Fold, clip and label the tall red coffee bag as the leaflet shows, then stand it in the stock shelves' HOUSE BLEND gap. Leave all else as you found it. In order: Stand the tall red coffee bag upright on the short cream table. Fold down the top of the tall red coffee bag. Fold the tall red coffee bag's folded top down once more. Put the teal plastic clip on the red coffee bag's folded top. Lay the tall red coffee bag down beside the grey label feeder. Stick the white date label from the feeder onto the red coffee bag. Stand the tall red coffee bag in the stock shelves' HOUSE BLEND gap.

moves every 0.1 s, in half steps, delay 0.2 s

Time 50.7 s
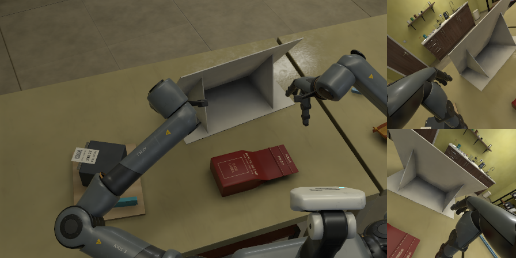C551 R585752479500600499480501598096t517487622i529606624m506607625r482607621e663735416 L490742457500600499520499402096t517513622i529394623m506393625r482393621e443739373

hold
R500496500 L500496500
R500486500e500488500 L500486500e500488500
R500474500e500474500 L500474500e500474500
R500464498e500464500 L500464498e500464500
R500454498e500458500 L500454498e500458502
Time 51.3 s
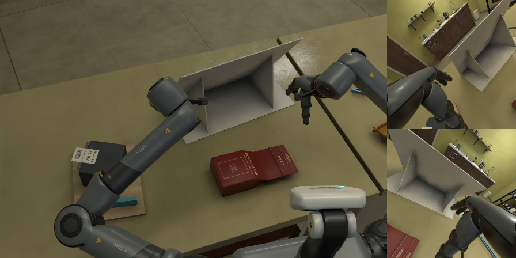C551 R585749479500600499480501598096t517487622i529606624m506607625r482607621e663733416 L489739457500600499520499402096t517513622i529394623m506393625r482393621e443736373

R500454500e498460502 L500454500e500458504
R500456500e500460500 L500456500e500458502
R500462500e500462500 L500462500e500462500
R500466500e500466500 L500466500e500466500
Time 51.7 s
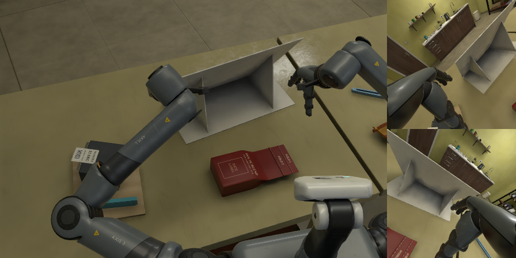C551 R585739479500600499480501598096t517487622i529606624m506607625r482607621e663724416 L490729457500600499520499402096t517513622i529394623m506393625r482393621e443727373

R500466500e500466500 L500466500e500468500
R500466500e500466500 L500466500e500468500
R500468500e500468500 L500468500e500468500
R500468500e500468500 L500468500e500468500
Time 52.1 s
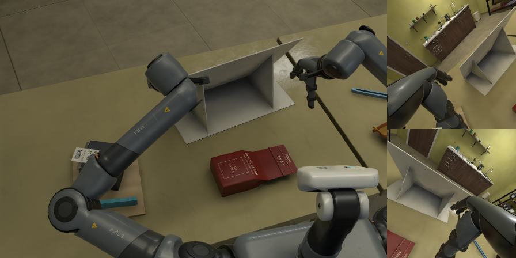C551 R585732479500600499480501598096t517487622i529606624m506607625r482607621e663716416 L489721457500600499520499402096t517513622i529394623m506393625r482393621e443719373

R500468500e500468500 L500468500e500468500
R500468500e500468500 L500468498e500468500
R500466500e500466500 L500466498e500466500
R500464498e500464500 L500464500e500462500
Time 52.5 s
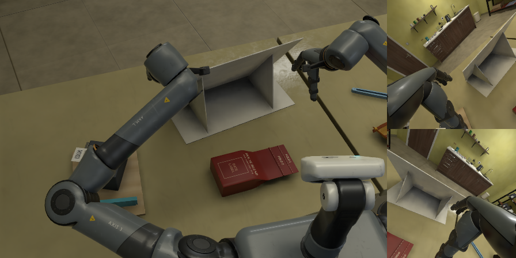C551 R585725479500600499480501598096t517487622i529606624m506607625r482607621e663709416 L489714457500600499520499402096t517513622i529394623m506393625r482393621e443712373

R500462498e502462500 L500464500e500462500
R500458500e500458500 L500460500e500458500
R500460500e502458500 L500460500e500458498
R500470500e504462498 L500468500e498462496
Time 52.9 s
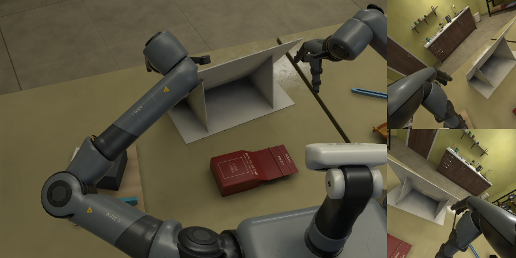C551 R585716479500600499480501598096t517487622i529606624m506607625r482607621e663700416 L490706457500600499520499402096t517513622i529394623m506393625r482393621e443703373

R500482500e504476498 L500482498e498476498
Le500494500
hold
L500498502
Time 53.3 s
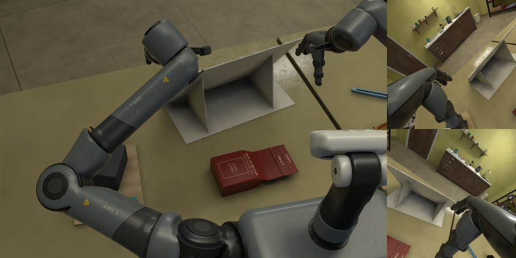C551 R585712479500600499480501598096t517487622i529606623m506607625r482607621e663695416 L489702457500600499520499402096t517513622i529394623m506393625r482393621e443698372

hold
hold
R496516484481510510500 L520496512492498485500t500497501i500503501m500504500r500504500
R492534469460522523500 L538494530482494468500t500491502i499509501m500509500r501510500
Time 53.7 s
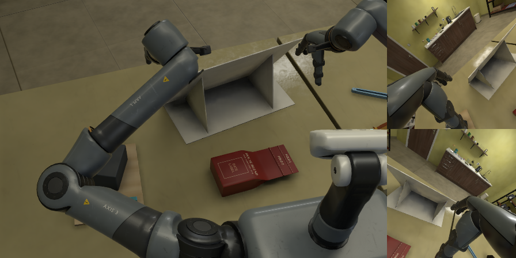C551 R585712479500600499480501598096t517487622i529606623m506607625r482607621e663695416 L489701457500600499520499402096t517513622i529394623m506393625r482393621e443698373

R489544461445532531500 L554496544473490457500t500489501i499511501m500512500r501512500
R487548455434540534500 L562498549466488450500t500489501i499512500m500512500r501512500
R484546450426544535500 L568502548460488448500t500489500i499511500m500512500r501512500
R482540448421548534500 L570504546456486449500t500489500i499511500m500512500r501512500e560496563
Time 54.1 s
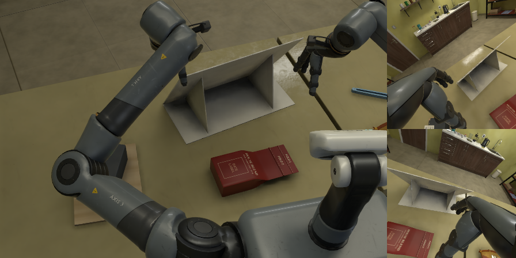C551 R582719470479593470496530595096t517487622i529606623m506607625r482607621e663698416 L499700464526595484523478405082t517502624i528405625m506404625r483404621e448699382

R482532450421550530500 L572510544454486449500t500489500i499511500m500512500r501512500e555484552
R483526456420550524500 L572516542452484451500t500490500i499511500m500512500r501512500e556486548
R485522461418552518500 L571520540448482456500t500490500i499512500m500512500r501512500
R488520463417552512500 L571526536447482458500t500491500i499512500m500512500r501512500
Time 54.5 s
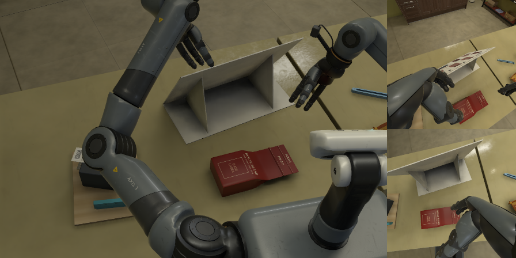C551 R576726457438549439514584553096t517487622i529606623m506607625r482607621e662711415 L519701474565562457514434426050t517488624i526421625m506421625r485422621e465697398

R488518469418552506500 L569530534447482462500t500491500i499513500m500512500r501512500
R486520471418552502500 L566532530450482466500t500490500i499506500m500505500r500505500
R483520476419550498500 L555528524458482471500t500489500i500505500m500505500r500504500
R479522478425546493500 L542524517467486478500t500493498i499506498m500504499
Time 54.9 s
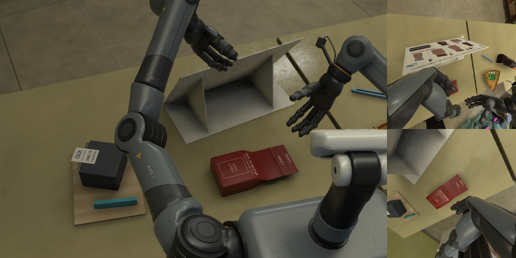C551 R572729451413509452517598486096t517487622i529606623m506607625r482607621e664721410 L535706481584520449498408460025t517476624i525436625m506435625r486436621e481698408

R476520483437538492500 L521512510480492488500t500499500i500502500m500502500
R478516487451530494500 L506502503t500498500i500501500m500501500
R487510492471516495500 Lt501488497i500505498m500503499
Lt500498500i500499500m500501500
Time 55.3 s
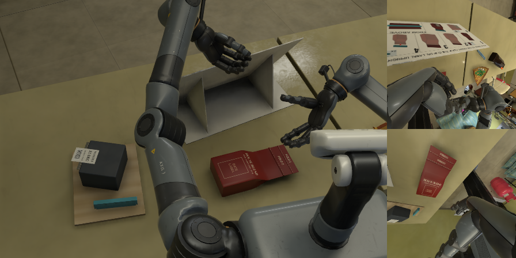C551 R567733448402496480510578438096t517487622i529606623m506607625r482607621e665727405 L541709484588503453490404475016t517470624i525439625m506438625r486437621e487699410

Lm500499501
hold
Lm500499500
hold
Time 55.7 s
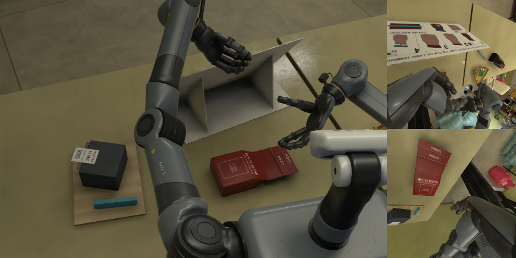C551 R566733448402496482509575434096t517487622i529606623m506607625r482607621e665728405 L541709484588503453490404475013t517468623i525438625m506438625r486437621e487699410

Le506512499
R500500500500502500500
R494504497486510498500 L480496504516498502500
R481512494465522496500 L449490512541494503500e451534482
R469520490445534493500 L425486513563494506500e427544464
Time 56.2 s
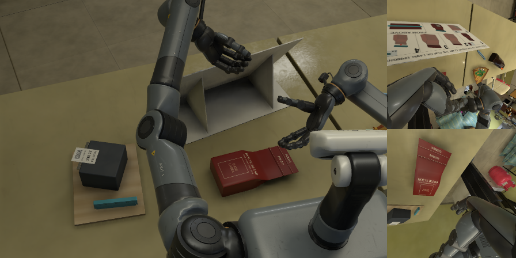C551 R566733448402496482509575434096t517487622i529606623m506607625r482607621e665728405 L541709484588503453490404475014t517468624i525438625m506438625r486437621e488700410

R462524486431542492500 L411482513578494511500
R462526486425548493500 L414482504587496516500
R464526488419552494500 L423482497591498519500
R469522490417554498500 L439486493593502523500
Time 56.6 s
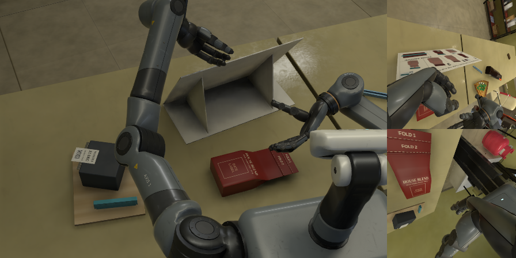C551 R559738447401500512489537408096t517487622i529606623m506607625r482607621e667734398 L524707488589531467498429429014t517468624i525438625m506438625r486437621e469711400

R471518493420558502500 L451492492594504525500
R474514499422560505500 L461504497592506527500
R474512505425562509500 L468514506590504529500
R474512505425562513500 L474522515590502529500
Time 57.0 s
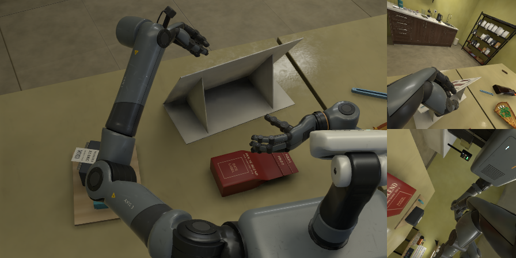C551 R553743446411518543455486412096t517487622i529606623m506607625r482607621e669738390 L512705488582558495504485401014t517468624i525438625m506438625r486438621e459721388

R470510504426560517500 L476526521592498529500
R468512498426560521500 L474526521590492529500
R465518492424558523500 L474520515588484530500
R473522493426554519500 L470512502581478522500
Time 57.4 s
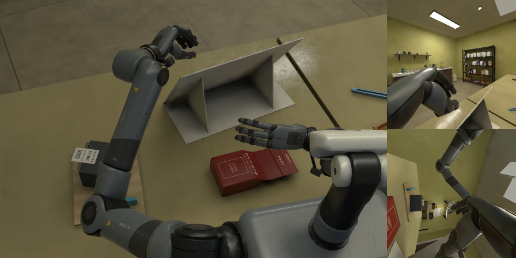C551 R546747448436546562427438471096t517487622i529606623m506607625r482607621e668746380 L504710492564562544497560420014t517468624i525438625m506438625r486438621e458740373

R482526500431548514500 L468506488572474509500
R489532507431548512500 L465504474560472493500
R493538513424548507500 L456508455547474470500
R494538515418546502500 L450518440532478448500e512536430
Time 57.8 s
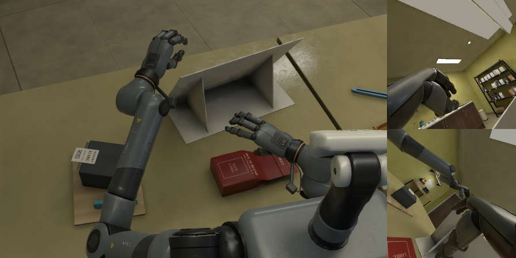C551 R542754447452571551438431538096t517487622i529606623m506607625r482607621e658756379 L496710492545531583497594466014t517468624i525438625m506438625r486438621e459748361

R491532511417542496500 L450532436513482428500e568576429
R491524505426532491500 L455544443499484422500e601586435
R492512499444520491500 L467546462492482434500e579558450
R494504497459514493500 L481542476486480447500e528520464
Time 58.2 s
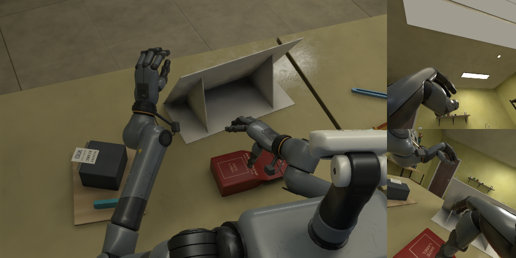C551 R540763448462592514461471587096t517487622i529606623m506607625r482607621e643760388 L485713480535498594540591487014t517468624i525438625m506438625r486438621e470762345

R494502497469510494500 L486542484481478456500e499500476
R494500499485504496500 L489542491476470465500
L496538498471468473500
L504528503472474485500
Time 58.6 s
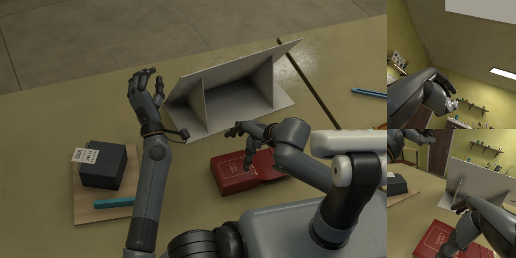C551 R539764447467594489469500595096t517487622i529606623m506607625r482607621e636760394 L479723474517499599573567488014t517468624i525438625m506438625r486438621e474764340

L507516505479482494500
L502508504490492497500
hold
R500500500
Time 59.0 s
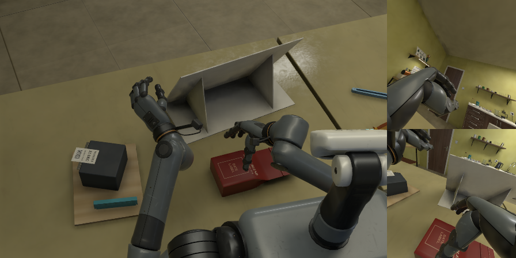C551 R539764447467594489469500595096t517487622i529606623m506607625r482607621e636760394 L479728475500516599582557491014t517468624i525438625m506438625r486438621e475764343

hold
hold
hold
Rt500498500i500503499m500501500
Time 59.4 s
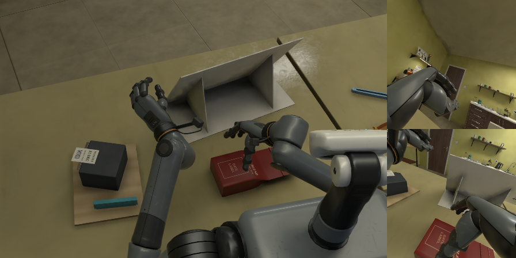C551 R539764447467594490469500595096t517487622i529606623m506607625r482607621e636760394 L479729475500516599582557490014t517468624i525438625m506438625r486438621e475764343

Rt500491496i501511495m500507497r500503498
Rt500483490i502517489m500511493r499511494
Rt500480487i502517488m500519487r498515490
Rt500485489i502513488m500513489r498515489
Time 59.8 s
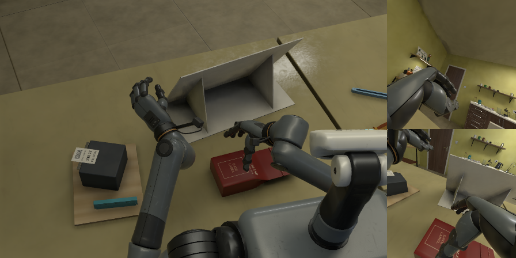C551 R539764447467594490469500595096t517481619i530613620m506611623r482609620e636760394 L479729475500516599582557490014t517468624i525438625m506438625r486438621e475764343

Rt500492493i501508492m500510491
Rm500506495r499508493
Rr499506495
R500502500t500501501i500499501m500499501r500499501
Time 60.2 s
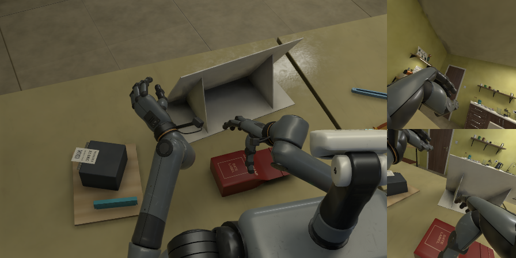C551 R539764447467594490469500595096t517464607i532629607m506628610r480626608e636760394 L479729475500516599582557490014t517468624i525438625m506438625r486438621e475764343

R500520500t500505503i499495504m500495504r500496504
R498544500m500495504r501495504
R498564500t500504504i499496504m500496504r500496503
R498574500i500501500m500501500r500498502
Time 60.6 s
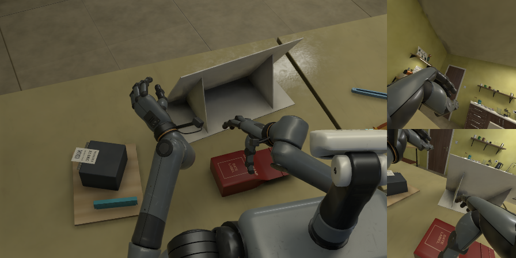C551 R539767447467594490469500595096t517466608i531627609m506627611r480626608e637761392 L479729475500516599582557490014t517468624i525438625m506438625r486438621e475764343

R500574500t500506504i500497502m500498501
R500566500t500501502
R500550500t500504502e507504489
R500536500t500507503i500496502m500497501
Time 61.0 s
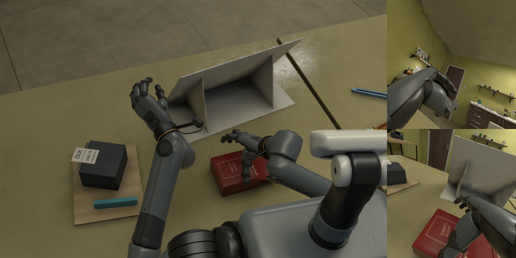C551 R538783447468594489469500595096t517471613i531624611m506625613r480624610e638763386 L479729475500516599582557490014t517468624i525438625m506438625r486438621e475764343

R500526500t499505502i500499501m500499500r500495503
hold
Rm500501500 L498502502
Rt498503502r500499501
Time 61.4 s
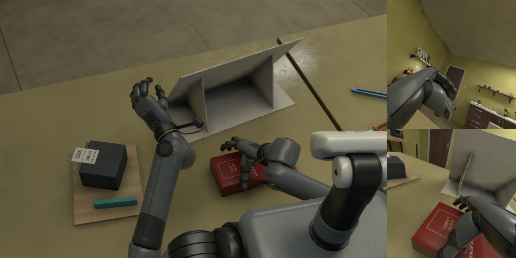C551 R538788447467594488469501595096t519471612i531621613m506622614r481621612e639763386 L479728474500516599582557491014t517468624i525438625m506438625r486438621e475764343

Rt498498501m500501501
Rt498503503i500496503m500497503r500496503
Rm500496504r501495503
Rt499499499i500496503m500495504r501495503
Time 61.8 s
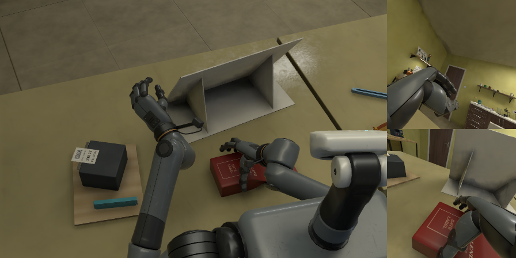C551 R538789447468594488469501595096t518470614i531621613m506623614r481619614e639763386 L479729475500516599582557490014t517468624i525438625m506438625r486438621e475764343

Ri500496503m500495504r500495503
Ri500496503m500494504
Ri499496503m500494503r500496503
Ri499495503m500493503r500496503
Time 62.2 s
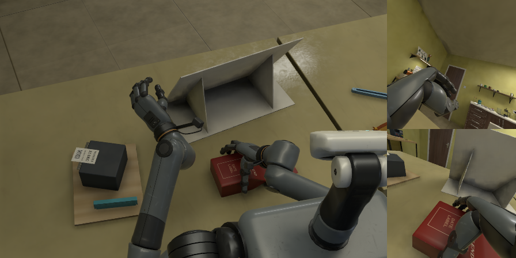C551 R538789447468594489469500595096t518469613i530616617m506618619r481613618e639763385 L479728474500516599582557490014t517468624i525438625m506438625r486438621e475764343

Ri499494503m500494503r501495502
Ri499494503m500495502r501493501
Rm500495501
Rm500495501r500496500
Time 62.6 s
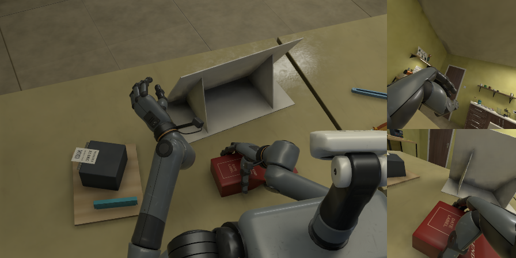C551 R538789447468594489469500595096t518468612i529609622m506609624r482606621e639763385 L479728475500516599582557490014t517468624i525438625m506438625r486438621e475764343

Ri500501500m500495501r500496500
Rm500494500r500496500
Rr500496500
Ri500499500m500495500r500496500
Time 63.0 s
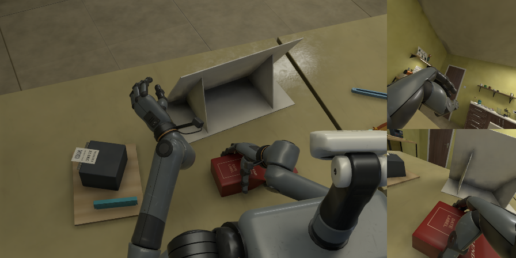C551 R538789447467594489469500595096t518467612i529609622m506603625r483600621e639763385 L479728475500516599582557490014t517468624i525438625m506438625r486438621e475764343

Rm500495500r500496500
Rm500495500r500496500
Rm500495500r500495500
Rt499511506i500494502m500498500r500502500
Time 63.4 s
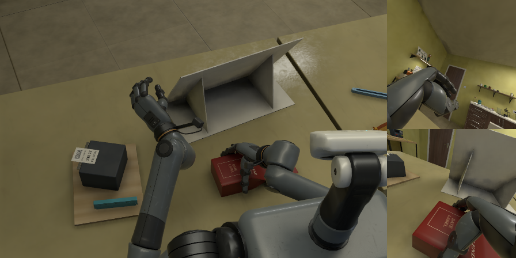C551 R538789447467594489469500595096t518467612i529609622m506597624r483596621e639763385 L479728475500516599582557490014t517468624i525438625m506438625r486438621e475764343

Rt498522511i499487504m500494500
Rt498532513i499481504m500491500
Rt498530511i499484503m500489500r500497500
R500506504t499529509i499483504m500486499r500495500
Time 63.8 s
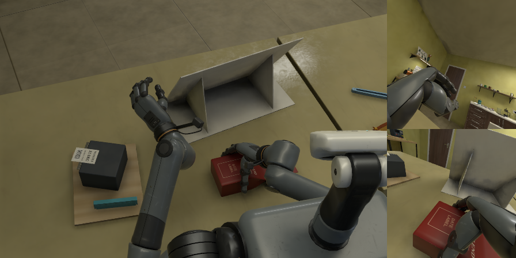C551 R538789446467594489469500595096t518475617i529602624m506595625r483597621e639763385 L479728474500516599582557490014t517468624i525438625m506438625r486438621e475764343

Rt499526507i499485504m500486499r500495500
R500498504i499486503m500486499r500496500
R502484502i499485503m500489499r500502500
R502468502500498498500
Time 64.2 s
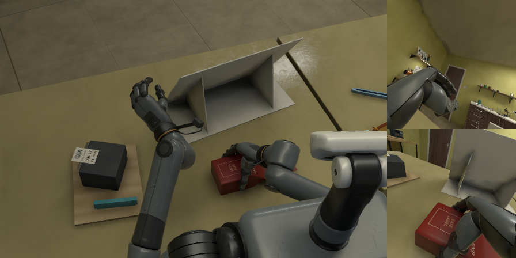C551 R538788447467594490469500595092t516485621i528598626m506589625r483591621e639763385 L479728474500516599582557490014t517468624i525438625m506438625r486438621e475764343

R504454500499494494500t502527504i499480500m500483498r500495500
R509450495499486488500i499480500m500484498r500495500
R515450492498476482500t503530505i499479498m500480497r500495500
R521454489497466476500t502528504i499485498m500479496r500495500
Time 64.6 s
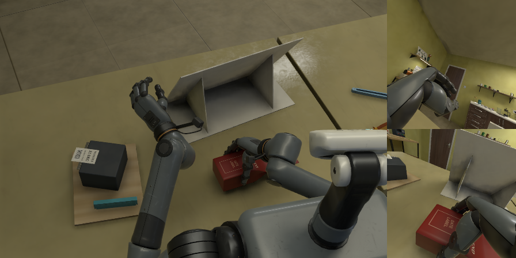C551 R540780446473595487464502593079t516492622i527588627m506587625r484589621e639761390 L479728475500516599582557490014t517468624i525438625m506438625r486438621e475764343

R525458489497458472500
R527462489497452474500
R527466491497448478500i500486499m500480496r500496500
R527470493498446482500
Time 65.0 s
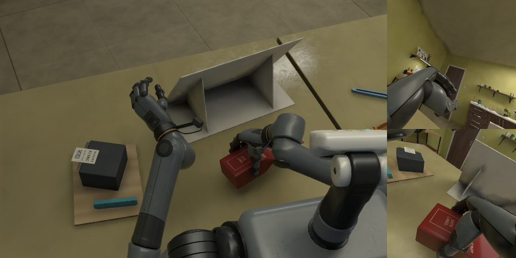C551 R546772444496598481439513578075t517494624i527586626m506585625r484586621e641753401 L479729475500516599582557490014t517468624i525438625m506438625r486438621e475764343

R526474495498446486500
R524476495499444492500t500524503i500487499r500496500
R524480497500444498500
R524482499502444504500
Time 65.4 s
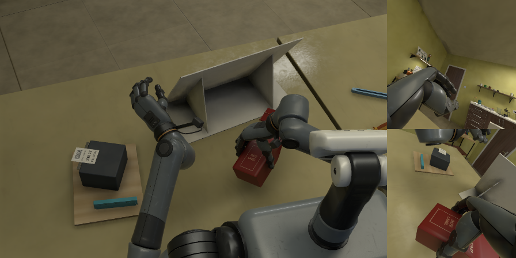C551 R552766442514597482414521547074t517494624i527586625m506584625r484585621e644745408 L479729475500516599582557490014t517468624i525438625m506438625r486438621e475764343

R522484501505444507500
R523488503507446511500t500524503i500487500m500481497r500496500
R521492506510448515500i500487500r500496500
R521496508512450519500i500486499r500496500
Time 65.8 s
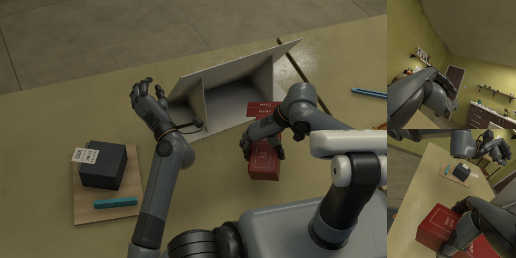C551 R557763443514599492401515507075t517494624i527586625m506584626r484585621e649741409 L479729475500516599582557490014t517468624i525438625m506438625r486438621e475764343

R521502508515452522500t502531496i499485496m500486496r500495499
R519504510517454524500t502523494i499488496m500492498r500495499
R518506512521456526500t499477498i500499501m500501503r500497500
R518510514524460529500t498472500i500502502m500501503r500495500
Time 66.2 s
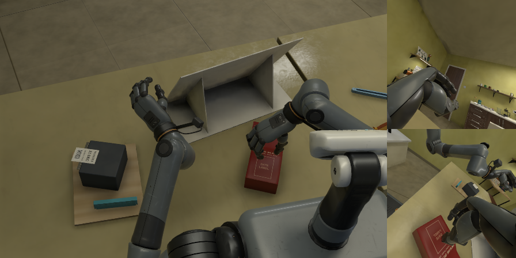C551 R561763445498600507404500471015t518531623i525564622m506561621r485578621e654741405 L479729475500516599582557490014t517468624i525438625m506438625r486438621e475764343

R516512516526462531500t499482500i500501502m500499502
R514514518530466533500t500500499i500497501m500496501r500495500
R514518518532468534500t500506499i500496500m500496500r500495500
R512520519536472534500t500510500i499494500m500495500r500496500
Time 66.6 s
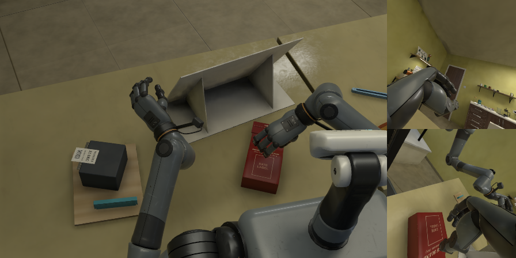C551 R563765449470593522418487444039t517508624i525566625m506561625r485573621e658744398 L479729475500516599582557490014t517468624i525438625m506438625r486438621e475764343

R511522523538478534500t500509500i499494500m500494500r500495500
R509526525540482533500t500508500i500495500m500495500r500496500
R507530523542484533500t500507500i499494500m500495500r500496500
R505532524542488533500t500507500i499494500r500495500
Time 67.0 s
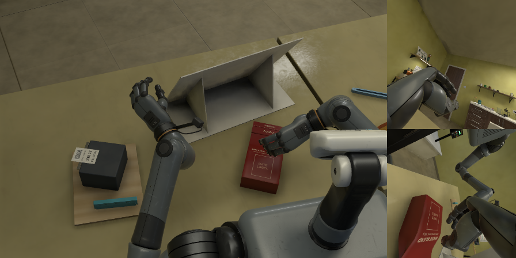C551 R565769455443572539433487426022t517518624i525559625m506555625r486567621e659750388 L479728475500516599582557490014t517468624i525438625m506438625r486438621e475764343

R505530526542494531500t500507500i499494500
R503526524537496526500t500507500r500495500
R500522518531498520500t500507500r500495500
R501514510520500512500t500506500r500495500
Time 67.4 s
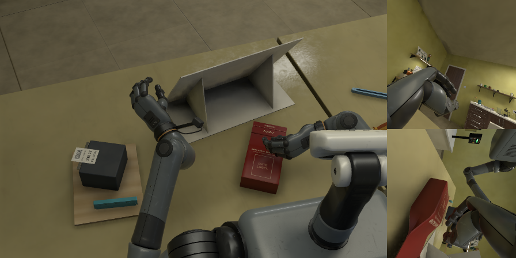C551 R565775461426543552440496420009t517527624i524552625m506551625r486561621e656757380 L479728475500516599582557490014t517468624i525438625m506438625r486438621e475764343

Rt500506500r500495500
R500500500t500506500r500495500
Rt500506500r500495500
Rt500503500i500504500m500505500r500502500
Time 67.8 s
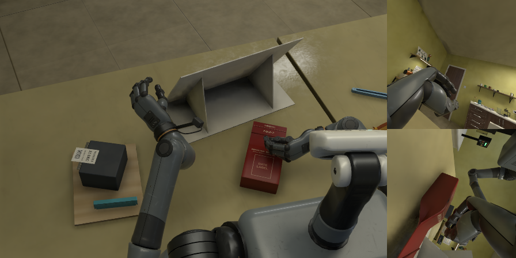C551 R565776462424534556441500420001t517534624i524551625m506551625r487555621e654759378 L479728475500516599582557490014t517468624i525438625m506438625r486438621e475764343

R498484496489506495500t500496500i501512501m500510500r499508500
R495464491475516491500t500489500i501515501m500515500r499513500
R490450485462524486500t500484500i502516500m500512500r499515500
R490446483454528483500t500482500i502516499m500516500r498517500
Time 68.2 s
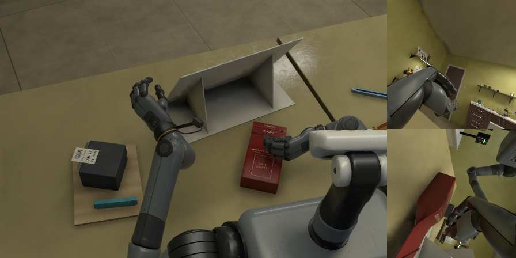C551 R565773461429542556436495423013t517533624i525562626m506561625r486561621e656758378 L479729475500516599582557490014t517468624i525438625m506438625r486438621e475764343

R488446483447532482500t500482500i502518499m500518500r498518500
R486452486445534480500t500482500i502518500m500519500r499514501
R486462486443534481500t500482500i502518500m500519500r498517500
R486474486441534481500t500485500i502517500m500518500r499516499
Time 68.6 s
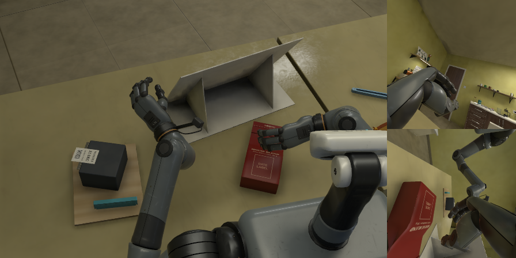C551 R563763458450571549418480446057t517510624i527584625m506583625r484583621e660752384 L479728475500516599582557490014t517468624i525438625m506438625r486438621e475764343

R486486488443536481500t500483498i502516499m500518500r498519499
R487496490443536481500t500483495i502515495m500517497r498519497e479490541
R487510490443534479500t500482492i501513493m500517493r499515495e472494538
R487522490443534479500t500483491i502517489m500517489r499513493
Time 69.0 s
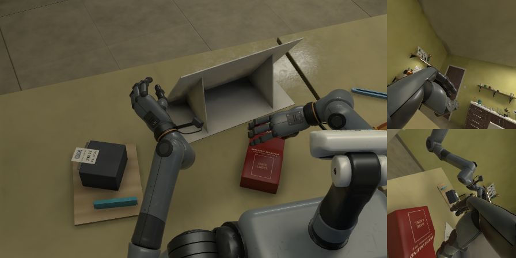C551 R561760454473593523405477480096t517488622i529606624m506606624r482606620e658748394 L479728475500516599582557490014t517468624i525438625m506438625r486438621e475764343

R489532491445534480500t500484489i502520486m500514490r498518487
R491538491447532482500t500486490i502516488m500513490r499513490
R491538491456528485500i501508493m500509493r499508493
R493534493464522488500r499505496
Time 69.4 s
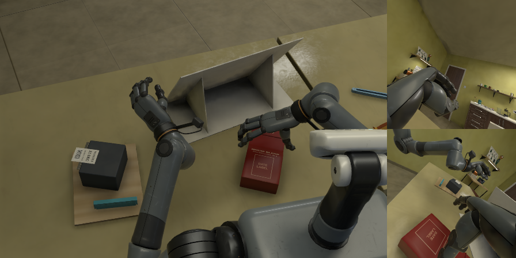C551 R559766451488599491401488509096t517469611i531625611m506624613r480624610e653747399 L479729475500516599582557490014t517468624i525438625m506438625r486438621e475764343

R495522495479514492500
R498508498
R500500500500500500500
hold
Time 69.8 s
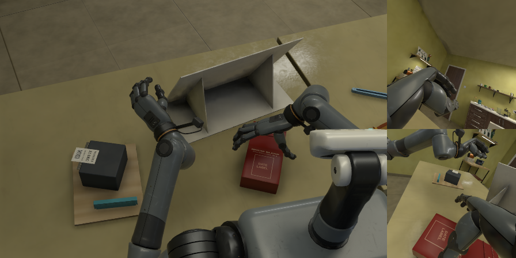C551 R558772449493595470403500524096t517464607i532630607m506631608r480631604e649748402 L479729475500516599582557490014t517468624i525438625m506438625r486438621e475764343

R500500500500500500500
R500516498
R502534496
R501544494t500499499
R501550494
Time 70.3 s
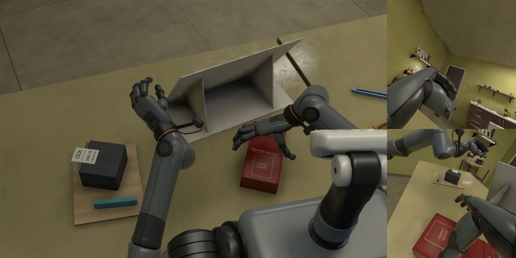C551 R558774449493595470403500524096t517464607i532630607m506631608r479631604e649749400 L479729475500516599582557490014t517468624i525438625m506438625r486438621e475764343

R502550496
R500544498
R500536500
R500526500
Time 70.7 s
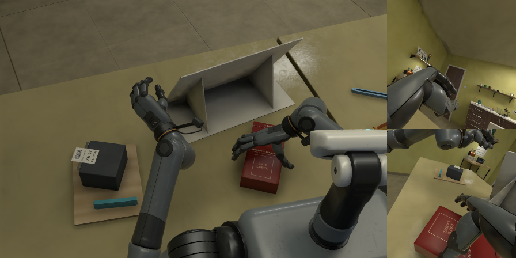C551 R558785448493595470403500524096t517463607i532630607m506631608r479631604e649752397 L479729475500516599582557490014t517468624i525438625m506438625r486438621e475764343

R500516498
hold
hold
hold
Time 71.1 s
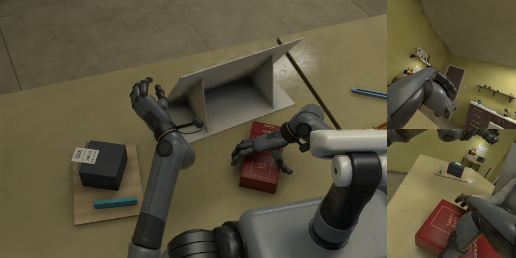C551 R558789448493595470403500524096t517463606i532630607m506631608r479631604e649752396 L479728475500516599582557490014t517468624i525438625m506438625r486438621e475764343

Ri499495504m500495504r501495504
Ri499494505r501494505
Rm500495505
Ri499495504m500495504r501495504
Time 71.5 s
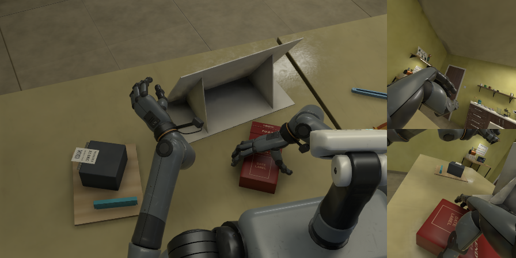C551 R558790448493595470403500524096t517463606i531626610m506627611r480627607e649752396 L479729475500516599582557490014t517468624i525438625m506438625r486438621e475764343

Ri499495504m500495504r501495504
Ri499495504m500494504r501495504
Ri499495504m500495504r501495504
Ri499495504m500495504r501495503
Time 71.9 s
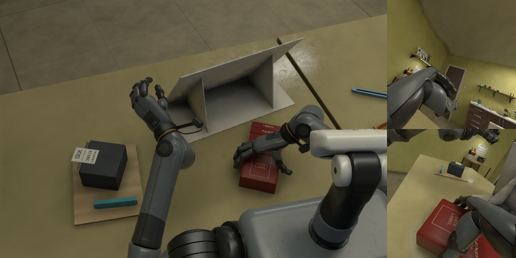C551 R558790448493595470403500524096t517463606i531620615m506621616r481621612e649752396 L479729475500516599582557490014t517468624i525438625m506438625r486438621e475764343

Ri499494504m500495504r501495503
Ri500498501m500494504r501495503
Rm500494503
Rm500494503r500496503
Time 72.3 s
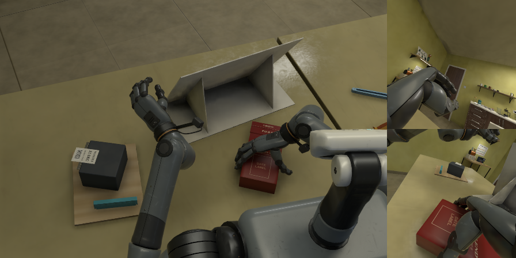C551 R558789448492595470403500524096t517463606i530616618m506614621r481614616e649752396 L479728475500516599582557490014t517468624i525438625m506438625r486438621e475764343

Rm500494503r500501500
Rm500495502
Rm500494501r500501499
Rt500501501i500498501m500499500r500498501
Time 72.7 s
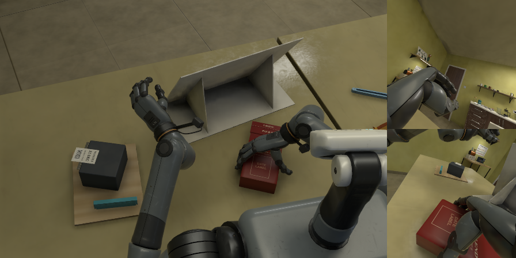C551 R558789448492595470403500524096t517463606i530616618m506607625r481615617e649752396 L479729475500516599582557490014t517468624i525438625m506438625r486438621e475764343

Rt499510507i499491504m500496501r500497501
Rt499519512i499485505m500492501r500496501
Rt499524513i499482505m500489501r500495502
Ri499485504m500489501r500497501
Rt499522508i499481506m500483500r500498501
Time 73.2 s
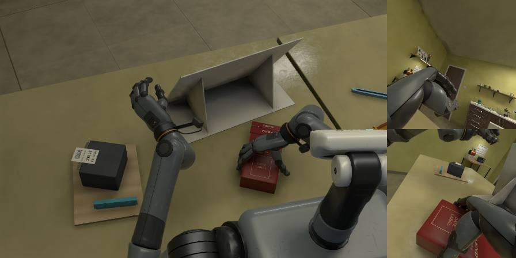C551 R558789447492595470403500524096t517475616i529607621m506603625r482610618e649752396 L479728475500516599582557490014t517468624i525438625m506438625r486438621e475764343

Rt499523508i499477506m500478498r500498501
Rt500528506i499476505m500478498
Ri499477504m500482499
Ri499480503r501491502
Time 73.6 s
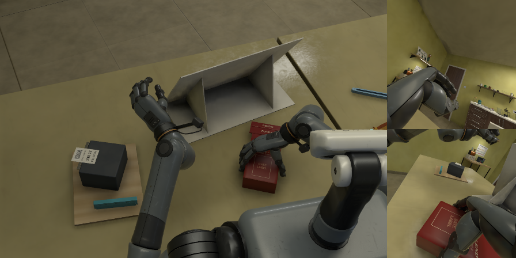C551 R558789448492595470403500524096t516483620i528600625m506595625r482608620e649752396 L479728475500516599582557490014t517468624i525438625m506438625r486438621e475764343

R500500500t499519502i499480502m500485499
R498488500
R498474500i500486502m500487499r500496501
R502458498502496500500i500488501r500496500
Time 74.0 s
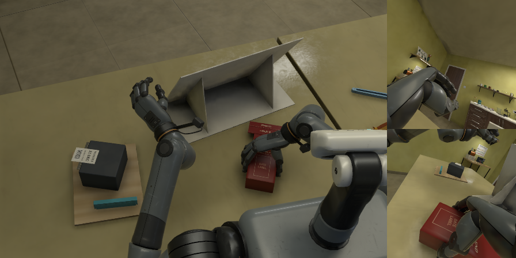C551 R558788447492595470403500524078t516496623i528592626m506591625r483599622e649752396 L479729475500516599582557490014t517468624i525438625m506438625r486438621e475764343

R505450495504490502500i500488501
R509450493508484503500t500520503i499478497m500477497r500498500
R509454491513474507500t500526504i499478497r500497500
R513460490517466508500i499481497
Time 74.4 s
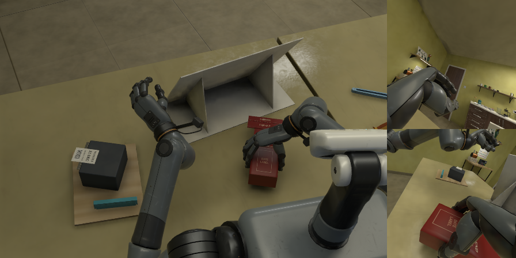C551 R559779447493596473401498517076t515495623i527587626m506588626r483595622e651750399 L479728475500516599582557490014t517468624i525438625m506438625r486438621e475764343

R517464490520462512500i500483498m500481497r500497500
R517468490520462514500i499482498r500497500
R517472492522462515500
R515476494522464519500i499481498m499479496r500497500
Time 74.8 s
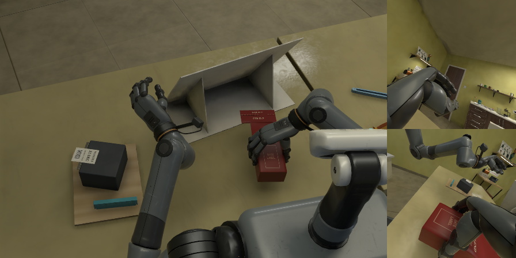C551 R563771445491598485401489489075t514496624i527587625m506587627r483592622e653747399 L479729475500516599582557490014t517468624i525438625m506438625r486438621e475764343

R514480498525466521500i500481498m499479496r500497500
R514484500527468521500i500481498m499480496r500497499
R512490503527470523500i500482498m499480496r500496499
R511494507527472525500t502526502i500481498m499479496
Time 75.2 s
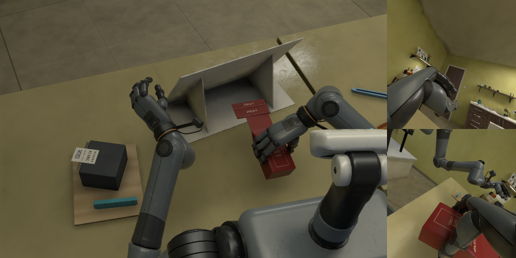C551 R565767445478597500411480460074t514496624i527587625m506586627r484588621e656747397 L479729475500516599582557490014t517468624i525438625m506438625r486438621e475764343

R509498509529476527500i500481499m499479496r500495500
R510502513531478526500i500481499m499479496
R508506515533480526500t502526502i500481498r500495500
R506510515533484526500i500482498m499480496
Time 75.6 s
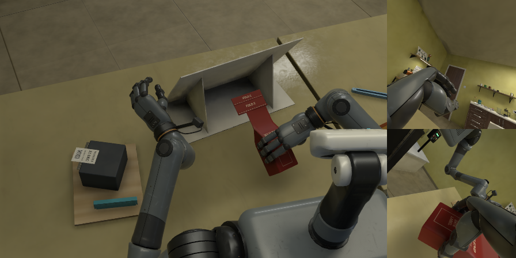C551 R567766448457589515425475439073t515497624i527586625m506585627r484586621e657749392 L479729475500516599582557490014t517468624i525438625m506438625r486438621e475764343

R504512518536486528500i500482498m499481496r500496500
R503516522538490528500i500482498r500496500
R501520522537492526500i500482498r500496500
R501524524539494525500i500482498r499496501
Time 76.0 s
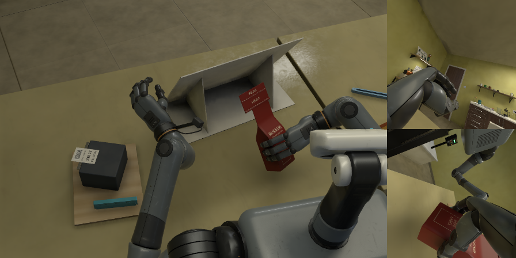C551 R567769452438572532437479425073t516496624i527586625m506585627r484586621e657754385 L479729475500516599582557490014t517468624i525438625m506438625r486438621e475764343

R499528526541498525500i500482498r499496501
R497528527539502523500i501482498r499497500
R497528525536502518500i501482498r499497500
R497524523530504515500i501482498r499498500
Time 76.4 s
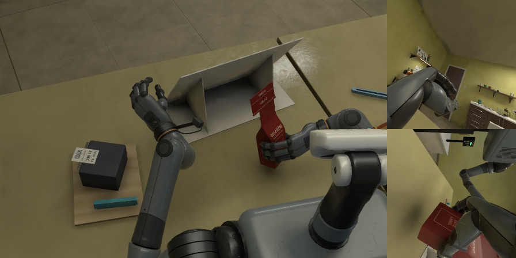C551 R566774459426546548442491419073t516497624i527586625m506585627r484585622e653759378 L479729475500516599582557490014t517468624i525438625m506438625r486438621e475764343

R498516516522504512500i501483499m499481496r499498500
R499508508511502505500i501483499m499481496r499498500
R500500502504500502500t500527503i501483499m499481496r499498500
Rt500526502i501482498r499498500
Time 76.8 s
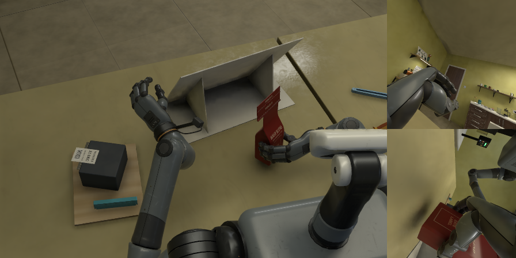C551 R566777463424532556441500420073t516497624i527586625m506585627r484586622e649762376 L479729475500516599582557490014t517468624i525438625m506438625r486438621e475764343

Ri501482498r499498500
R502500500t500527502i501482498m499481495r499498500
R510504503502496502500i501482498m499481495r499498500
R515508504505492505500i501482499m499481496r499498500
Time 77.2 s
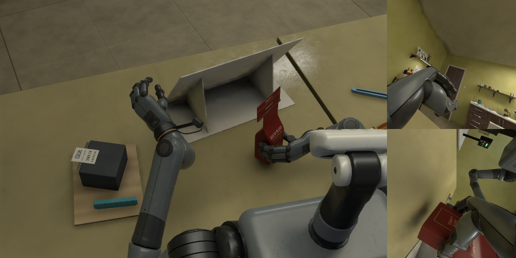C551 R566777463423531556441500419073t516497624i527586625m506585627r484586622e649762376 L479729475500516599582557490014t517468624i525438625m506438625r486438621e475764343

R515510504505490505500t499526502i501482499m499481496r499498500
R513514505502494504500i501483499m499481496r499498500
R508516503502496502500i502482499m499481496r499498500
R504516500i502482498m499481495r499498500
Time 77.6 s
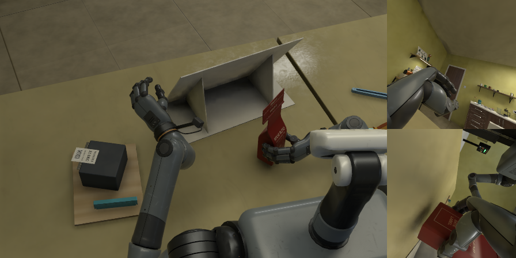C551 R569780464419527553445501416073t516497624i527586625m506585627r484587622e649762377 L479729475500516599582557490014t517468624i525438625m506438625r486438621e475764343

R502512500i502482498m499480495r499498500
R502510500i502483498m499480495r498498500
R500504500i502483499m499481496r498498500
Ri502483499m499481496r498498500
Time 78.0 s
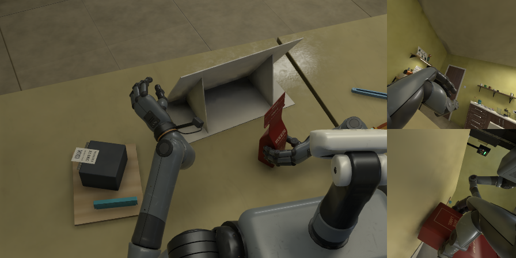C551 R570783464419526552446501416073t515497624i527586625m506585627r484587622e648762378 L479729475500516599582557490014t517468624i525438625m506438625r486438621e475764343

Ri502483499m499481496r498498500
Ri502483499m499480496r498498500
Rt500516502i501490500m499488498r499499500
Rt500503501i500498500m500498500
Rt500499500i500501500m500501500r500501500
Rt500499500i500501500m500501500r500501500
Ri500501500m500501499r500502500
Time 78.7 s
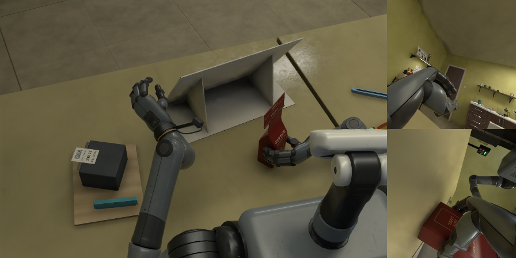C551 R570783464419526552446501416080t516493623i527589625m506588627r484588622e648762378 L479729475500516599582557490014t517468624i525438625m506438625r486438621e475764343

Rt500501500i500501500r500502500
Rt500497499i501508500m500507499r499508500
Rt500490495i501512500m500519498r498518499
Rt501482491i502521494m500522495r498521496
Rt501480489i502522490m500521491r498518492
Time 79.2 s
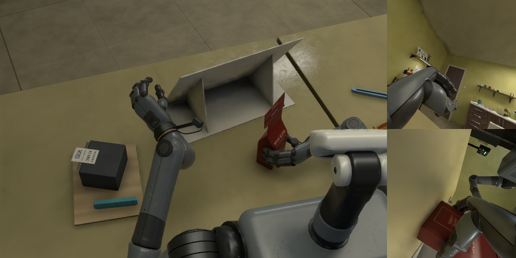C551 R570783464419526552446501416088t516489622i528595625m506593627r483593622e648762378 L479729475500516599582557490014t517468624i525438625m506438625r486438621e475764343

Rt501484490i502520488m500512492r499512492
Rt500488491i501511491m500514489r498516488
Rt500492492i501510491m500509492r499511491
Ri501506494m500510492r499508493
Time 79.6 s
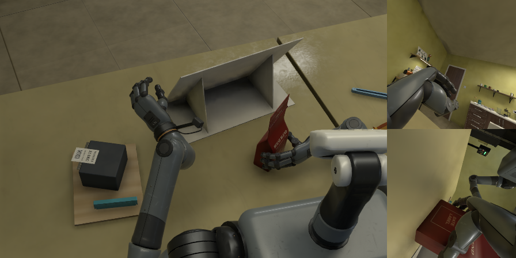C551 R570783464419526552446501416096t517468612i531623614m506619617r481618614e648762378 L479729475500516599582557490014t517468624i525438625m506438625r486438621e475764343

Rr500504496
Ri500500499m500503497
Rr500502499
hold
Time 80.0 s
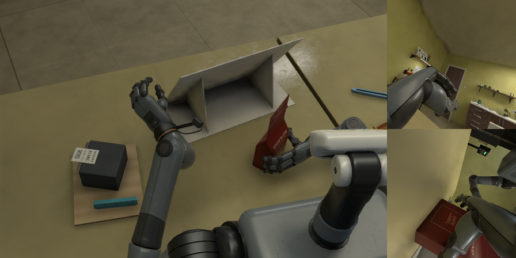C551 R570783464419526552446501416096t517463606i532630607m506631608r480630605e648762378 L479729475500516599582557490014t517468624i525438625m506438625r486438621e475764343

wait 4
R504498498
R515490490
R526482483
R535478476
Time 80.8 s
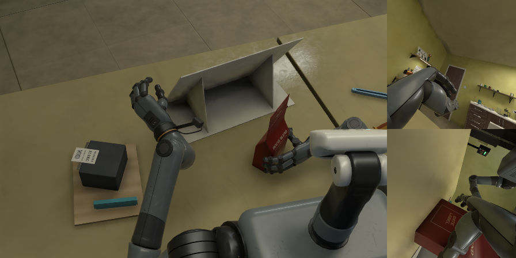C551 R571782463419526552446501416096t517463606i532629607m506631607r479631604e649762377 L479729475500516599582557490014t517468624i525438625m506438625r486438621e475764343

R542474477496500498500
R546470480487500493500
R549466490474502485500
R553462502457508477500
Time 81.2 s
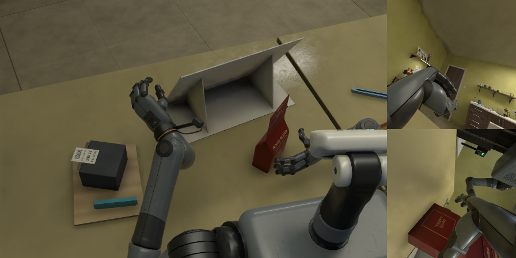C551 R580777458420531551446499416096t517463606i532629607m506631607r479631604e655759372 L479728475500516599582557490014t517468624i525438625m506438625r486438621e475764343

R556458513444514470500
R559450523435518465500
R558448531427526466500 L510498499
R555446538424534469500 L532496494500506496500
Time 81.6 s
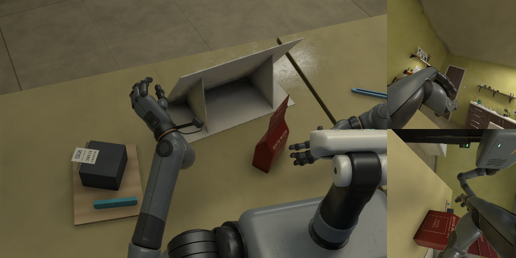C551 R593768460434565539436479426096t517463606i532629607m506631607r479631604e664750379 L479728475500516599582557490014t517468624i525438625m506438625r486438621e475764343

R549448538424538475500 L555494487501512492500
R539452540423540479500 L574494481501518488500
R525454541422540485500 L588494479498520486500
R509460543422540491500e487460558 L594496479498522486500
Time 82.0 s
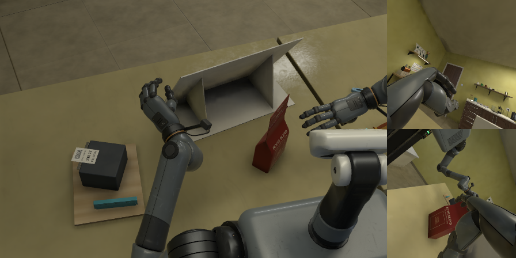C551 R605758468457590507414461466096t517463606i532629607m506631607r479631604e668738393 L490727472509515598584552484014t517468624i525438625m506438625r486438621e477765342

R495468543421538493500e479466557 L596500476496524484500
R481472543419536498500e467476556 L596506474494524485500
R463476541417532500500e454484556 L595510472494524485500
R446484539416526502500e442488557 L595512472492524485500
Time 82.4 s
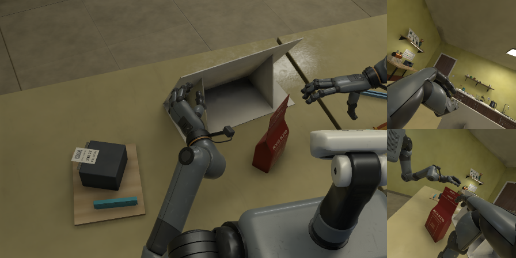C551 R604750476457583464410461517096t517463606i532629607m506631607r479631604e662730406 L512727467528516595585542468014t517468624i525438625m506438625r486438621e480767341

R432492538416522504500 L593516473490524485500
R420498536418518504500 L587520473488522485500
R417500530424514503500 L579522474488520487500
R424502523436510504500 L566520476491518489500e516506496
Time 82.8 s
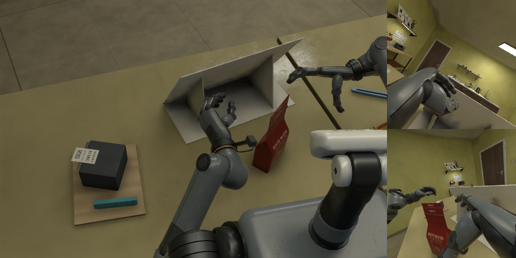C551 R590746483446546429416482552096t517463606i532629607m506631607r479631604e648728419 L533731460545518587582529451014t517468624i525438625m506438625r486438621e484768340

R441504515454506504500 L548514482493512493500
R470502506478504503500 L523506491496506497500
hold
hold
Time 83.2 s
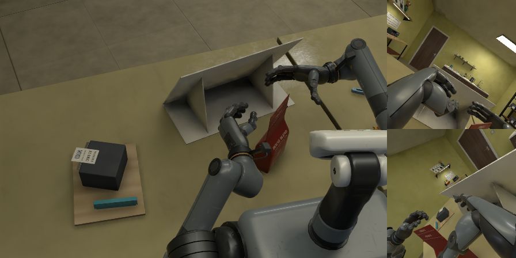C551 R577745487442517420419501559096t517463606i532629607m506631607r479631604e637727424 L544734456554520582579521442014t517468624i525438625m506438625r486438621e487769340

hold
R499504490500498502500t500502501i500499501m500498501r500497502 L506502501
R498506480t500506505i499493506m500493506r501492507 L513504505
R497508474498498502500t500510509i499488510m500489510r501487510 L519506506500500498500
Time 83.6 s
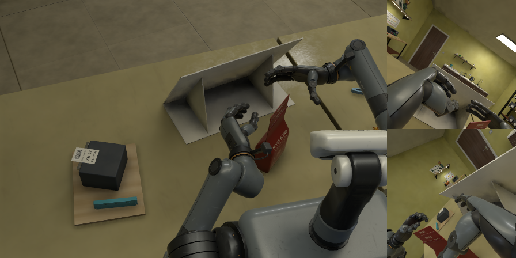C551 R578746486442517420419500559096t517464607i532629607m506631608r480630605e638728423 L545734456554520581579521442014t517468624i525438625m506438625r486438621e487769340

R496508470496496502500t500512508i499488509m500489509r501488509 L523506505498500498500
R492506467494496503500t500512507i499487508m500488508r501487508 L525506505498500498500
R486506465496498502500t500509505i499488508m500487508r501488507 L525506507
R482504468496500502500i499490506m500488506r501489505e523518477 L525506507500500498500
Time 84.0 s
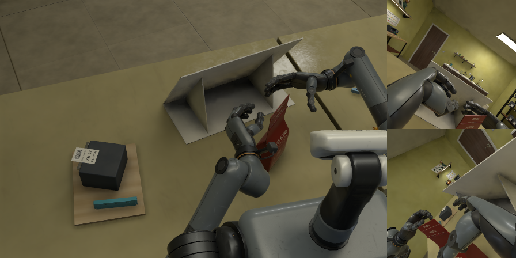C551 R576747479444514419418500557096t517476616i530615618m506617619r481615616e642733419 L550736458555521581579520442014t517468624i525438625m506438625r486438621e491770342

R482500470496500502500i499489504m500488503r501489503 L523506507
R485500476t499502500i499488502m500488501r501490501 L519506506498500498500
R485502480498500502500t499502500m500488500r501488500 L515504504e505498511
R491500489t500504502i499491500m500488500r501489500 L508504501e497498510
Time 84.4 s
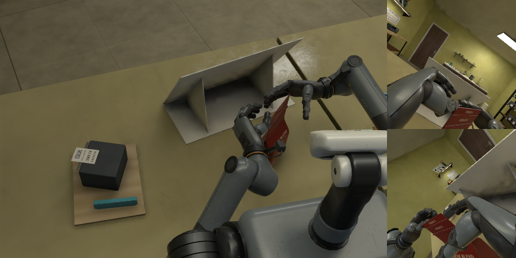C551 R573748473444511418418500557096t517483620i528600625m506601624r483600621e646737414 L555737459555520581579518442014t517468624i525438625m506438625r486438621e495771344

Rt500508504i499488500m500488500r501489500 Le497498504
R500500500t500510503i499487500m500488500r501488500
Rt500511502i499487500m500488500r501489500 L500498500
Rt500508501i499494500m500495500r500495500
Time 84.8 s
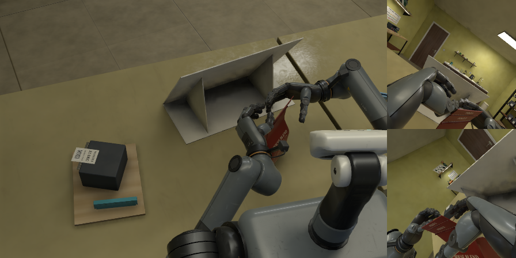C551 R571748471443510418418500557079t517491623i527586625m506585624r484585621e647738413 L556737459555520581579518442014t517468624i525438625m506438625r486438621e494771345

Rt500506500i500495500m500495500r500495500
Rt500505500i500495500m500495500r500495500
Rt500504500m500495500r500495500
Rt500505500i500495500m500495500r500495500
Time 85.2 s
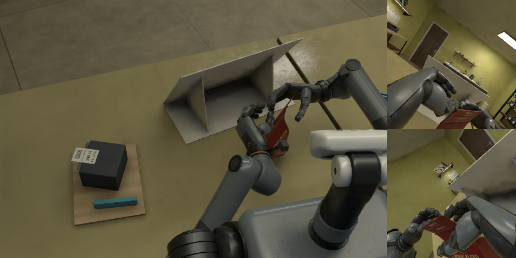C551 R572748471443510418418500557060t517500624i526577625m506577625r485577621e647738413 L556737460555521581579518442014t517468624i525438625m506438625r486438621e494771345

Rt500505500i500495500m500495500r500495500
Rt500505500i500495500m500495500r500495500
Rt500506500i500495500m500495500r500495500
Rt500506500i500495500m500495500r500494500
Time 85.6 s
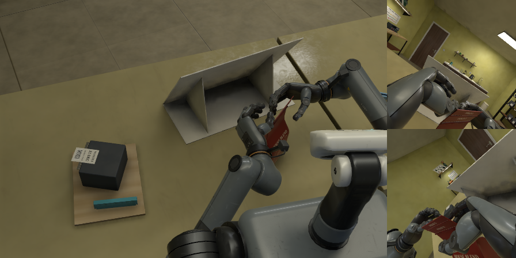C551 R572748471443510418418500557048t517506624i526571625m506570625r485571621e647738413 L556737460555520581579518442014t517468624i525438625m506438625r486438621e494771345

Rt500507500i500495500m500495500r500494500
Rt499507500i500495500m500495500r501494500
Rt499507500i500495500m500495500r501494500
Rt500507500i500495500m500495500r501494500
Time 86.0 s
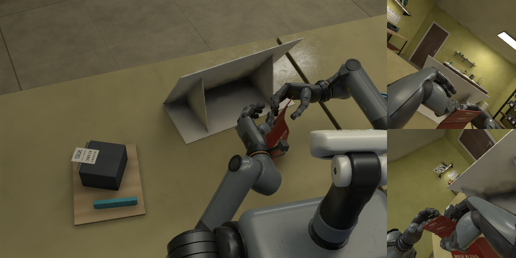C551 R572748471443510418418500557034t517514624i525564625m506564625r486564621e647738413 L556737459555520581579518442014t517468624i525438625m506438625r486438621e494771345

Rt500507500i500495500m500495500r501494500
Rt500507500i500495500m500495500r501494500
Rt500507500i500495500m500495500r501494500
Rt500507500i500495500m500495500
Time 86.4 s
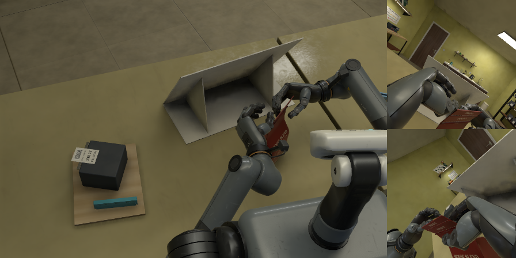C551 R572748471443510418418500557019t517522624i525558625m506558625r487556621e647738413 L556737460555521581579518442014t517468624i525438625m506438625r486438621e494771345

Rt500507500i499495500m500495500r500499499
Rt500507500i500496500
Rt500507500
Rt500507500
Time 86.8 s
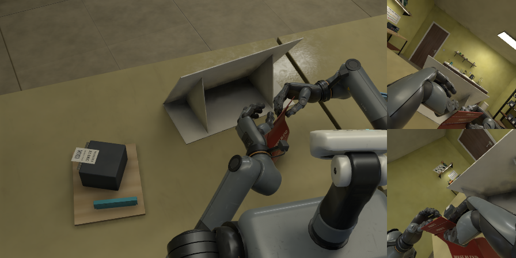C551 R572748471443510418418500557005t517531624i524553625m506552625r487553621e646738413 L556737460555521581579518442014t517468624i525438625m506438625r486438621e494771345

Rt500507500
Rt500503499i500498499m500498499
Rt501506497i500495498m500496498
Rt501511495i499493497m500494497r500499500
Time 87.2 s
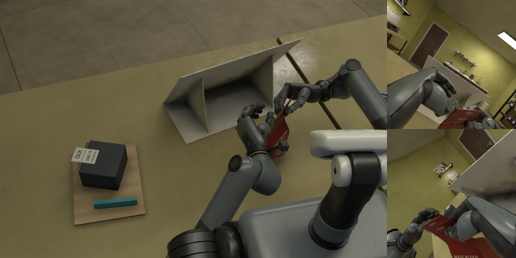C551 R572748471443510418418500557000t517536624i524551625m506552625r487553621e646738413 L556737460555521581579518442014t517468624i525438625m506438625r486438621e494771345

Rt502513495 L504496498e498498504
Rt502512496 L509492493e495498511
Rr500499499 L513492490e492496515
L513494490e493496513
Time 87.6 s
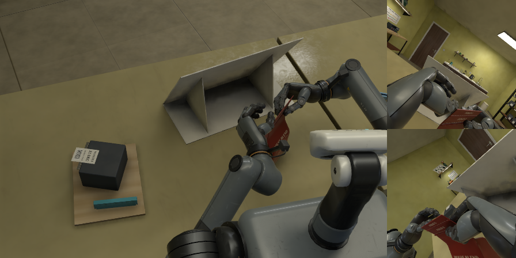C551 R571748471443510418418500557000t516537623i524549624m506552625r487553621e646738413 L557737459555521581579518442014t517468624i525438625m506438625r486438621e494770346

L513498490e499498506
L515502490e506502499
L513506490e507502495
L511510491e505502493
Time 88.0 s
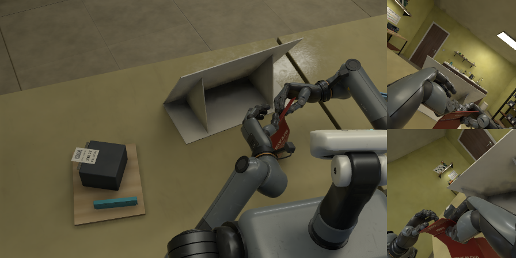C551 R572748471443510418418500557000t516537623i524549624m506551625r487553620e646738413 L560736457555521581579518442014t517468624i525438625m506438625r486438621e493770348

L509510493e505502493
L507508495e503502496
L506510497t499501500e502500496
L502510498e502500496
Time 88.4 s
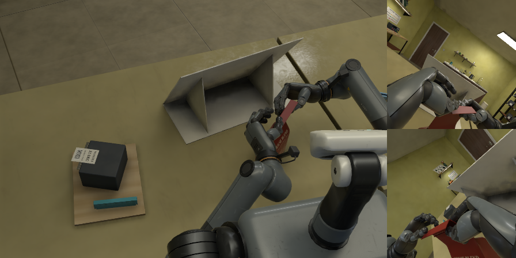C551 R572748471443510418418500557000t516537623i524549624m506552625r487553620e646738413 L562738455555520581579518442014t517468624i525438625m506438625r486438621e494771346

L500508498e500500496
Le500500498
hold
Lt498501500
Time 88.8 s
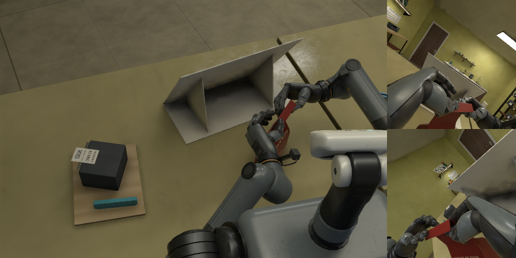C551 R572748471443510418418500557000t516537623i524549624m506551625r487553620e646738413 L562739455555520581579518442014t518468624i525438625m506438625r486438621e494771346

Rt502510497i500495498r500500501
Rt501504499i500498499m500498499r500500501
Rt500499500i500501500m500501500r500500499
Rt500499500i500501500r500501499
Rt500499500i500502500m500502500r500502500 Lt497500500
Rt500498500i500502500m500503500r500503500
Rt500496500i500505500m500505500r499506500
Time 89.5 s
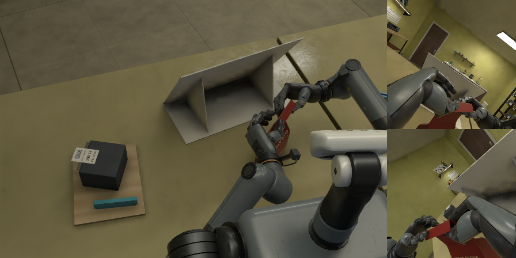C551 R572748471443510418418500557000t516535623i524551624m506553625r487553620e646738413 L562739455555520581579518442015t518469624i525438625m506438625r486438621e494771346

Rt501488500i501514501m500512500r499511500
Rt502481500i502518501m500515500r499510501
Rt501482500i502518501m500517500r499512501
Rt500491500i501513500m500512500r499511501
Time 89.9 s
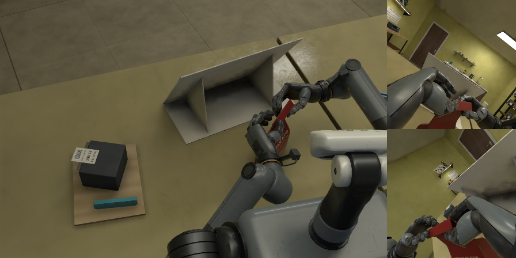C551 R572748471443510418418500557025t517523623i525564625m506565625r486564620e646738413 L562740455555521581579518442014t515469624i525438625m506438625r486438621e494771346

Rt500499500r499510500
Rt500502500 Lt501500500
Lt502500500
hold
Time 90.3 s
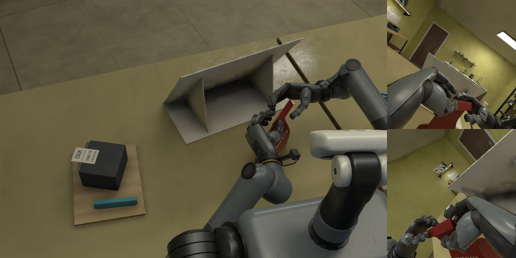C551 R572748471443510418418500557045t517516623i526577625m506577625r485576621e646738413 L562740455555521581579518442014t515469624i525438625m506438625r486438621e494771346

R502500504
R505502507
R515504522
R525506537502500498500 L500502500
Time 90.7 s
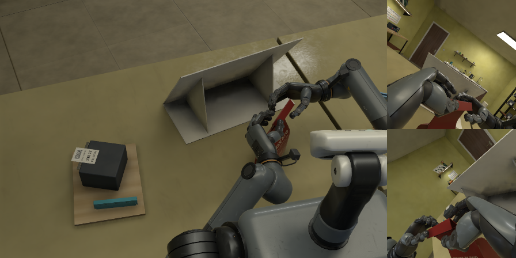C551 R572748472443510418418500557044t517516623i526577625m506577625r485577621e646738414 L562740455555521581579518442014t517469624i525438625m506438625r486438621e494771346

R529508543503500496500 L500508500498500496500
R529508537506500497500 L500512500493500491500
R521508524506500497500 L498512502490498487500
R514508512505500495500 L494512503490500487500
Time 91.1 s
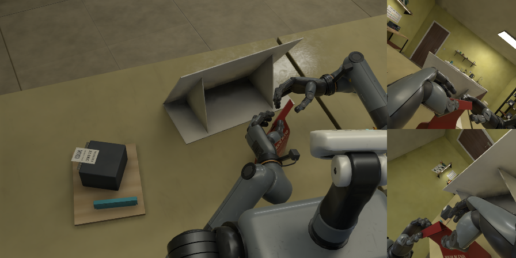C551 R578750481443513419418500557044t517516623i526577625m506577625r485577621e640732420 L562741455556521581580514441014t517469624i525438625m506438625r486438621e495771345

R508510503505500495500 L494512503492500487500e496498500
R508508497 L494510503493500489500e491498507
L494504503495500493500e491498509
R502502500
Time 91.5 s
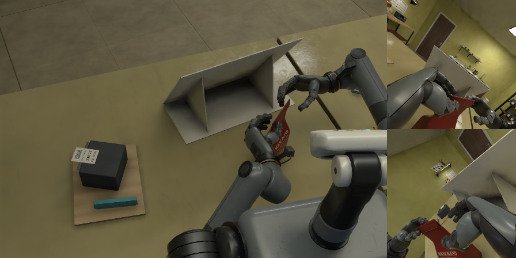C551 R581752482444517419418500557044t517516623i526577625m506577625r485577621e640731421 L561744455557521579581502441015t517469624i525438625m506438625r486438621e495771345

L500500500
hold
Lt500498500i500502500m500502500r500502500
L505502495498496500500t500495500i500505500m500505500r500506500
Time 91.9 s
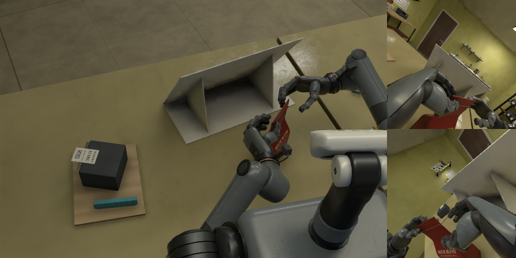C551 R581752482444517419418500557044t517516623i526577625m506577625r485577621e640731421 L561744456557520579581500441015t517469624i525438625m506438625r486438621e494771346

L513502490498492500500m500505500e513500505
L511500493500494500500t500495500i499505500m500505500r501506500e507500507
L506500497t500495500i500505500m500505500r501506500e502500504
Lt500495500i499506500m500505500
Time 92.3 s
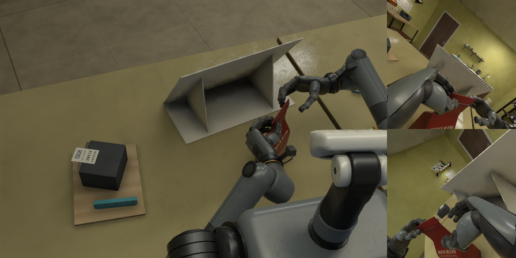C551 R581752482444517419418500557044t517516623i526577625m506577625r485577621e639731421 L563744455554521581583500444005t517464624i524443625m506443625r487444621e496771346

Lt500498500i500503500m500502500r500502499
Lt500495498i500502498m500500499r500502499
L500500500500498502500t501491496i500504497m500501498
L502500498507498511500t501488495i500505497m500502498
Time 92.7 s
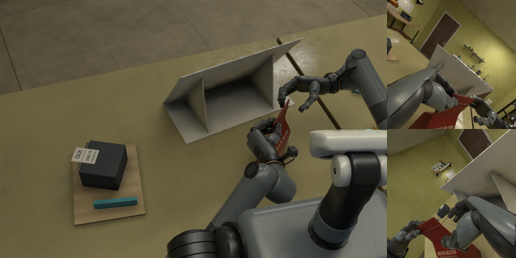C551 R581752482444517419418500557044t517516623i526577625m506577625r485577621e640731421 L563744454554521581583500444000t517463624i524446625m506446625r487447621e496771346

L503500496515500522500t501490496i500506498
L505500495522500532500
L507502495527500541500t501491497
L507502495530500547500
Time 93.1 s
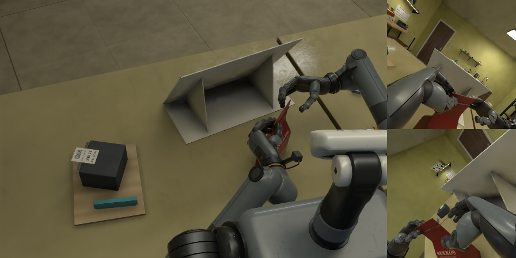C551 R581752482444517419418500557044t517516623i526577625m506577625r485577621e640731421 L563744454550521584582518446000t517461623i524445624m506446624r487448621e494770347

L507504495532500549500r500501500
L507506495532502549500
L507506495532502549500
L507508495532500549500
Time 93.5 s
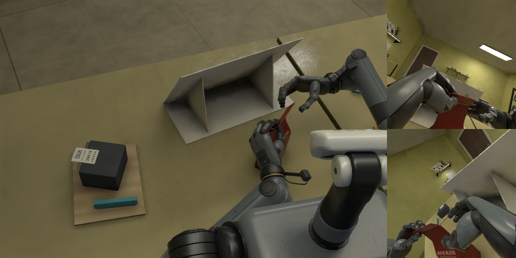C551 R581752482444517419418500557044t517516623i526577625m506577625r485577621e640731421 L565745453544517588568559455000t517461623i524446624m506446624r487449621e487768350

L505508495532500549500
L505510495532500549500
L504510498532500549500
R497498494 L504510498532500549500e465476530
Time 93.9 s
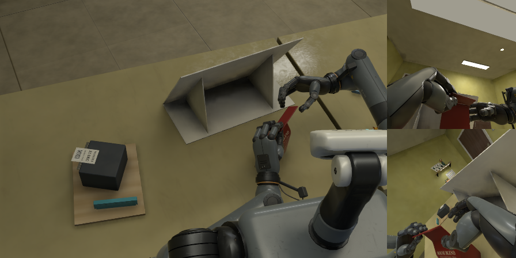C551 R581752482444517419418500557044t517516623i526577625m506577625r485577621e640731421 L566746452538510592539588474000t517461623i524446624m506445624r487449621e480765354

R494498487500498500500 L502510498532500549500
R492500481 L502510498532500549500
R489500477 L500512500532500549500
R489496473500498500500 L498512500532502549500
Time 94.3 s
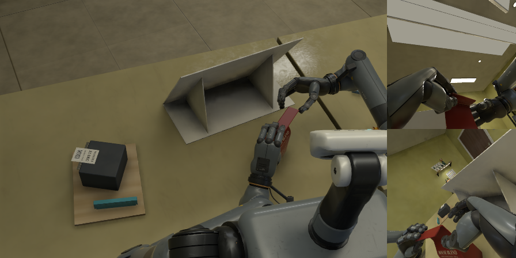C551 R580752479445517419417500556044t517516623i526577625m506577625r485577621e642733419 L567748452536501593503600498000t517461623i524446624m506445624r487449621e473760360

R488498471 L498510500532502549500
R489498473500498500500 L498510502530500547500e471466526
R489498475 L498510502530500545500e471464526
R489498477 L496508502525500539500
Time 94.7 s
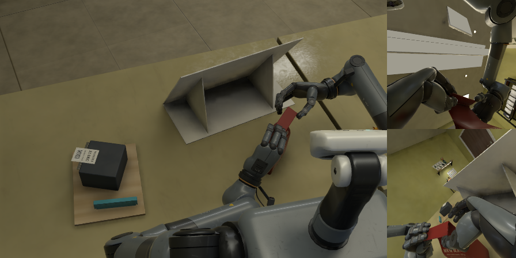C551 R577752473446518418417500555044t517516623i526577625m506577625r485577621e646736415 L566750452538492592466592522000t516461623i524446624m506445624r487449621e467753365

R492500481500498500500 L496506502520500532500
R497498490 L498504500512500519500
R500500496
hold
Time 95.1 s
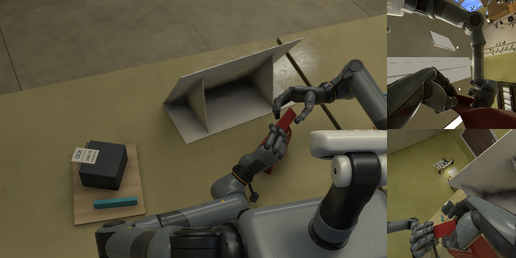C551 R575751469447518417416500554044t517516623i526577625m506577625r485577621e648738412 L566752452540486591446577535000t517461623i524445625m506445624r487449621e463748368

hold
Rt500502500i500498500m500498500r500499500
Rt500506500i500495500m500495500r500495500
Rm500495500
Rt500505500i500495500m500495500r500495500
Rt500504500i500495500m500495500r500495500
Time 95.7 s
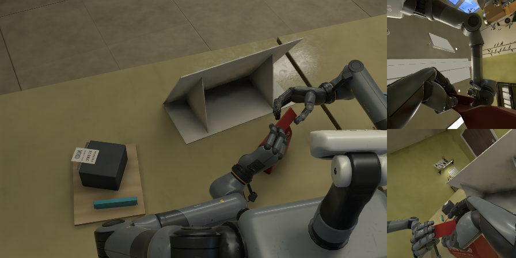C551 R575751469447518417416500554038t517520623i526574625m506573625r485574621e648738412 L566752452540486591446577535000t517461623i524445625m506445624r487449621e463748368

Ri500495500m500495500r500495500
Rt500504500i500495500m500495500r500495500
Rt500504500i500495500m500495500r500495500
Rt500504500i499495500m500495500r500495500
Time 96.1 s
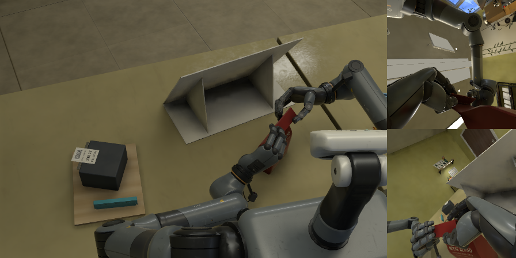C551 R575751469447518417416500554027t517524624i525568625m506567625r486568621e648738412 L566752452540486591446577535000t517461623i524445625m506445624r487449621e463748368

Rt500499500i499495500m500495500r500495500
Ri499494500m500497500r500495500
Rt500504499i500498499m500499499r501494500
R500500500t500508498i500499499 Lt502493498r500501500
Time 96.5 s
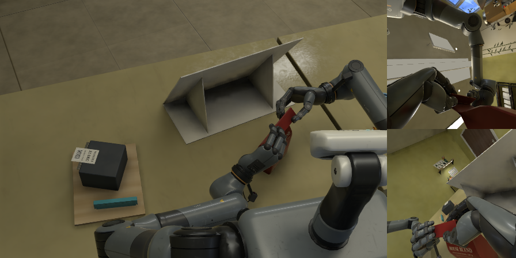C551 R575751469447518417416500554020t517525624i525562625m506562625r486562621e648738412 L566752452540486591446577535000t517461623i524446625m506445624r487449621e463748368

Rt500506499i500501499r500499500 Lt501494498
Rt499505499i500499500m500499500r500498499 Lt501495498i500505498m500503499
hold
Lt501494499i500504499
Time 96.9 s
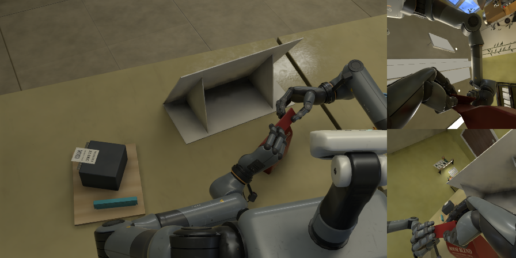C551 R575751469447518417416500554017t518528623i525561625m506561624r486559621e648738412 L566752452540486591446577535000t517461623i524446624m506445624r487450621e463748368

Lt501495499i500503499m500502499
L502500500t500498500i500501500m500501500
R498500502 L502498500t500501500i500500499m500499500
R498502502 L502500496498502498500i500499500r500499500
L499502490495502495500t500502500i500498500m500498500r500497500
R498504500t499505499 L492506483495500493500t500502499i500497500m500497500r500497500
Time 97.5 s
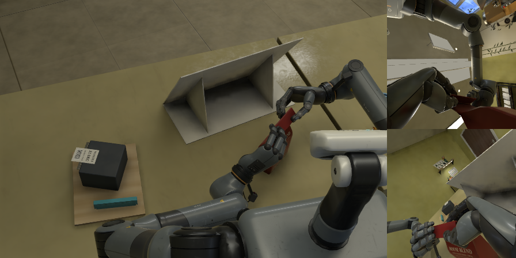C551 R575751470447518417416500554017t518528623i525561625m506561624r486559621e648738412 L566752452540487591446577535001t517463624i524446624m506445625r487450621e463748368

R496506500t500505499i500498499r500499500 L487508477497500492500
R494508503m500499499 L485508474497500492500r500499500
R493510505m500499500 L483506474495500493500t500498499
R493512505t500503500i500499500 L485504474493500491500
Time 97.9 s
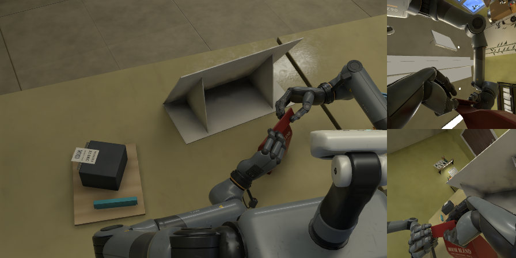C551 R575753470447518417416500554013t518530623i525559624m506560624r486558621e647738413 L564753447540488591451581532008t517467623i524443624m506442625r487447621e461749364

R492510503r500499500 L487500473490500485500t500499500i500499500m500499500r500496500
R494508503t500502500i500499500m500499500 L489494475487500479500t500500501r499493500e495506478
R496506502i500498500m500498500 L491490477483500474500i500498501e500508480
Rt500502500r500499500 L487482473481500472500
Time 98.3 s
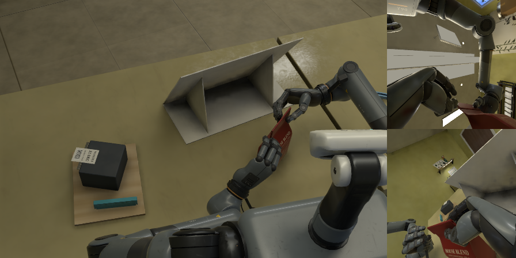C551 R573755471447518417416500554010t518533623i525558624m506559624r487557621e645739414 L560753442539490592461588526007t517465623i524442624m506441625r487444621e459750359

L476472471481504474500i500499500
Rm500499500 L456462469482510488500t500501500
Ri500499500 L438456469484516502500
Rm500499500 L416454474493526523500e408370471
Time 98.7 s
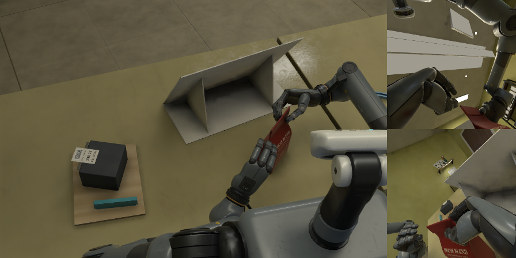C551 R573755471447518417416500554007t518534623i524557624m506558624r487557621e644739414 L556749436540496592477596514008t517465624i525441625m506441625r486440621e457750354

Rt500502500 L401456482501534544500e408322475
Rm500499500 L392460489507540560500
Ri500499500 L386468492510544565500
Rt500502499m500499500 L382476492510546569500
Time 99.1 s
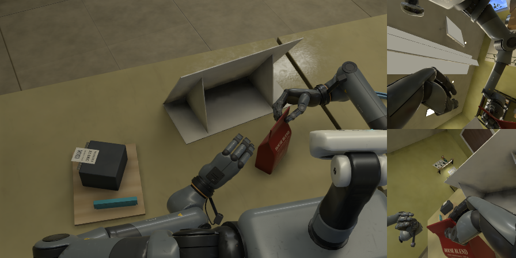C551 R573755471447518417416500554006t517534623i524556624m506557624r487557621e644738414 L534739430560515579453586520009t517466624i525441624m506441625r486440621e436712344

Rt500503499i500499500m500499500r500499499 L382486490511546571500
L382500490511546571500
L382512492509546571500
L384522492508546569500
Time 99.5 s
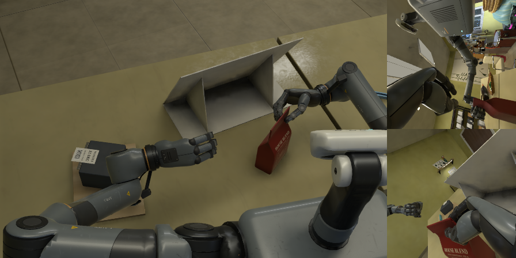C551 R573755471447518417416500554004t517535623i524555624m506555624r487557621e644738414 L509736427568543559427550547009t517466624i525441624m506441625r486440621e435688338

L388530491508544569500
Rr500499500 L392538493506544570500
L396544492506542568500
L398552492508540564500
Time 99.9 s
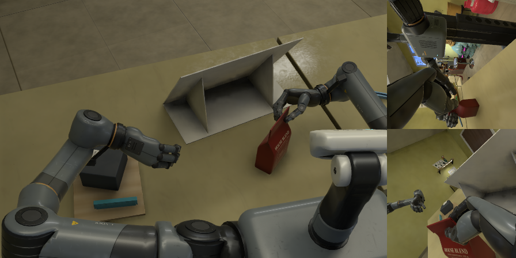C551 R573755471447518417416500554004t517535623i524555624m506555624r487557621e644738414 L485743424554572543432508573009t517466624i525441624m506441625r486440621e436686341

Ri500499500 L402560492507540562500
L410562491505538560500
L418562492505534556500e502496516
Rm500499500 L429558493506530548500
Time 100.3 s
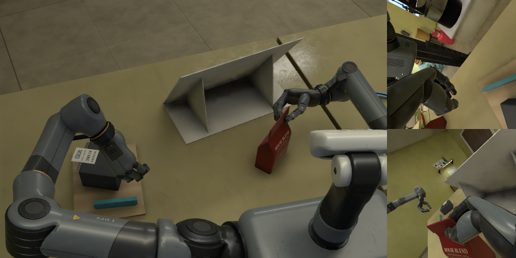C551 R573755471447518417416500554004t517535623i524555624m506555624r487557621e644738414 L463756422529589536460477589009t517466624i525441624m506441625r486440621e436686345

L443548495505524538500
L465530496503514524500
L488512499
hold
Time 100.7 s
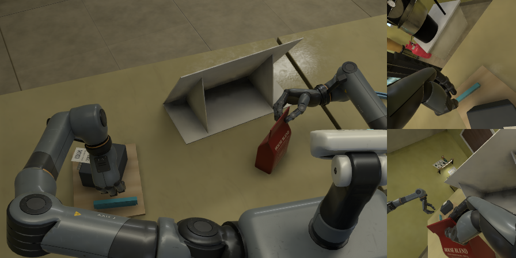C551 R573755471447518417416500554003t517535623i524555624m506555624r487557621e644738414 L450766420510593536483466593009t517466624i525441624m506441625r486440621e436685346

hold
L500518500496500500500t500502500i500498500m500498500r500498500
L502536500492500501500t500507500i501493500m500492500r499493500
L504548502490500499500t500510500i501490500m500490500r499490500
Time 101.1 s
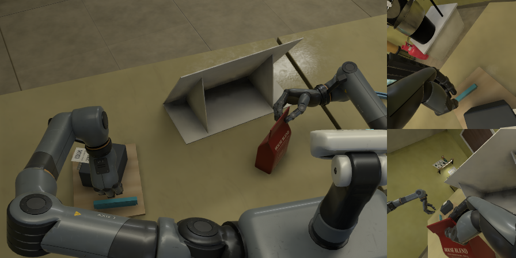C551 R573755471447518417416500554003t517535623i524555624m506555624r487557621e644738414 L450768420509593535484467593010t517467624i525440624m506440625r486440621e436686347

L502554502490500499500m500492500
L502556500490500499500
L502552500492500499500
L502544500494500499500
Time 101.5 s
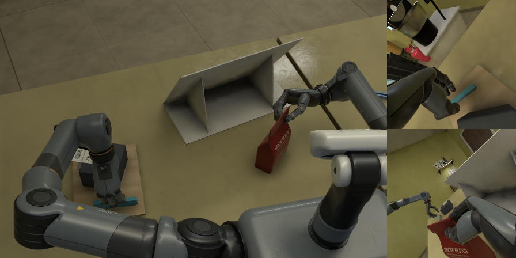C551 R573755471447518417416500554003t517535623i524555624m506555624r487557621e644738414 L450780420510596527484474595029t517476624i526430624m506430625r485430621e436692354

L502538498
L500528500
L500518500
L500508500
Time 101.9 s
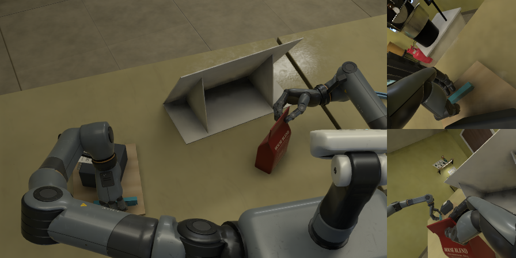C551 R573755471447518417416500554003t517535623i524555624m506555624r487557621e644738414 L451788420510596524484477596030t517476624i526430624m506430625r485430621e437697357

hold
hold
Lt500497500i500502500m500503500r500502500
Lt500495500i500504500m500505500r500504500
Lt500495500m500505500r500504500
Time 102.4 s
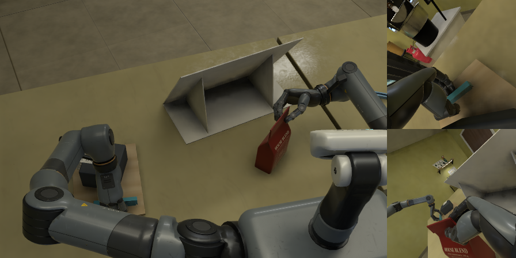C551 R573755471447518417416500554003t517535623i524555624m506555624r487557621e644738414 L451789420510596525484477596029t517476624i526431624m506431625r485430621e437697358

Lt500496500i500504500m500505500r500504500
Lt500496500i500504500m500505500r500504500
Lt500496500i500504500m500505500r500504500
Lt500496500i500504500m500505500r500504500
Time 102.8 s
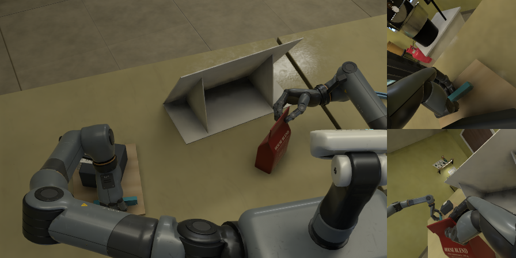C551 R573755471447518417416500554003t517535623i524555624m506555624r487557621e644738414 L451789420510596525484477596017t517470624i525436624m506437625r486436621e437697358

Lt500496500i500504500m500505500r500504500
Lt500501500i500504500m500500499r500504500
Lm500499499r500504500
Lt501494498i500501499m500503499r501506500
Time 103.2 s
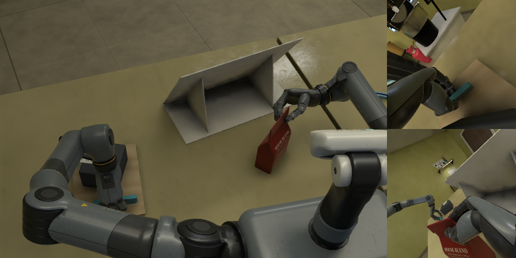C551 R573755471447518417416500554003t517535623i524555624m506555624r487557621e644738414 L451789420510596525484477596012t517469624i525440625m506441625r486441621e437697358

Lt501490497i500502499
Lr500501500
Lt500492498r500501500
L502488500t500493499i500503499m500503499r500502499
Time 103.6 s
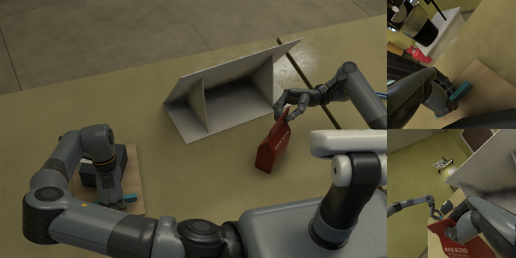C551 R573755471447518417416500554003t517535623i524555624m506555624r487557621e644738414 L451789420510596525484477596010t517467623i525440625m506442625r487444621e437697358

L504474502
L513460505498496500500
L527448509498494500500
L548440516498492498500
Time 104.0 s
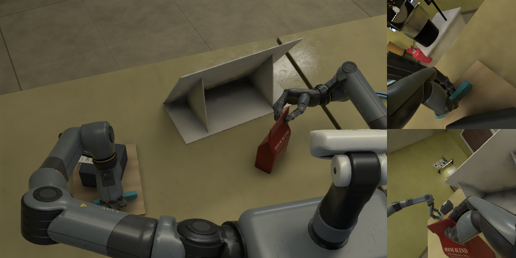C551 R573755471447518417416500554003t517535623i524555624m506555624r487557621e644738414 L452784420510596524483478596010t517467624i525439625m506442625r487445621e437695357

L563434523498488498500e506482519
L576432529498484498500e509480527
Re504496502 L584432532498482498500e510488531
L590434531498482498500
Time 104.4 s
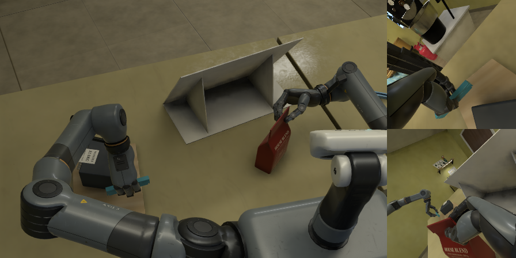C551 R573755471447518417416500554003t517535623i524555624m506555624r487557621e645739414 L465770425508597524474479594010t517467624i525439625m506442625r487445621e438691360

L591436533498482496500
L593440533498482496500
L593442535498482496500
L595446535498482496500
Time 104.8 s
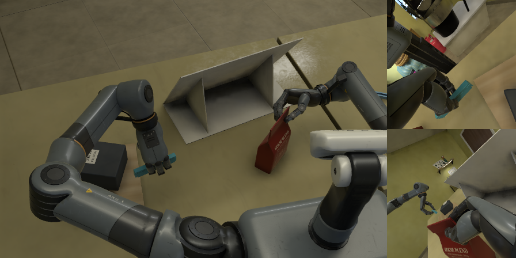C551 R573755471447518417416500554003t517535623i524555624m506555624r487557621e645738414 L485755432506597523461481590010t517467624i525439625m506442625r487445621e441690369

L597450537498482498500
L599454536498480498500
L601456538498480496500e543488559
L603462538498480496500
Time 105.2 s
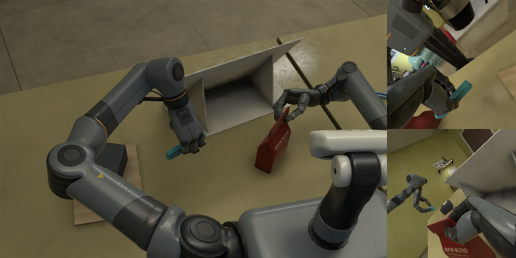C551 R573755471447518417416500554004t517535623i524555624m506555624r487557621e645738414 L507744440504598521448484584010t517467624i525439625m506442625r487445621e448690382

L603466538498480498500
L603472538498480496500
L606476540500478496500
L606482540500478498500
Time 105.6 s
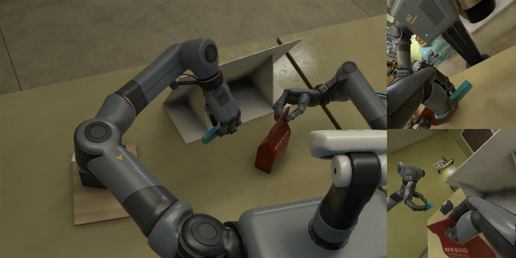C551 R573755471447518417416500554004t517535623i524555624m506555624r487557621e645738414 L530736449503598519435487575010t517467624i525439625m506442625r487445621e461688395

L606486540498480496500
L603494538498480496500
L597500537500480498500
L580510531500484498500
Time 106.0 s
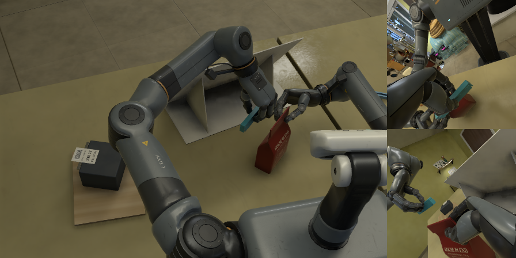C551 R573755471447518417416500554004t517535623i524555624m506555624r487557621e645738414 L553733457501599517424490564010t517467624i525439625m506442625r487445621e477688406

L559518523502488498500
L534522516502492498500
L513522508
L502516504
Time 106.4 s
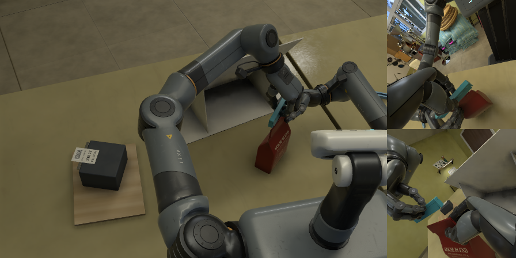C551 R573755471447518417416500554004t517535623i524555624m506555624r487557621e645738414 L567736462500599516418491556010t517467624i525439625m506442625r487445621e489689410

hold
hold
hold
L502500498500512498500
L502502498500522498500
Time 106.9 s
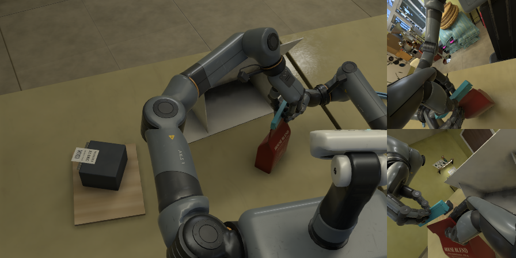C551 R573755471447518417416500554004t517535623i524555624m506555624r487557621e645738414 L568738463500599516418491556010t517467624i525439625m506442625r487445621e489690410

L502506500
L502510502500504500500
L500514500
L498514500
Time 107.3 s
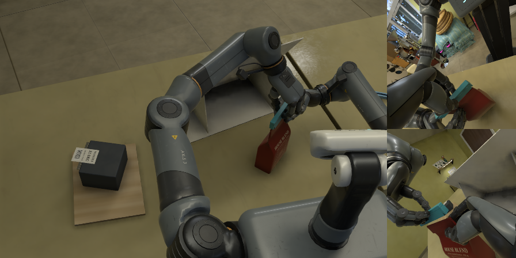C551 R573755471447518417416500554004t517535623i524555624m506555624r487557621e645738414 L568739462503599516424492564010t517467624i525439625m506442625r487445621e492692411

L498512500
L500512500
L500512498
L500510500
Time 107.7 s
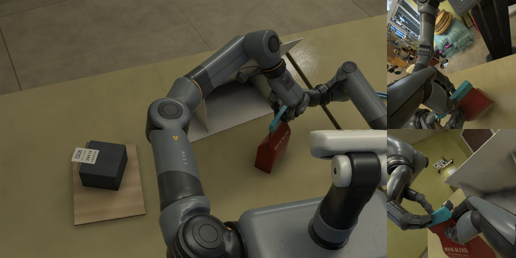C551 R573755471447518417416500554004t517535623i524555624m506555624r487557621e645738414 L568742462503599516424492564010t517467624i525439625m506442625r487445621e492693411

R500504500 L500508500t500494498m500504498
R500506500 L500508500
R500506500 L500508500
R500508500t499504500 L500508500
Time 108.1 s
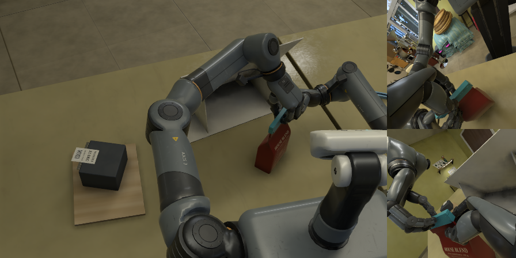C551 R573756471447518417416500554004t518535623i524555624m506555624r487557621e645738414 L568744462503599516424492564010t517467624i525440624m506442625r487445621e492694411

Rt499504499 L500508500
R498508500t499505499i500498500 L500508500
Rt500505498
hold
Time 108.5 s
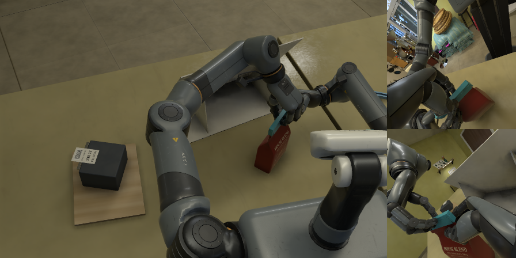C551 R573756471447518417416500554005t517534624i524554624m506555624r486558621e644738414 L568746462503599516424492564010t517467623i525440624m506442624r487445621e492695411

Ri500499499
hold
hold
hold
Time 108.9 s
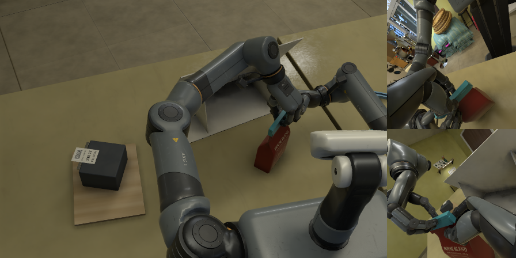C551 R573756471447518417416500554006t518532624i524554624m506555624r486558621e644738414 L568746462503599516424492564010t517467623i525440624m506442624r487445621e492695411

hold
hold
hold
Rt499508498i500499500r500498499
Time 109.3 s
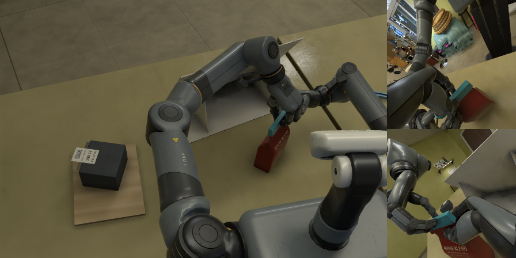C551 R573756471447518417416500554007t518531624i524554624m506555624r486558622e644738414 L568746462503599516424492564010t517467624i525440624m506443624r487445621e492695411

hold
hold
Rt499509498r500498499
Rt499506499i500499500r500499500
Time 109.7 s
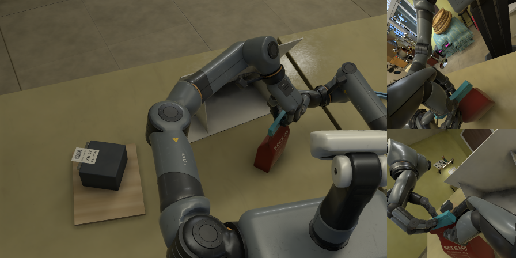C551 R573756471447518417416500554008t518530624i524555624m506555625r486559621e644738414 L568746462503599516424492564010t517468624i525440624m506443624r487445621e492695411

Rt500502500i500499500
R500504500498502500500t501500500i500501500m500501500r500501500 L500498500
R500504496494506503500t502499500i500502500m500502500r500501500 L500496500
R499504490493508505500t502498499i500503500m500503500r500502500 L500496500
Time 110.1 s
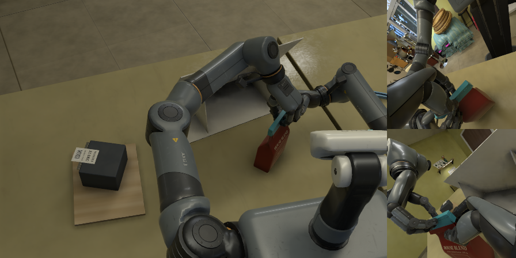C551 R573757471446518417416500554009t516529624i524554624m506555624r486559622e644739414 L568746462503599516424492564010t517467624i525440624m506443624r487445621e492695411

R494506487491506505500t501498499i500503500m500503500r500502500 L500496500
R488506483491502507500t501495499i501509500m500508500r500505499
R486504482491500507500t500496500i501509500m500508500r499506499 L498496500
R486502484493500505500t500499500 L498492500
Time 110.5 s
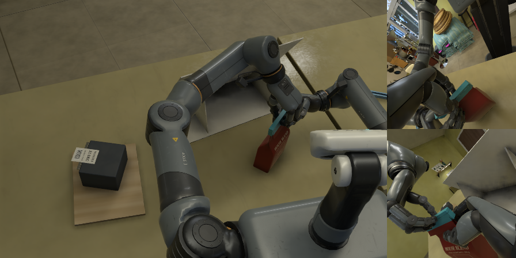C551 R572758469442511419418500558015t517526624i524558624m506558624r486563622e646742410 L569745462503599516424492564010t517467624i525440624m506443624r487445621e492695411

R490498487t499503500m500503500r500501500 L500490500
R495496493498500500500t499504500 L500492500
L500494500
R500500498
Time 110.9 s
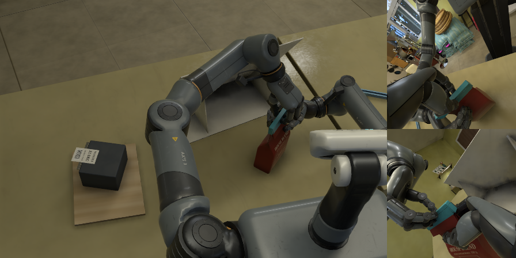C551 R569758466442506419418500558024t517525623i525566624m506566624r486567621e647744408 L568744462503599516424492564010t517467624i525440624m506443624r487445621e492694411

hold
R500500500
hold
hold
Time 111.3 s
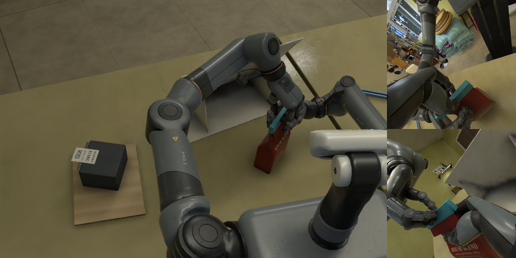C551 R569758465442505419419500558023t516527624i525566624m506566624r486567621e647744408 L568743462503599516424492564010t517467624i525440624m506443624r487445621e492694411

hold
hold
hold
R508500503502500500500t500497500i500504500m500503500r500503500
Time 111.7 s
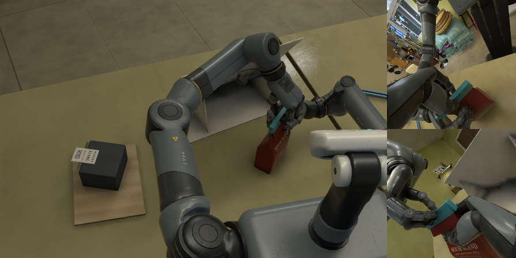C551 R569758466442505419419500558023t516527624i525566624m506566624r486567621e647744408 L568744462503599516424492564010t517467624i525440624m506443624r487445621e492694411

R517500506504500498500t500494500i501506500m500506500r500505500
R519498508507500495500r500505500
R517494510509500493500r500503500
R514490512511500493500r500502500
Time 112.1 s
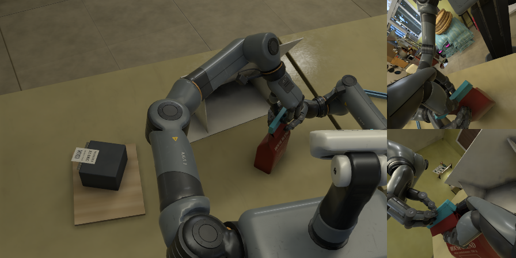C551 R572758466442508419419500558031t516523624i526570624m506570624r485571621e647743409 L568744462503599516424492564010t517467624i525440624m506443624r487445621e492694411

R512488513511500493500r500500499
R507492509
R502496504502500498500r500499500
hold
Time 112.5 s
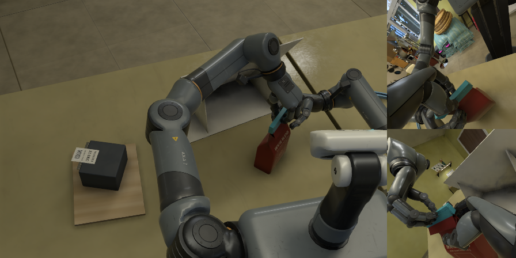C551 R575756469443517420419500558034t516521623i526572624m506572624r485573621e649740410 L568744462503599516424492564010t517467624i525440624m506443624r487445621e492694411

hold
Rt500503500i500498500m500497500r500498500
Rt500505500i500496500m500495500r500495500
hold
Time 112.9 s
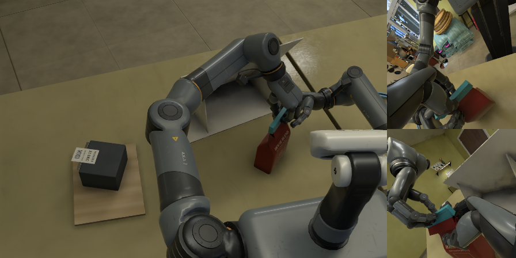C551 R575756469443518420419500558033t516522623i526571624m506571624r485572621e649740410 L568744462503599516424492564010t517467624i525440624m506443624r487445621e492694411

Rt500504500i500496500m500495500r500498500
Rt500504500i500496500m500495500r500501500
R500500498t500504500i500496500m500495500
Rt500504500i500496500m500495500
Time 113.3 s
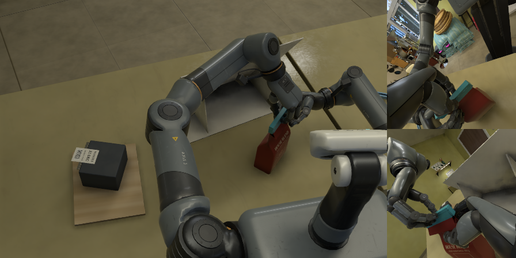C551 R575756469443517420419500558022t517527624i525566624m506565625r485570621e649740410 L568743462503599516424492564010t517467624i525440624m506443624r487445621e492694411

Rt500499500i500496500m500500499
Ri500496500m500501500
R500500500t501503499i500499499m500498499r500499500
R498500500t501507499i500499499
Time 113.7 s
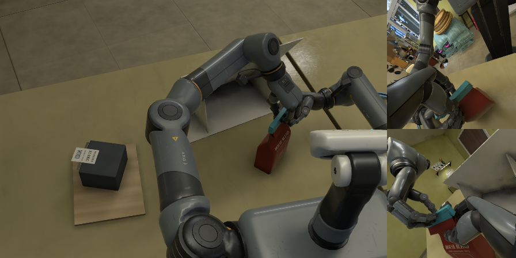C551 R575756469443517420419500558019t516528624i525563625m506564624r485571621e649740410 L568744462503599516424492564010t517468624i525440624m506443624r487445621e492694411

R496500500t501505499
R496500502r500499500
R496500502
R496500502
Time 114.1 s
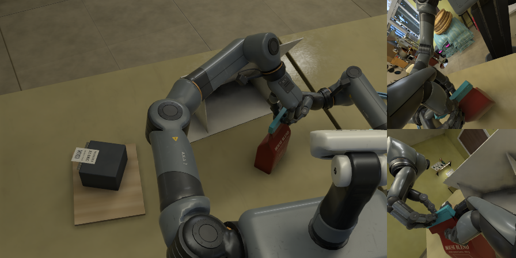C551 R574756470443517420419500558012t517533623i525562624m506561624r485570621e648740411 L568744462503599516424492564010t517467624i525440624m506443624r487445621e492694411

R496500502r500499500
Rt500501501i500498501m500496501r500495500
R498500500r500495500
Rt500502501i500497500m500496500r500494500
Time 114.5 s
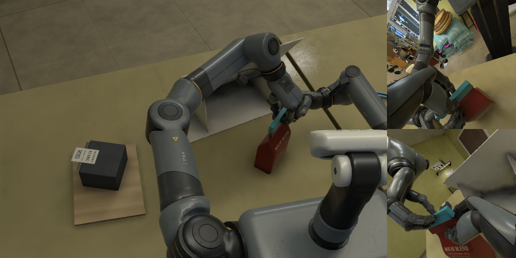C551 R574756470443517420419500558012t517534623i525562624m506561624r485569621e648740411 L568744462503599516424492564010t517467624i525440624m506443624r487445621e492694411

Rt500503500i499495500m500494500r500494500
Rt500504500i500495500r500494500
Rt500504500i500495500m500500499r500499500
Rt500501500m500498499r500499499
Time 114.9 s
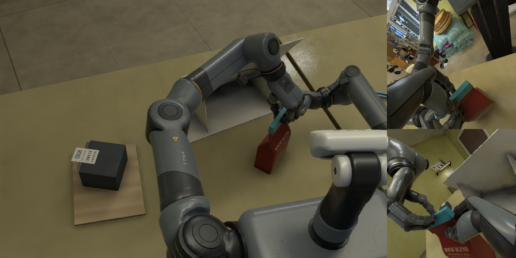C551 R573756470443517420419500558005t517536624i524557625m506555625r486562621e647740411 L568744462503599516424492564010t517468624i525440624m506443624r487445621e492694411

Rt500504498i500498499m500497499r500498499
Rt500505498m500496499r500498499
Rt500506498i500497499m500496499 Lt500492498
Rr500499500 L500494500t500490497i500504499m500504498
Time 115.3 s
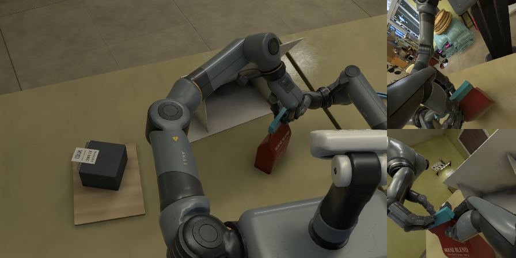C551 R573756470443517420419500558002t517536623i524555625m506554625r486560621e647740411 L568744462503599516424492564010t517468624i525440624m506443624r487445621e492694411

L500488500t501489497
L500486500r500502499
Rt501505499i500498499 L500486500
Rt501506499 L500486500
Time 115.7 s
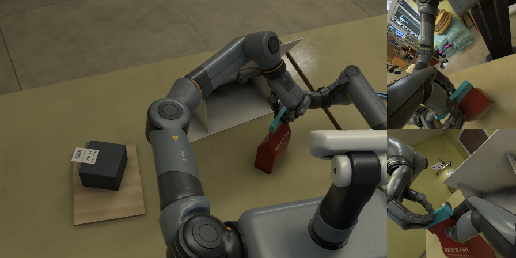C551 R573756470443517420419500558002t517536623i524554625m506554625r486560621e647740411 L568742462503599516424492564009t517467623i525440625m506443624r487445621e492693411

L500488498
Rt501506498
hold
L500500500
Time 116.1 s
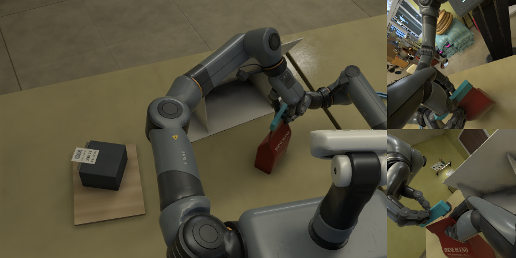C551 R573756470443517420419500558002t517536624i524554624m506554625r486560621e647740411 L568739462503599516424492564009t517467623i525440625m506443624r487445620e492692411

hold
L500500500498502500500
L500502498494504499500
L502504498490508499500
L502506498
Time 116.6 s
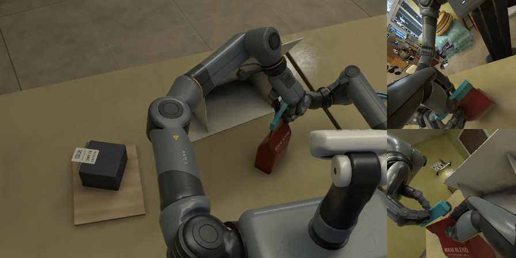C551 R573756470443518420419500558002t517536623i524554624m506554625r486560621e647740411 L568740462504599514425494566009t517467623i525440625m506443624r487445620e493692411

Rt501505499 L500510500498502500500
Ri500499500 L498512498
L500512498t500491497r500501500
L500510500
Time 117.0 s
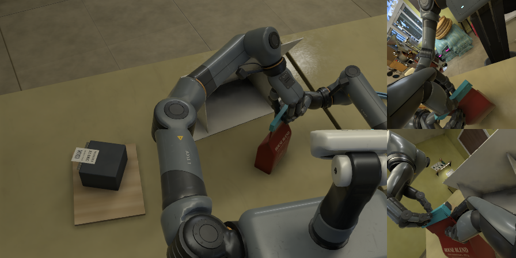C551 R573756470443517420419500558002t517536624i524555625m506554625r486560621e647740411 L568742462504599511427496568009t517467623i525440625m506443624r487445620e495694412

Ri500498499 L500510500
R500502498t500506498 L500510498
R500506500 L500510498
R500508500 L500510500
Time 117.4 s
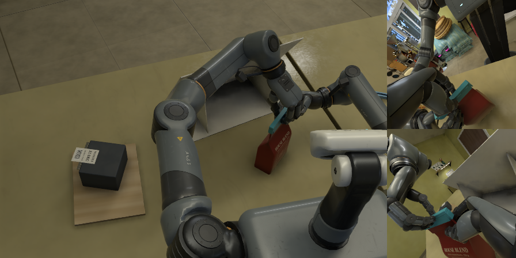C551 R573756470443517420419500558002t517536624i524554624m506554625r486560621e647740411 L568744462504599511427496568009t517467623i525440625m506443624r487445621e495695411

R500510500 L500510502
R500510500 L500508502
R500510500 L500508500
L498508500
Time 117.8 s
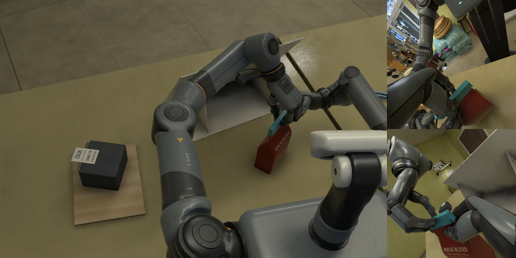C551 R573757470443517420418499558002t517536624i524554624m506554625r486561621e647740411 L569746462504599511427496568009t517467623i525440625m506443624r487445621e495696412

L498508500
hold
hold
hold
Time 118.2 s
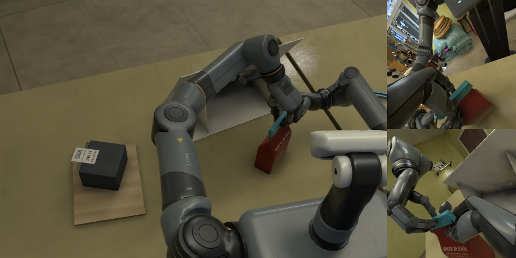C551 R573757470443518420418499558001t516536623i524554624m506553625r486561621e647740411 L569747461504599511427496568009t516467623i525440624m506443624r487445621e495696411

Rt503506498
Rt503507498r500498499
Rt503506499i500499500
hold
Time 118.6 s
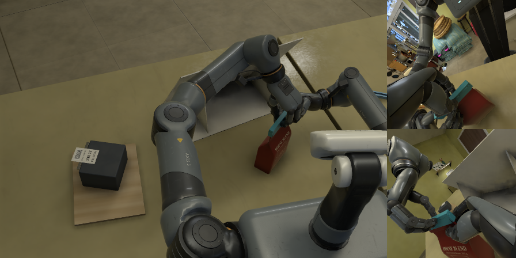C551 R573758470443518420419499558000t516537623i524553624m506553625r486561621e647740411 L569747462504599511427496568009t516467623i525440624m506443624r487445621e495696411

Rr500499500
Rt501505499i500499500
Rm500497499
Ri500498499r500498499
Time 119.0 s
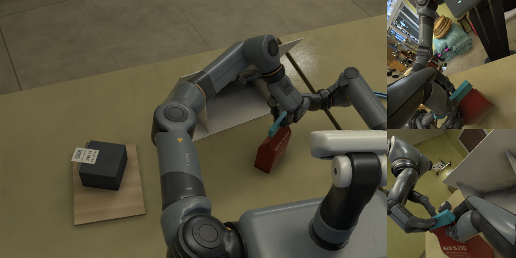C551 R573758470443518420419500558000t516537624i524553624m506553625r486562621e647740411 L569747462504599511427496568009t516467623i525440624m506443624r487445621e495696411

Rt502506498 Lt501491498r500502499
hold
Rt502505499i500499500
Rt501502500m500499500r500499500
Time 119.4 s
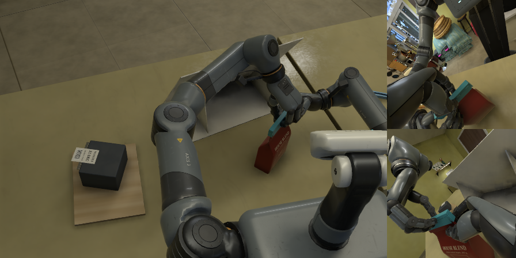C551 R573758470443518420419500558000t515537623i524552624m506552625r486562621e647740411 L569747461504599511427496568009t517467623i525440624m506443624r487445621e495696411

Rt500499500i500500499m500501500r500501500 L498502502
R500502502496500500500t500499500i500501500 L498500502
R500502502494498503500t500498500i500502500m500502500r500502500 L498498500
R498502496493498505500t500498500i500503500m500502500r500502500 L498498500
R491502489489500507500t500496500i500504500m500504500r500504500
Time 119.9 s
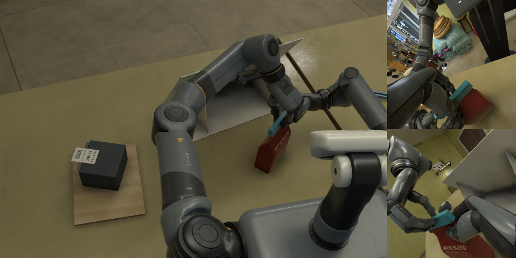C551 R573758470443516419418500558002t515536624i524553624m506554625r486563621e646740412 L569746462504599511427496568009t517467623i525440624m506443624r487445621e495696411

R486502482489500507500t501491500i501510501m500511500r499509499 L500496500
R485502480493500507500t501494500i501510501 L500492500
R490498485495500505500t501496500r500503500 L500490500
R493496491m500503499r500498500 L500490500
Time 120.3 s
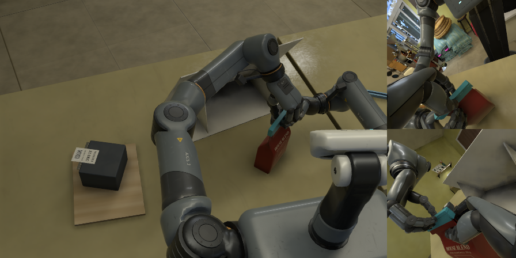C551 R571758468443507418418500557016t516529624i525561624m506562625r485570621e645743409 L568746462504599511427496568009t517467623i525440624m506443624r487445621e495696412

Rt501500500r500496500
Rr500495500
hold
hold
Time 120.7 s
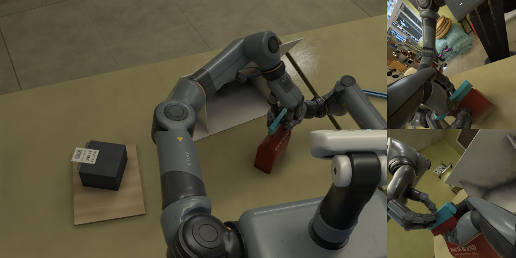C551 R570758466443505418418500558023t516527624i525566625m506566624r485569621e646744408 L568744462504599511427496568009t517467623i525440625m506443624r487445621e495695411

R506500499502500498500t500499500i500501500r500501500e508492503
R512500501504500498500t500497500i500503500m500503500r500503500
R515498504507500495500
R515494510511500493500r500501500
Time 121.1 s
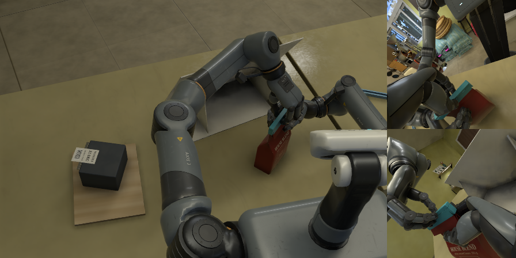C551 R571758466443506418418500558023t517527624i525566625m506567624r486568621e647743409 L568744462504599511427496568009t517467623i525440625m506443624r487445621e495695411

R514490514511500493500
R512490515509500493500
R507494509505500495500r500499500
hold
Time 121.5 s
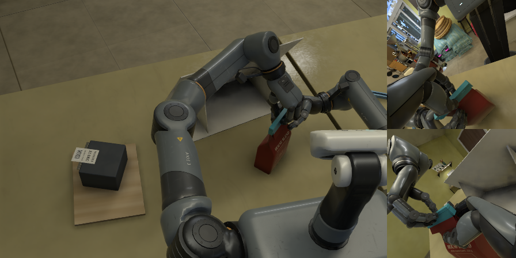C551 R574757468443515419418500557028t517525624i525569625m506569624r485570621e649740410 L568744462504599511427496568009t517467623i525440624m506443624r487445621e495695411

hold
R498498500t500503500i500497500m500498500r500497500
Rt500506500i499495500m500496500r501494500
R496500502i499495500m500496500
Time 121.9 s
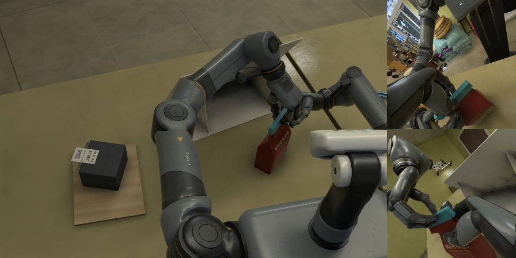C551 R575756469443517419418500557028t517525624i525569625m506569624r485570621e649740411 L568744462504599511427496568009t517467623i525440624m506443624r487445621e495695411

R496500502t500505500i499494500m500496500r500499500
R496500502t500505500i499494500m500496500
R494500503t500505500i499494500m500496501
Rt500505500i499494500m500496501
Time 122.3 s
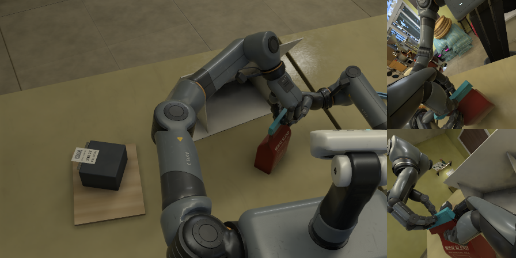C551 R574756470443517419418500557016t517531624i525562625m506564624r486566621e648739411 L568744462504599511427496568009t517467623i525440624m506443624r487445621e495695411

R498500500t500505500i499494500m500495500
Rt500505499i499494499m500494499
Rt500502499i500498499m500494499
Rt500500499m500495500
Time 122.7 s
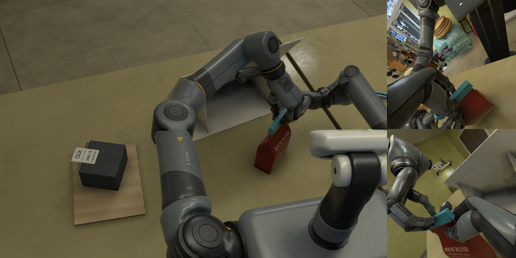C551 R573756470443517419418500557004t517536624i524555626m506559625r486567621e647739411 L568744462504599511427496568009t517467623i525440624m506443624r487445621e495695412

Rt500501500i500497499m500500501r500499499
Rt501506499i500495499m500500499r500498499 L500498500t500488497i500506498m500505498
Rt501510497i499494498m500499498 L500490500t502480493i499511496m500507497r500503499
Rt501512496i499492497m500497498 L500482498t502476491i499513495m500508496
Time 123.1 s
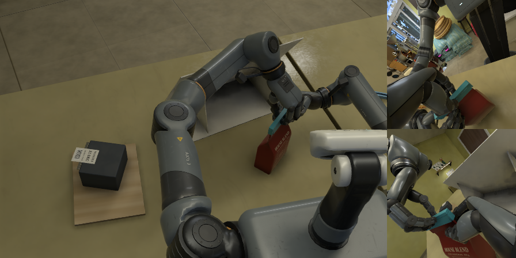C551 R573756470443517419418500557003t516536624i524555625m506555625r486566621e647739411 L568744462504599511427496568009t517467623i525440624m506443624r487445621e495695412

L500478498t502475491i499514495m500509496
L500476500t502476491r500504498
L500474500
L500476500
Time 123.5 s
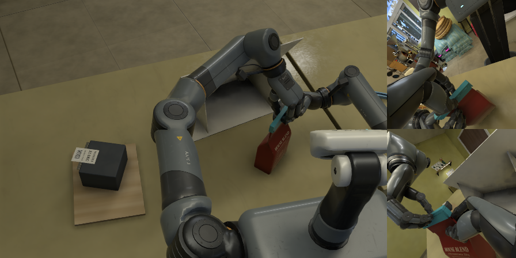C551 R573756470443517419418500557001t516538623i524554625m506555624r486565621e647739411 L568740462504599511427496568007t517466623i525441624m506443624r487446621e495693411

L500482500
L500490500
L500496500
hold
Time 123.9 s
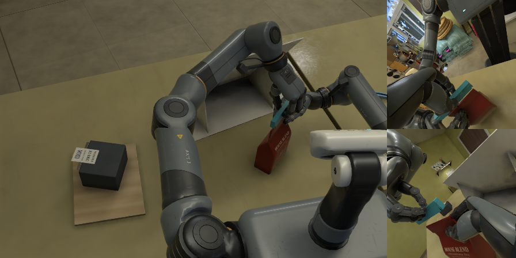C551 R573756470443517419418500557001t516538623i524554625m506555624r486565621e647739411 L568736462504599511427496568007t517466624i525441624m506443624r487446620e495691411

hold
L500510498498498504500
L500518500497498506500
L502522500r500502499
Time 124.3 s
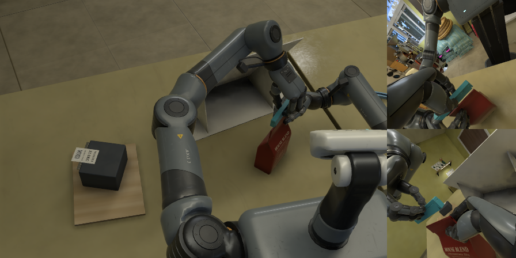C551 R573756470443517419418500557001t516538623i524554625m506555624r486565621e647739411 L568737462503599510426495567007t517466624i525441624m506443624r487446620e495691412

L502522500
L500520500
L498516500
R500502500 L500514500
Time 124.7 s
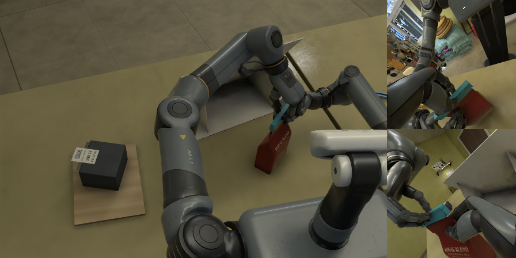C551 R573756470443517419418500557001t516538623i524554625m506555624r486565621e647739411 L569741462501600509426495567007t517466624i525441624m506443624r487445620e497693412

R500506500 L500514500
R500508500 L500514500
R500510500 L500512500
R500510500 L500512500
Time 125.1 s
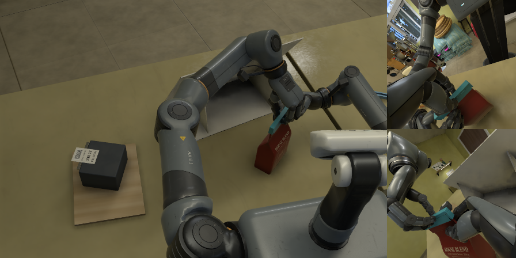C551 R573756470443517419418500557001t517538623i524554625m506555624r486565621e647740412 L569744462501600509426495567007t517466624i525441624m506443624r487445620e496695412

R500510500 L500512500
L500510500
Rt503506498r500499500 L500512500
Rt503507498 L498516500
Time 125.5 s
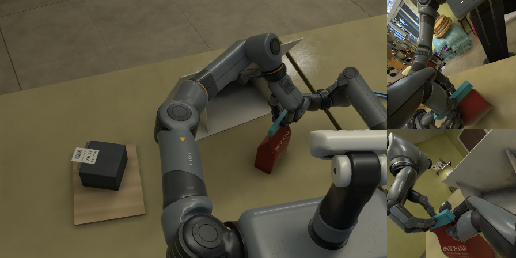C551 R573758470443517419418500557000t516540623i524554625m506554624r486565621e647740412 L569746462501600509426495567007t516466624i525441624m506443624r487445620e496696412

Rt502504499i500494498m500499499 L498518500
Rt502505499 L498520500
Rt503507498i499493498m500498499
Rt503508497r500498500 Lt503474489m500507497r500501500
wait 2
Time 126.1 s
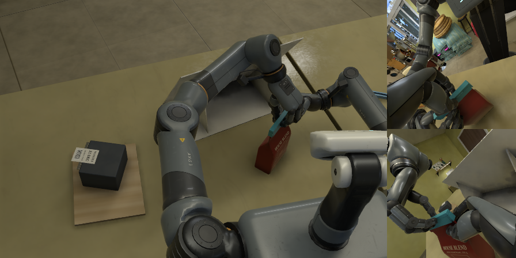C551 R573758470443517419418500557000t516539623i524553625m506554624r486564621e647740412 L569747461502600510426495567007t516466623i525441624m506443624r487445620e496696412

Rt501504499i500497499m500499500r500499500 L496512502
Rt500501500i500501500m500501500r500501500 L496506502
R500500504498500502500t500499500i500501500r500502500 L498504502
R498500502495498505500t500499500i500502500m500502500r500502500 L498500502
R494502497491498505500t500498500i500502500m500503500r500503500
R489502489489500505500t500497500i500503500m500503500r500503500 L498498500t503475490r500503499
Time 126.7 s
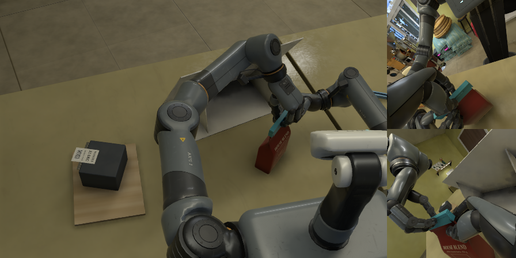C551 R573758470443515419418499557001t516538623i524555625m506555624r486565621e646740412 L569746462501600509426495567007t516466623i525441624m506443624r487445621e496696412

R486502484491500507500t501491500i501511500m500509500r499508500 L498494500
R488500481493500505500t501487501i501515500m500513501r499511500 L500492500
R492498485494500503500i501511500m500510501r499508500 L500488500
R495496491r500503500 L500488498
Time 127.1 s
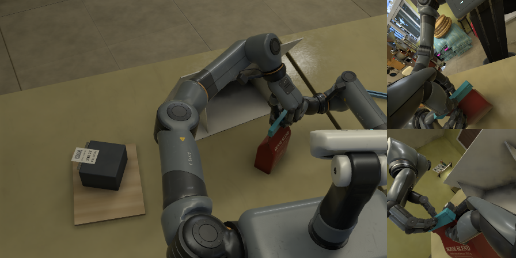C551 R571758468443507418418500557014t516532623i525562625m506562624r485572621e645743410 L568746462501600509426495567007t516466623i525441624m506443624r487445621e496695412

Rt500498500r500498500 L500492498
Rr500496500
Rr500496500
Rr500496500
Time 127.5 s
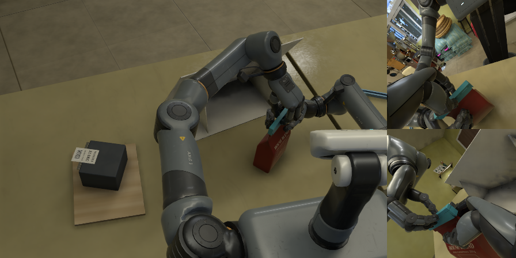C551 R570757466443505418418500557030t517524624i526570625m506570625r485576621e646743409 L568745462501600509426495567007t516466623i525441624m506443624r487445621e496695412

Rr500496500
hold
hold
hold
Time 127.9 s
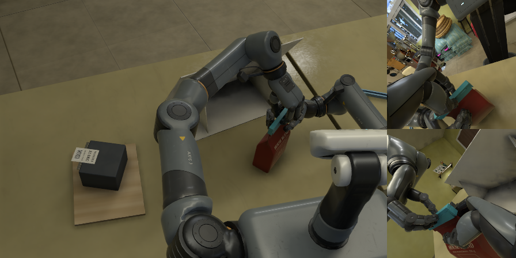C551 R570758466443505418418500557030t517524624i526570625m506570625r485571621e646743409 L568745462501600509426495567007t516466623i525441624m506443624r487445621e496695412

hold
Rt500506500i499493500m500495500r500495500
hold
Rt500506500i499492499m500495500r500499500
Rt500505500i499492499m500495500
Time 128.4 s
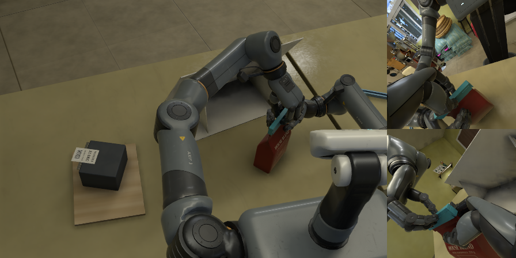C551 R570758466443505418418500557021t517528624i525565625m506566625r486567621e646743409 L568745462501600509426495567008t516466623i525441624m506443624r487445621e496695412

Rt500505500m500495500
Rt500505500i500495500m500495500
Rt500506500i500495500m500494500 L500496500
Rt500506500i500495500m500494500
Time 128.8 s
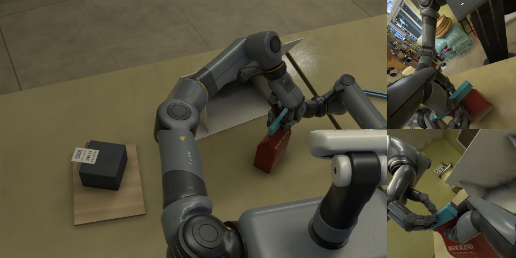C551 R570758466443505418418500557009t517534624i524557625m506560625r485569621e646743409 L568745462501600509426495567007t516466623i525441624m506443624r487445621e496695412

Rt500506500i500496500m500494500
Rt500502499i500499499m500499499r500499500
Rt501505497i500497498m500499498
Rt501510496i500495498m500498498r500498499
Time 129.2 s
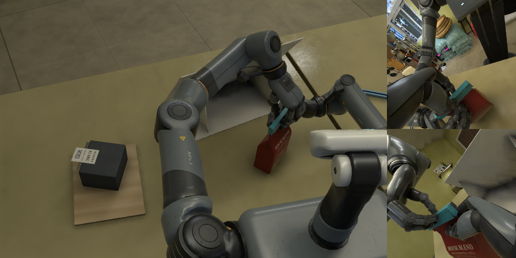C551 R570757466443505418418500557000t516538624i524554625m506555625r485569621e646743409 L568744462501600509426495567008t516466623i525441624m506443624r487445621e496695412

Rt501512496i499493498m500497499r500497499
L500498498
Rt502511496m500496498r500498500
hold
hold
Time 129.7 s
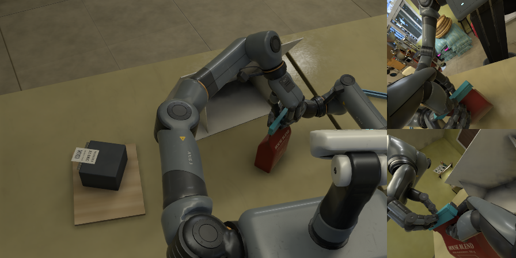C551 R570758466443505418418500557000t516539623i524553625m506555624r486567621e646743409 L568745462501600509426495567008t516466623i525441624m506443624r487445621e496695412

Rm500497499r500498499 Lt502483495i499509497m500505498r500502499
Lt500496499i500502499m500501499r500501500
Lt500501500i500499500m500499500r500499500
Li500499500m500498500r500498500
Lt500501500i500498500m500498500r500497500
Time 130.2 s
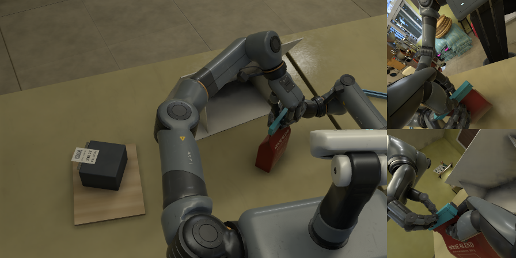C551 R570758466443505418418500557000t517539623i524553625m506555624r486566621e646743409 L568745462501600509426495567009t517467624i525440625m506443624r487445621e496695412

Rt501508497i500495497m500498499r500500501 Lt500502500i500498500m500498500r500497500
Rt502507498i500495498 Lt500506500i501493500m500493500r499491500
Rm500499499 Lt500507500i501493500m500491500r499491500
Rr500498499 Lr499491500
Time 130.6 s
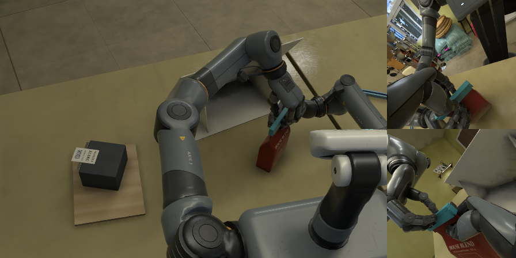C551 R570758466443505418418500557000t516539623i524553624m506555624r486567621e646743409 L568744462501600509426495567015t517469624i525437625m506439624r486441621e496695412

Li500498500
hold
hold
hold
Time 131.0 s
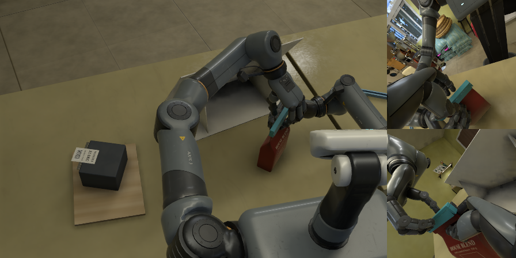C551 R570758466443505418418500557000t516539623i524553625m506555624r486566621e646743409 L568744462501600509426495567028t516475624i526431625m506431624r485431621e496695412

hold
L500494498
L500482498
L498468498
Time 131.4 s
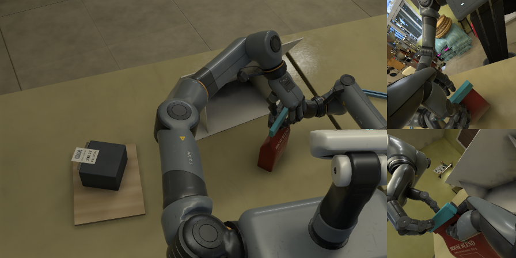C551 R570758466443505418418500557000t516539623i524553625m506555624r486566621e646743409 L568744462501600509426495567028t516476624i526431625m506431624r485431621e496694412

L488462497501498494500
L473462493502492486500
L450470490505486473500
L428482485507478461500
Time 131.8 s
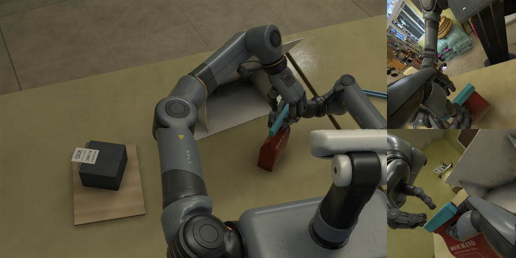C551 R570758466443505418418500557000t516539623i524553625m506555624r486566621e646743409 L567737461504599510425497566028t516476624i526431625m506431624r485431621e490692410

L409500481510468448500
R498496498 L399514480511460440500
R500486496 L397522480511454440500
R501474494500502500500 L402526486511450442500
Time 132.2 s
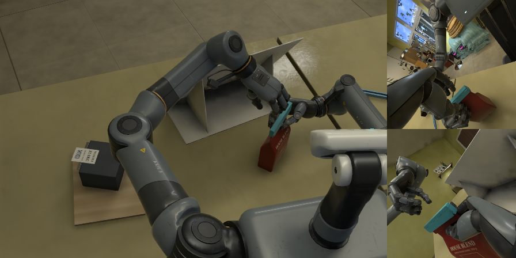C551 R570758466443505418418500557000t516539623i524553625m506555624r486566621e646743409 L551735459533592520416519550028t516476624i526431625m506431624r485431621e459704394

R505464491500506500500 L408528491510446446500
R507454487500512500500t503509497i499494497m500500501r500500501 L413530498508442451500
R508446483500516500500t503510497i499493497m500499500e552492465 L420526504505438457500
R509440477500520502500t503511496i499492497r500499500e559488457 L424524505500432464500
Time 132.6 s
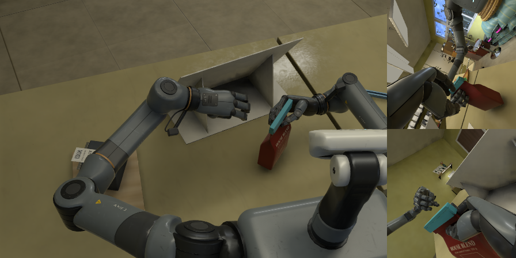C551 R570752465441505420420501559000t516539623i524553625m506555624r486566621e651743406 L531739457554571545417552518028t517476624i526431625m506431624r485431621e443722363

R511436474500526502500m500498499r500497499 L430520506496428468500
R511436476500530500500 L434516506490428471500
R510440481500530500500 L434514502486428469500
R506446485500530500500 L434512500484430470500
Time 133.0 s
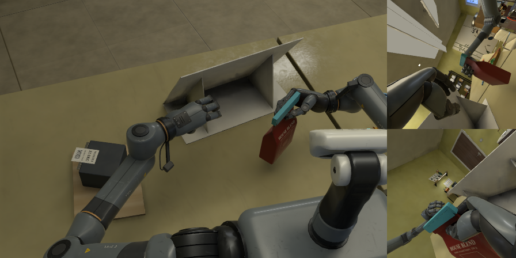C551 R571738461427506431431500573000t517540623i524553624m506555624r486565621e665740395 L514743459541559570435572478028t517476624i526431625m506431624r485431621e445736340

R503454490498526502500 L435510498482432470500
R501466494498520502500 L439508497483438472500
R502482498 L449506496485448474500
L463502496489460479500
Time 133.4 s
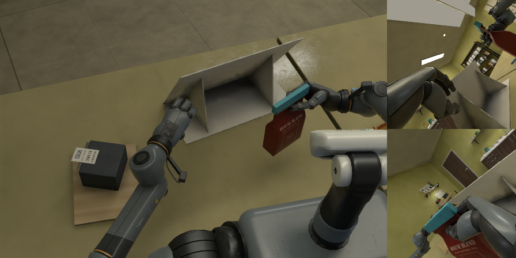C551 R572727458415505448448500586000t517540623i524553624m506554624r486565621e673735386 L499745459517562576472578443028t517476624i526431625m506431624r485431621e454748327

L480502498
L494502501500494498500
L498502500500498500500
hold
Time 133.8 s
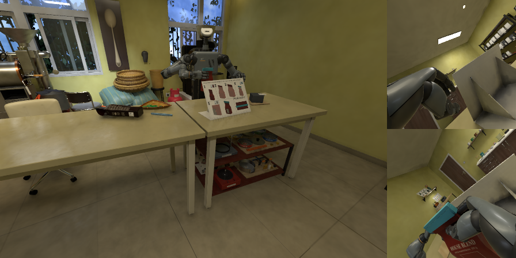C526 R532550639583505556556500417000t517540623i524553624m506554624r486565621e426559705 L612570645498566425500575566028t517476624i526431625m506431624r485431621e636576781

hold
hold
hold
hold
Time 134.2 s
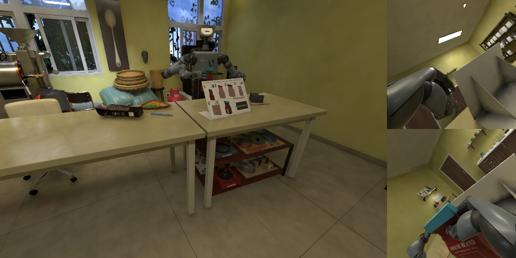C526 R532550639583505556556500417000t517540623i524553624m506554624r486565621e426559705 L612570645499566425499575566028t517476624i526431625m506431624r485431621e636576781

hold
hold
hold
hold
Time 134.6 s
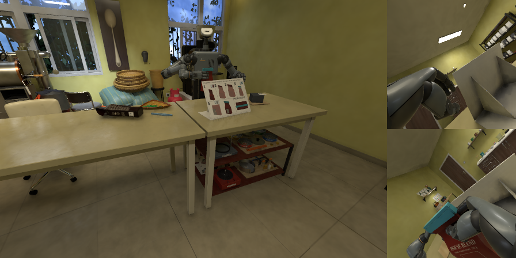C526 R532550639583505556556500417000t517540623i524553624m506554624r486565621e426559705 L612570645499566425499575566028t517476624i526431625m506431624r485431621e636576781

hold
hold
hold
hold
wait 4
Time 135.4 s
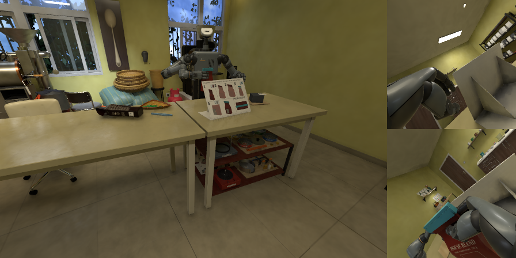C526 R532550639583505556556500417000t517540623i524553624m506554624r486565621e426559705 L612570645499566425499575566028t517476624i526431625m506431624r485431621e636576781

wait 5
Rt502510497i499491496m500499500 B500500501
B500500506
B500500512
B500500519
B500500525
R502498502 B500500531
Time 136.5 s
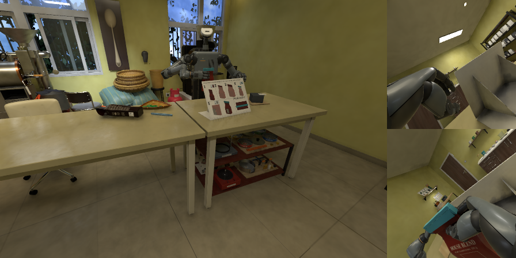C526 R536550640581505558559500419000t516539623i524552624m506554624r486565621e428559701 L616570648501566425497575566028t517476624i526431625m506431624r485431621e635576784

B500500537
L502498502 B500500542
R502500500 B500500547
L500500502 B500500551
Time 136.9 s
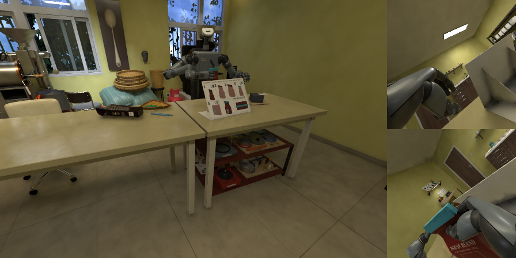C526 R550550641574505567567500426000t516539623i524552624m506554624r486565621e436559691 L629570658509566425490575565028t517476624i526431625m506431624r485431621e633576796

R502498502 L500500502 B500500556
L500500502 B500500560
B500500565
B500500569
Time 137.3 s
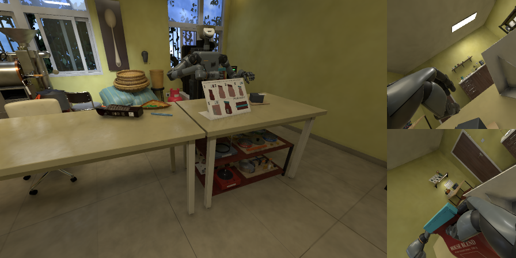C526 R572550647562505579579500438000t516539623i524552624m506554624r486565621e451559676 L646570676522566428479575562028t517476624i526431625m506431624r485431621e627576813

B500500573
B500500576
L500498502 B500500578
L500498502500498500500 B500500580
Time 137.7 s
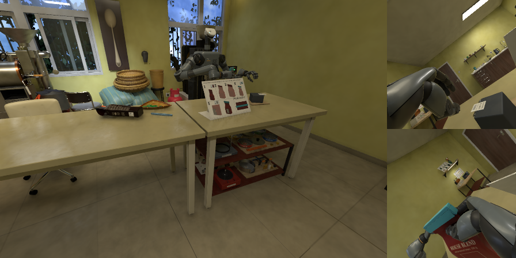C526 R598550659543505590590500457000t516539623i524552624m506554624r486565621e473559661 L664570704537566434466575556028t517476624i526431625m506431624r485431621e615576834

R500498502 B500500582
L498500502 B500500584
B500500585
B500500585
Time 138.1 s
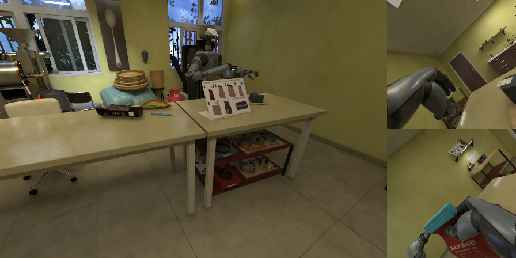C526 R623550679519505598598500481000t516539623i524552624m506554624r486565621e502559650 L676570740552566446453575546028t517476624i526431625m506431624r485431621e596576853

B500500585
B500500585
B500500584
B500500582
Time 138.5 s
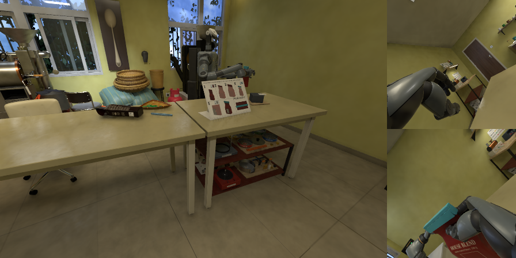C526 R643550706493505600600500507000t516539623i524552624m506554624r486565621e533559647 L678570779564566461443575532028t517476624i526431625m506431624r485431621e573576867

B500500580
B500500578
B500500575
B500500571
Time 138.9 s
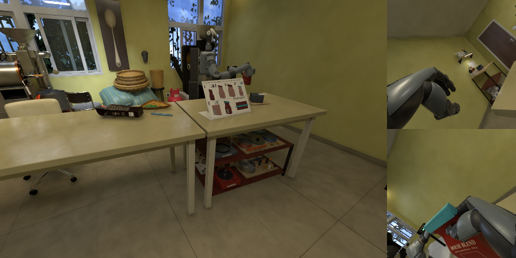C526 R655550736469505595595500531000t516539623i524552624m506554624r486565621e563559652 L671570815572566478436575517028t517476624i526431625m506431624r485431621e547576875

B500500568
B500500564
B500500560
L500500498 B500500555
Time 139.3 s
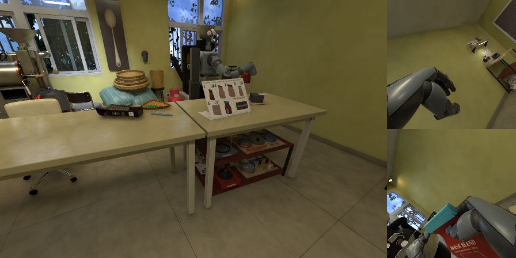C526 R659550763450505586587500550000t516539623i524552624m506554624r486565621e587559662 L659570844575566494434575504028t517476624i526431625m506431624r485431621e525576876

R500498498 B500500550
B500500545
L500498500 B500500540
R498500498 B500500534
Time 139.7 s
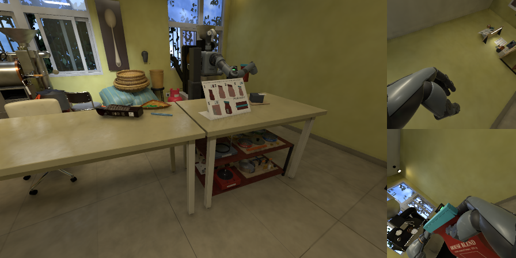C526 R658550784437505578578500563000t516539623i524552624m506554624r486565621e603559672 L646570863575566506435575493028t517476624i526431625m506431624r485431621e508576874

Rt504511497i499493497r500498499 B500500528
R500498498 L500500498 B500500522
B500500516
R500498498 L502500498500502500500 B500500510
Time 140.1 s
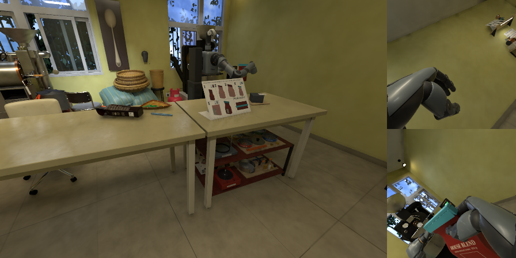C526 R656550795430505571572500570000t517540623i524553624m506554624r486564620e611559679 L637570873574566512435575487028t517476624i526431625m506431624r485431621e499576872

hold
B503500501
B508500500
R502500500 B515500500
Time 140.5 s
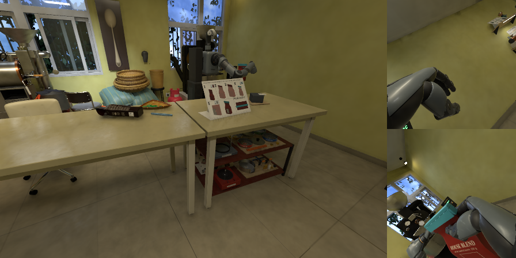C526 R656550798429505570570500571000t517540624i524553624m506554624r486564620e613559681 L635570875574566513436575487028t517476624i526431625m506431624r485431621e498576872

B521500500
L504502502 B527500500
B533500500
Rt502510496i499491496 B539500500
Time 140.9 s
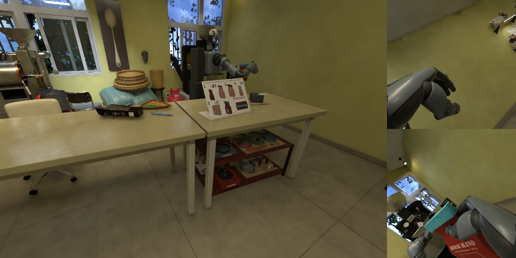C526 R664550802429505570570500571000t517540624i524553624m506554624r486564620e621559685 L643570879574566513436575486028t517476624i526431625m506431624r485431621e505576876

B544500500
B549500500
B554500500
B558500501
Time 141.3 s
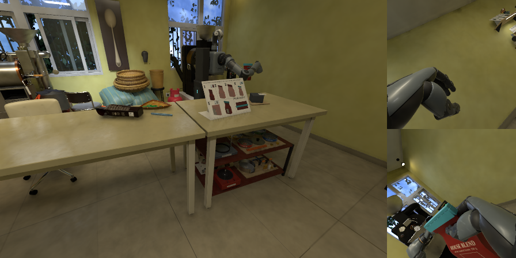C526 R681550810429505570570500571000t517539623i524552624m506554624r486564620e638559694 L660570888574566513436575486028t517476624i526431625m506431624r485431621e522576885

B561500501
B565500501
B567500501
B569500501
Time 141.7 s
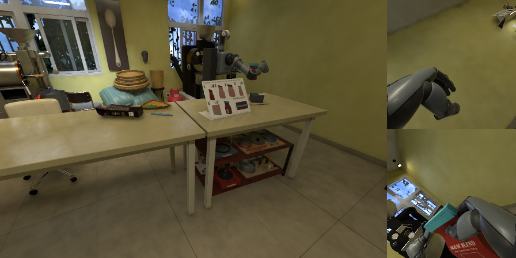C526 R705550823429505570570500571000t517539623i524552624m506554624r486564620e663559706 L684570900574566513436575486028t517476624i526431625m506431624r485431621e546576897

B571500501
B572500501
B572500501
B571500501
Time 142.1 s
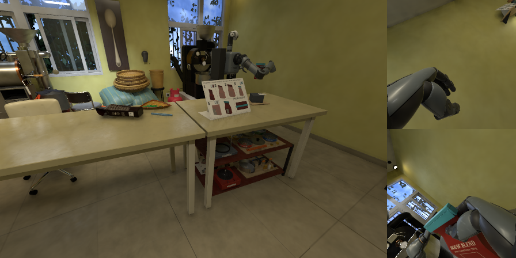C526 R733550838429505570570500572000t517539623i524552624m506554624r486564620e690559721 L711570915574566514436575486028t517476624i526431625m506431624r485431621e574576911

B571500500
B569500500
B567500501
B565500501
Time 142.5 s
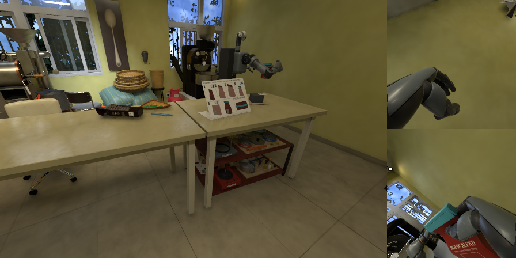C526 R761550852428505570570500572000t517539623i524552624m506554624r486564620e718559735 L739570930574566514436575486028t517476624i526431625m506431624r485431621e601576926

B562500501
B558500501
B554500501
B550500500
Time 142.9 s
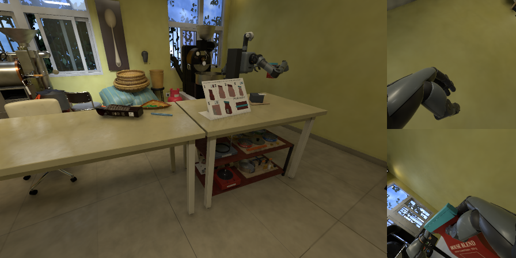C526 R786550866428505569570500572000t517539623i524552624m506554624r486564620e743559748 L764570943574566514436575486028t517476624i526431625m506431624r485431621e626576938

B545500500
B540500500
B534500500
B528500500
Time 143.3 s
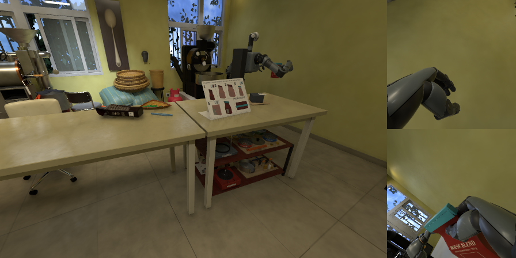C526 R804550875428505569569500572000t517539623i524552624m506554624r486564620e761559758 L782570952574566514436575486028t517476624i526431625m506431624r485431621e643576948

B522500500
B516500501
B510500500
hold
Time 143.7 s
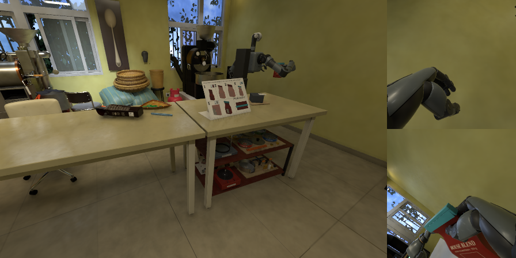C526 R813550880428505569569500572000t517539623i524552624m506554624r486564620e770559763 L791570957574566514436575486028t517476624i526431625m506431624r485431621e652576952

hold
Rt501510496i499493497r499500500
hold
R500500500500502500500
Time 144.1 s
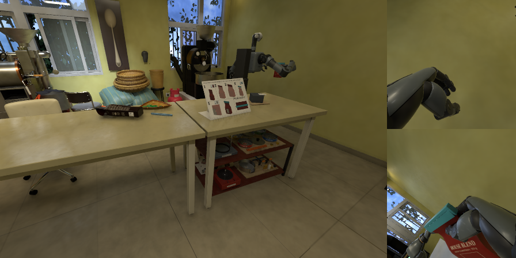C526 R813550880428505569569500572000t517539623i524552624m506554624r486564620e771559763 L791570957574566514436575486028t517476624i526431625m506431624r485431621e653576953

hold
R500498500
hold
hold
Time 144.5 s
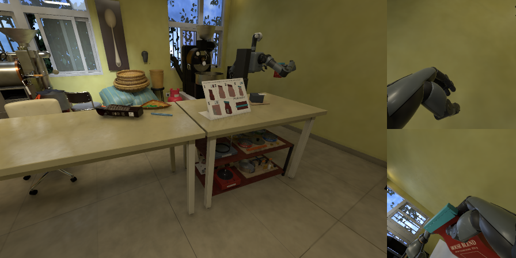C526 R813550880429505570570500571000t516539623i524552624m506554624r486565620e771559763 L791570957574566514436575486028t517476624i526431625m506431624r485431621e653576953

hold
hold
B502500496
B506500490
B510500483
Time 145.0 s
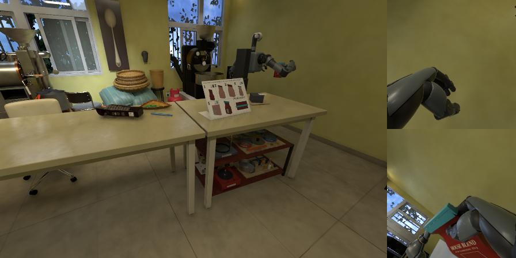C526 R813550880429505570570500571000t516539623i524552624m506554624r486565621e771559763 L792570957574566514436575486028t517476624i526431625m506431624r485431621e654576953

B514500477
B518500471
R502500498t503510497 L502500498 B522499464
L502500498 B525499458
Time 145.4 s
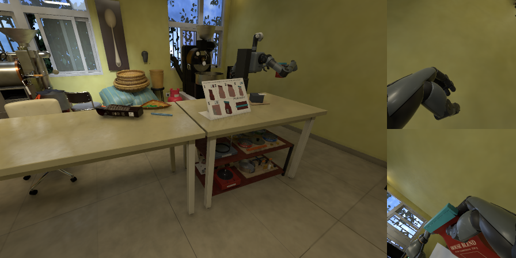C526 R820550874434505575575500566000t516539623i524552624m506554624r486565621e770559760 L804570953575566509435575490028t517476624i526431625m506431624r485431621e666576958

B528499454
B532499450
B535498444
B538498439
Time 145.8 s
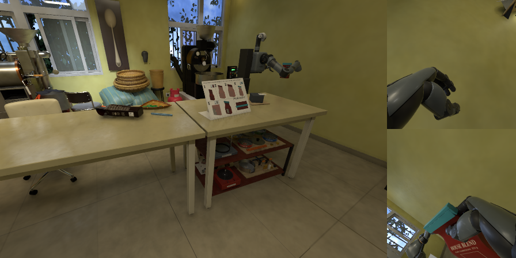C526 R834550860445505583583500555000t516539623i524552624m506554624r486565621e768559754 L828570940575566498434575499028t517476624i526431625m506431624r485431621e693576964

L502500498 B540497435
R500498496 B542497432
B545497428
B547497427
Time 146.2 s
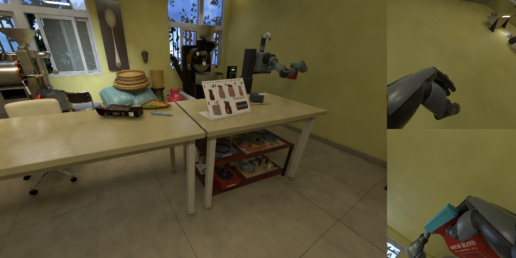C526 R849550837463505593593500537000t516539623i524552624m506554624r486565621e763559746 L860570917573566483435575513028t517476624i526431625m506431624r485431621e732576968

L500500498 B548496423
B549496420
B551496420
B551496419
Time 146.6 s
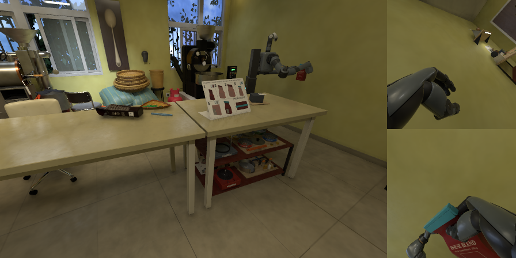C526 R861550807486505599599500514000t516539623i524552624m506554624r486565621e756559739 L890570881567566466440575528028t517476624i526431625m506431624r485431621e778576961

B551496418
B552495417
B552495418
R498500498 B551496420
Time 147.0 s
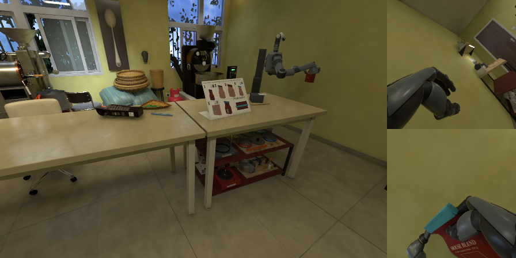C526 R865550772511505599599500489000t516539623i524552624m506554624r486565621e747559733 L913570836556566450449575542028t517476624i526431625m506431624r485431621e825576942

B550496423
B549496422
B547496423
B545496428
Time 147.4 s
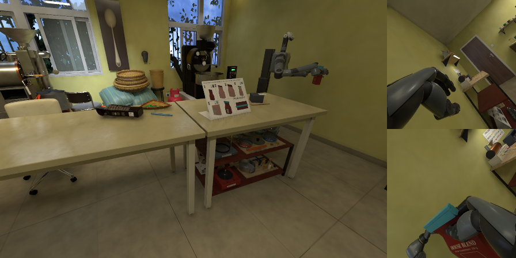C526 R861550737536505593593500464000t516539623i524552624m506554624r486565621e736559729 L923570788542566438461575553028t517476624i526431625m506431624r485431621e864576913

B544496431
B542496435
B539497440
B536497445
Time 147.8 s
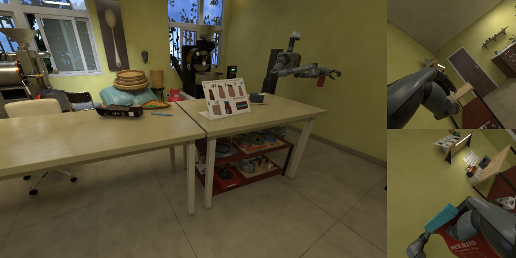C526 R850550709556505583583500444000t516539623i524552624m506554624r486565621e727559729 L922570744527566430474575561028t517476624i526431625m506431624r485431621e892576879

B533497448
B530498453
R500498502 L500498502 B527498461
B524498466
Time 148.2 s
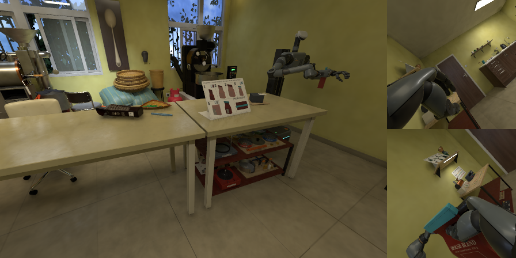C526 R837550689569505572572500431000t516539623i524552624m506554624r486565621e719559730 L914570712515566426485575564028t517476624i526431625m506431624r485431621e908576850

B520498471
L500498504 B516499479
B512499485
R502496504 L500498506 B508499489
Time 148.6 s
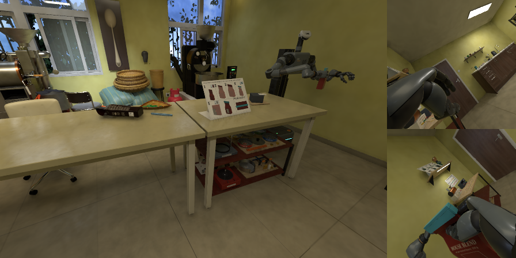C526 R829550678576505565565500424000t516539623i524552624m506554624r486565621e715559730 L907570693508566425491575565028t517476624i526431625m506431624r485431621e915576831

B504499492
B504499497
B514499498
B529499499
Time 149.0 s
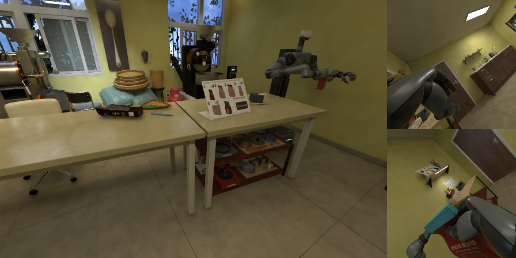C526 R827550675577505563564500423000t516539623i524552624m506554624r486565621e715559730 L906570689506566425493575565028t517476624i526431625m506431624r485431621e916576827

B542499504
B551500510
B554501510
B551501510
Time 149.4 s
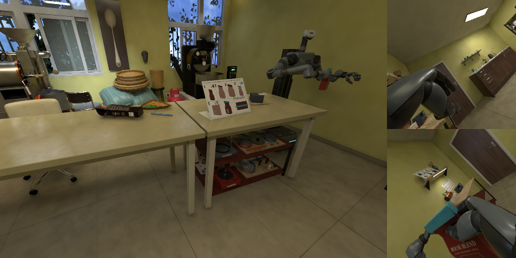C526 R830550659579505562562500421000t517539623i524553624m506554624r486565621e719559716 L909570671505566425494575566028t517476624i526431625m506431624r485431621e923576808

B542501508
B530501507
B515501506
B503501502
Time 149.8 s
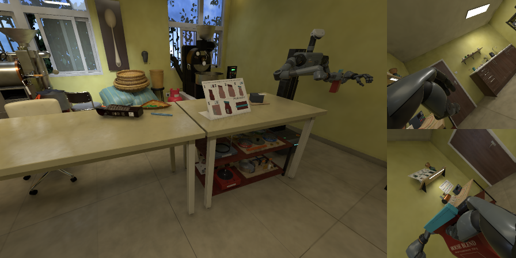C526 R838551641578505563563501422000t517539623i524553624m506554624r486565621e726559697 L918570654505566425493575566028t517476624i526431625m506431624r485431621e929576792

Rm500498499 B499501493
B499501481
B500501472
R496502494 L498502492 B500501466
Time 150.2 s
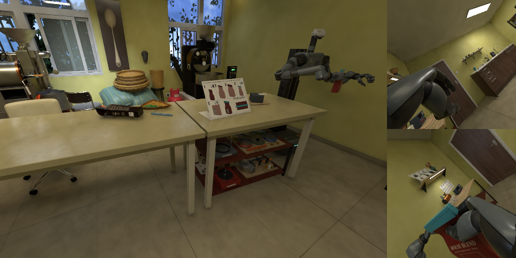C526 R837550642578505562562500421000t517540623i524553624m506554624r486565621e726559698 L917570654504566425494575565028t517476624i526431625m506431624r485431621e930576790

B500501461
B500501455
B500501450
B499501445
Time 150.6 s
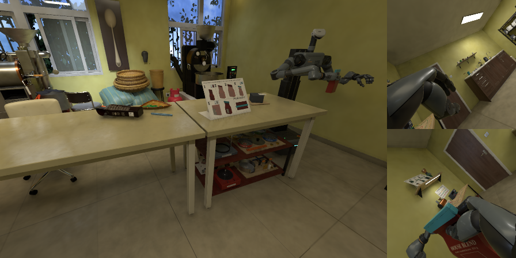C526 R822550640585505552552500415000t517540623i524553624m506554624r486565621e718559710 L902570642496566425502575566028t517476624i526431625m506431624r485431621e931576777

R498500498 B499501440
L498500500 B500501435
B500501430
B500501426
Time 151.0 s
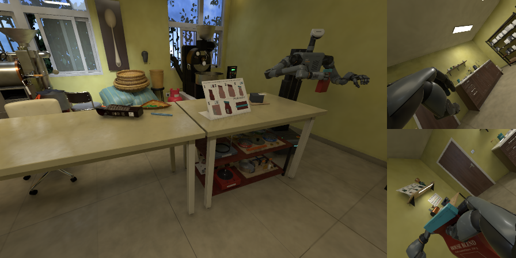C526 R798550643593505536536500407000t517540623i524552624m506554624r486565621e709559730 L878570631482566427514575564028t517476624i526431625m506431624r485431621e931576758

B500501423
B500501421
B500501418
R500498502 B500501417
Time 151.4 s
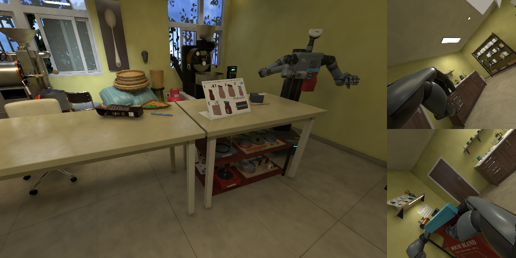C526 R769550652599505513513500401000t517540623i524552624m506554624r486565621e703559758 L844570622466566433528575560028t517476624i526431625m506431624r485431621e925576734

B500501416
B500501417
B500501417
B500501418
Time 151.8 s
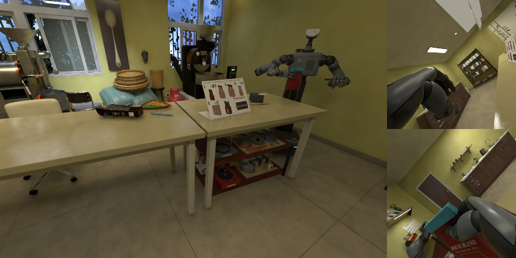C526 R741550670599505488488500401000t517540623i524552624m506554624r486565621e704559789 L806570622450566444542575550028t517476624i526431625m506431624r485431621e912576710

B500501420
B500501423
B501501426
B501501430
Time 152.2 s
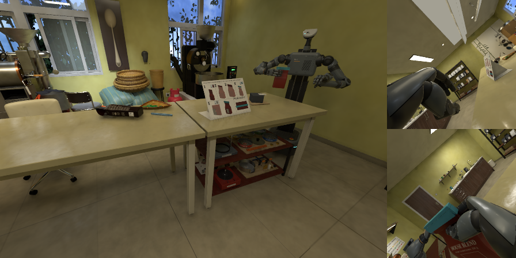C526 R719550694593505464464500407000t517540623i524553624m506554624r486565621e712559818 L770570631438566458553575539028t517476624i526431625m506431624r485431621e895576690

B500501434
B500501438
B501501444
B501501450
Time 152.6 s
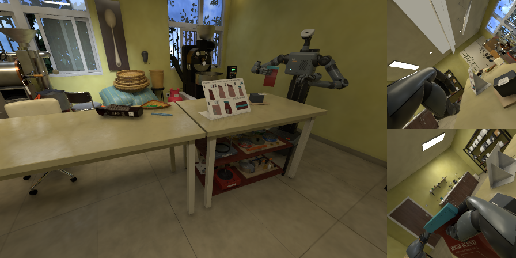C526 R706550717584505446446500416000t517540623i524553624m506554624r486565621e724559840 L743570645430566471560575527028t517476624i526431625m506431624r485431621e877576677

B500501456
R502500498 B500501462
L504498500 B501501469
B501501476
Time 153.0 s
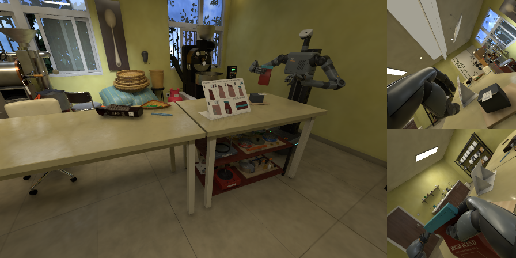C526 R700550734575505435434500424000t517540623i524553624m506554624r486565621e735559853 L726570658427566481563575518028t517476624i526431625m506431624r485431621e863576671

R500498498 B500501483
R500498496 L502500498 B500501490
R502498498
hold
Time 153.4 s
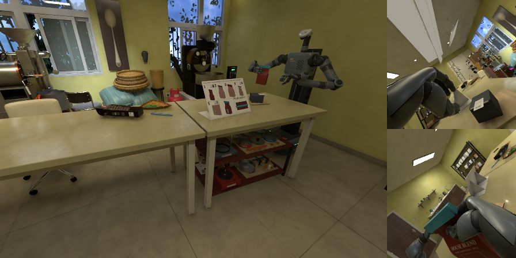C526 R698550741572505430430500428000t517540623i524553624m506554624r486565621e739559858 L720570664426566486564575515028t517476624i526431625m506431624r485431621e858576669

hold
hold
L500500500
hold
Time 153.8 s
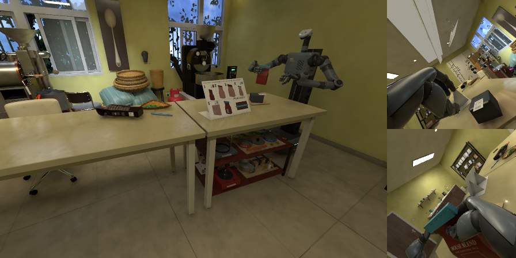C526 R698550740572505430430500428000t517540623i524553624m506554624r486565621e739559858 L720570663426566486564575515028t517476624i526431625m506431624r485431621e858576669

hold
R500516498500500498500 B500500500
R500534494500500496500
R500548490502502492500
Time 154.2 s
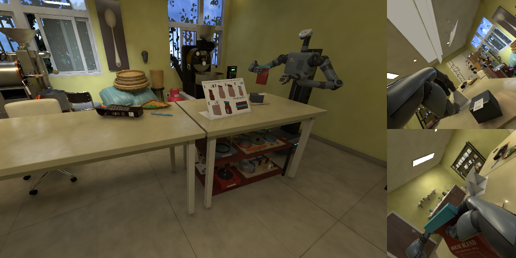C526 R698552740572505430430501428000t517540623i524553624m506554624r486565621e740560858 L720570663426566486564575515028t517476624i526431625m506431624r485431621e858576669

R499554484504502490500
R499558478508504490500
R495558470513506487500
R490554464517506483500
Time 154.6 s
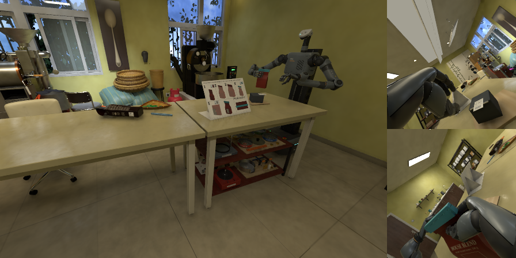C526 R698562737571502430430506429000t516540623i524552624m506554624r486565621e740563856 L720570663426566486564575515028t517476624i526431625m506431624r485431621e858576669

R488550461519506481500
R484548459523510479500e463472486
R482542457525512477500e457464482
R478536457525514475500e455462478
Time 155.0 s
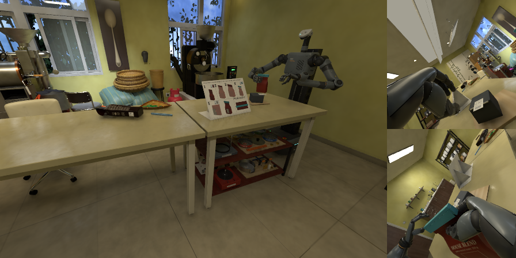C526 R695574729568502427429525434000t516539623i524552624m506554624r486565621e736563852 L720570663426566486564575515028t517476624i526431625m506431624r485431621e858576669

R478530457527516473500
R474526461527518471500
R472524465525520471500
R473524473523522469500
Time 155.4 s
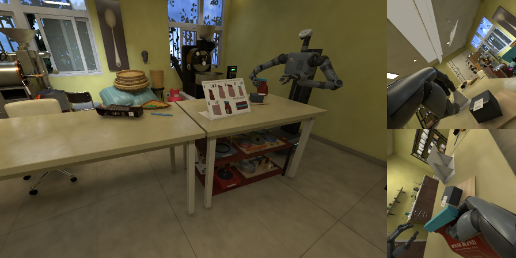C526 R689583718560503420431554451000t516539623i524552624m506554624r486566621e724553845 L720570663426566486564575515028t517476624i526431625m506431624r485431621e858576669

R473524479523524469500 L500500500
R471528487521526469500 L490506496500504502500
R468530496518526467500 L478512491500510502500
R466534504516526467500 L467516488498514502500
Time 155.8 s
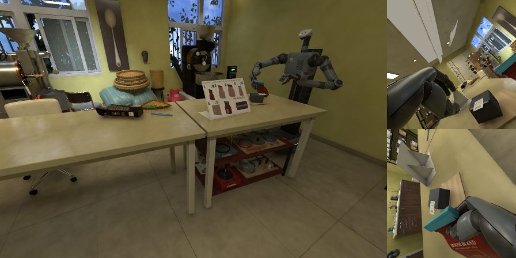C526 R682589713546504411440575473000t516539623i524552624m506554624r486567621e718546840 L719570663426565486564576514028t517476624i526431625m506431624r485431621e857577669

R466536508514526467500 L461520486498516504500
R470536509512522467500 L459524484500518504500
R472534509511518471500 L457524482500518504500
R478532507509512476500 L457520482498518506500
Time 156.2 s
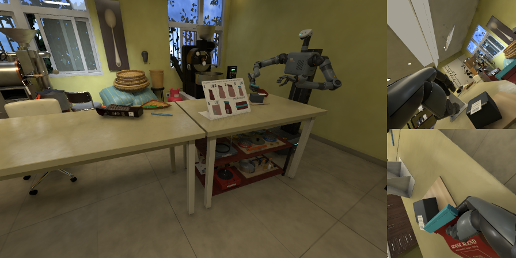C526 R675597714530505405457590491000t516539623i524552624m506554624r486567621e716545837 L711575660423564495563577506028t517476624i526431625m506431624r485431621e851576665

R484526503507508478500 L461520484498516506500
R488518501505504484500 L467518486500514504500
R492512500504502490500 L473512489500512502500
R496506500 L486506495
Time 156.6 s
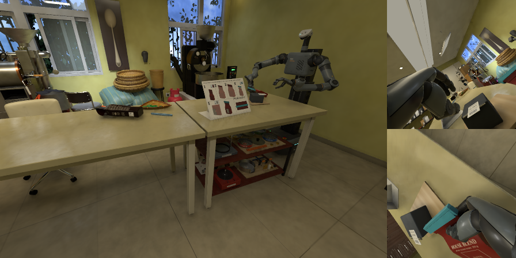C526 R670603715524506403472596498000t516539623i524552624m506554624r486566621e715547833 L702580657420560504560580497028t517476624i526431625m506431624r485431621e842576663

R500500500500500498500
hold
hold
Rt504510497i500494498m500497498 L494516500500500504500
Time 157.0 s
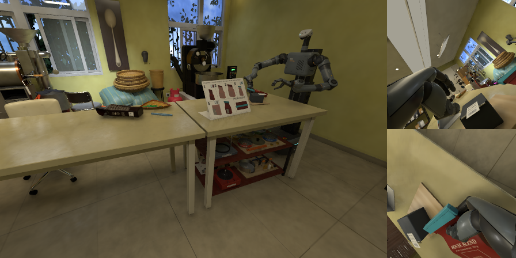C526 R670604715524505403474597499000t516539623i524552624m506554624r486566621e715548832 L700580656420560506560580495028t517476624i526431625m506431624r485431621e839575662

R500500500 L484536501500500508500
L478550501501500512500
L474556503501500514500
L472558505501500514500
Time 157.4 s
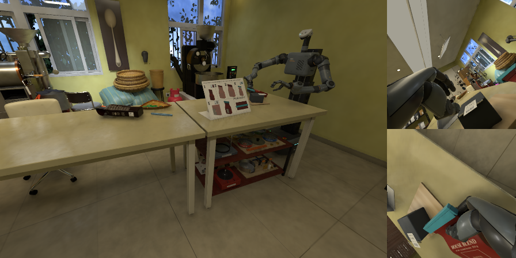C526 R670604715524506403474597499000t517539623i524552624m506554624r486566621e715548832 L697587656417556507555583496028t517476624i526431625m506431624r485431621e835581669

L470552503501500512500
L470538501500500508500
L468524504500500506500
L470514503
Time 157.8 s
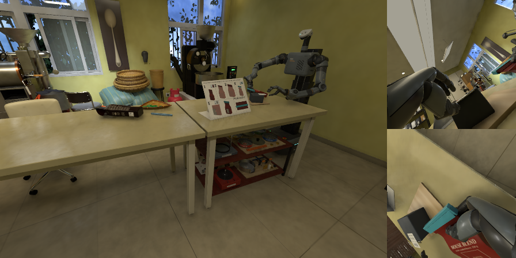C526 R670604715524505403474597499000t517539623i524552624m506554624r486566621e715548832 L690598657413548507548588496028t517476624i526431625m506431624r485431621e825587679

L472506503
L476502501
L482502501
hold
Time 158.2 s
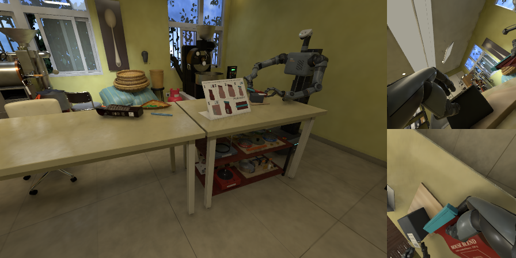C526 R670604715524505403474597499000t517539623i524552624m506554624r486566621e715548832 L684600658412547507546588496028t517476624i526431625m506431624r485431621e818586680

hold
hold
L500498500
Lt500496500i500503500m500502500r500502500
Lt500493500i499505500m500505500r500505500
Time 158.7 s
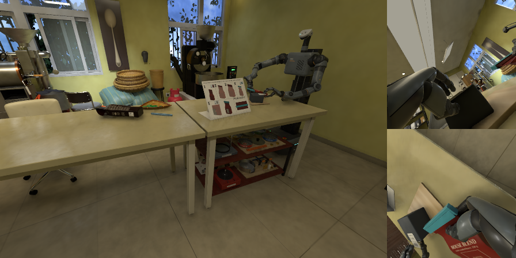C526 R670604715524505403474597499000t517539623i524552624m506554624r486566621e715548832 L683600658412547507547588496028t517476624i526431625m506431624r485431621e817586680

Li499505500
Rt502510497m500498499r500497499 Lt500495500i499506500m500505500r500505500
Lt500495500i499506500m500505500r500505500
Lt500495500i499506500m500505500r500505500
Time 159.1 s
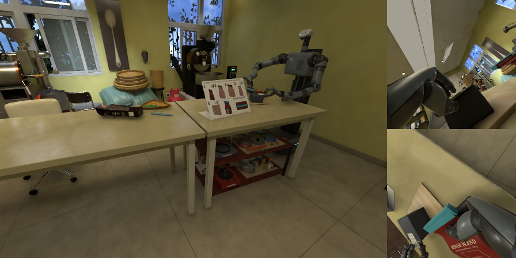C526 R670604715524505403474597499000t517539623i524552624m506554624r486566621e715548832 L683600658412547507547588496016t517469624i525437625m506436624r486436621e816586680

Lt500495500i499506500m500505500r500505500
Lt500495500i499506500m500505500r500505500
Lt500495500i499507500m500505500r500505500
Lt500494500i500501499m500505500r500505500
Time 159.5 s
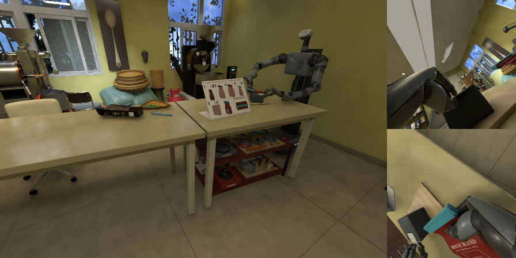C526 R670604715524505403474597499000t517540623i524552624m506554624r486566621e715548832 L683600658412547507547588496004t517463624i524443626m506443625r486442621e816586680

Lt500497499i500504498m500501500r501506500
Lt501495498i499507497m500501499r501507500
Lt501494497i499509497
Li499508498m500502499
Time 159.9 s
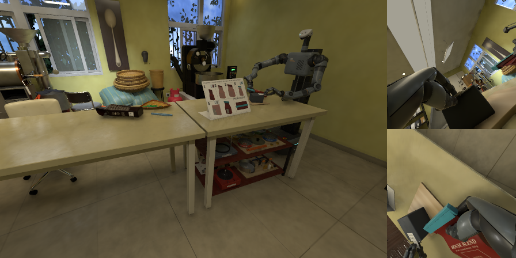C526 R670604715524505403474597499000t517540623i524552624m506554624r486566621e715548832 L683599658412547507546588496000t516460624i524444625m506445625r487450621e817586680

hold
Rt499496500i500499500m500499500r500504500 Lt501496499
Rt500498499i500499500m500499500r500505501
Rt500498499i500499500m500500499r499506501
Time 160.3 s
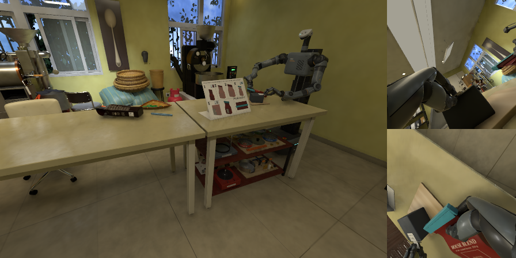C526 R670604715524505403474597499000t516539623i524553624m506555624r486567621e715548832 L683599658412546507546589496000t517460623i524445626m506446624r487452621e816586680

Rt500498499r499506501
Rt499496499r500505500
Rt499493500i500500499m500500501r500504500
Rt499495501m500500501r500504500
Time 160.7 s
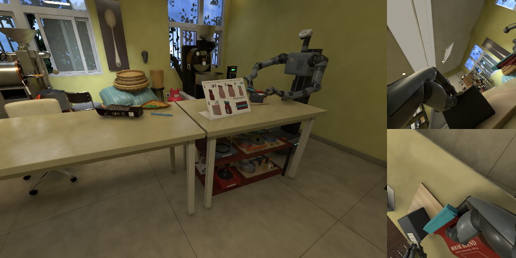C526 R670604715524505403474597499002t516535622i524553625m506555623r485575622e715548832 L683599658412546507546589496000t517460623i524445626m506446624r487452621e816586680

Rr500505500
Ri500499500
Rr500504500
Rr500504500
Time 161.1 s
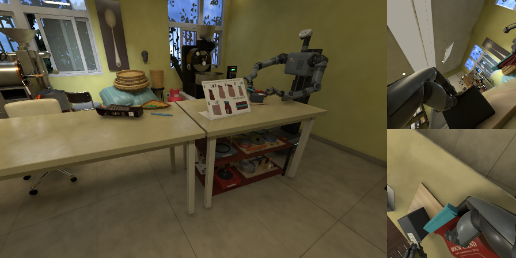C526 R670604715524505403474597499008t515530623i524554624m506555624r484580622e715548832 L683599658412546507546589496000t517460623i524445626m506446624r487452621e816586680

Rr500504500
Rr500504499
Rr500503499
L500498500
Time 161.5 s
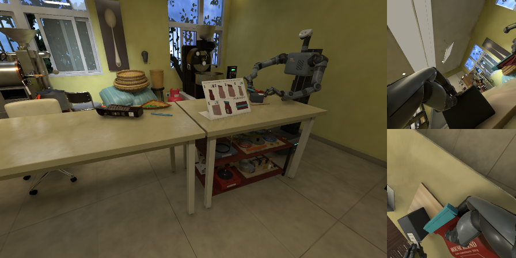C526 R670604715524505403474597499008t515530623i524554625m506555624r484585622e715548832 L683599658412546507546589496000t517460623i524445626m506446624r487452621e816586680

L498490500
L498480500
L498470500t500494498
L498458504
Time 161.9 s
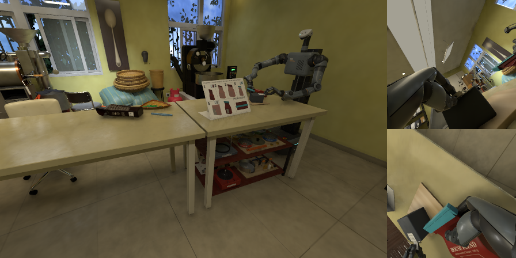C526 R670604715524505403474597499008t515530623i524554625m506555624r484586621e715548832 L682597658412547507547588496000t517460623i524447625m506446624r487452621e817586679

L498448510498500498500
L499438522496500494500
L500430534494500492500
L502428550492496490500
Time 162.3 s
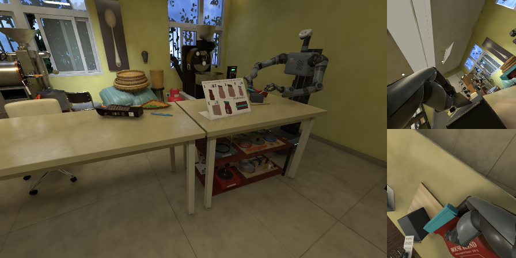C526 R670604715524505403474597499008t515530623i524554625m506555624r484586621e715548832 L682586660413549506549587495000t516459623i524448625m506445624r487452621e819584675

L505430564491490488500
L510440576493480488500
L514454583495474488500e499518530
L520474589500470492500t501495499i500503499m500503499e495536566
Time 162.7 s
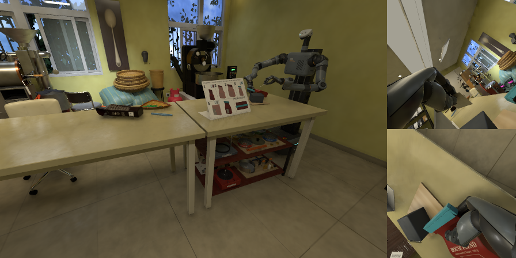C526 R670604715524505403474597499008t515530623i524554625m506555624r484586621e715548832 L683572673418556496557582494000t516459623i524448625m506445624r487452621e822583672

L526490591504466496500e497550604
L534506590506470502500e508550624
L538518590506476504500e521534599
L540530586506482506500e530518549
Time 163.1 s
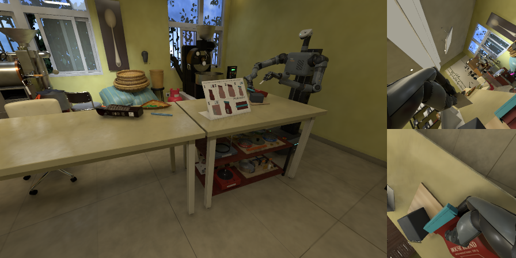C526 R670604715524505403474597499008t515530623i524554625m506555624r484586621e715548832 L689569692423560479559580510000t516459623i524448625m506446624r487452621e822592692

L540542582508490508500e533506510
L538552576508496508500e536504508
L535554568506502506500e537506514
L529550557504504504500
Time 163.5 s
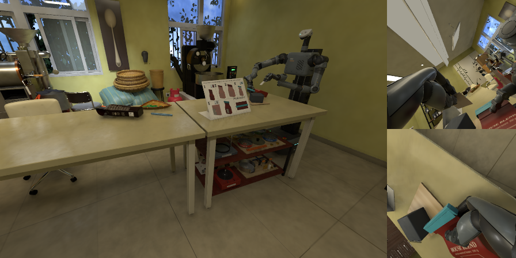C526 R670604715524506403474597499008t515530623i524554625m506555624r484586621e715547832 L698576710422557475553582520000t516459624i524448625m506446624r487452621e829594699

L522546541502504504500
L513538525t501496498i500503499m500502498
L506528510
L502514504500502500500t501497499
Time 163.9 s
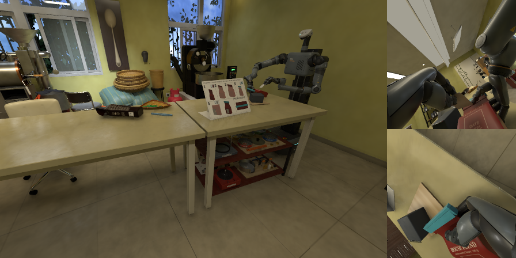C526 R670604715524505403474597499008t515530623i524554625m506555624r484586621e715548832 L703585719420555477551583521000t516459624i524448625m506446624r487452621e834595701

Li500502499
hold
hold
L496506498510496500500
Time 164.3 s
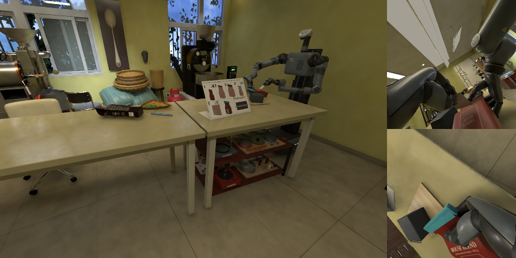C526 R670604715524505403474597499008t515530623i524554625m506555624r484586621e715548832 L703588720419555478551583521000t516460623i524448625m506446623r487452621e835595700

L492510496518492501500
L492512496520492501500e486500505
L494512496518492501500e484498491
L502514498512494499500e494498490
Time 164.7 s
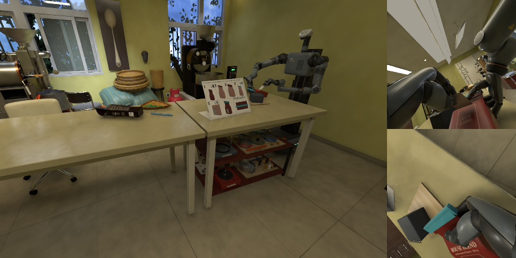C526 R670604715524505403474597499008t515530623i524554625m506555624r484586621e715548832 L702589720420557481550581532000t517460623i524447625m506446623r487452621e834595702

L510516500e506498496
L510514504502500492500e510500504
L508514504503500484500e502500504
L504512500505500478500e492500496
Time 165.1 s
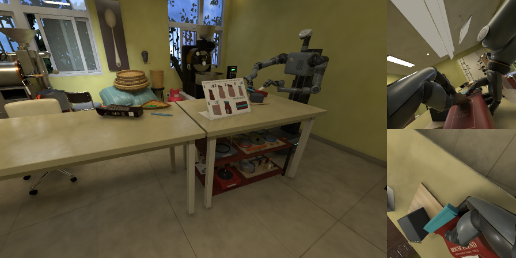C526 R670604715524506403474597499008t515530623i524554625m506555624r484586621e715547832 L703593720422560482551578537000t517460623i524447625m506446623r487452621e834595701

L500512498507500476500e486498491
L500508500503500484500e488500495
L500502502t500497499m500501500
hold
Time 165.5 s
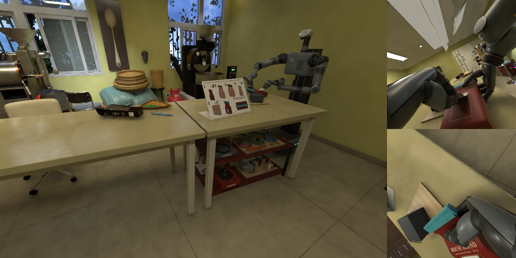C526 R670604715524505403474597499008t515530623i524554625m506555624r484586621e715548832 L703596720432571485562568540000t517460623i524447625m506446623r487452621e831595700

hold
hold
L502500498
L502500496t500499500i500501500m500501500
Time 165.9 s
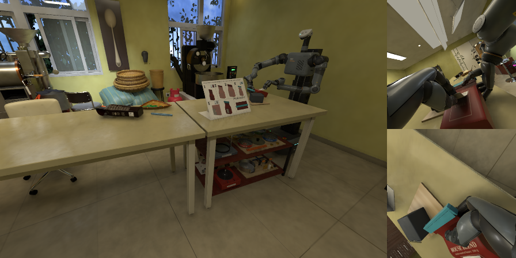C526 R670604715524505403474597499008t515530623i524554625m506555624r484586621e715548832 L703596720432572484562568540000t516460623i524448625m506446624r487452621e831595700

Lt500501500i500499500m500499500
L502498496t500501500i500499500r500498500
Lt500502500i500498500m500497500r500497500
L500500496502500498500t500503500i500497500m500497500r500497500
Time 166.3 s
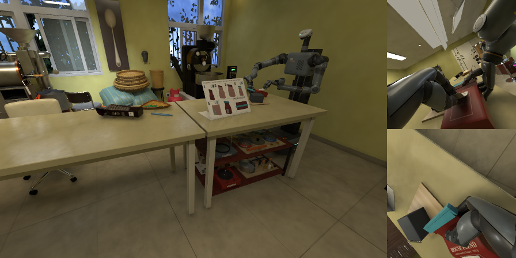C526 R670604715524505403474597499008t515530623i524554625m506555624r484586621e715548832 L704596720432572484562568540000t516460623i524447625m506445624r487452621e832595700

L496502496505500486500t500506500i501494500m500495500r499494500e484498499
L492502496507500472500t500513500i501488500m500490500r499485500e463494490
L490500498508500466500t501520500i501484500m500486501r498480500e451492484
L490502498508500464500t501519499r499485500e443486477
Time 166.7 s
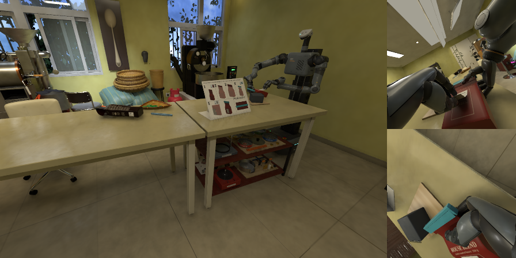C526 R670604715524505403474597499008t515530623i524554625m506555624r484586621e715548832 L703597719440579487569559542012t516467623i525440625m506439624r487444621e828594698

L492502498508500466500t501515499r499491500e441482473
L494502498507500470500m500498500e449482476
L498500500505500482500
L500498502502500494500t500499500
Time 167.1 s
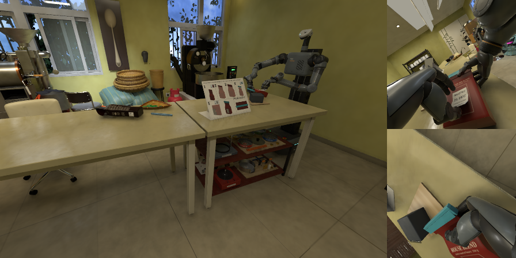C526 R670604715524506403474597499008t515530623i524554625m506555624r484586621e715547832 L702598718462592492581537545043t517487623i526428625m506428625r485428621e816591693

Lt500497500
Lt500496500
Lt500495501
Lt500495501
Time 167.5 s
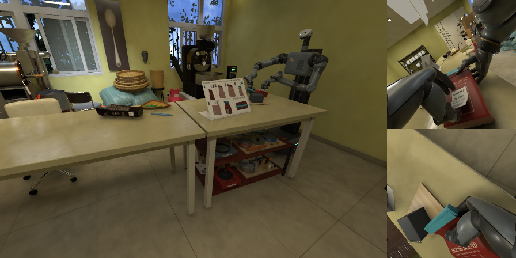C526 R670604715524505403474597499008t515530623i524554625m506555624r484586621e715547832 L702598719465593493582535545041t517486623i526428625m506428625r485427621e815591693

Lt499496501
Lt499496500
Lt499497500
hold
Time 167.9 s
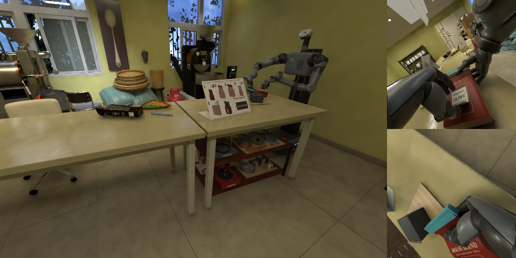C526 R670604715524505403474597499008t515530623i524554625m506555624r484586621e715547832 L702598719465593493582535545036t517481624i526428625m506428625r485427621e815591693

hold
L498502498502500492500
L496502496505500482500e468490492
L494502496507500476500e455480480
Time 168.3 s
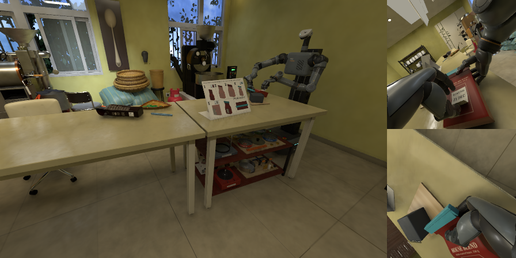C526 R670604715524505403474597499008t515530623i524554625m506555624r484586621e715547832 L702598719467594493583533545035t517479624i526428625m506428625r485427621e814591694

L494504496507500474500e453476476
L494502496505500478500e461476482
L496500496503500484500e469482487
L500500498504500490500
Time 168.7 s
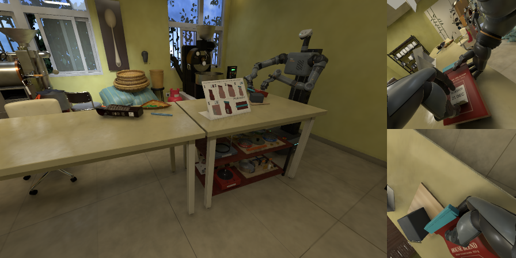C526 R670604715524506403474597499008t515530623i524554625m506555624r484586621e715548832 L701599718484599498588515546034t517479624i526428625m506428625r485427621e805586689

L500500500
Lt500501500
hold
Lt499503500
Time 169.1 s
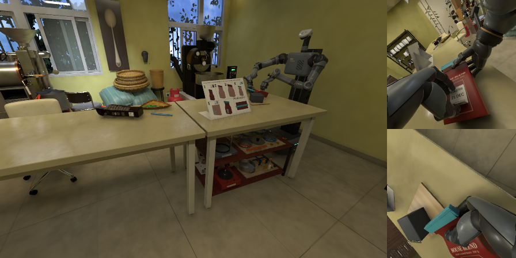C526 R670604715524505403474597499008t515530623i524554625m506555624r484586621e715548832 L701599718489599499588510546035t517479624i526428625m506428625r485427621e803585689

Lt499507500
Lt499504501
hold
Lt500499501
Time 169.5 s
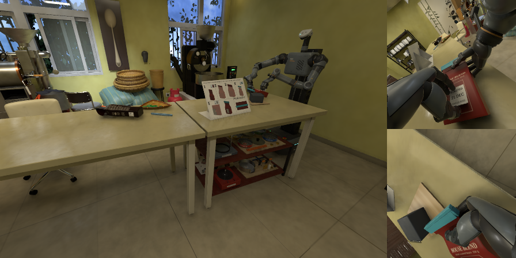C526 R670604715524505403474597499008t515530623i524554625m506555624r484586621e715548832 L701599718489599499588510546039t516483624i526428625m506428625r485427621e803585689

Lt500500501
Lt500501501
Lt499504500
Lt499508500
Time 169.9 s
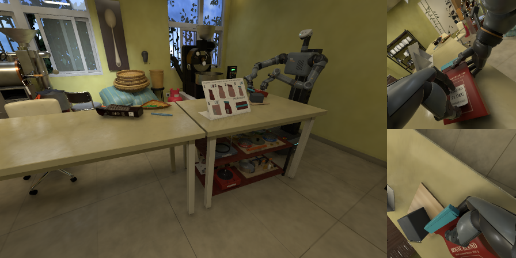C526 R670604715524505403474597499008t515530623i524554625m506555624r484586621e715548832 L701599718489599499588510546040t515484625i526428625m506428625r485427621e803585689

Lt499508500
Lt499508499
Lt499508499
Lt499507499
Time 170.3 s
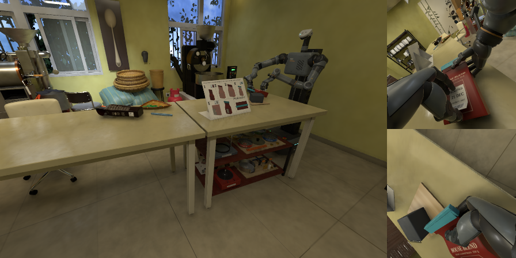C526 R670604715524505403474597499008t515530623i524554625m506555624r484586621e715548832 L701599718489599499588510546048t514492625i526428625m506428625r485427621e803585689

Lt500502500
hold
Lt500500501
hold
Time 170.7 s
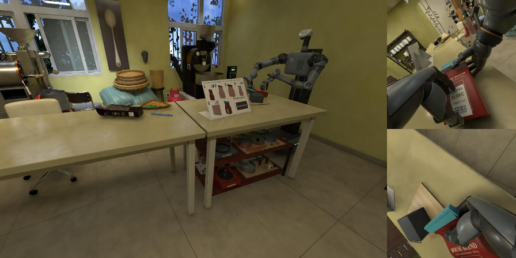C526 R670604715524505403474597499008t515530623i524554625m506555624r484586621e715548832 L701599718489599499588510546054t513498624i526428625m506428625r485427621e803585689

Lt500503500
L498498498t499508498
L494498498t499507498
L492498498t499506498
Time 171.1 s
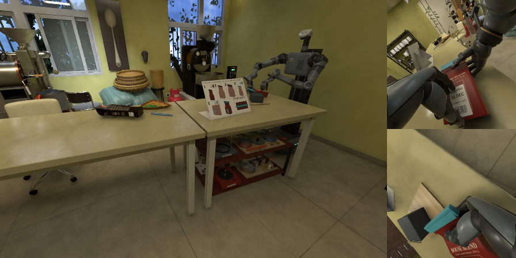C526 R670604715524505403474597499008t515530623i524554625m506555624r484586621e715548832 L701599718489599499588510546058t513502625i526428625m506428625r485427621e803585689

L492496498
L492496498t500501500
L494498498t500499500
Lt500500501
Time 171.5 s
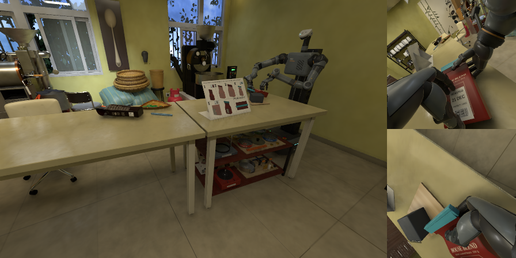C526 R670604715524505403474597499008t515530623i524554625m506555624r484586621e715548832 L699599718489599499588510546063t512508623i526428625m506428625r485427621e801584689

Lt500501500
hold
hold
L504494502t505492501i502479500m500482500r498481500
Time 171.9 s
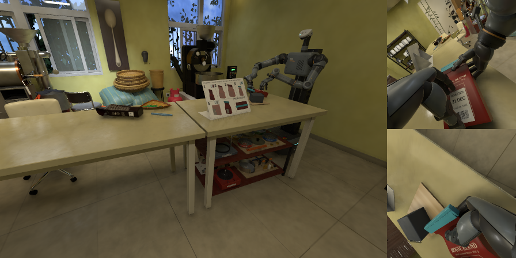C526 R670604715524505403474597499008t515530623i524554625m506555624r484586621e715548832 L698599717489599499588510546064t512508623i526428625m506428625r485427621e801584689

L508488502498502502500
L514494505494506510500m500483499r499485500
L520504507491512518500r499494500
L524510509489516523500e549506470
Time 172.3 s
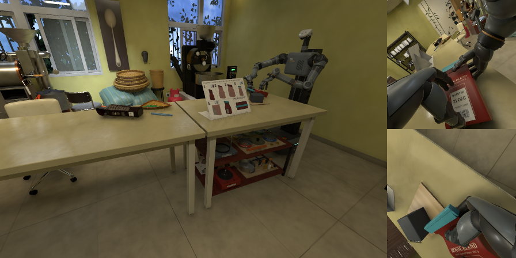C526 R670604715524505403474597499008t515530623i524554625m506555624r484586621e715548832 L700597718485599497589514544075t517500624i528408625m506410625r483409621e803585688

L527514511487516525500m500499500e553504467
L527516513487518525500
L527518513487518525500
L524516509489516523500
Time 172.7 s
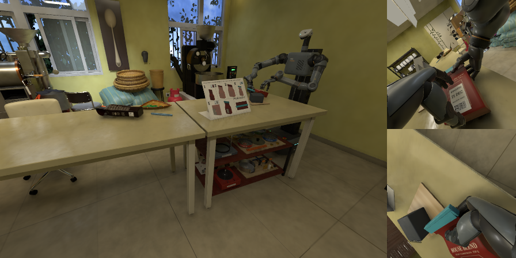C526 R670604715524505403474597499008t515530623i524554625m506555624r484586621e715548832 L705600720467594491589534531077t517500624i528407625m506406624r483407621e814586681

L518514507493514518500
L508516504496508510500
L500518500
L496516500
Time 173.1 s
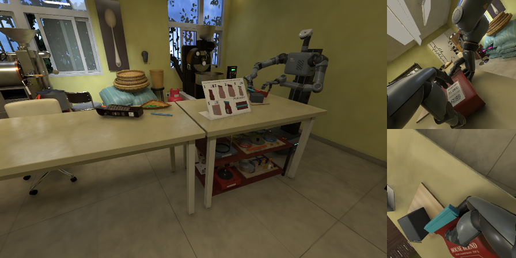C526 R670604715524505403474597499008t515530623i524554625m506555624r484586621e715548832 L708603721454588489586547520077t517500624i528407625m506406624r483407621e823586678

L496512500500500500500
L496508498
L494502498
L492500498
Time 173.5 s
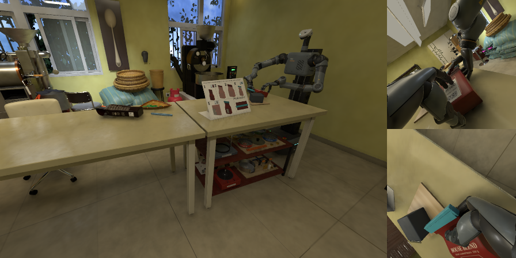C526 R670604715524506403474597499008t515530623i524554625m506555625r484586621e715547832 L707605721453588489586548519077t517500624i528407625m506406624r483407621e823586678

L490500496
L492500496m500500501
L494500498
L496500498
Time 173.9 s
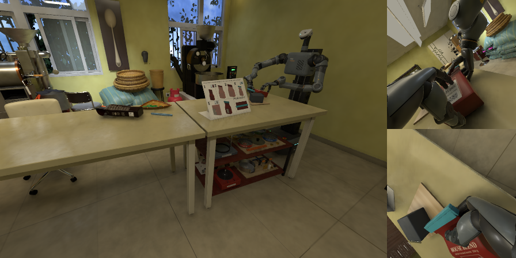C526 R670604715524506403474597499009t515530623i524555625m506556625r484586621e715548832 L705605721453588489586548519077t517500624i528407625m506407624r483407621e822586679

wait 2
Lm500499500
Lm500498500
L506496500
L514492501500502500500
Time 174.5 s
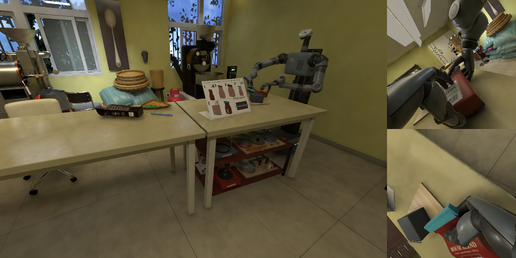C526 R670604715524505403474597499009t515530623i524554625m506556625r484586621e715548832 L705605721453588489586548520077t517500624i528407625m506407625r483407621e821586679

L524494503
L530500507m500501500
L524508507e518500495
L514514503e510500496
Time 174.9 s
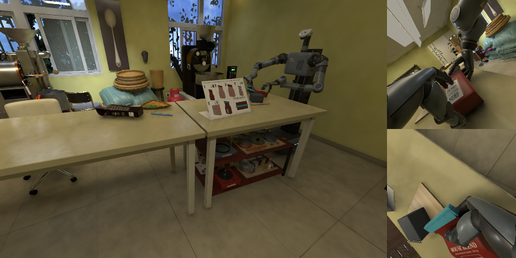C526 R670604715524505403474597499008t515530623i524554625m506555625r484586621e715548832 L710604721453588489586548519077t517500624i528407625m506406625r483407621e825587678

L506514500
L500512500
hold
hold
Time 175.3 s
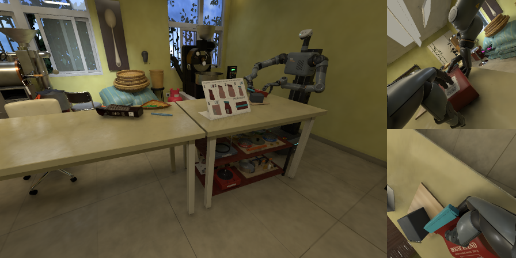C526 R670604715524506403474597499008t515530623i524554625m506555625r484586621e715548832 L711607722453588489586548519077t517500624i528407625m506406624r483407621e827587678

L506496502
L514492503
L520496505
L524504507
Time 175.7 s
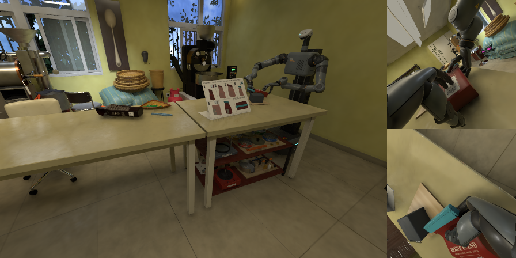C526 R670604715524505403474597499008t515530623i524554625m506555625r484586621e715548832 L713606722453588489586548519077t517500624i528407625m506406625r483407621e828587677

L518510505
L508514502
hold
L500506500
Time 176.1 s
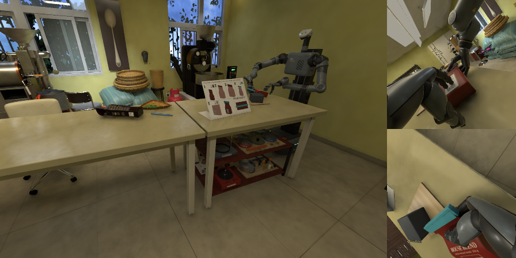C526 R670604715524505403474597499008t515530623i524554625m506555625r484586621e715548832 L716608723453588489586548519077t517500624i528407625m506407625r483407621e831587678

hold
L502500500
L502492500
L504482500
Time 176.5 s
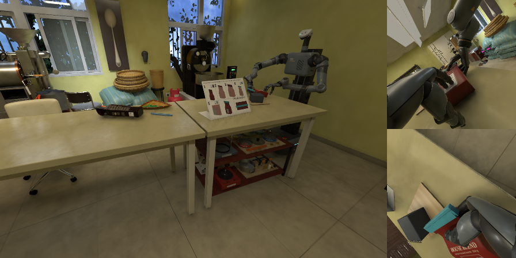C526 R670604715524505403474597499008t515530623i524554625m506555625r484586621e715548832 L717608723453588489586548519077t517500624i528407625m506406625r483407621e831587678

L506470502e496496492
L506464502e494494492
L504476500
hold
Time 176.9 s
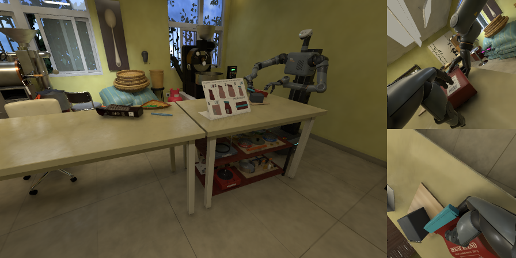C526 R670604715524505403474597499008t515530623i524554625m506555625r484586621e715548832 L718603723453588489586548519077t517500624i528407625m506406625r483407621e831586677

hold
hold
Rt502504500i500501500m500496500r500495500 L502486496t500496500i500505500m500505500r500504500
Ri500501500 L505470488502500502500t500490500i499511500m500511500r501510500
Ri500499500m500499500r500495500 L509460474506500504500t500490500i499512500m500512500r501511500
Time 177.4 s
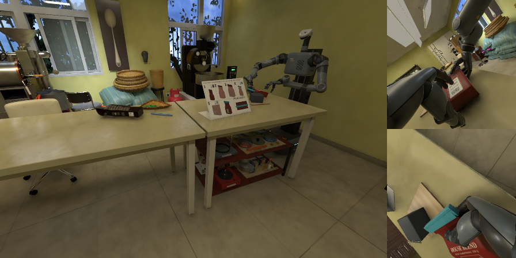C526 R670604715524505403474597499008t515530623i524554625m506555625r484586621e715548832 L718602723453588489586548519076t517500624i528407625m506407625r483407621e831586676

Rt501503500i500499500m500501499r500495500 L510454457506500506500t500490500i499511500m500512500r501511500
Ri500500499r500495500 L509448440506500508500t500491500i500505500m500505500r501506500
Rt500503501i500501500r500495500 L509446428508500510500t500492500i500505500m500505500r500505499e536464452
Rr500495500 L510446421506500510500t500499500m500502500r500504499
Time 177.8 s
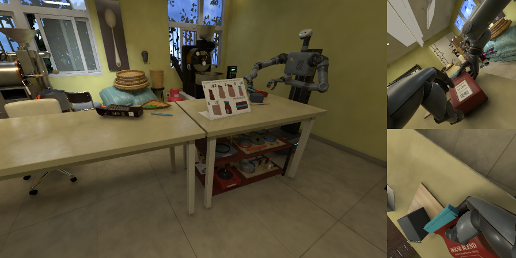C526 R670604715524505403474597499003t517535623i524554625m506555625r485579621e715548832 L719592716450587493584550521050t517488624i526422625m506421625r484420621e836583671

Rt500504500r500495500 L512448417505502512500t500501500m500502500r500502500
Rt500506500r500495500 L514450417501502514500t500500499r500501500
Rt500503499i500498499r501493500 L516452415499502514500t500493499i500503499m500502499
Rt501506497i500495498m500497499r501489500 L518454415497502514500t500498500i500500499m500501500e559446471
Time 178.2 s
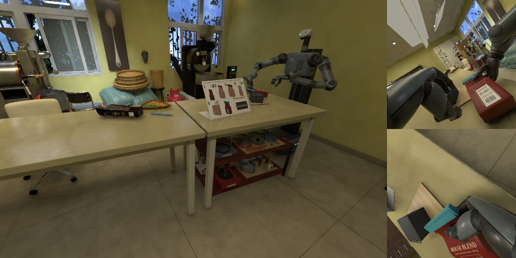C526 R670604715524505403474597499001t517538624i524556625m506556625r485573621e715548832 L721580698443582497580556522044t517485624i526425625m506424625r485424621e847573661

R500498500t502510496i499492497m500495498r501485500 L522456417493502512500t500498500i500501500m500501500
R502488502498498504500t502512496r500498499 L524458417491500512500t500501500i500498500
R504476504496496508500t503512496r500496498 L526462417491500512500i500499501
R504466508494496510500r500495498e499482516 L528466419488500511500
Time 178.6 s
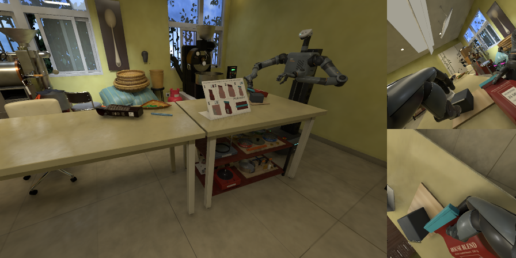C526 R670604715525506403474596499000t516539623i524553624m506554624r486565623e715547832 L725570679436576496575564519039t517481623i526426624m506425624r485424621e860561656

R504458508494496510500r500497499 L526468425488498509500m500499500
R506450510493494512500r500497499 L523474435490498506500
R509442512491494516500 L520482449492498504500
R509432516489492521500 L511490471
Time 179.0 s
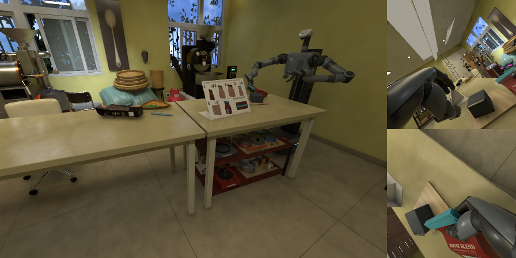C526 R671596716527504404466594494000t515540623i524553624m506554624r486567622e716543837 L731562662430571490569571513040t517481623i526425625m506425624r485424621e870555657

R513422517487490525500
R515418521485490527500
R515416523483488529500
R517418525483488531500
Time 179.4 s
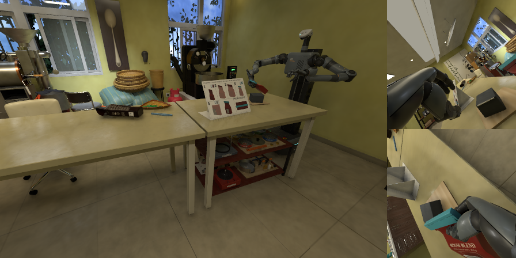C526 R673580720533501406450585484000t515540623i524553624m506555624r486567622e719538846 L733560656429570488569572512040t517481623i526425625m506425625r485424621e872554658

R519418527483488531500
R523420531482486533500t505512496m500496498
R526422533482486533500
R526424537482486535500
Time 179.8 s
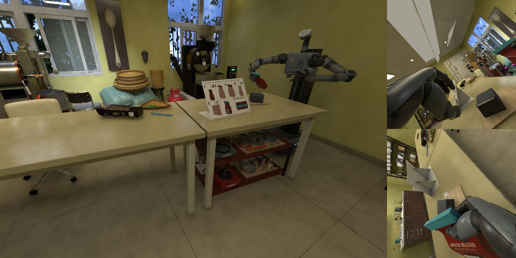C526 R677562726541499409433568469000t515540623i524553624m506555624r486567621e724534855 L733561656429570487568572512040t517481623i526425625m506425625r485424621e871554658

R528428541480486537500
R530436545480484537500e540522534 L502500500
R532442547480484537500
R534450548480484539500
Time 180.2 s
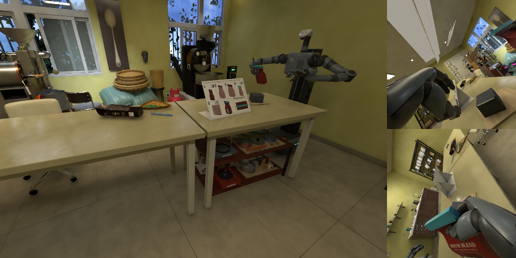C526 R684546735550500414421541454000t516540623i524553624m506554624r486566621e732536863 L733561656429570488568572512040t517481623i526425625m506425625r485424621e872554658

R534458550480484537500
R528466545481486531500
R522474535485490523500
R513486517493494512500
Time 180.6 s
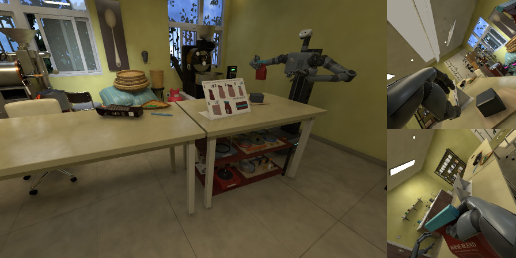C526 R691536745559504419420510441000t516540623i524553624m506554624r486565621e741546867 L733561656429570487568572512040t517481623i526425625m506425625r485424621e872554658

R504494504
R500498500498498500500
hold
hold
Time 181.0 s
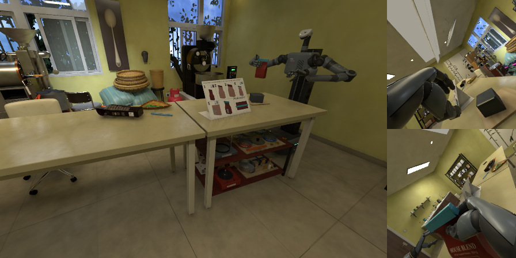C526 R694533749562506421421500438000t517540623i524554624m506554624r486564621e743550867 L733561656429570487568572512040t517481623i526425625m506425625r485424621e872554658

hold
B500500503
B500500509
B500500517
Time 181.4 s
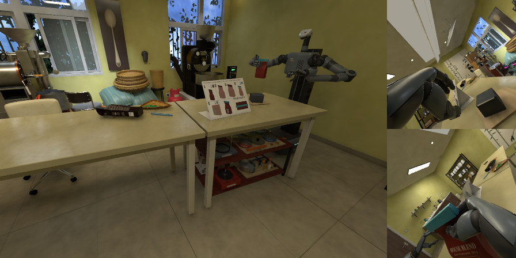C526 R694533749562505422421500438000t517540623i524554624m506554624r486564621e743550866 L733561656429570487568572512040t517481623i526425625m506425625r485424621e872554658

B500500525
R502500498 B500500531
B500500537
R502498498 L502500498 B500500542
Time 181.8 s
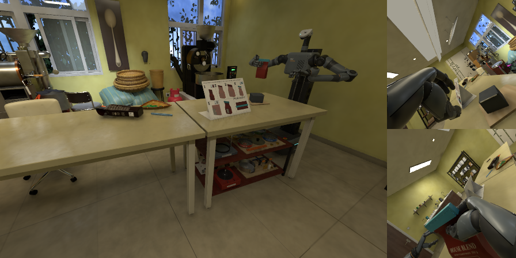C526 R695533742566505425425500434000t517540623i524554624m506554624r486564621e737550860 L739561651430570483568572516040t517481623i526425625m506425625r485424621e879554662

B500500547
Rm500498499r500498499 L504498500 B500500553
B500500558
L502500500 B500500563
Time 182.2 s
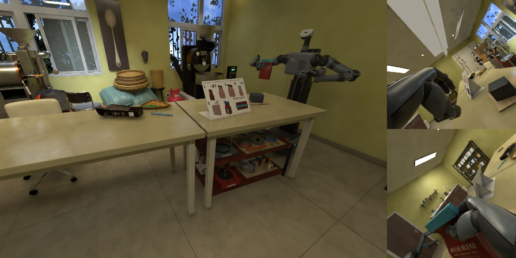C526 R700533724576505435435500424000t517540623i524554624m506554624r486564621e725550847 L756561641433570474565572525040t517481623i526425625m506425625r485424621e895554671

B500500567
R502498498 B500500571
B500500574
B500500577
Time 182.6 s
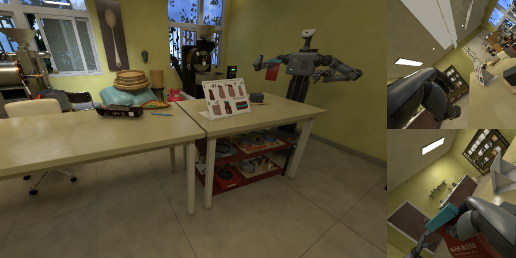C526 R712533701587505451451500413000t517540623i524554624m506554624r486563620e711550825 L783561630439570462559572537040t517481623i526425625m506425625r485424621e913554687

B500500580
B500500582
B500500584
B500500585
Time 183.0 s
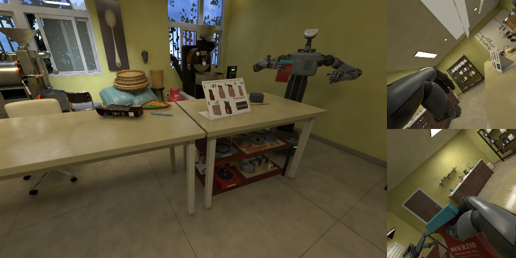C526 R732533676596505473473500404000t517540623i524554624m506554624r486563620e701550796 L818561624450570448548572550040t517481623i526425625m506425625r485424621e931554711

B500500585
B500500584
B500500583
B500500582
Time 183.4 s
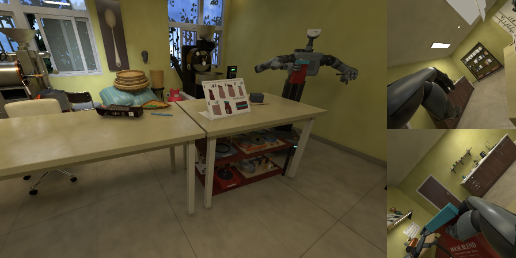C526 R759533655600505498498500400000t517540623i524554624m506554624r486563620e699550764 L855561627465570437534572561040t517481623i526425625m506425625r485424621e942554740

B500500580
B500500577
B500500574
B500500570
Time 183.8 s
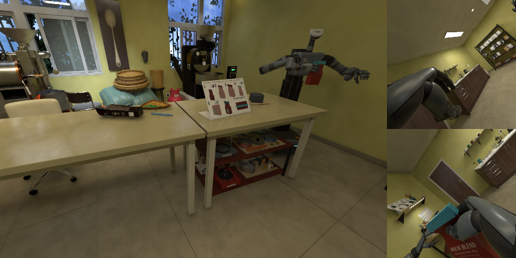C526 R789533643597505523523500403000t517540623i524554624m506554624r486563620e704550734 L889561639481570431518572567040t517481623i526425625m506425625r485424621e946554770

B500500566
B500500562
B500500558
B500500552
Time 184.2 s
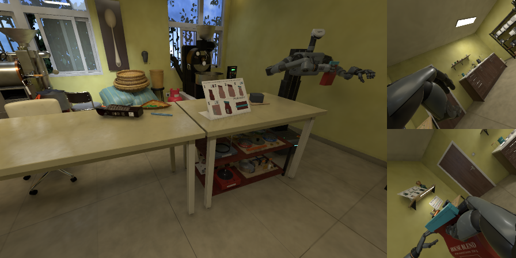C526 R817533638590505543543500410000t517540623i524554624m506554624r486563620e714550710 L916561656496570428503572569040t517481623i526425625m506425625r485424621e944554795

B500500546
R496500500 B500500540
B500500535
L498498500 B500500528
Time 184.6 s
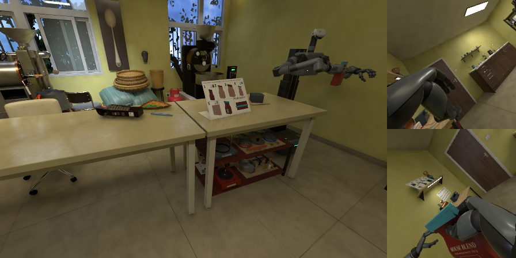C526 R838533639582505556556500417000t517540623i524554624m506554624r486563620e724550694 L932561672508570429493572569040t517481623i526425625m506425625r485424621e939554812

B500500522
L498500498 B500500515
R498498500 B500500508
B501500502
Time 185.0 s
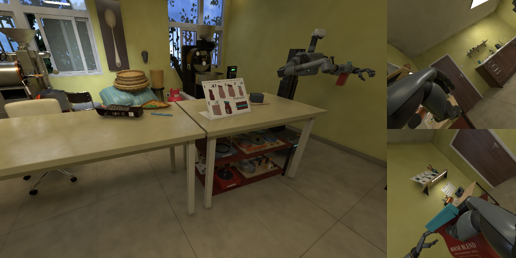C526 R847533640578505562562500422000t517540623i524554624m506554624r486563620e729550689 L939560680513570429487572568040t517481623i526425625m506425625r485424621e936554819

B506500500
B513500500
B521500499
R504502496 B528500499
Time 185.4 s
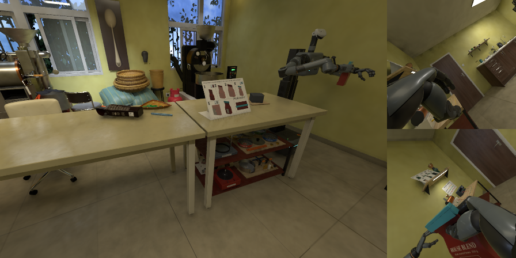C526 R849533640577505564564500423000t517540623i524554624m506554624r486563620e732550685 L941560681514569429486572568040t517481623i526425625m506425625r485424621e937554818

B536500500
B542500500
B548500500
B554500499
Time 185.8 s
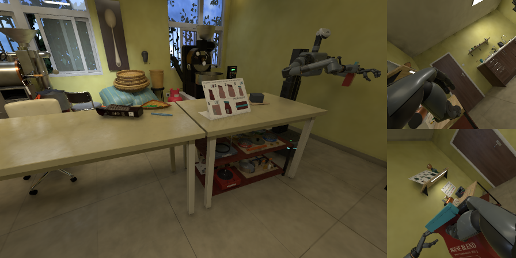C526 R856533627577505563564500423000t517540623i524554624m506554624r486563620e739550672 L948560668514569429486572568040t517481623i526425625m506425625r485424621e944554805

B559500499
B562500500
B565500500
B568500500
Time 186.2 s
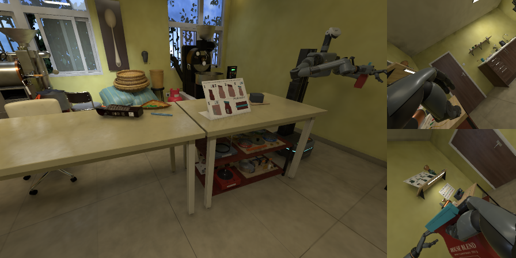C526 R868533606577505563563500423000t517540623i524554624m506554624r486563620e751550650 L960560647514569429486572568040t517481623i526425625m506425625r485424621e957554782

B570500500
B570500500
Rt502511496m500498500r500501500 B570500499
B569500499
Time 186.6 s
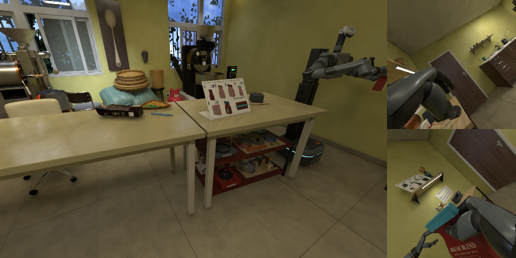C526 R883533579577505563563500423000t517540623i524554624m506554624r486563620e766550623 L975560620514570430486572568040t517481623i526425625m506425625r485424621e972554756

B567500500
B564500500
B560500500
B556500500
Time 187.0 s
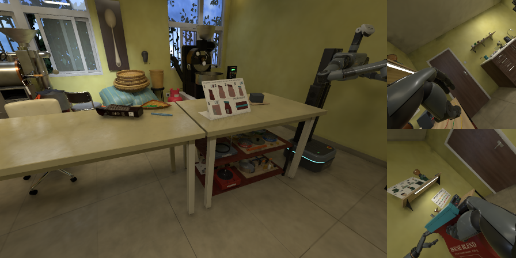C526 R898533553577505563563500423000t516540623i524554624m506554625r486564620e781550597 L989561594514570430486572568040t517481623i526425625m506425625r485424621e986554729

B551500500
B545500499
B539500499
B532500500
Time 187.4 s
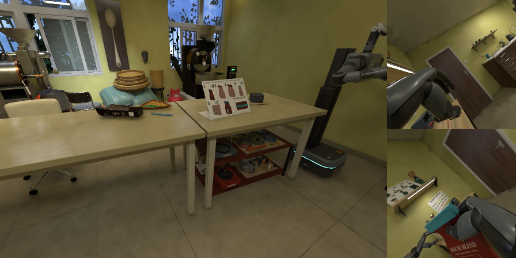C526 R909533532577505563563500423000t516540623i524554624m506554625r486564620e792550577 L999561572514570430486572568040t517481623i526425625m506425625r485424621e998554709

B524500500
B517500500
B509500500
B504500499
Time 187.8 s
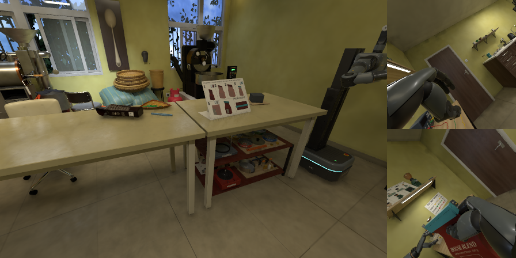C526 R916534520577505563563500423000t516540623i524554624m506554625r486564620e797550567 L999561561514570430487572568040t517481623i526425625m506425625r485424621e999554699

B504500494
B509500486
B516500476
R500502492 L500502492 B522499468
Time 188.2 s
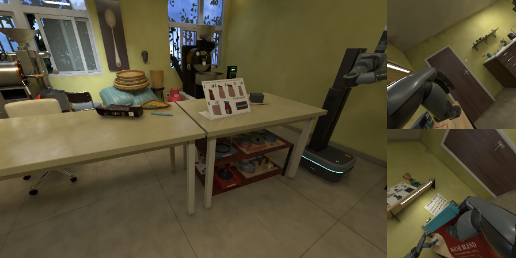C526 R915533519578505562563500422000t516540623i524554624m506554625r486564620e797550566 L999560558513569429487572568040t517481623i526425625m506425625r485424621e999554695

Rt504510496m500497498 B526499461
B531499456
B536498451
B540498443
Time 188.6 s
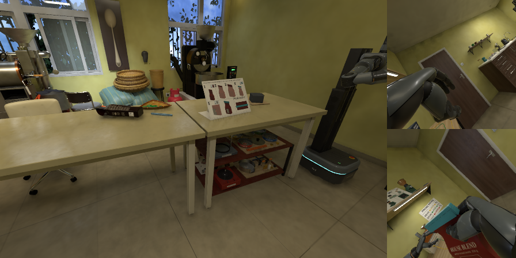C526 R906533507584505554554500416000t517540623i524554624m506554624r486564620e793550567 L999561537506570428494572569040t517481623i526425625m506425625r485424621e999554671

R500502498500502500500 L500502496 B544497438
B547497434
R496500498 B550496429
B553496426
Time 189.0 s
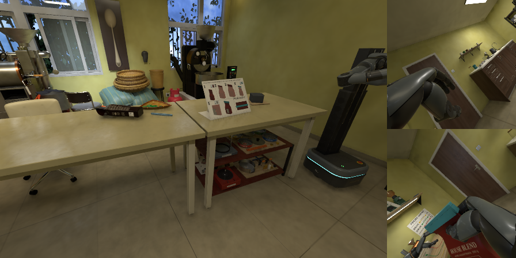C526 R888533490593505537537500407000t517540623i524554624m506554624r486564620e787550571 L987561502493569428507572569040t517481623i526425625m506425625r485424621e999554630

B555496424
B556496422
L498500500 B557495420
B558495419
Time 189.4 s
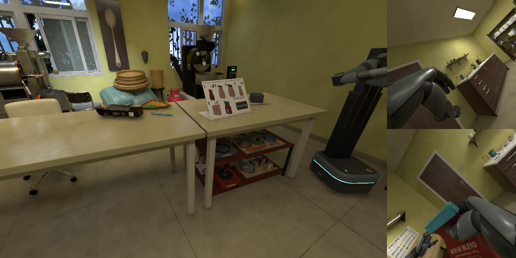C526 R860533474599505515515500401000t517540623i524554624m506554624r486564620e781550576 L960561462476570432523572566040t517481623i526425625m506425625r485424621e999554577

R496498502 B558495420
B557495422
B555496423
B553496426
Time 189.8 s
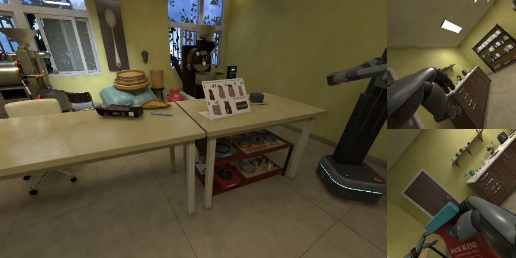C526 R830533464600505492492500400000t517540623i524554624m506554624r486564620e777550580 L925561431462570439537572559040t517481623i526425625m506425625r485424621e999554535

B551496428
Rt502510497 B549496432
R500498502 B546497438
B542497443
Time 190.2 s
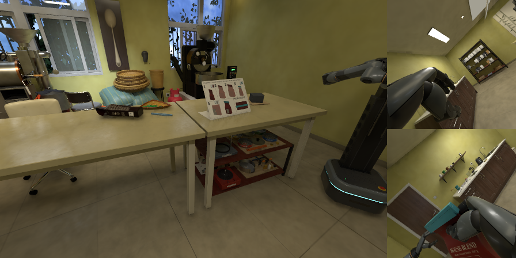C526 R794533462594505466466500406000t517540623i524554624m506554624r486564620e772550589 L876561405447570451551572547040t517481623i526425625m506425625r485424621e989554476

B537497448
B532498454
B528498463
L504498502 B523498470
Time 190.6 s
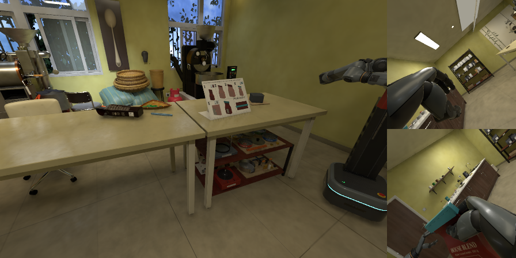C526 R769533466587505450450500413000t517540623i524554624m506554624r486564620e771550594 L840561395439570462559572537040t517481623i526425625m506425625r485424621e966554447

R504498500 B518499477
B513499485
R506496500500498500500 L506498502 B507499491
hold
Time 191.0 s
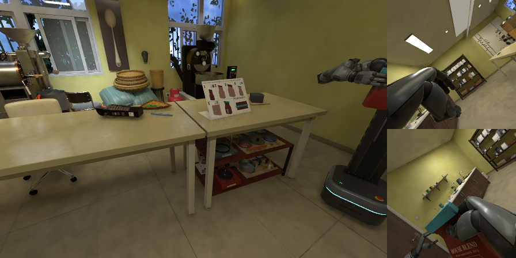C526 R757534469582505443443500418000t517540623i524554624m506554624r486564620e770550597 L821561392436570467562572532040t517481623i526425625m506425625r485424621e953554434

hold
hold
hold
hold
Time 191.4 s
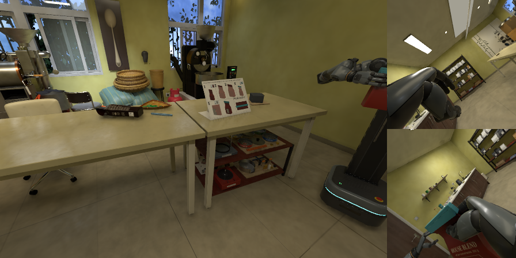C526 R757533469582505443443500418000t517540623i524554624m506554624r486564620e769550596 L821561392436570467562572532040t517481623i526425625m506425625r485424621e953554434

hold
hold
hold
hold
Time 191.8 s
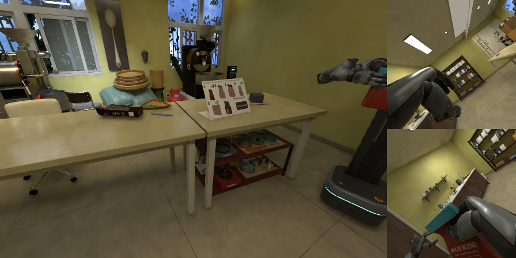C526 R756533470582505443443500418000t517540623i524554624m506554624r486564620e770550596 L820561392436570468562572531040t517481623i526425625m506425625r485424621e953554434

hold
B501500500
B504500501
B510500501
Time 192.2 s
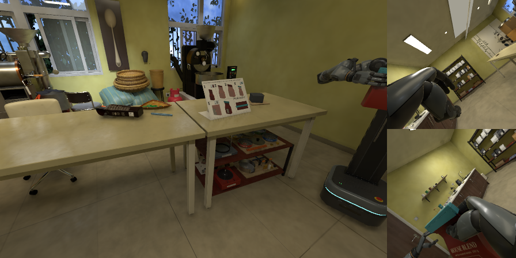C526 R756533470582505442442500418000t517540623i524554624m506554624r486564620e770550597 L820561392436570468562572531040t517481623i526425625m506425625r485424621e952554434

B516500503
B522500506
B527501509
B533501511
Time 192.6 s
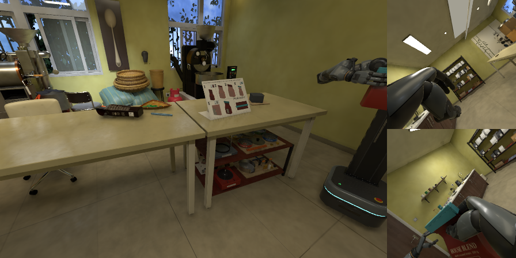C526 R752533468581505442442500419000t517540623i524554624m506554624r486564620e766550593 L815560390435569468562572530040t517481623i526425625m506425625r485424621e947554428

B538501511
B543501509
B547502510
B552502510
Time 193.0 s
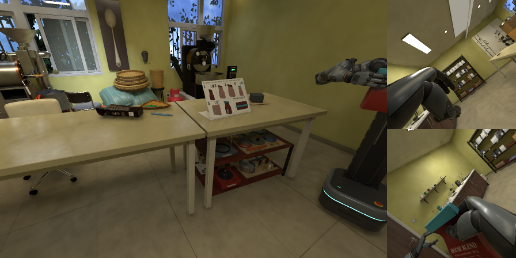C526 R742533456582505442442500418000t517540623i524554624m506554624r486564620e753550580 L805560378436569468562572531040t517481623i526425625m506425625r485424621e936554418

B556502508
B560502505
B563502506
B565502505
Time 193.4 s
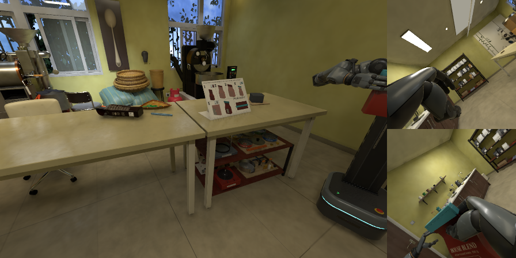C526 R726533436583505444444500417000t517540623i524554624m506554624r486564620e734550560 L792560360436569466561572533040t517481623i526425625m506425625r485424621e921554402

B567502503
B570501503
B571501502
B572501504
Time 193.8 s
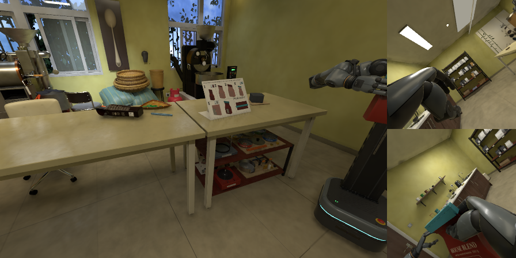C526 R707533413584505446446500416000t517540623i524554624m506554624r486564620e713550537 L774561338437570465561572534040t517481623i526425625m506425625r485424621e902554382

B573501504
B573501504
B572501504
B571501504
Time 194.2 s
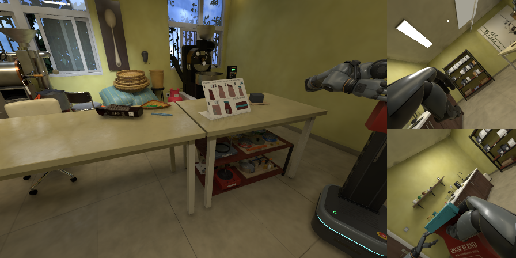C526 R686533387585505447447500415000t517540623i524554624m506554624r486564620e690550511 L754561313438570464560572535040t517481623i526425625m506425625r485424621e882554359

B569501503
B567501503
B565501503
B563501503
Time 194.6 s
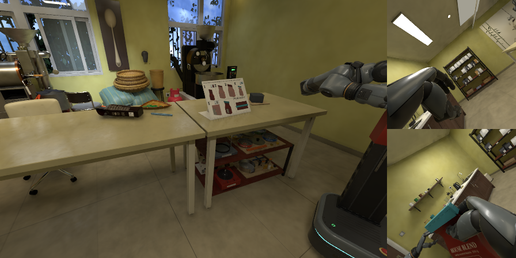C526 R667533362586505449449500414000t516540623i524554624m506554624r486564620e669550486 L736561289438570463560572536040t517481623i526425625m506425625r485424621e863554338

B560500503
B556500503
B551500503
B547500504
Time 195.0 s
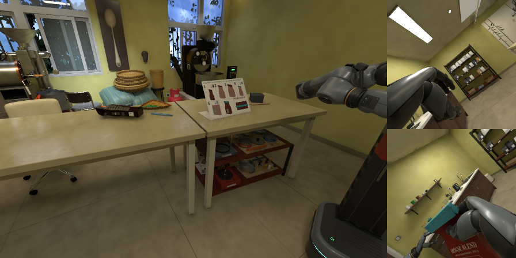C526 R651533342586505450449500414000t516540623i524554624m506554624r486564620e655550470 L721561270439570463559572536040t517481623i526425625m506425625r485424621e850554323

B543500503
B538500503
B532500503
B527500502
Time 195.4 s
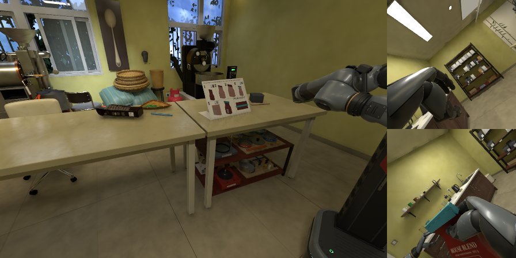C526 R637533323587505450450500413000t516540623i524554624m506554624r486564620e638550449 L708561252439570462559572537040t517481623i526425625m506425625r485424621e835554304

B521500502
B516500501
B510500501
hold
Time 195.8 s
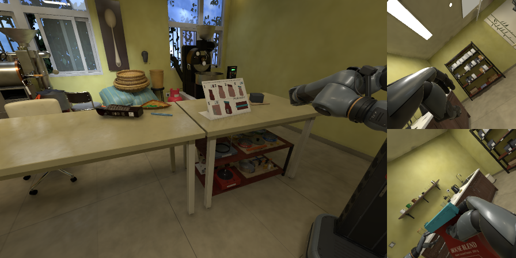C526 R630533314587505451451500413000t516540623i524554624m506554624r486564620e631550441 L701561243439570462559572537040t517481623i526425625m506425625r485424621e829554297

B503500501
B508500502
B514500502
B520500502
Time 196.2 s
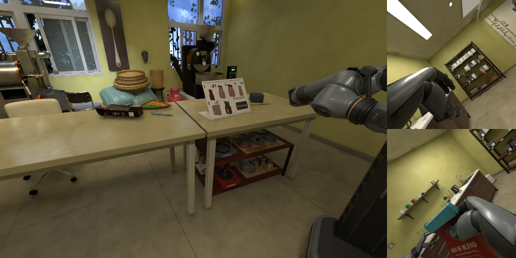C526 R629533313587505451451500413000t516540623i524554624m506554624r486564620e629550439 L700560242439569461559572537040t517481623i526425625m506425625r485424621e827554295

B525500502
B531500502
B537500502
B542500502
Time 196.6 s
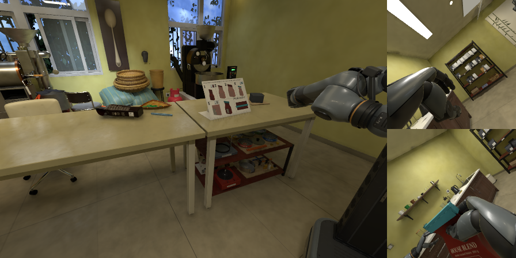C526 R623533304587505451451500413000t516540623i524554624m506554624r486564620e622550430 L695561234440570461558572538040t517481623i526425625m506425625r485424621e821554288

B546500502
B551500503
B555500504
B559501505
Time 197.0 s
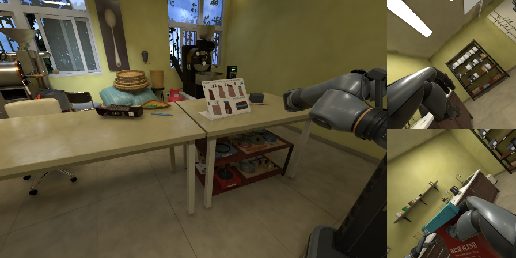C526 R612533288588505452452500412000t516540623i524554624m506554624r486564620e609550413 L684561218440569461558572538040t517481623i526425625m506425625r485424621e809554272

B562501505
B565500503
B568500502
B570500504
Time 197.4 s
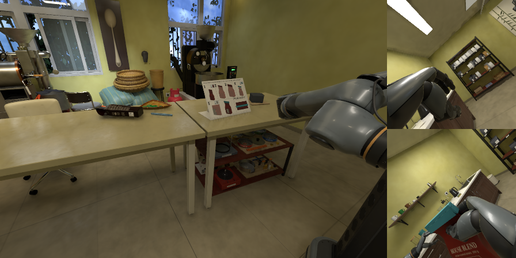C526 R596533266588505454454500411000t516540623i524554624m506554624r486564620e591550390 L670561197441569460557572539040t517481623i526425625m506425625r485424621e793554252

B571501506
B571501506
B572501505
B572500503
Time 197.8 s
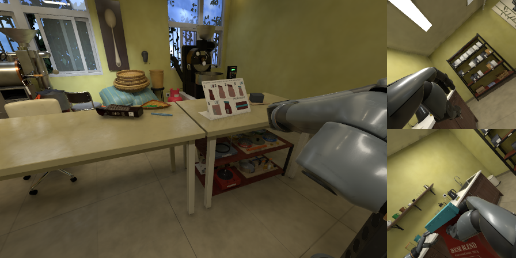C526 R578533239589505455455500411000t516540623i524554624m506554624r486564620e571550363 L652561172441570459557572540040t517481623i526425625m506425625r485424621e776554229

B572500504
B571500505
B569501506
B566501505
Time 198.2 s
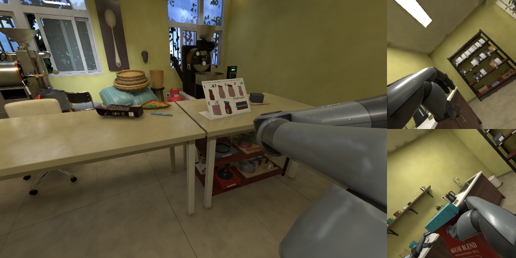C526 R560533212590505456456500410000t516540623i524554624m506554624r486564620e551550336 L635561146442570458557572541040t517481623i526425625m506425625r485424621e758554204

B564500504
B562500502
B558500503
B554500504
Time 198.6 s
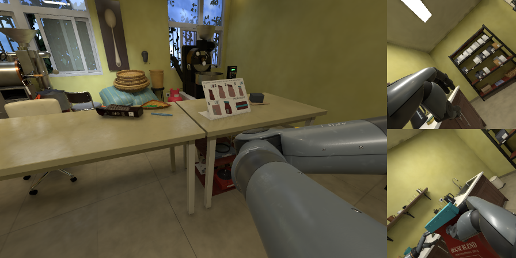C526 R546533190590505457457500410000t516540623i524554624m506554624r486564620e538550317 L622561124442570457556572541040t517481623i526425625m506425625r485424621e746554188

B550500504
B545500504
B540500504
B535500503
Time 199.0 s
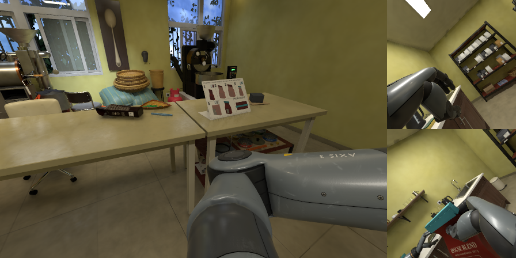C526 R531533166591505458458500409000t516540623i524554624m506554624r486564620e521550292 L608561102443570457555572542040t517481623i526425625m506425625r485424621e730554165

B530500502
B525500502
B519500501
B512500501
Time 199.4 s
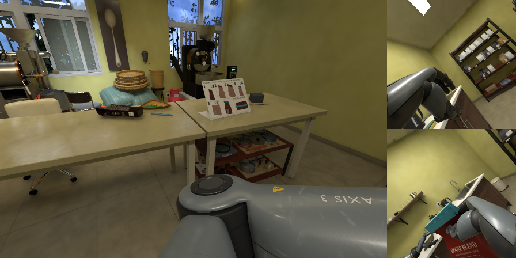C526 R524533153591505459459500409000t516540623i524554624m506554624r486564620e512550279 L601561089443570456555572543040t517481623i526425625m506425625r485424621e723554154

B506500501
B503500501
B505500500
B511500498
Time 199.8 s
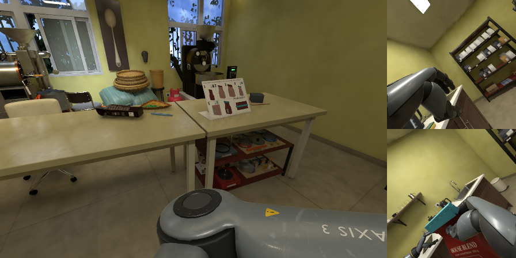C526 R521533149591505459459500409000t516540623i524554624m506554624r486564620e510550276 L598561085443570456555572543040t517481623i526425625m506425625r485424621e721554151

B518500497
B524500495
B529500494
B535500492
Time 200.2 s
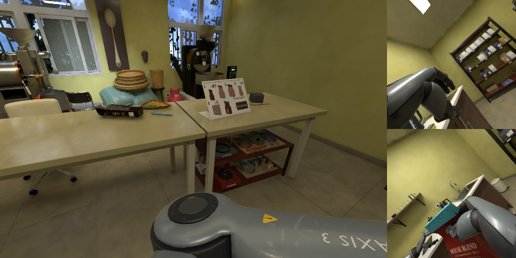C526 R518533145591505459459500409000t516540623i524554624m506554624r486564620e506550271 L595560081443569456555572542040t517481623i526425625m506425625r485424621e716554145

B540500491
B545500491
B550500490
B554499490
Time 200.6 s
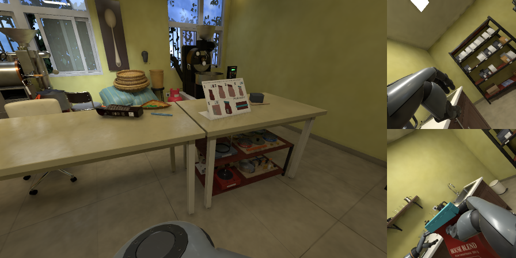C526 R507533134590505457457500410000t516540623i524554624m506554624r486564620e498550259 L583560069442569457556572541040t517481623i526425625m506425625r485424621e704554129

B557499489
B561499490
B565499490
B567499489
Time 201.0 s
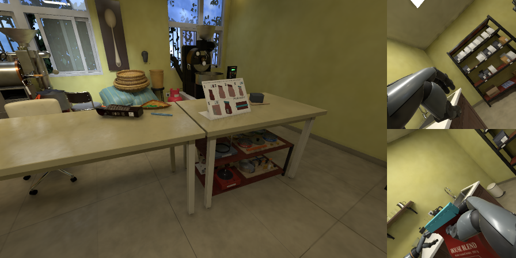C526 R492533120589505454454500411000t516540623i524554624m506554624r486564620e488550248 L566561052441569459557572539040t517481623i526425625m506425625r485424621e691554112

B569499489
B571499488
B572499488
B572499488
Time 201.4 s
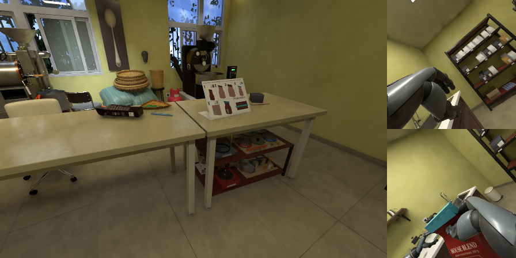C526 R468533098587505451451500413000t516540623i524554624m506554624r486564620e467550223 L539561027439570461559572537040t517481623i526425625m506425625r485424621e664554078

B572499488
B572499487
B571499488
B569499489
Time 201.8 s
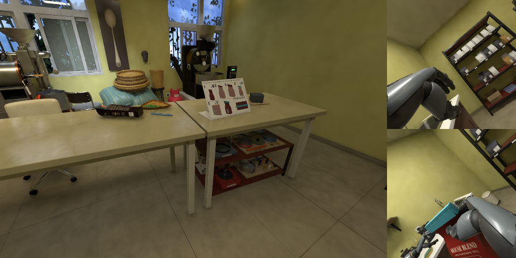C526 R445533078585505447447500415000t516540623i524554624m506554624r486564620e448550203 L513561005438570464560572535040t517481623i526425625m506425625r485424621e640554051

B567499489
Rt504510497r500499500 B565499489
B562499490
B559500491
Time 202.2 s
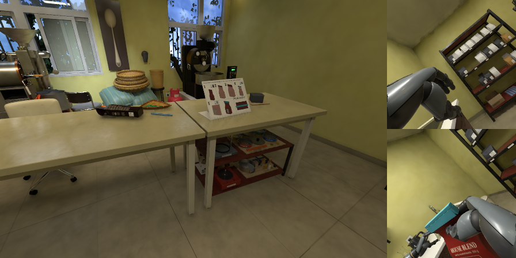C526 R422533060583505444444500417000t516540623i524554624m506554624r486564620e430550186 L487561000437570466561572533040t517481623i526425625m506425625r485424621e616554026

B555500491
B551500490
B546499490
B541500492
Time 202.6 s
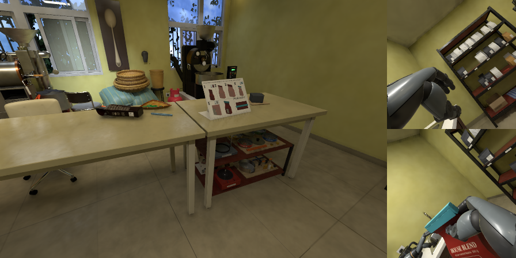C526 R402533045581505442442500419000t517540623i524554624m506554624r486564620e415550171 L465561000436570468562572531040t517481623i526425625m506425625r485424621e596554006

B536500495
B531500496
B525500495
B519500496
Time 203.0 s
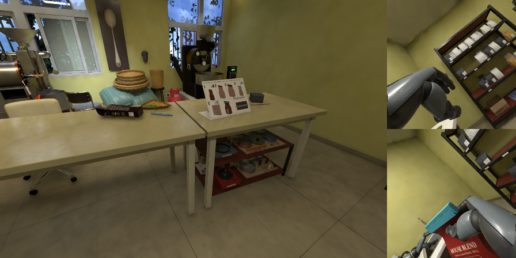C526 R388533036580505440440500420000t517540623i524554624m506554624r486564620e404550162 L449561000435570470563572530040t517481623i526425625m506425625r485424621e582554000

B513500497
B507500498
B503500499
B505500500
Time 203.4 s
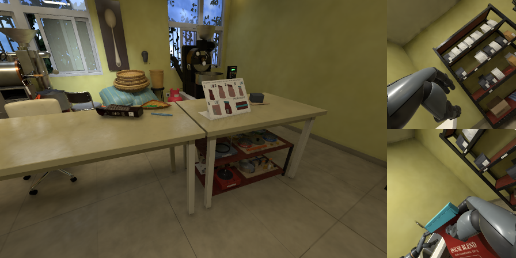C526 R381533032579505439439500420000t517540623i524554624m506554624r486564620e400550158 L442561000435570470563572529040t517481623i526425625m506425625r485424621e576554000

B510500499
B517500497
B523500496
B528500495
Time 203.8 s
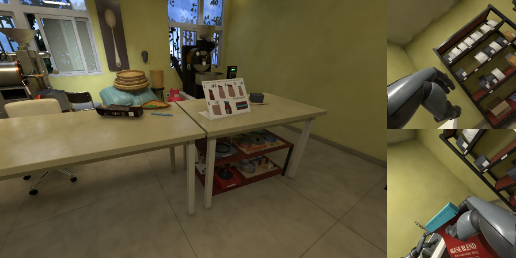C526 R380533031579505439439500421000t517540623i524554624m506554624r486564620e397550156 L440560000434569470563572528040t517481623i526425625m506425625r485424621e573554000

B533500494
B539500492
B544499492
B549499491
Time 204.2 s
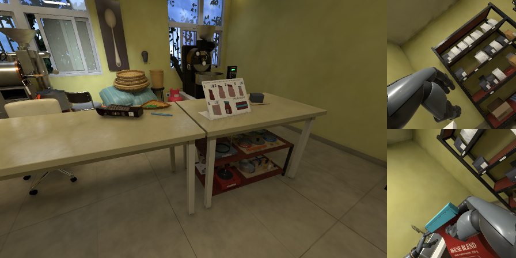C526 R369533024578505438438500422000t517540623i524554624m506554624r486564620e388550148 L428560000434569471564572528040t517481623i526425625m506425625r485424621e560554000

B553499492
B557500492
B560499491
B563499488
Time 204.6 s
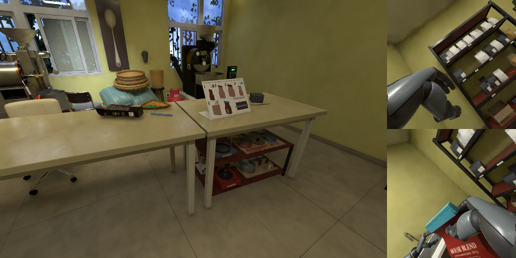C526 R350533013576505436436500424000t517540623i524554624m506554624r486564620e372550136 L407561000433570473565572526040t517481623i526425625m506425625r485424621e540554000

B566499488
Rt502510496 B568499490
B570499489
B572499488
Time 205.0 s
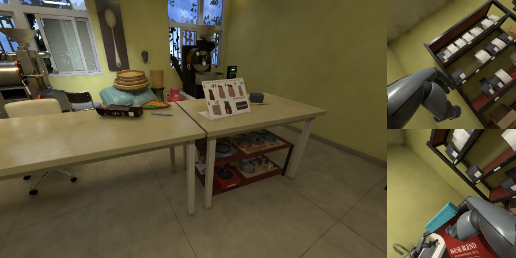C526 R326533000574505433433500426000t517540623i524554624m506554624r486564620e352550121 L380560000432569476565572523040t517481623i526425625m506425625r485424621e513554000

B572499488
B572499488
B572499488
B572499488
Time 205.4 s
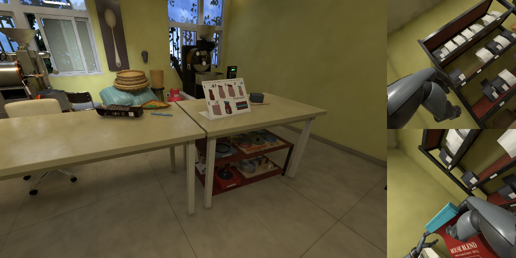C526 R299533000572505430430500428000t517540623i524554624m506554624r486564620e330550106 L350561000432570478566572521040t517481623i526425625m506425625r485424621e484554000

B570499488
B568499489
B567499489
B564499490
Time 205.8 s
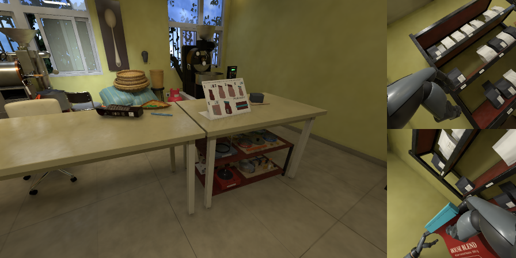C526 R272533000569505428428500431000t517540623i524554624m506554624r486564620e307550092 L319561000431570481567572518040t517481623i526425625m506425625r485424621e454554000

B561499490
B557500491
B553500491
B549500491
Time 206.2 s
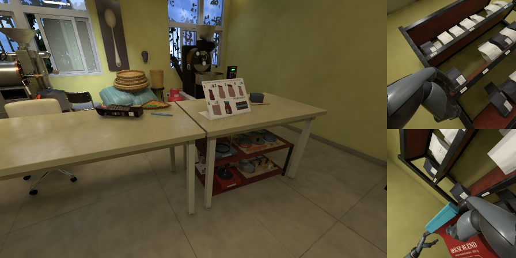C526 R247533000566505425425500434000t517540623i524554624m506554624r486564620e287550080 L291561000430570483568572516040t517481623i526425625m506425625r485424621e427554000

B545500491
B540500493
B534500493
B529500494
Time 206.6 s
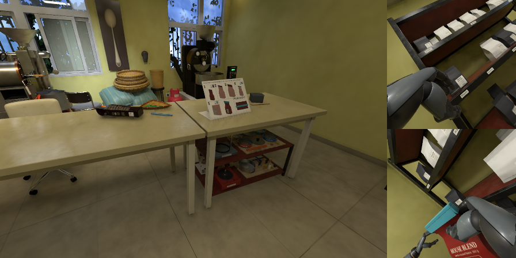C526 R228533000565505424424500435000t517540623i524554624m506554624r486564620e272550072 L270561000430570485568572515040t517481623i526425625m506425625r485424621e407554000

B524500496
Rt503510497m500498500r500498499 B518500497
B511500498
B506500498
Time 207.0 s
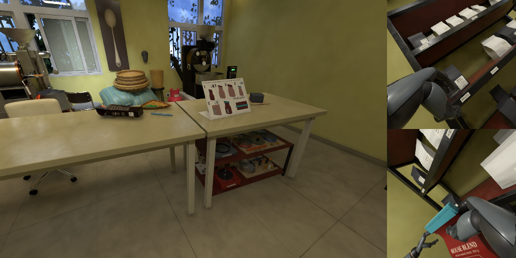C526 R217533000563505423423500436000t516540623i524554624m506554624r486564620e264550068 L258561000430570486568572514040t517481623i526425625m506425625r485424621e396554000

hold
hold
hold
hold
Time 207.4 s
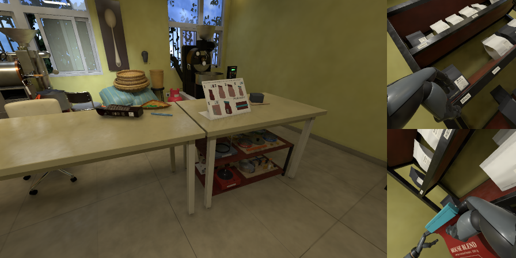C526 R215533000563505423423500437000t517540623i524554624m506554625r486563620e263550067 L256561000429570486568572513040t517481623i526425625m506425625r485424621e395554000

R498498496
R489498476500504500500
R478496455498508500500
R467494435496512502500m500498499r500500501
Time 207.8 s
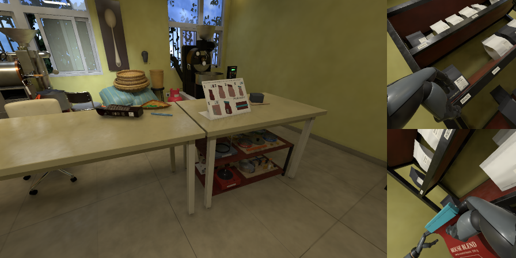C526 R215533000563505422422500437000t517540623i524554624m506554625r486563620e261550066 L256561000429570486568572513040t517481623i526425625m506425625r485424621e395554000

R458494420496514502500
R456492412498516500500
R454492410498518500500r500498499
R454492408496520502500e437444445
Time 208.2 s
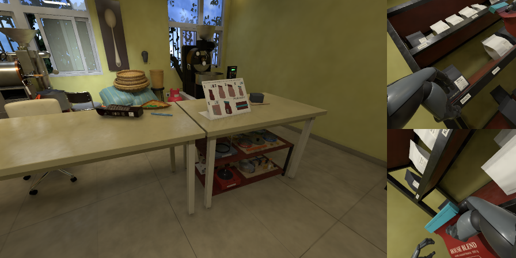C526 R207532000556504417417498444000t517540623i524554624m506554625r486563621e250547057 L256561000430570486568572513040t517481623i526425625m506425625r485424621e395554000

R454492408496520502500e437424441
R456492416496516502500e441404439
R456492426496514500500e449394434
R443494433498514500500e458422426
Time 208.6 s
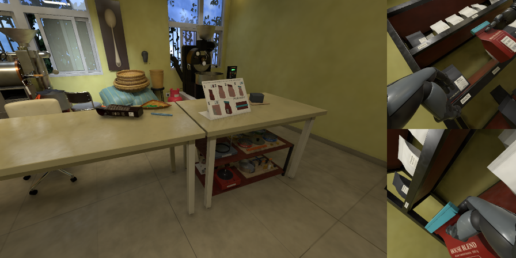C526 R197531000546502411411496454000t517540623i524554624m506554625r486562620e236534043 L256561000430570486568572513040t517481623i526425625m506425625r485424621e395554000

R433496435500512502500e468470419
R423496436500508502500
R415494438500506502500
R407506448
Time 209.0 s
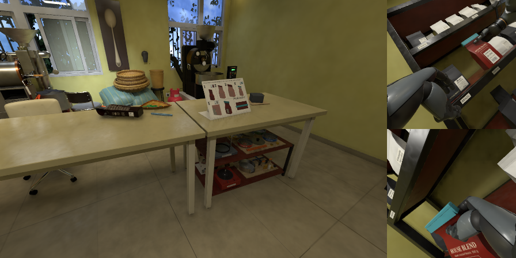C526 R184530000539501408408495461000t517540623i524554624m506553625r486562620e229530026 L256560000429569486568572513040t517481623i526425625m506425625r485424621e395554000

R410508456
R426516463
R445514471
R465518480
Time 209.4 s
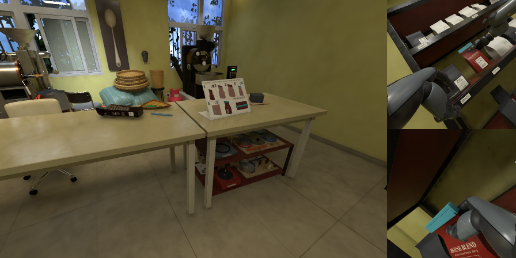C526 R165531000538501407408494462000t517540623i524554624m506553625r486562620e231543001 L256561000430570486568572513040t517481623i526425625m506425625r485424621e395554000

R481518489
R492516496500502498500
R498512500
hold
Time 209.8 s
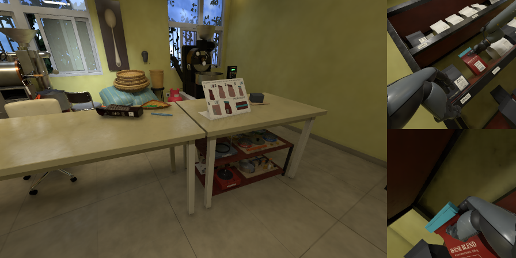C526 R158536000537502407407494463000t517540623i524554624m506553625r486562620e232542000 L256561000429570486568572513040t517481623i526425625m506425625r485424621e395554000

R500500500
hold
hold
hold
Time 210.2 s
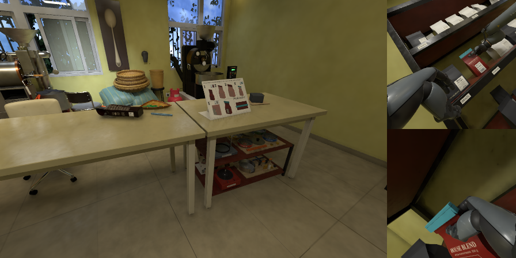C526 R158537000537501407407495463000t517540623i524554624m506553625r486562620e233542000 L256561000429570486568572513040t517481623i526425625m506425625r485424621e395554000

hold
hold
R502498502
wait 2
Rt502509497i500494498m500497498
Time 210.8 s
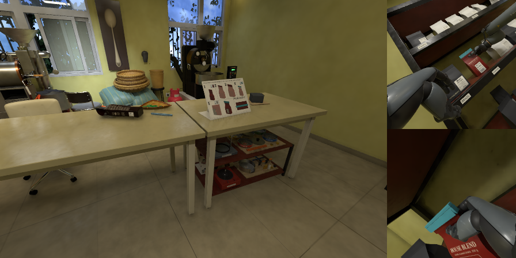C526 R158537000537501407407495463000t517540623i524554624m506553624r486562620e233543000 L256561000429570486568572513040t517481623i526425625m506425625r485424621e395554000

Rt501505498i500497499m500499499
Rt500499500i500501500m500501500r500501500
hold
Rt500499500i500502500m500502500r500502500
Rt501498500i500502500m500503500r500503500
Rt501497500i500503500m500504500r500504500
Rt501490500i501509500m500510500r499510501
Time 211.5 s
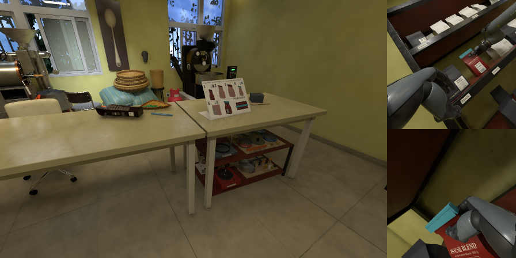C526 R158537000537501407407495463002t516537623i524556624m506556624r486564620e233543000 L256561000429570486568572513040t517481623i526425625m506425625r485424621e395554000

R500500500t501483500i501514500m500513500r499512501
Rt501477499i502517500m500516500r499514501
Rt500481499i502517500m500517500r499516501
Rt499484500i502517500m500517500r498517500
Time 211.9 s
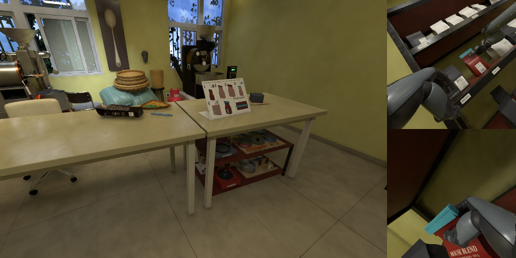C526 R158537000537501407407495463033t518521623i526571625m506570624r485577621e233543000 L256561000429570486568572513040t517481623i526425625m506425625r485424621e395554000

Rt499492501m500512500r499513500
Rr499506500
Rr500500499
Rr500497500
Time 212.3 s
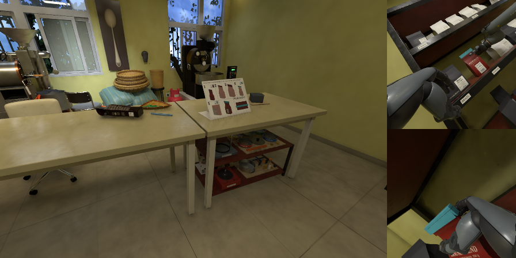C526 R158537000537501407407495463065t517506624i527587625m506587624r483594621e233543000 L256561000429570486568572513040t517481623i526425625m506425625r485424621e395554000

Rr500496500
Rr500496500
Rr500496500
hold
hold
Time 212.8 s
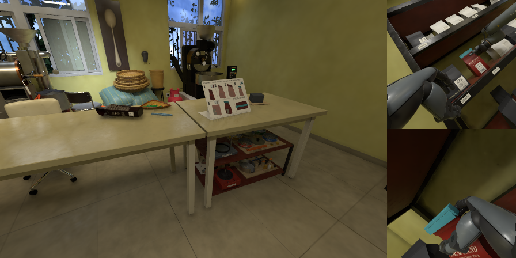C526 R158537000537501407407495463065t517506624i527587625m506587624r484589621e233543000 L256561000429570486568572513040t517481623i526425625m506425625r485424621e395554000

R498490508
R493472518
R491454524
R491436522
R499428520
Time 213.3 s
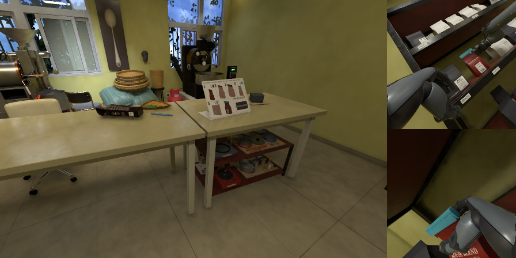C526 R157533000537501407407495463065t517506624i527587625m506587624r484588621e231541000 L256561000429570486568572513040t517481623i526425625m506425625r485424621e395554000

R511426518
R525434521e488476551
R541448526e489480569
R558468533e494484586
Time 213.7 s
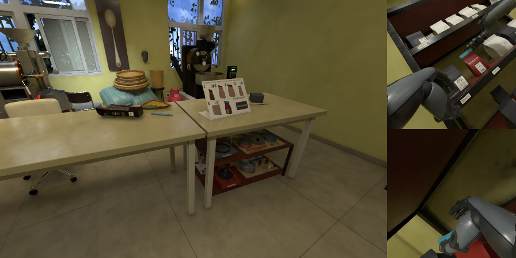C526 R158518000537501407407495463065t517506624i527587625m506587624r484588621e229535002 L256561000429570486568572513040t517481623i526425625m506425625r485424621e395554000

R572486541e501480600
R572494541e504464594
R562498533e507458574
R555498527e511480558
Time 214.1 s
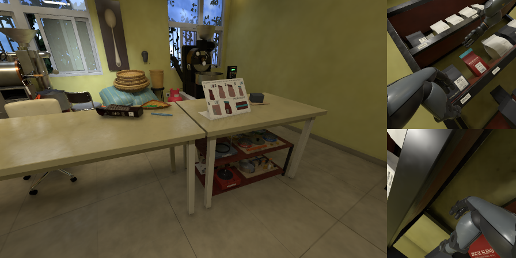C526 R171512000536501407407495464065t517506624i527587625m506587624r484588621e229529023 L256561000429570486568572513040t517481623i526425625m506425625r485424621e395554000

R559500525e516536543
R568502531e524576539
R568498537e528568541
R558494535e526546535
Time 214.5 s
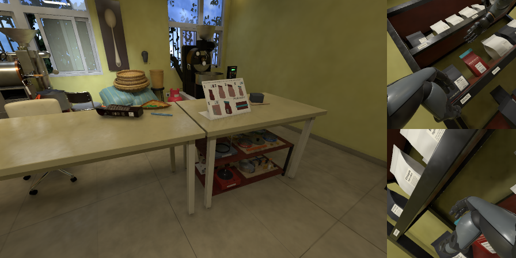C526 R184512000536502407407495464065t517506624i527587625m506587624r484588621e232535034 L256561000429570486568572513040t517481623i526425625m506425625r485424621e395554000

R543496526
R521498511
hold
hold
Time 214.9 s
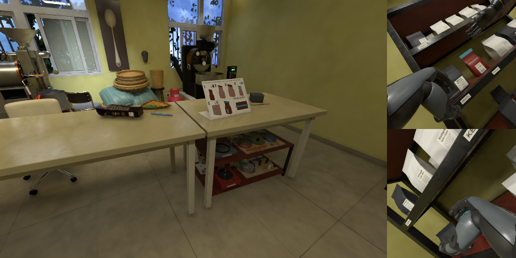C526 R195511000536501407407495464065t517506624i527587625m506587624r484588621e237542039 L256560000429569486568572513040t517481623i526425625m506425625r485424621e395554000

hold
hold
hold
hold
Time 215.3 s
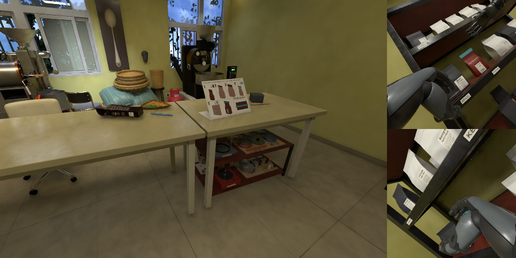C526 R195511000537501407407495463065t517506624i527587625m506587624r484588621e236542039 L256561000429570486568572513040t517481623i526425625m506425625r485424621e395554000

hold
hold
hold
hold
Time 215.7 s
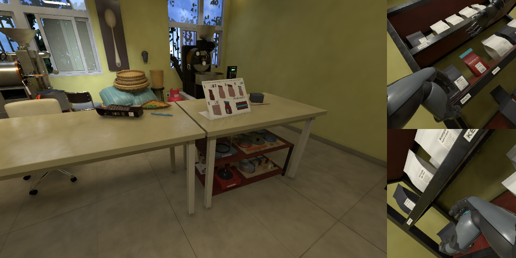C526 R195511000537501407407495463065t517506624i527587625m506587624r484588621e236542039 L256561000429570486568572513040t517481623i526425625m506425625r485424621e395554000

hold
hold
hold
hold
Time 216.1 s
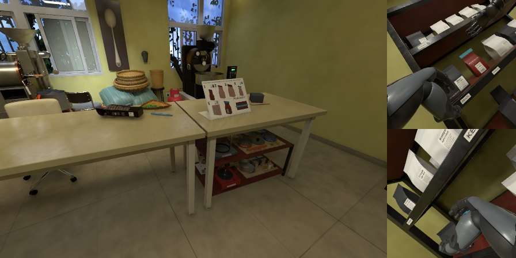C526 R195511000537501407407495463065t517506624i527587625m506587624r484588621e236542039 L256561000429570486568572513040t517481623i526425625m506425625r485424621e395554000

done
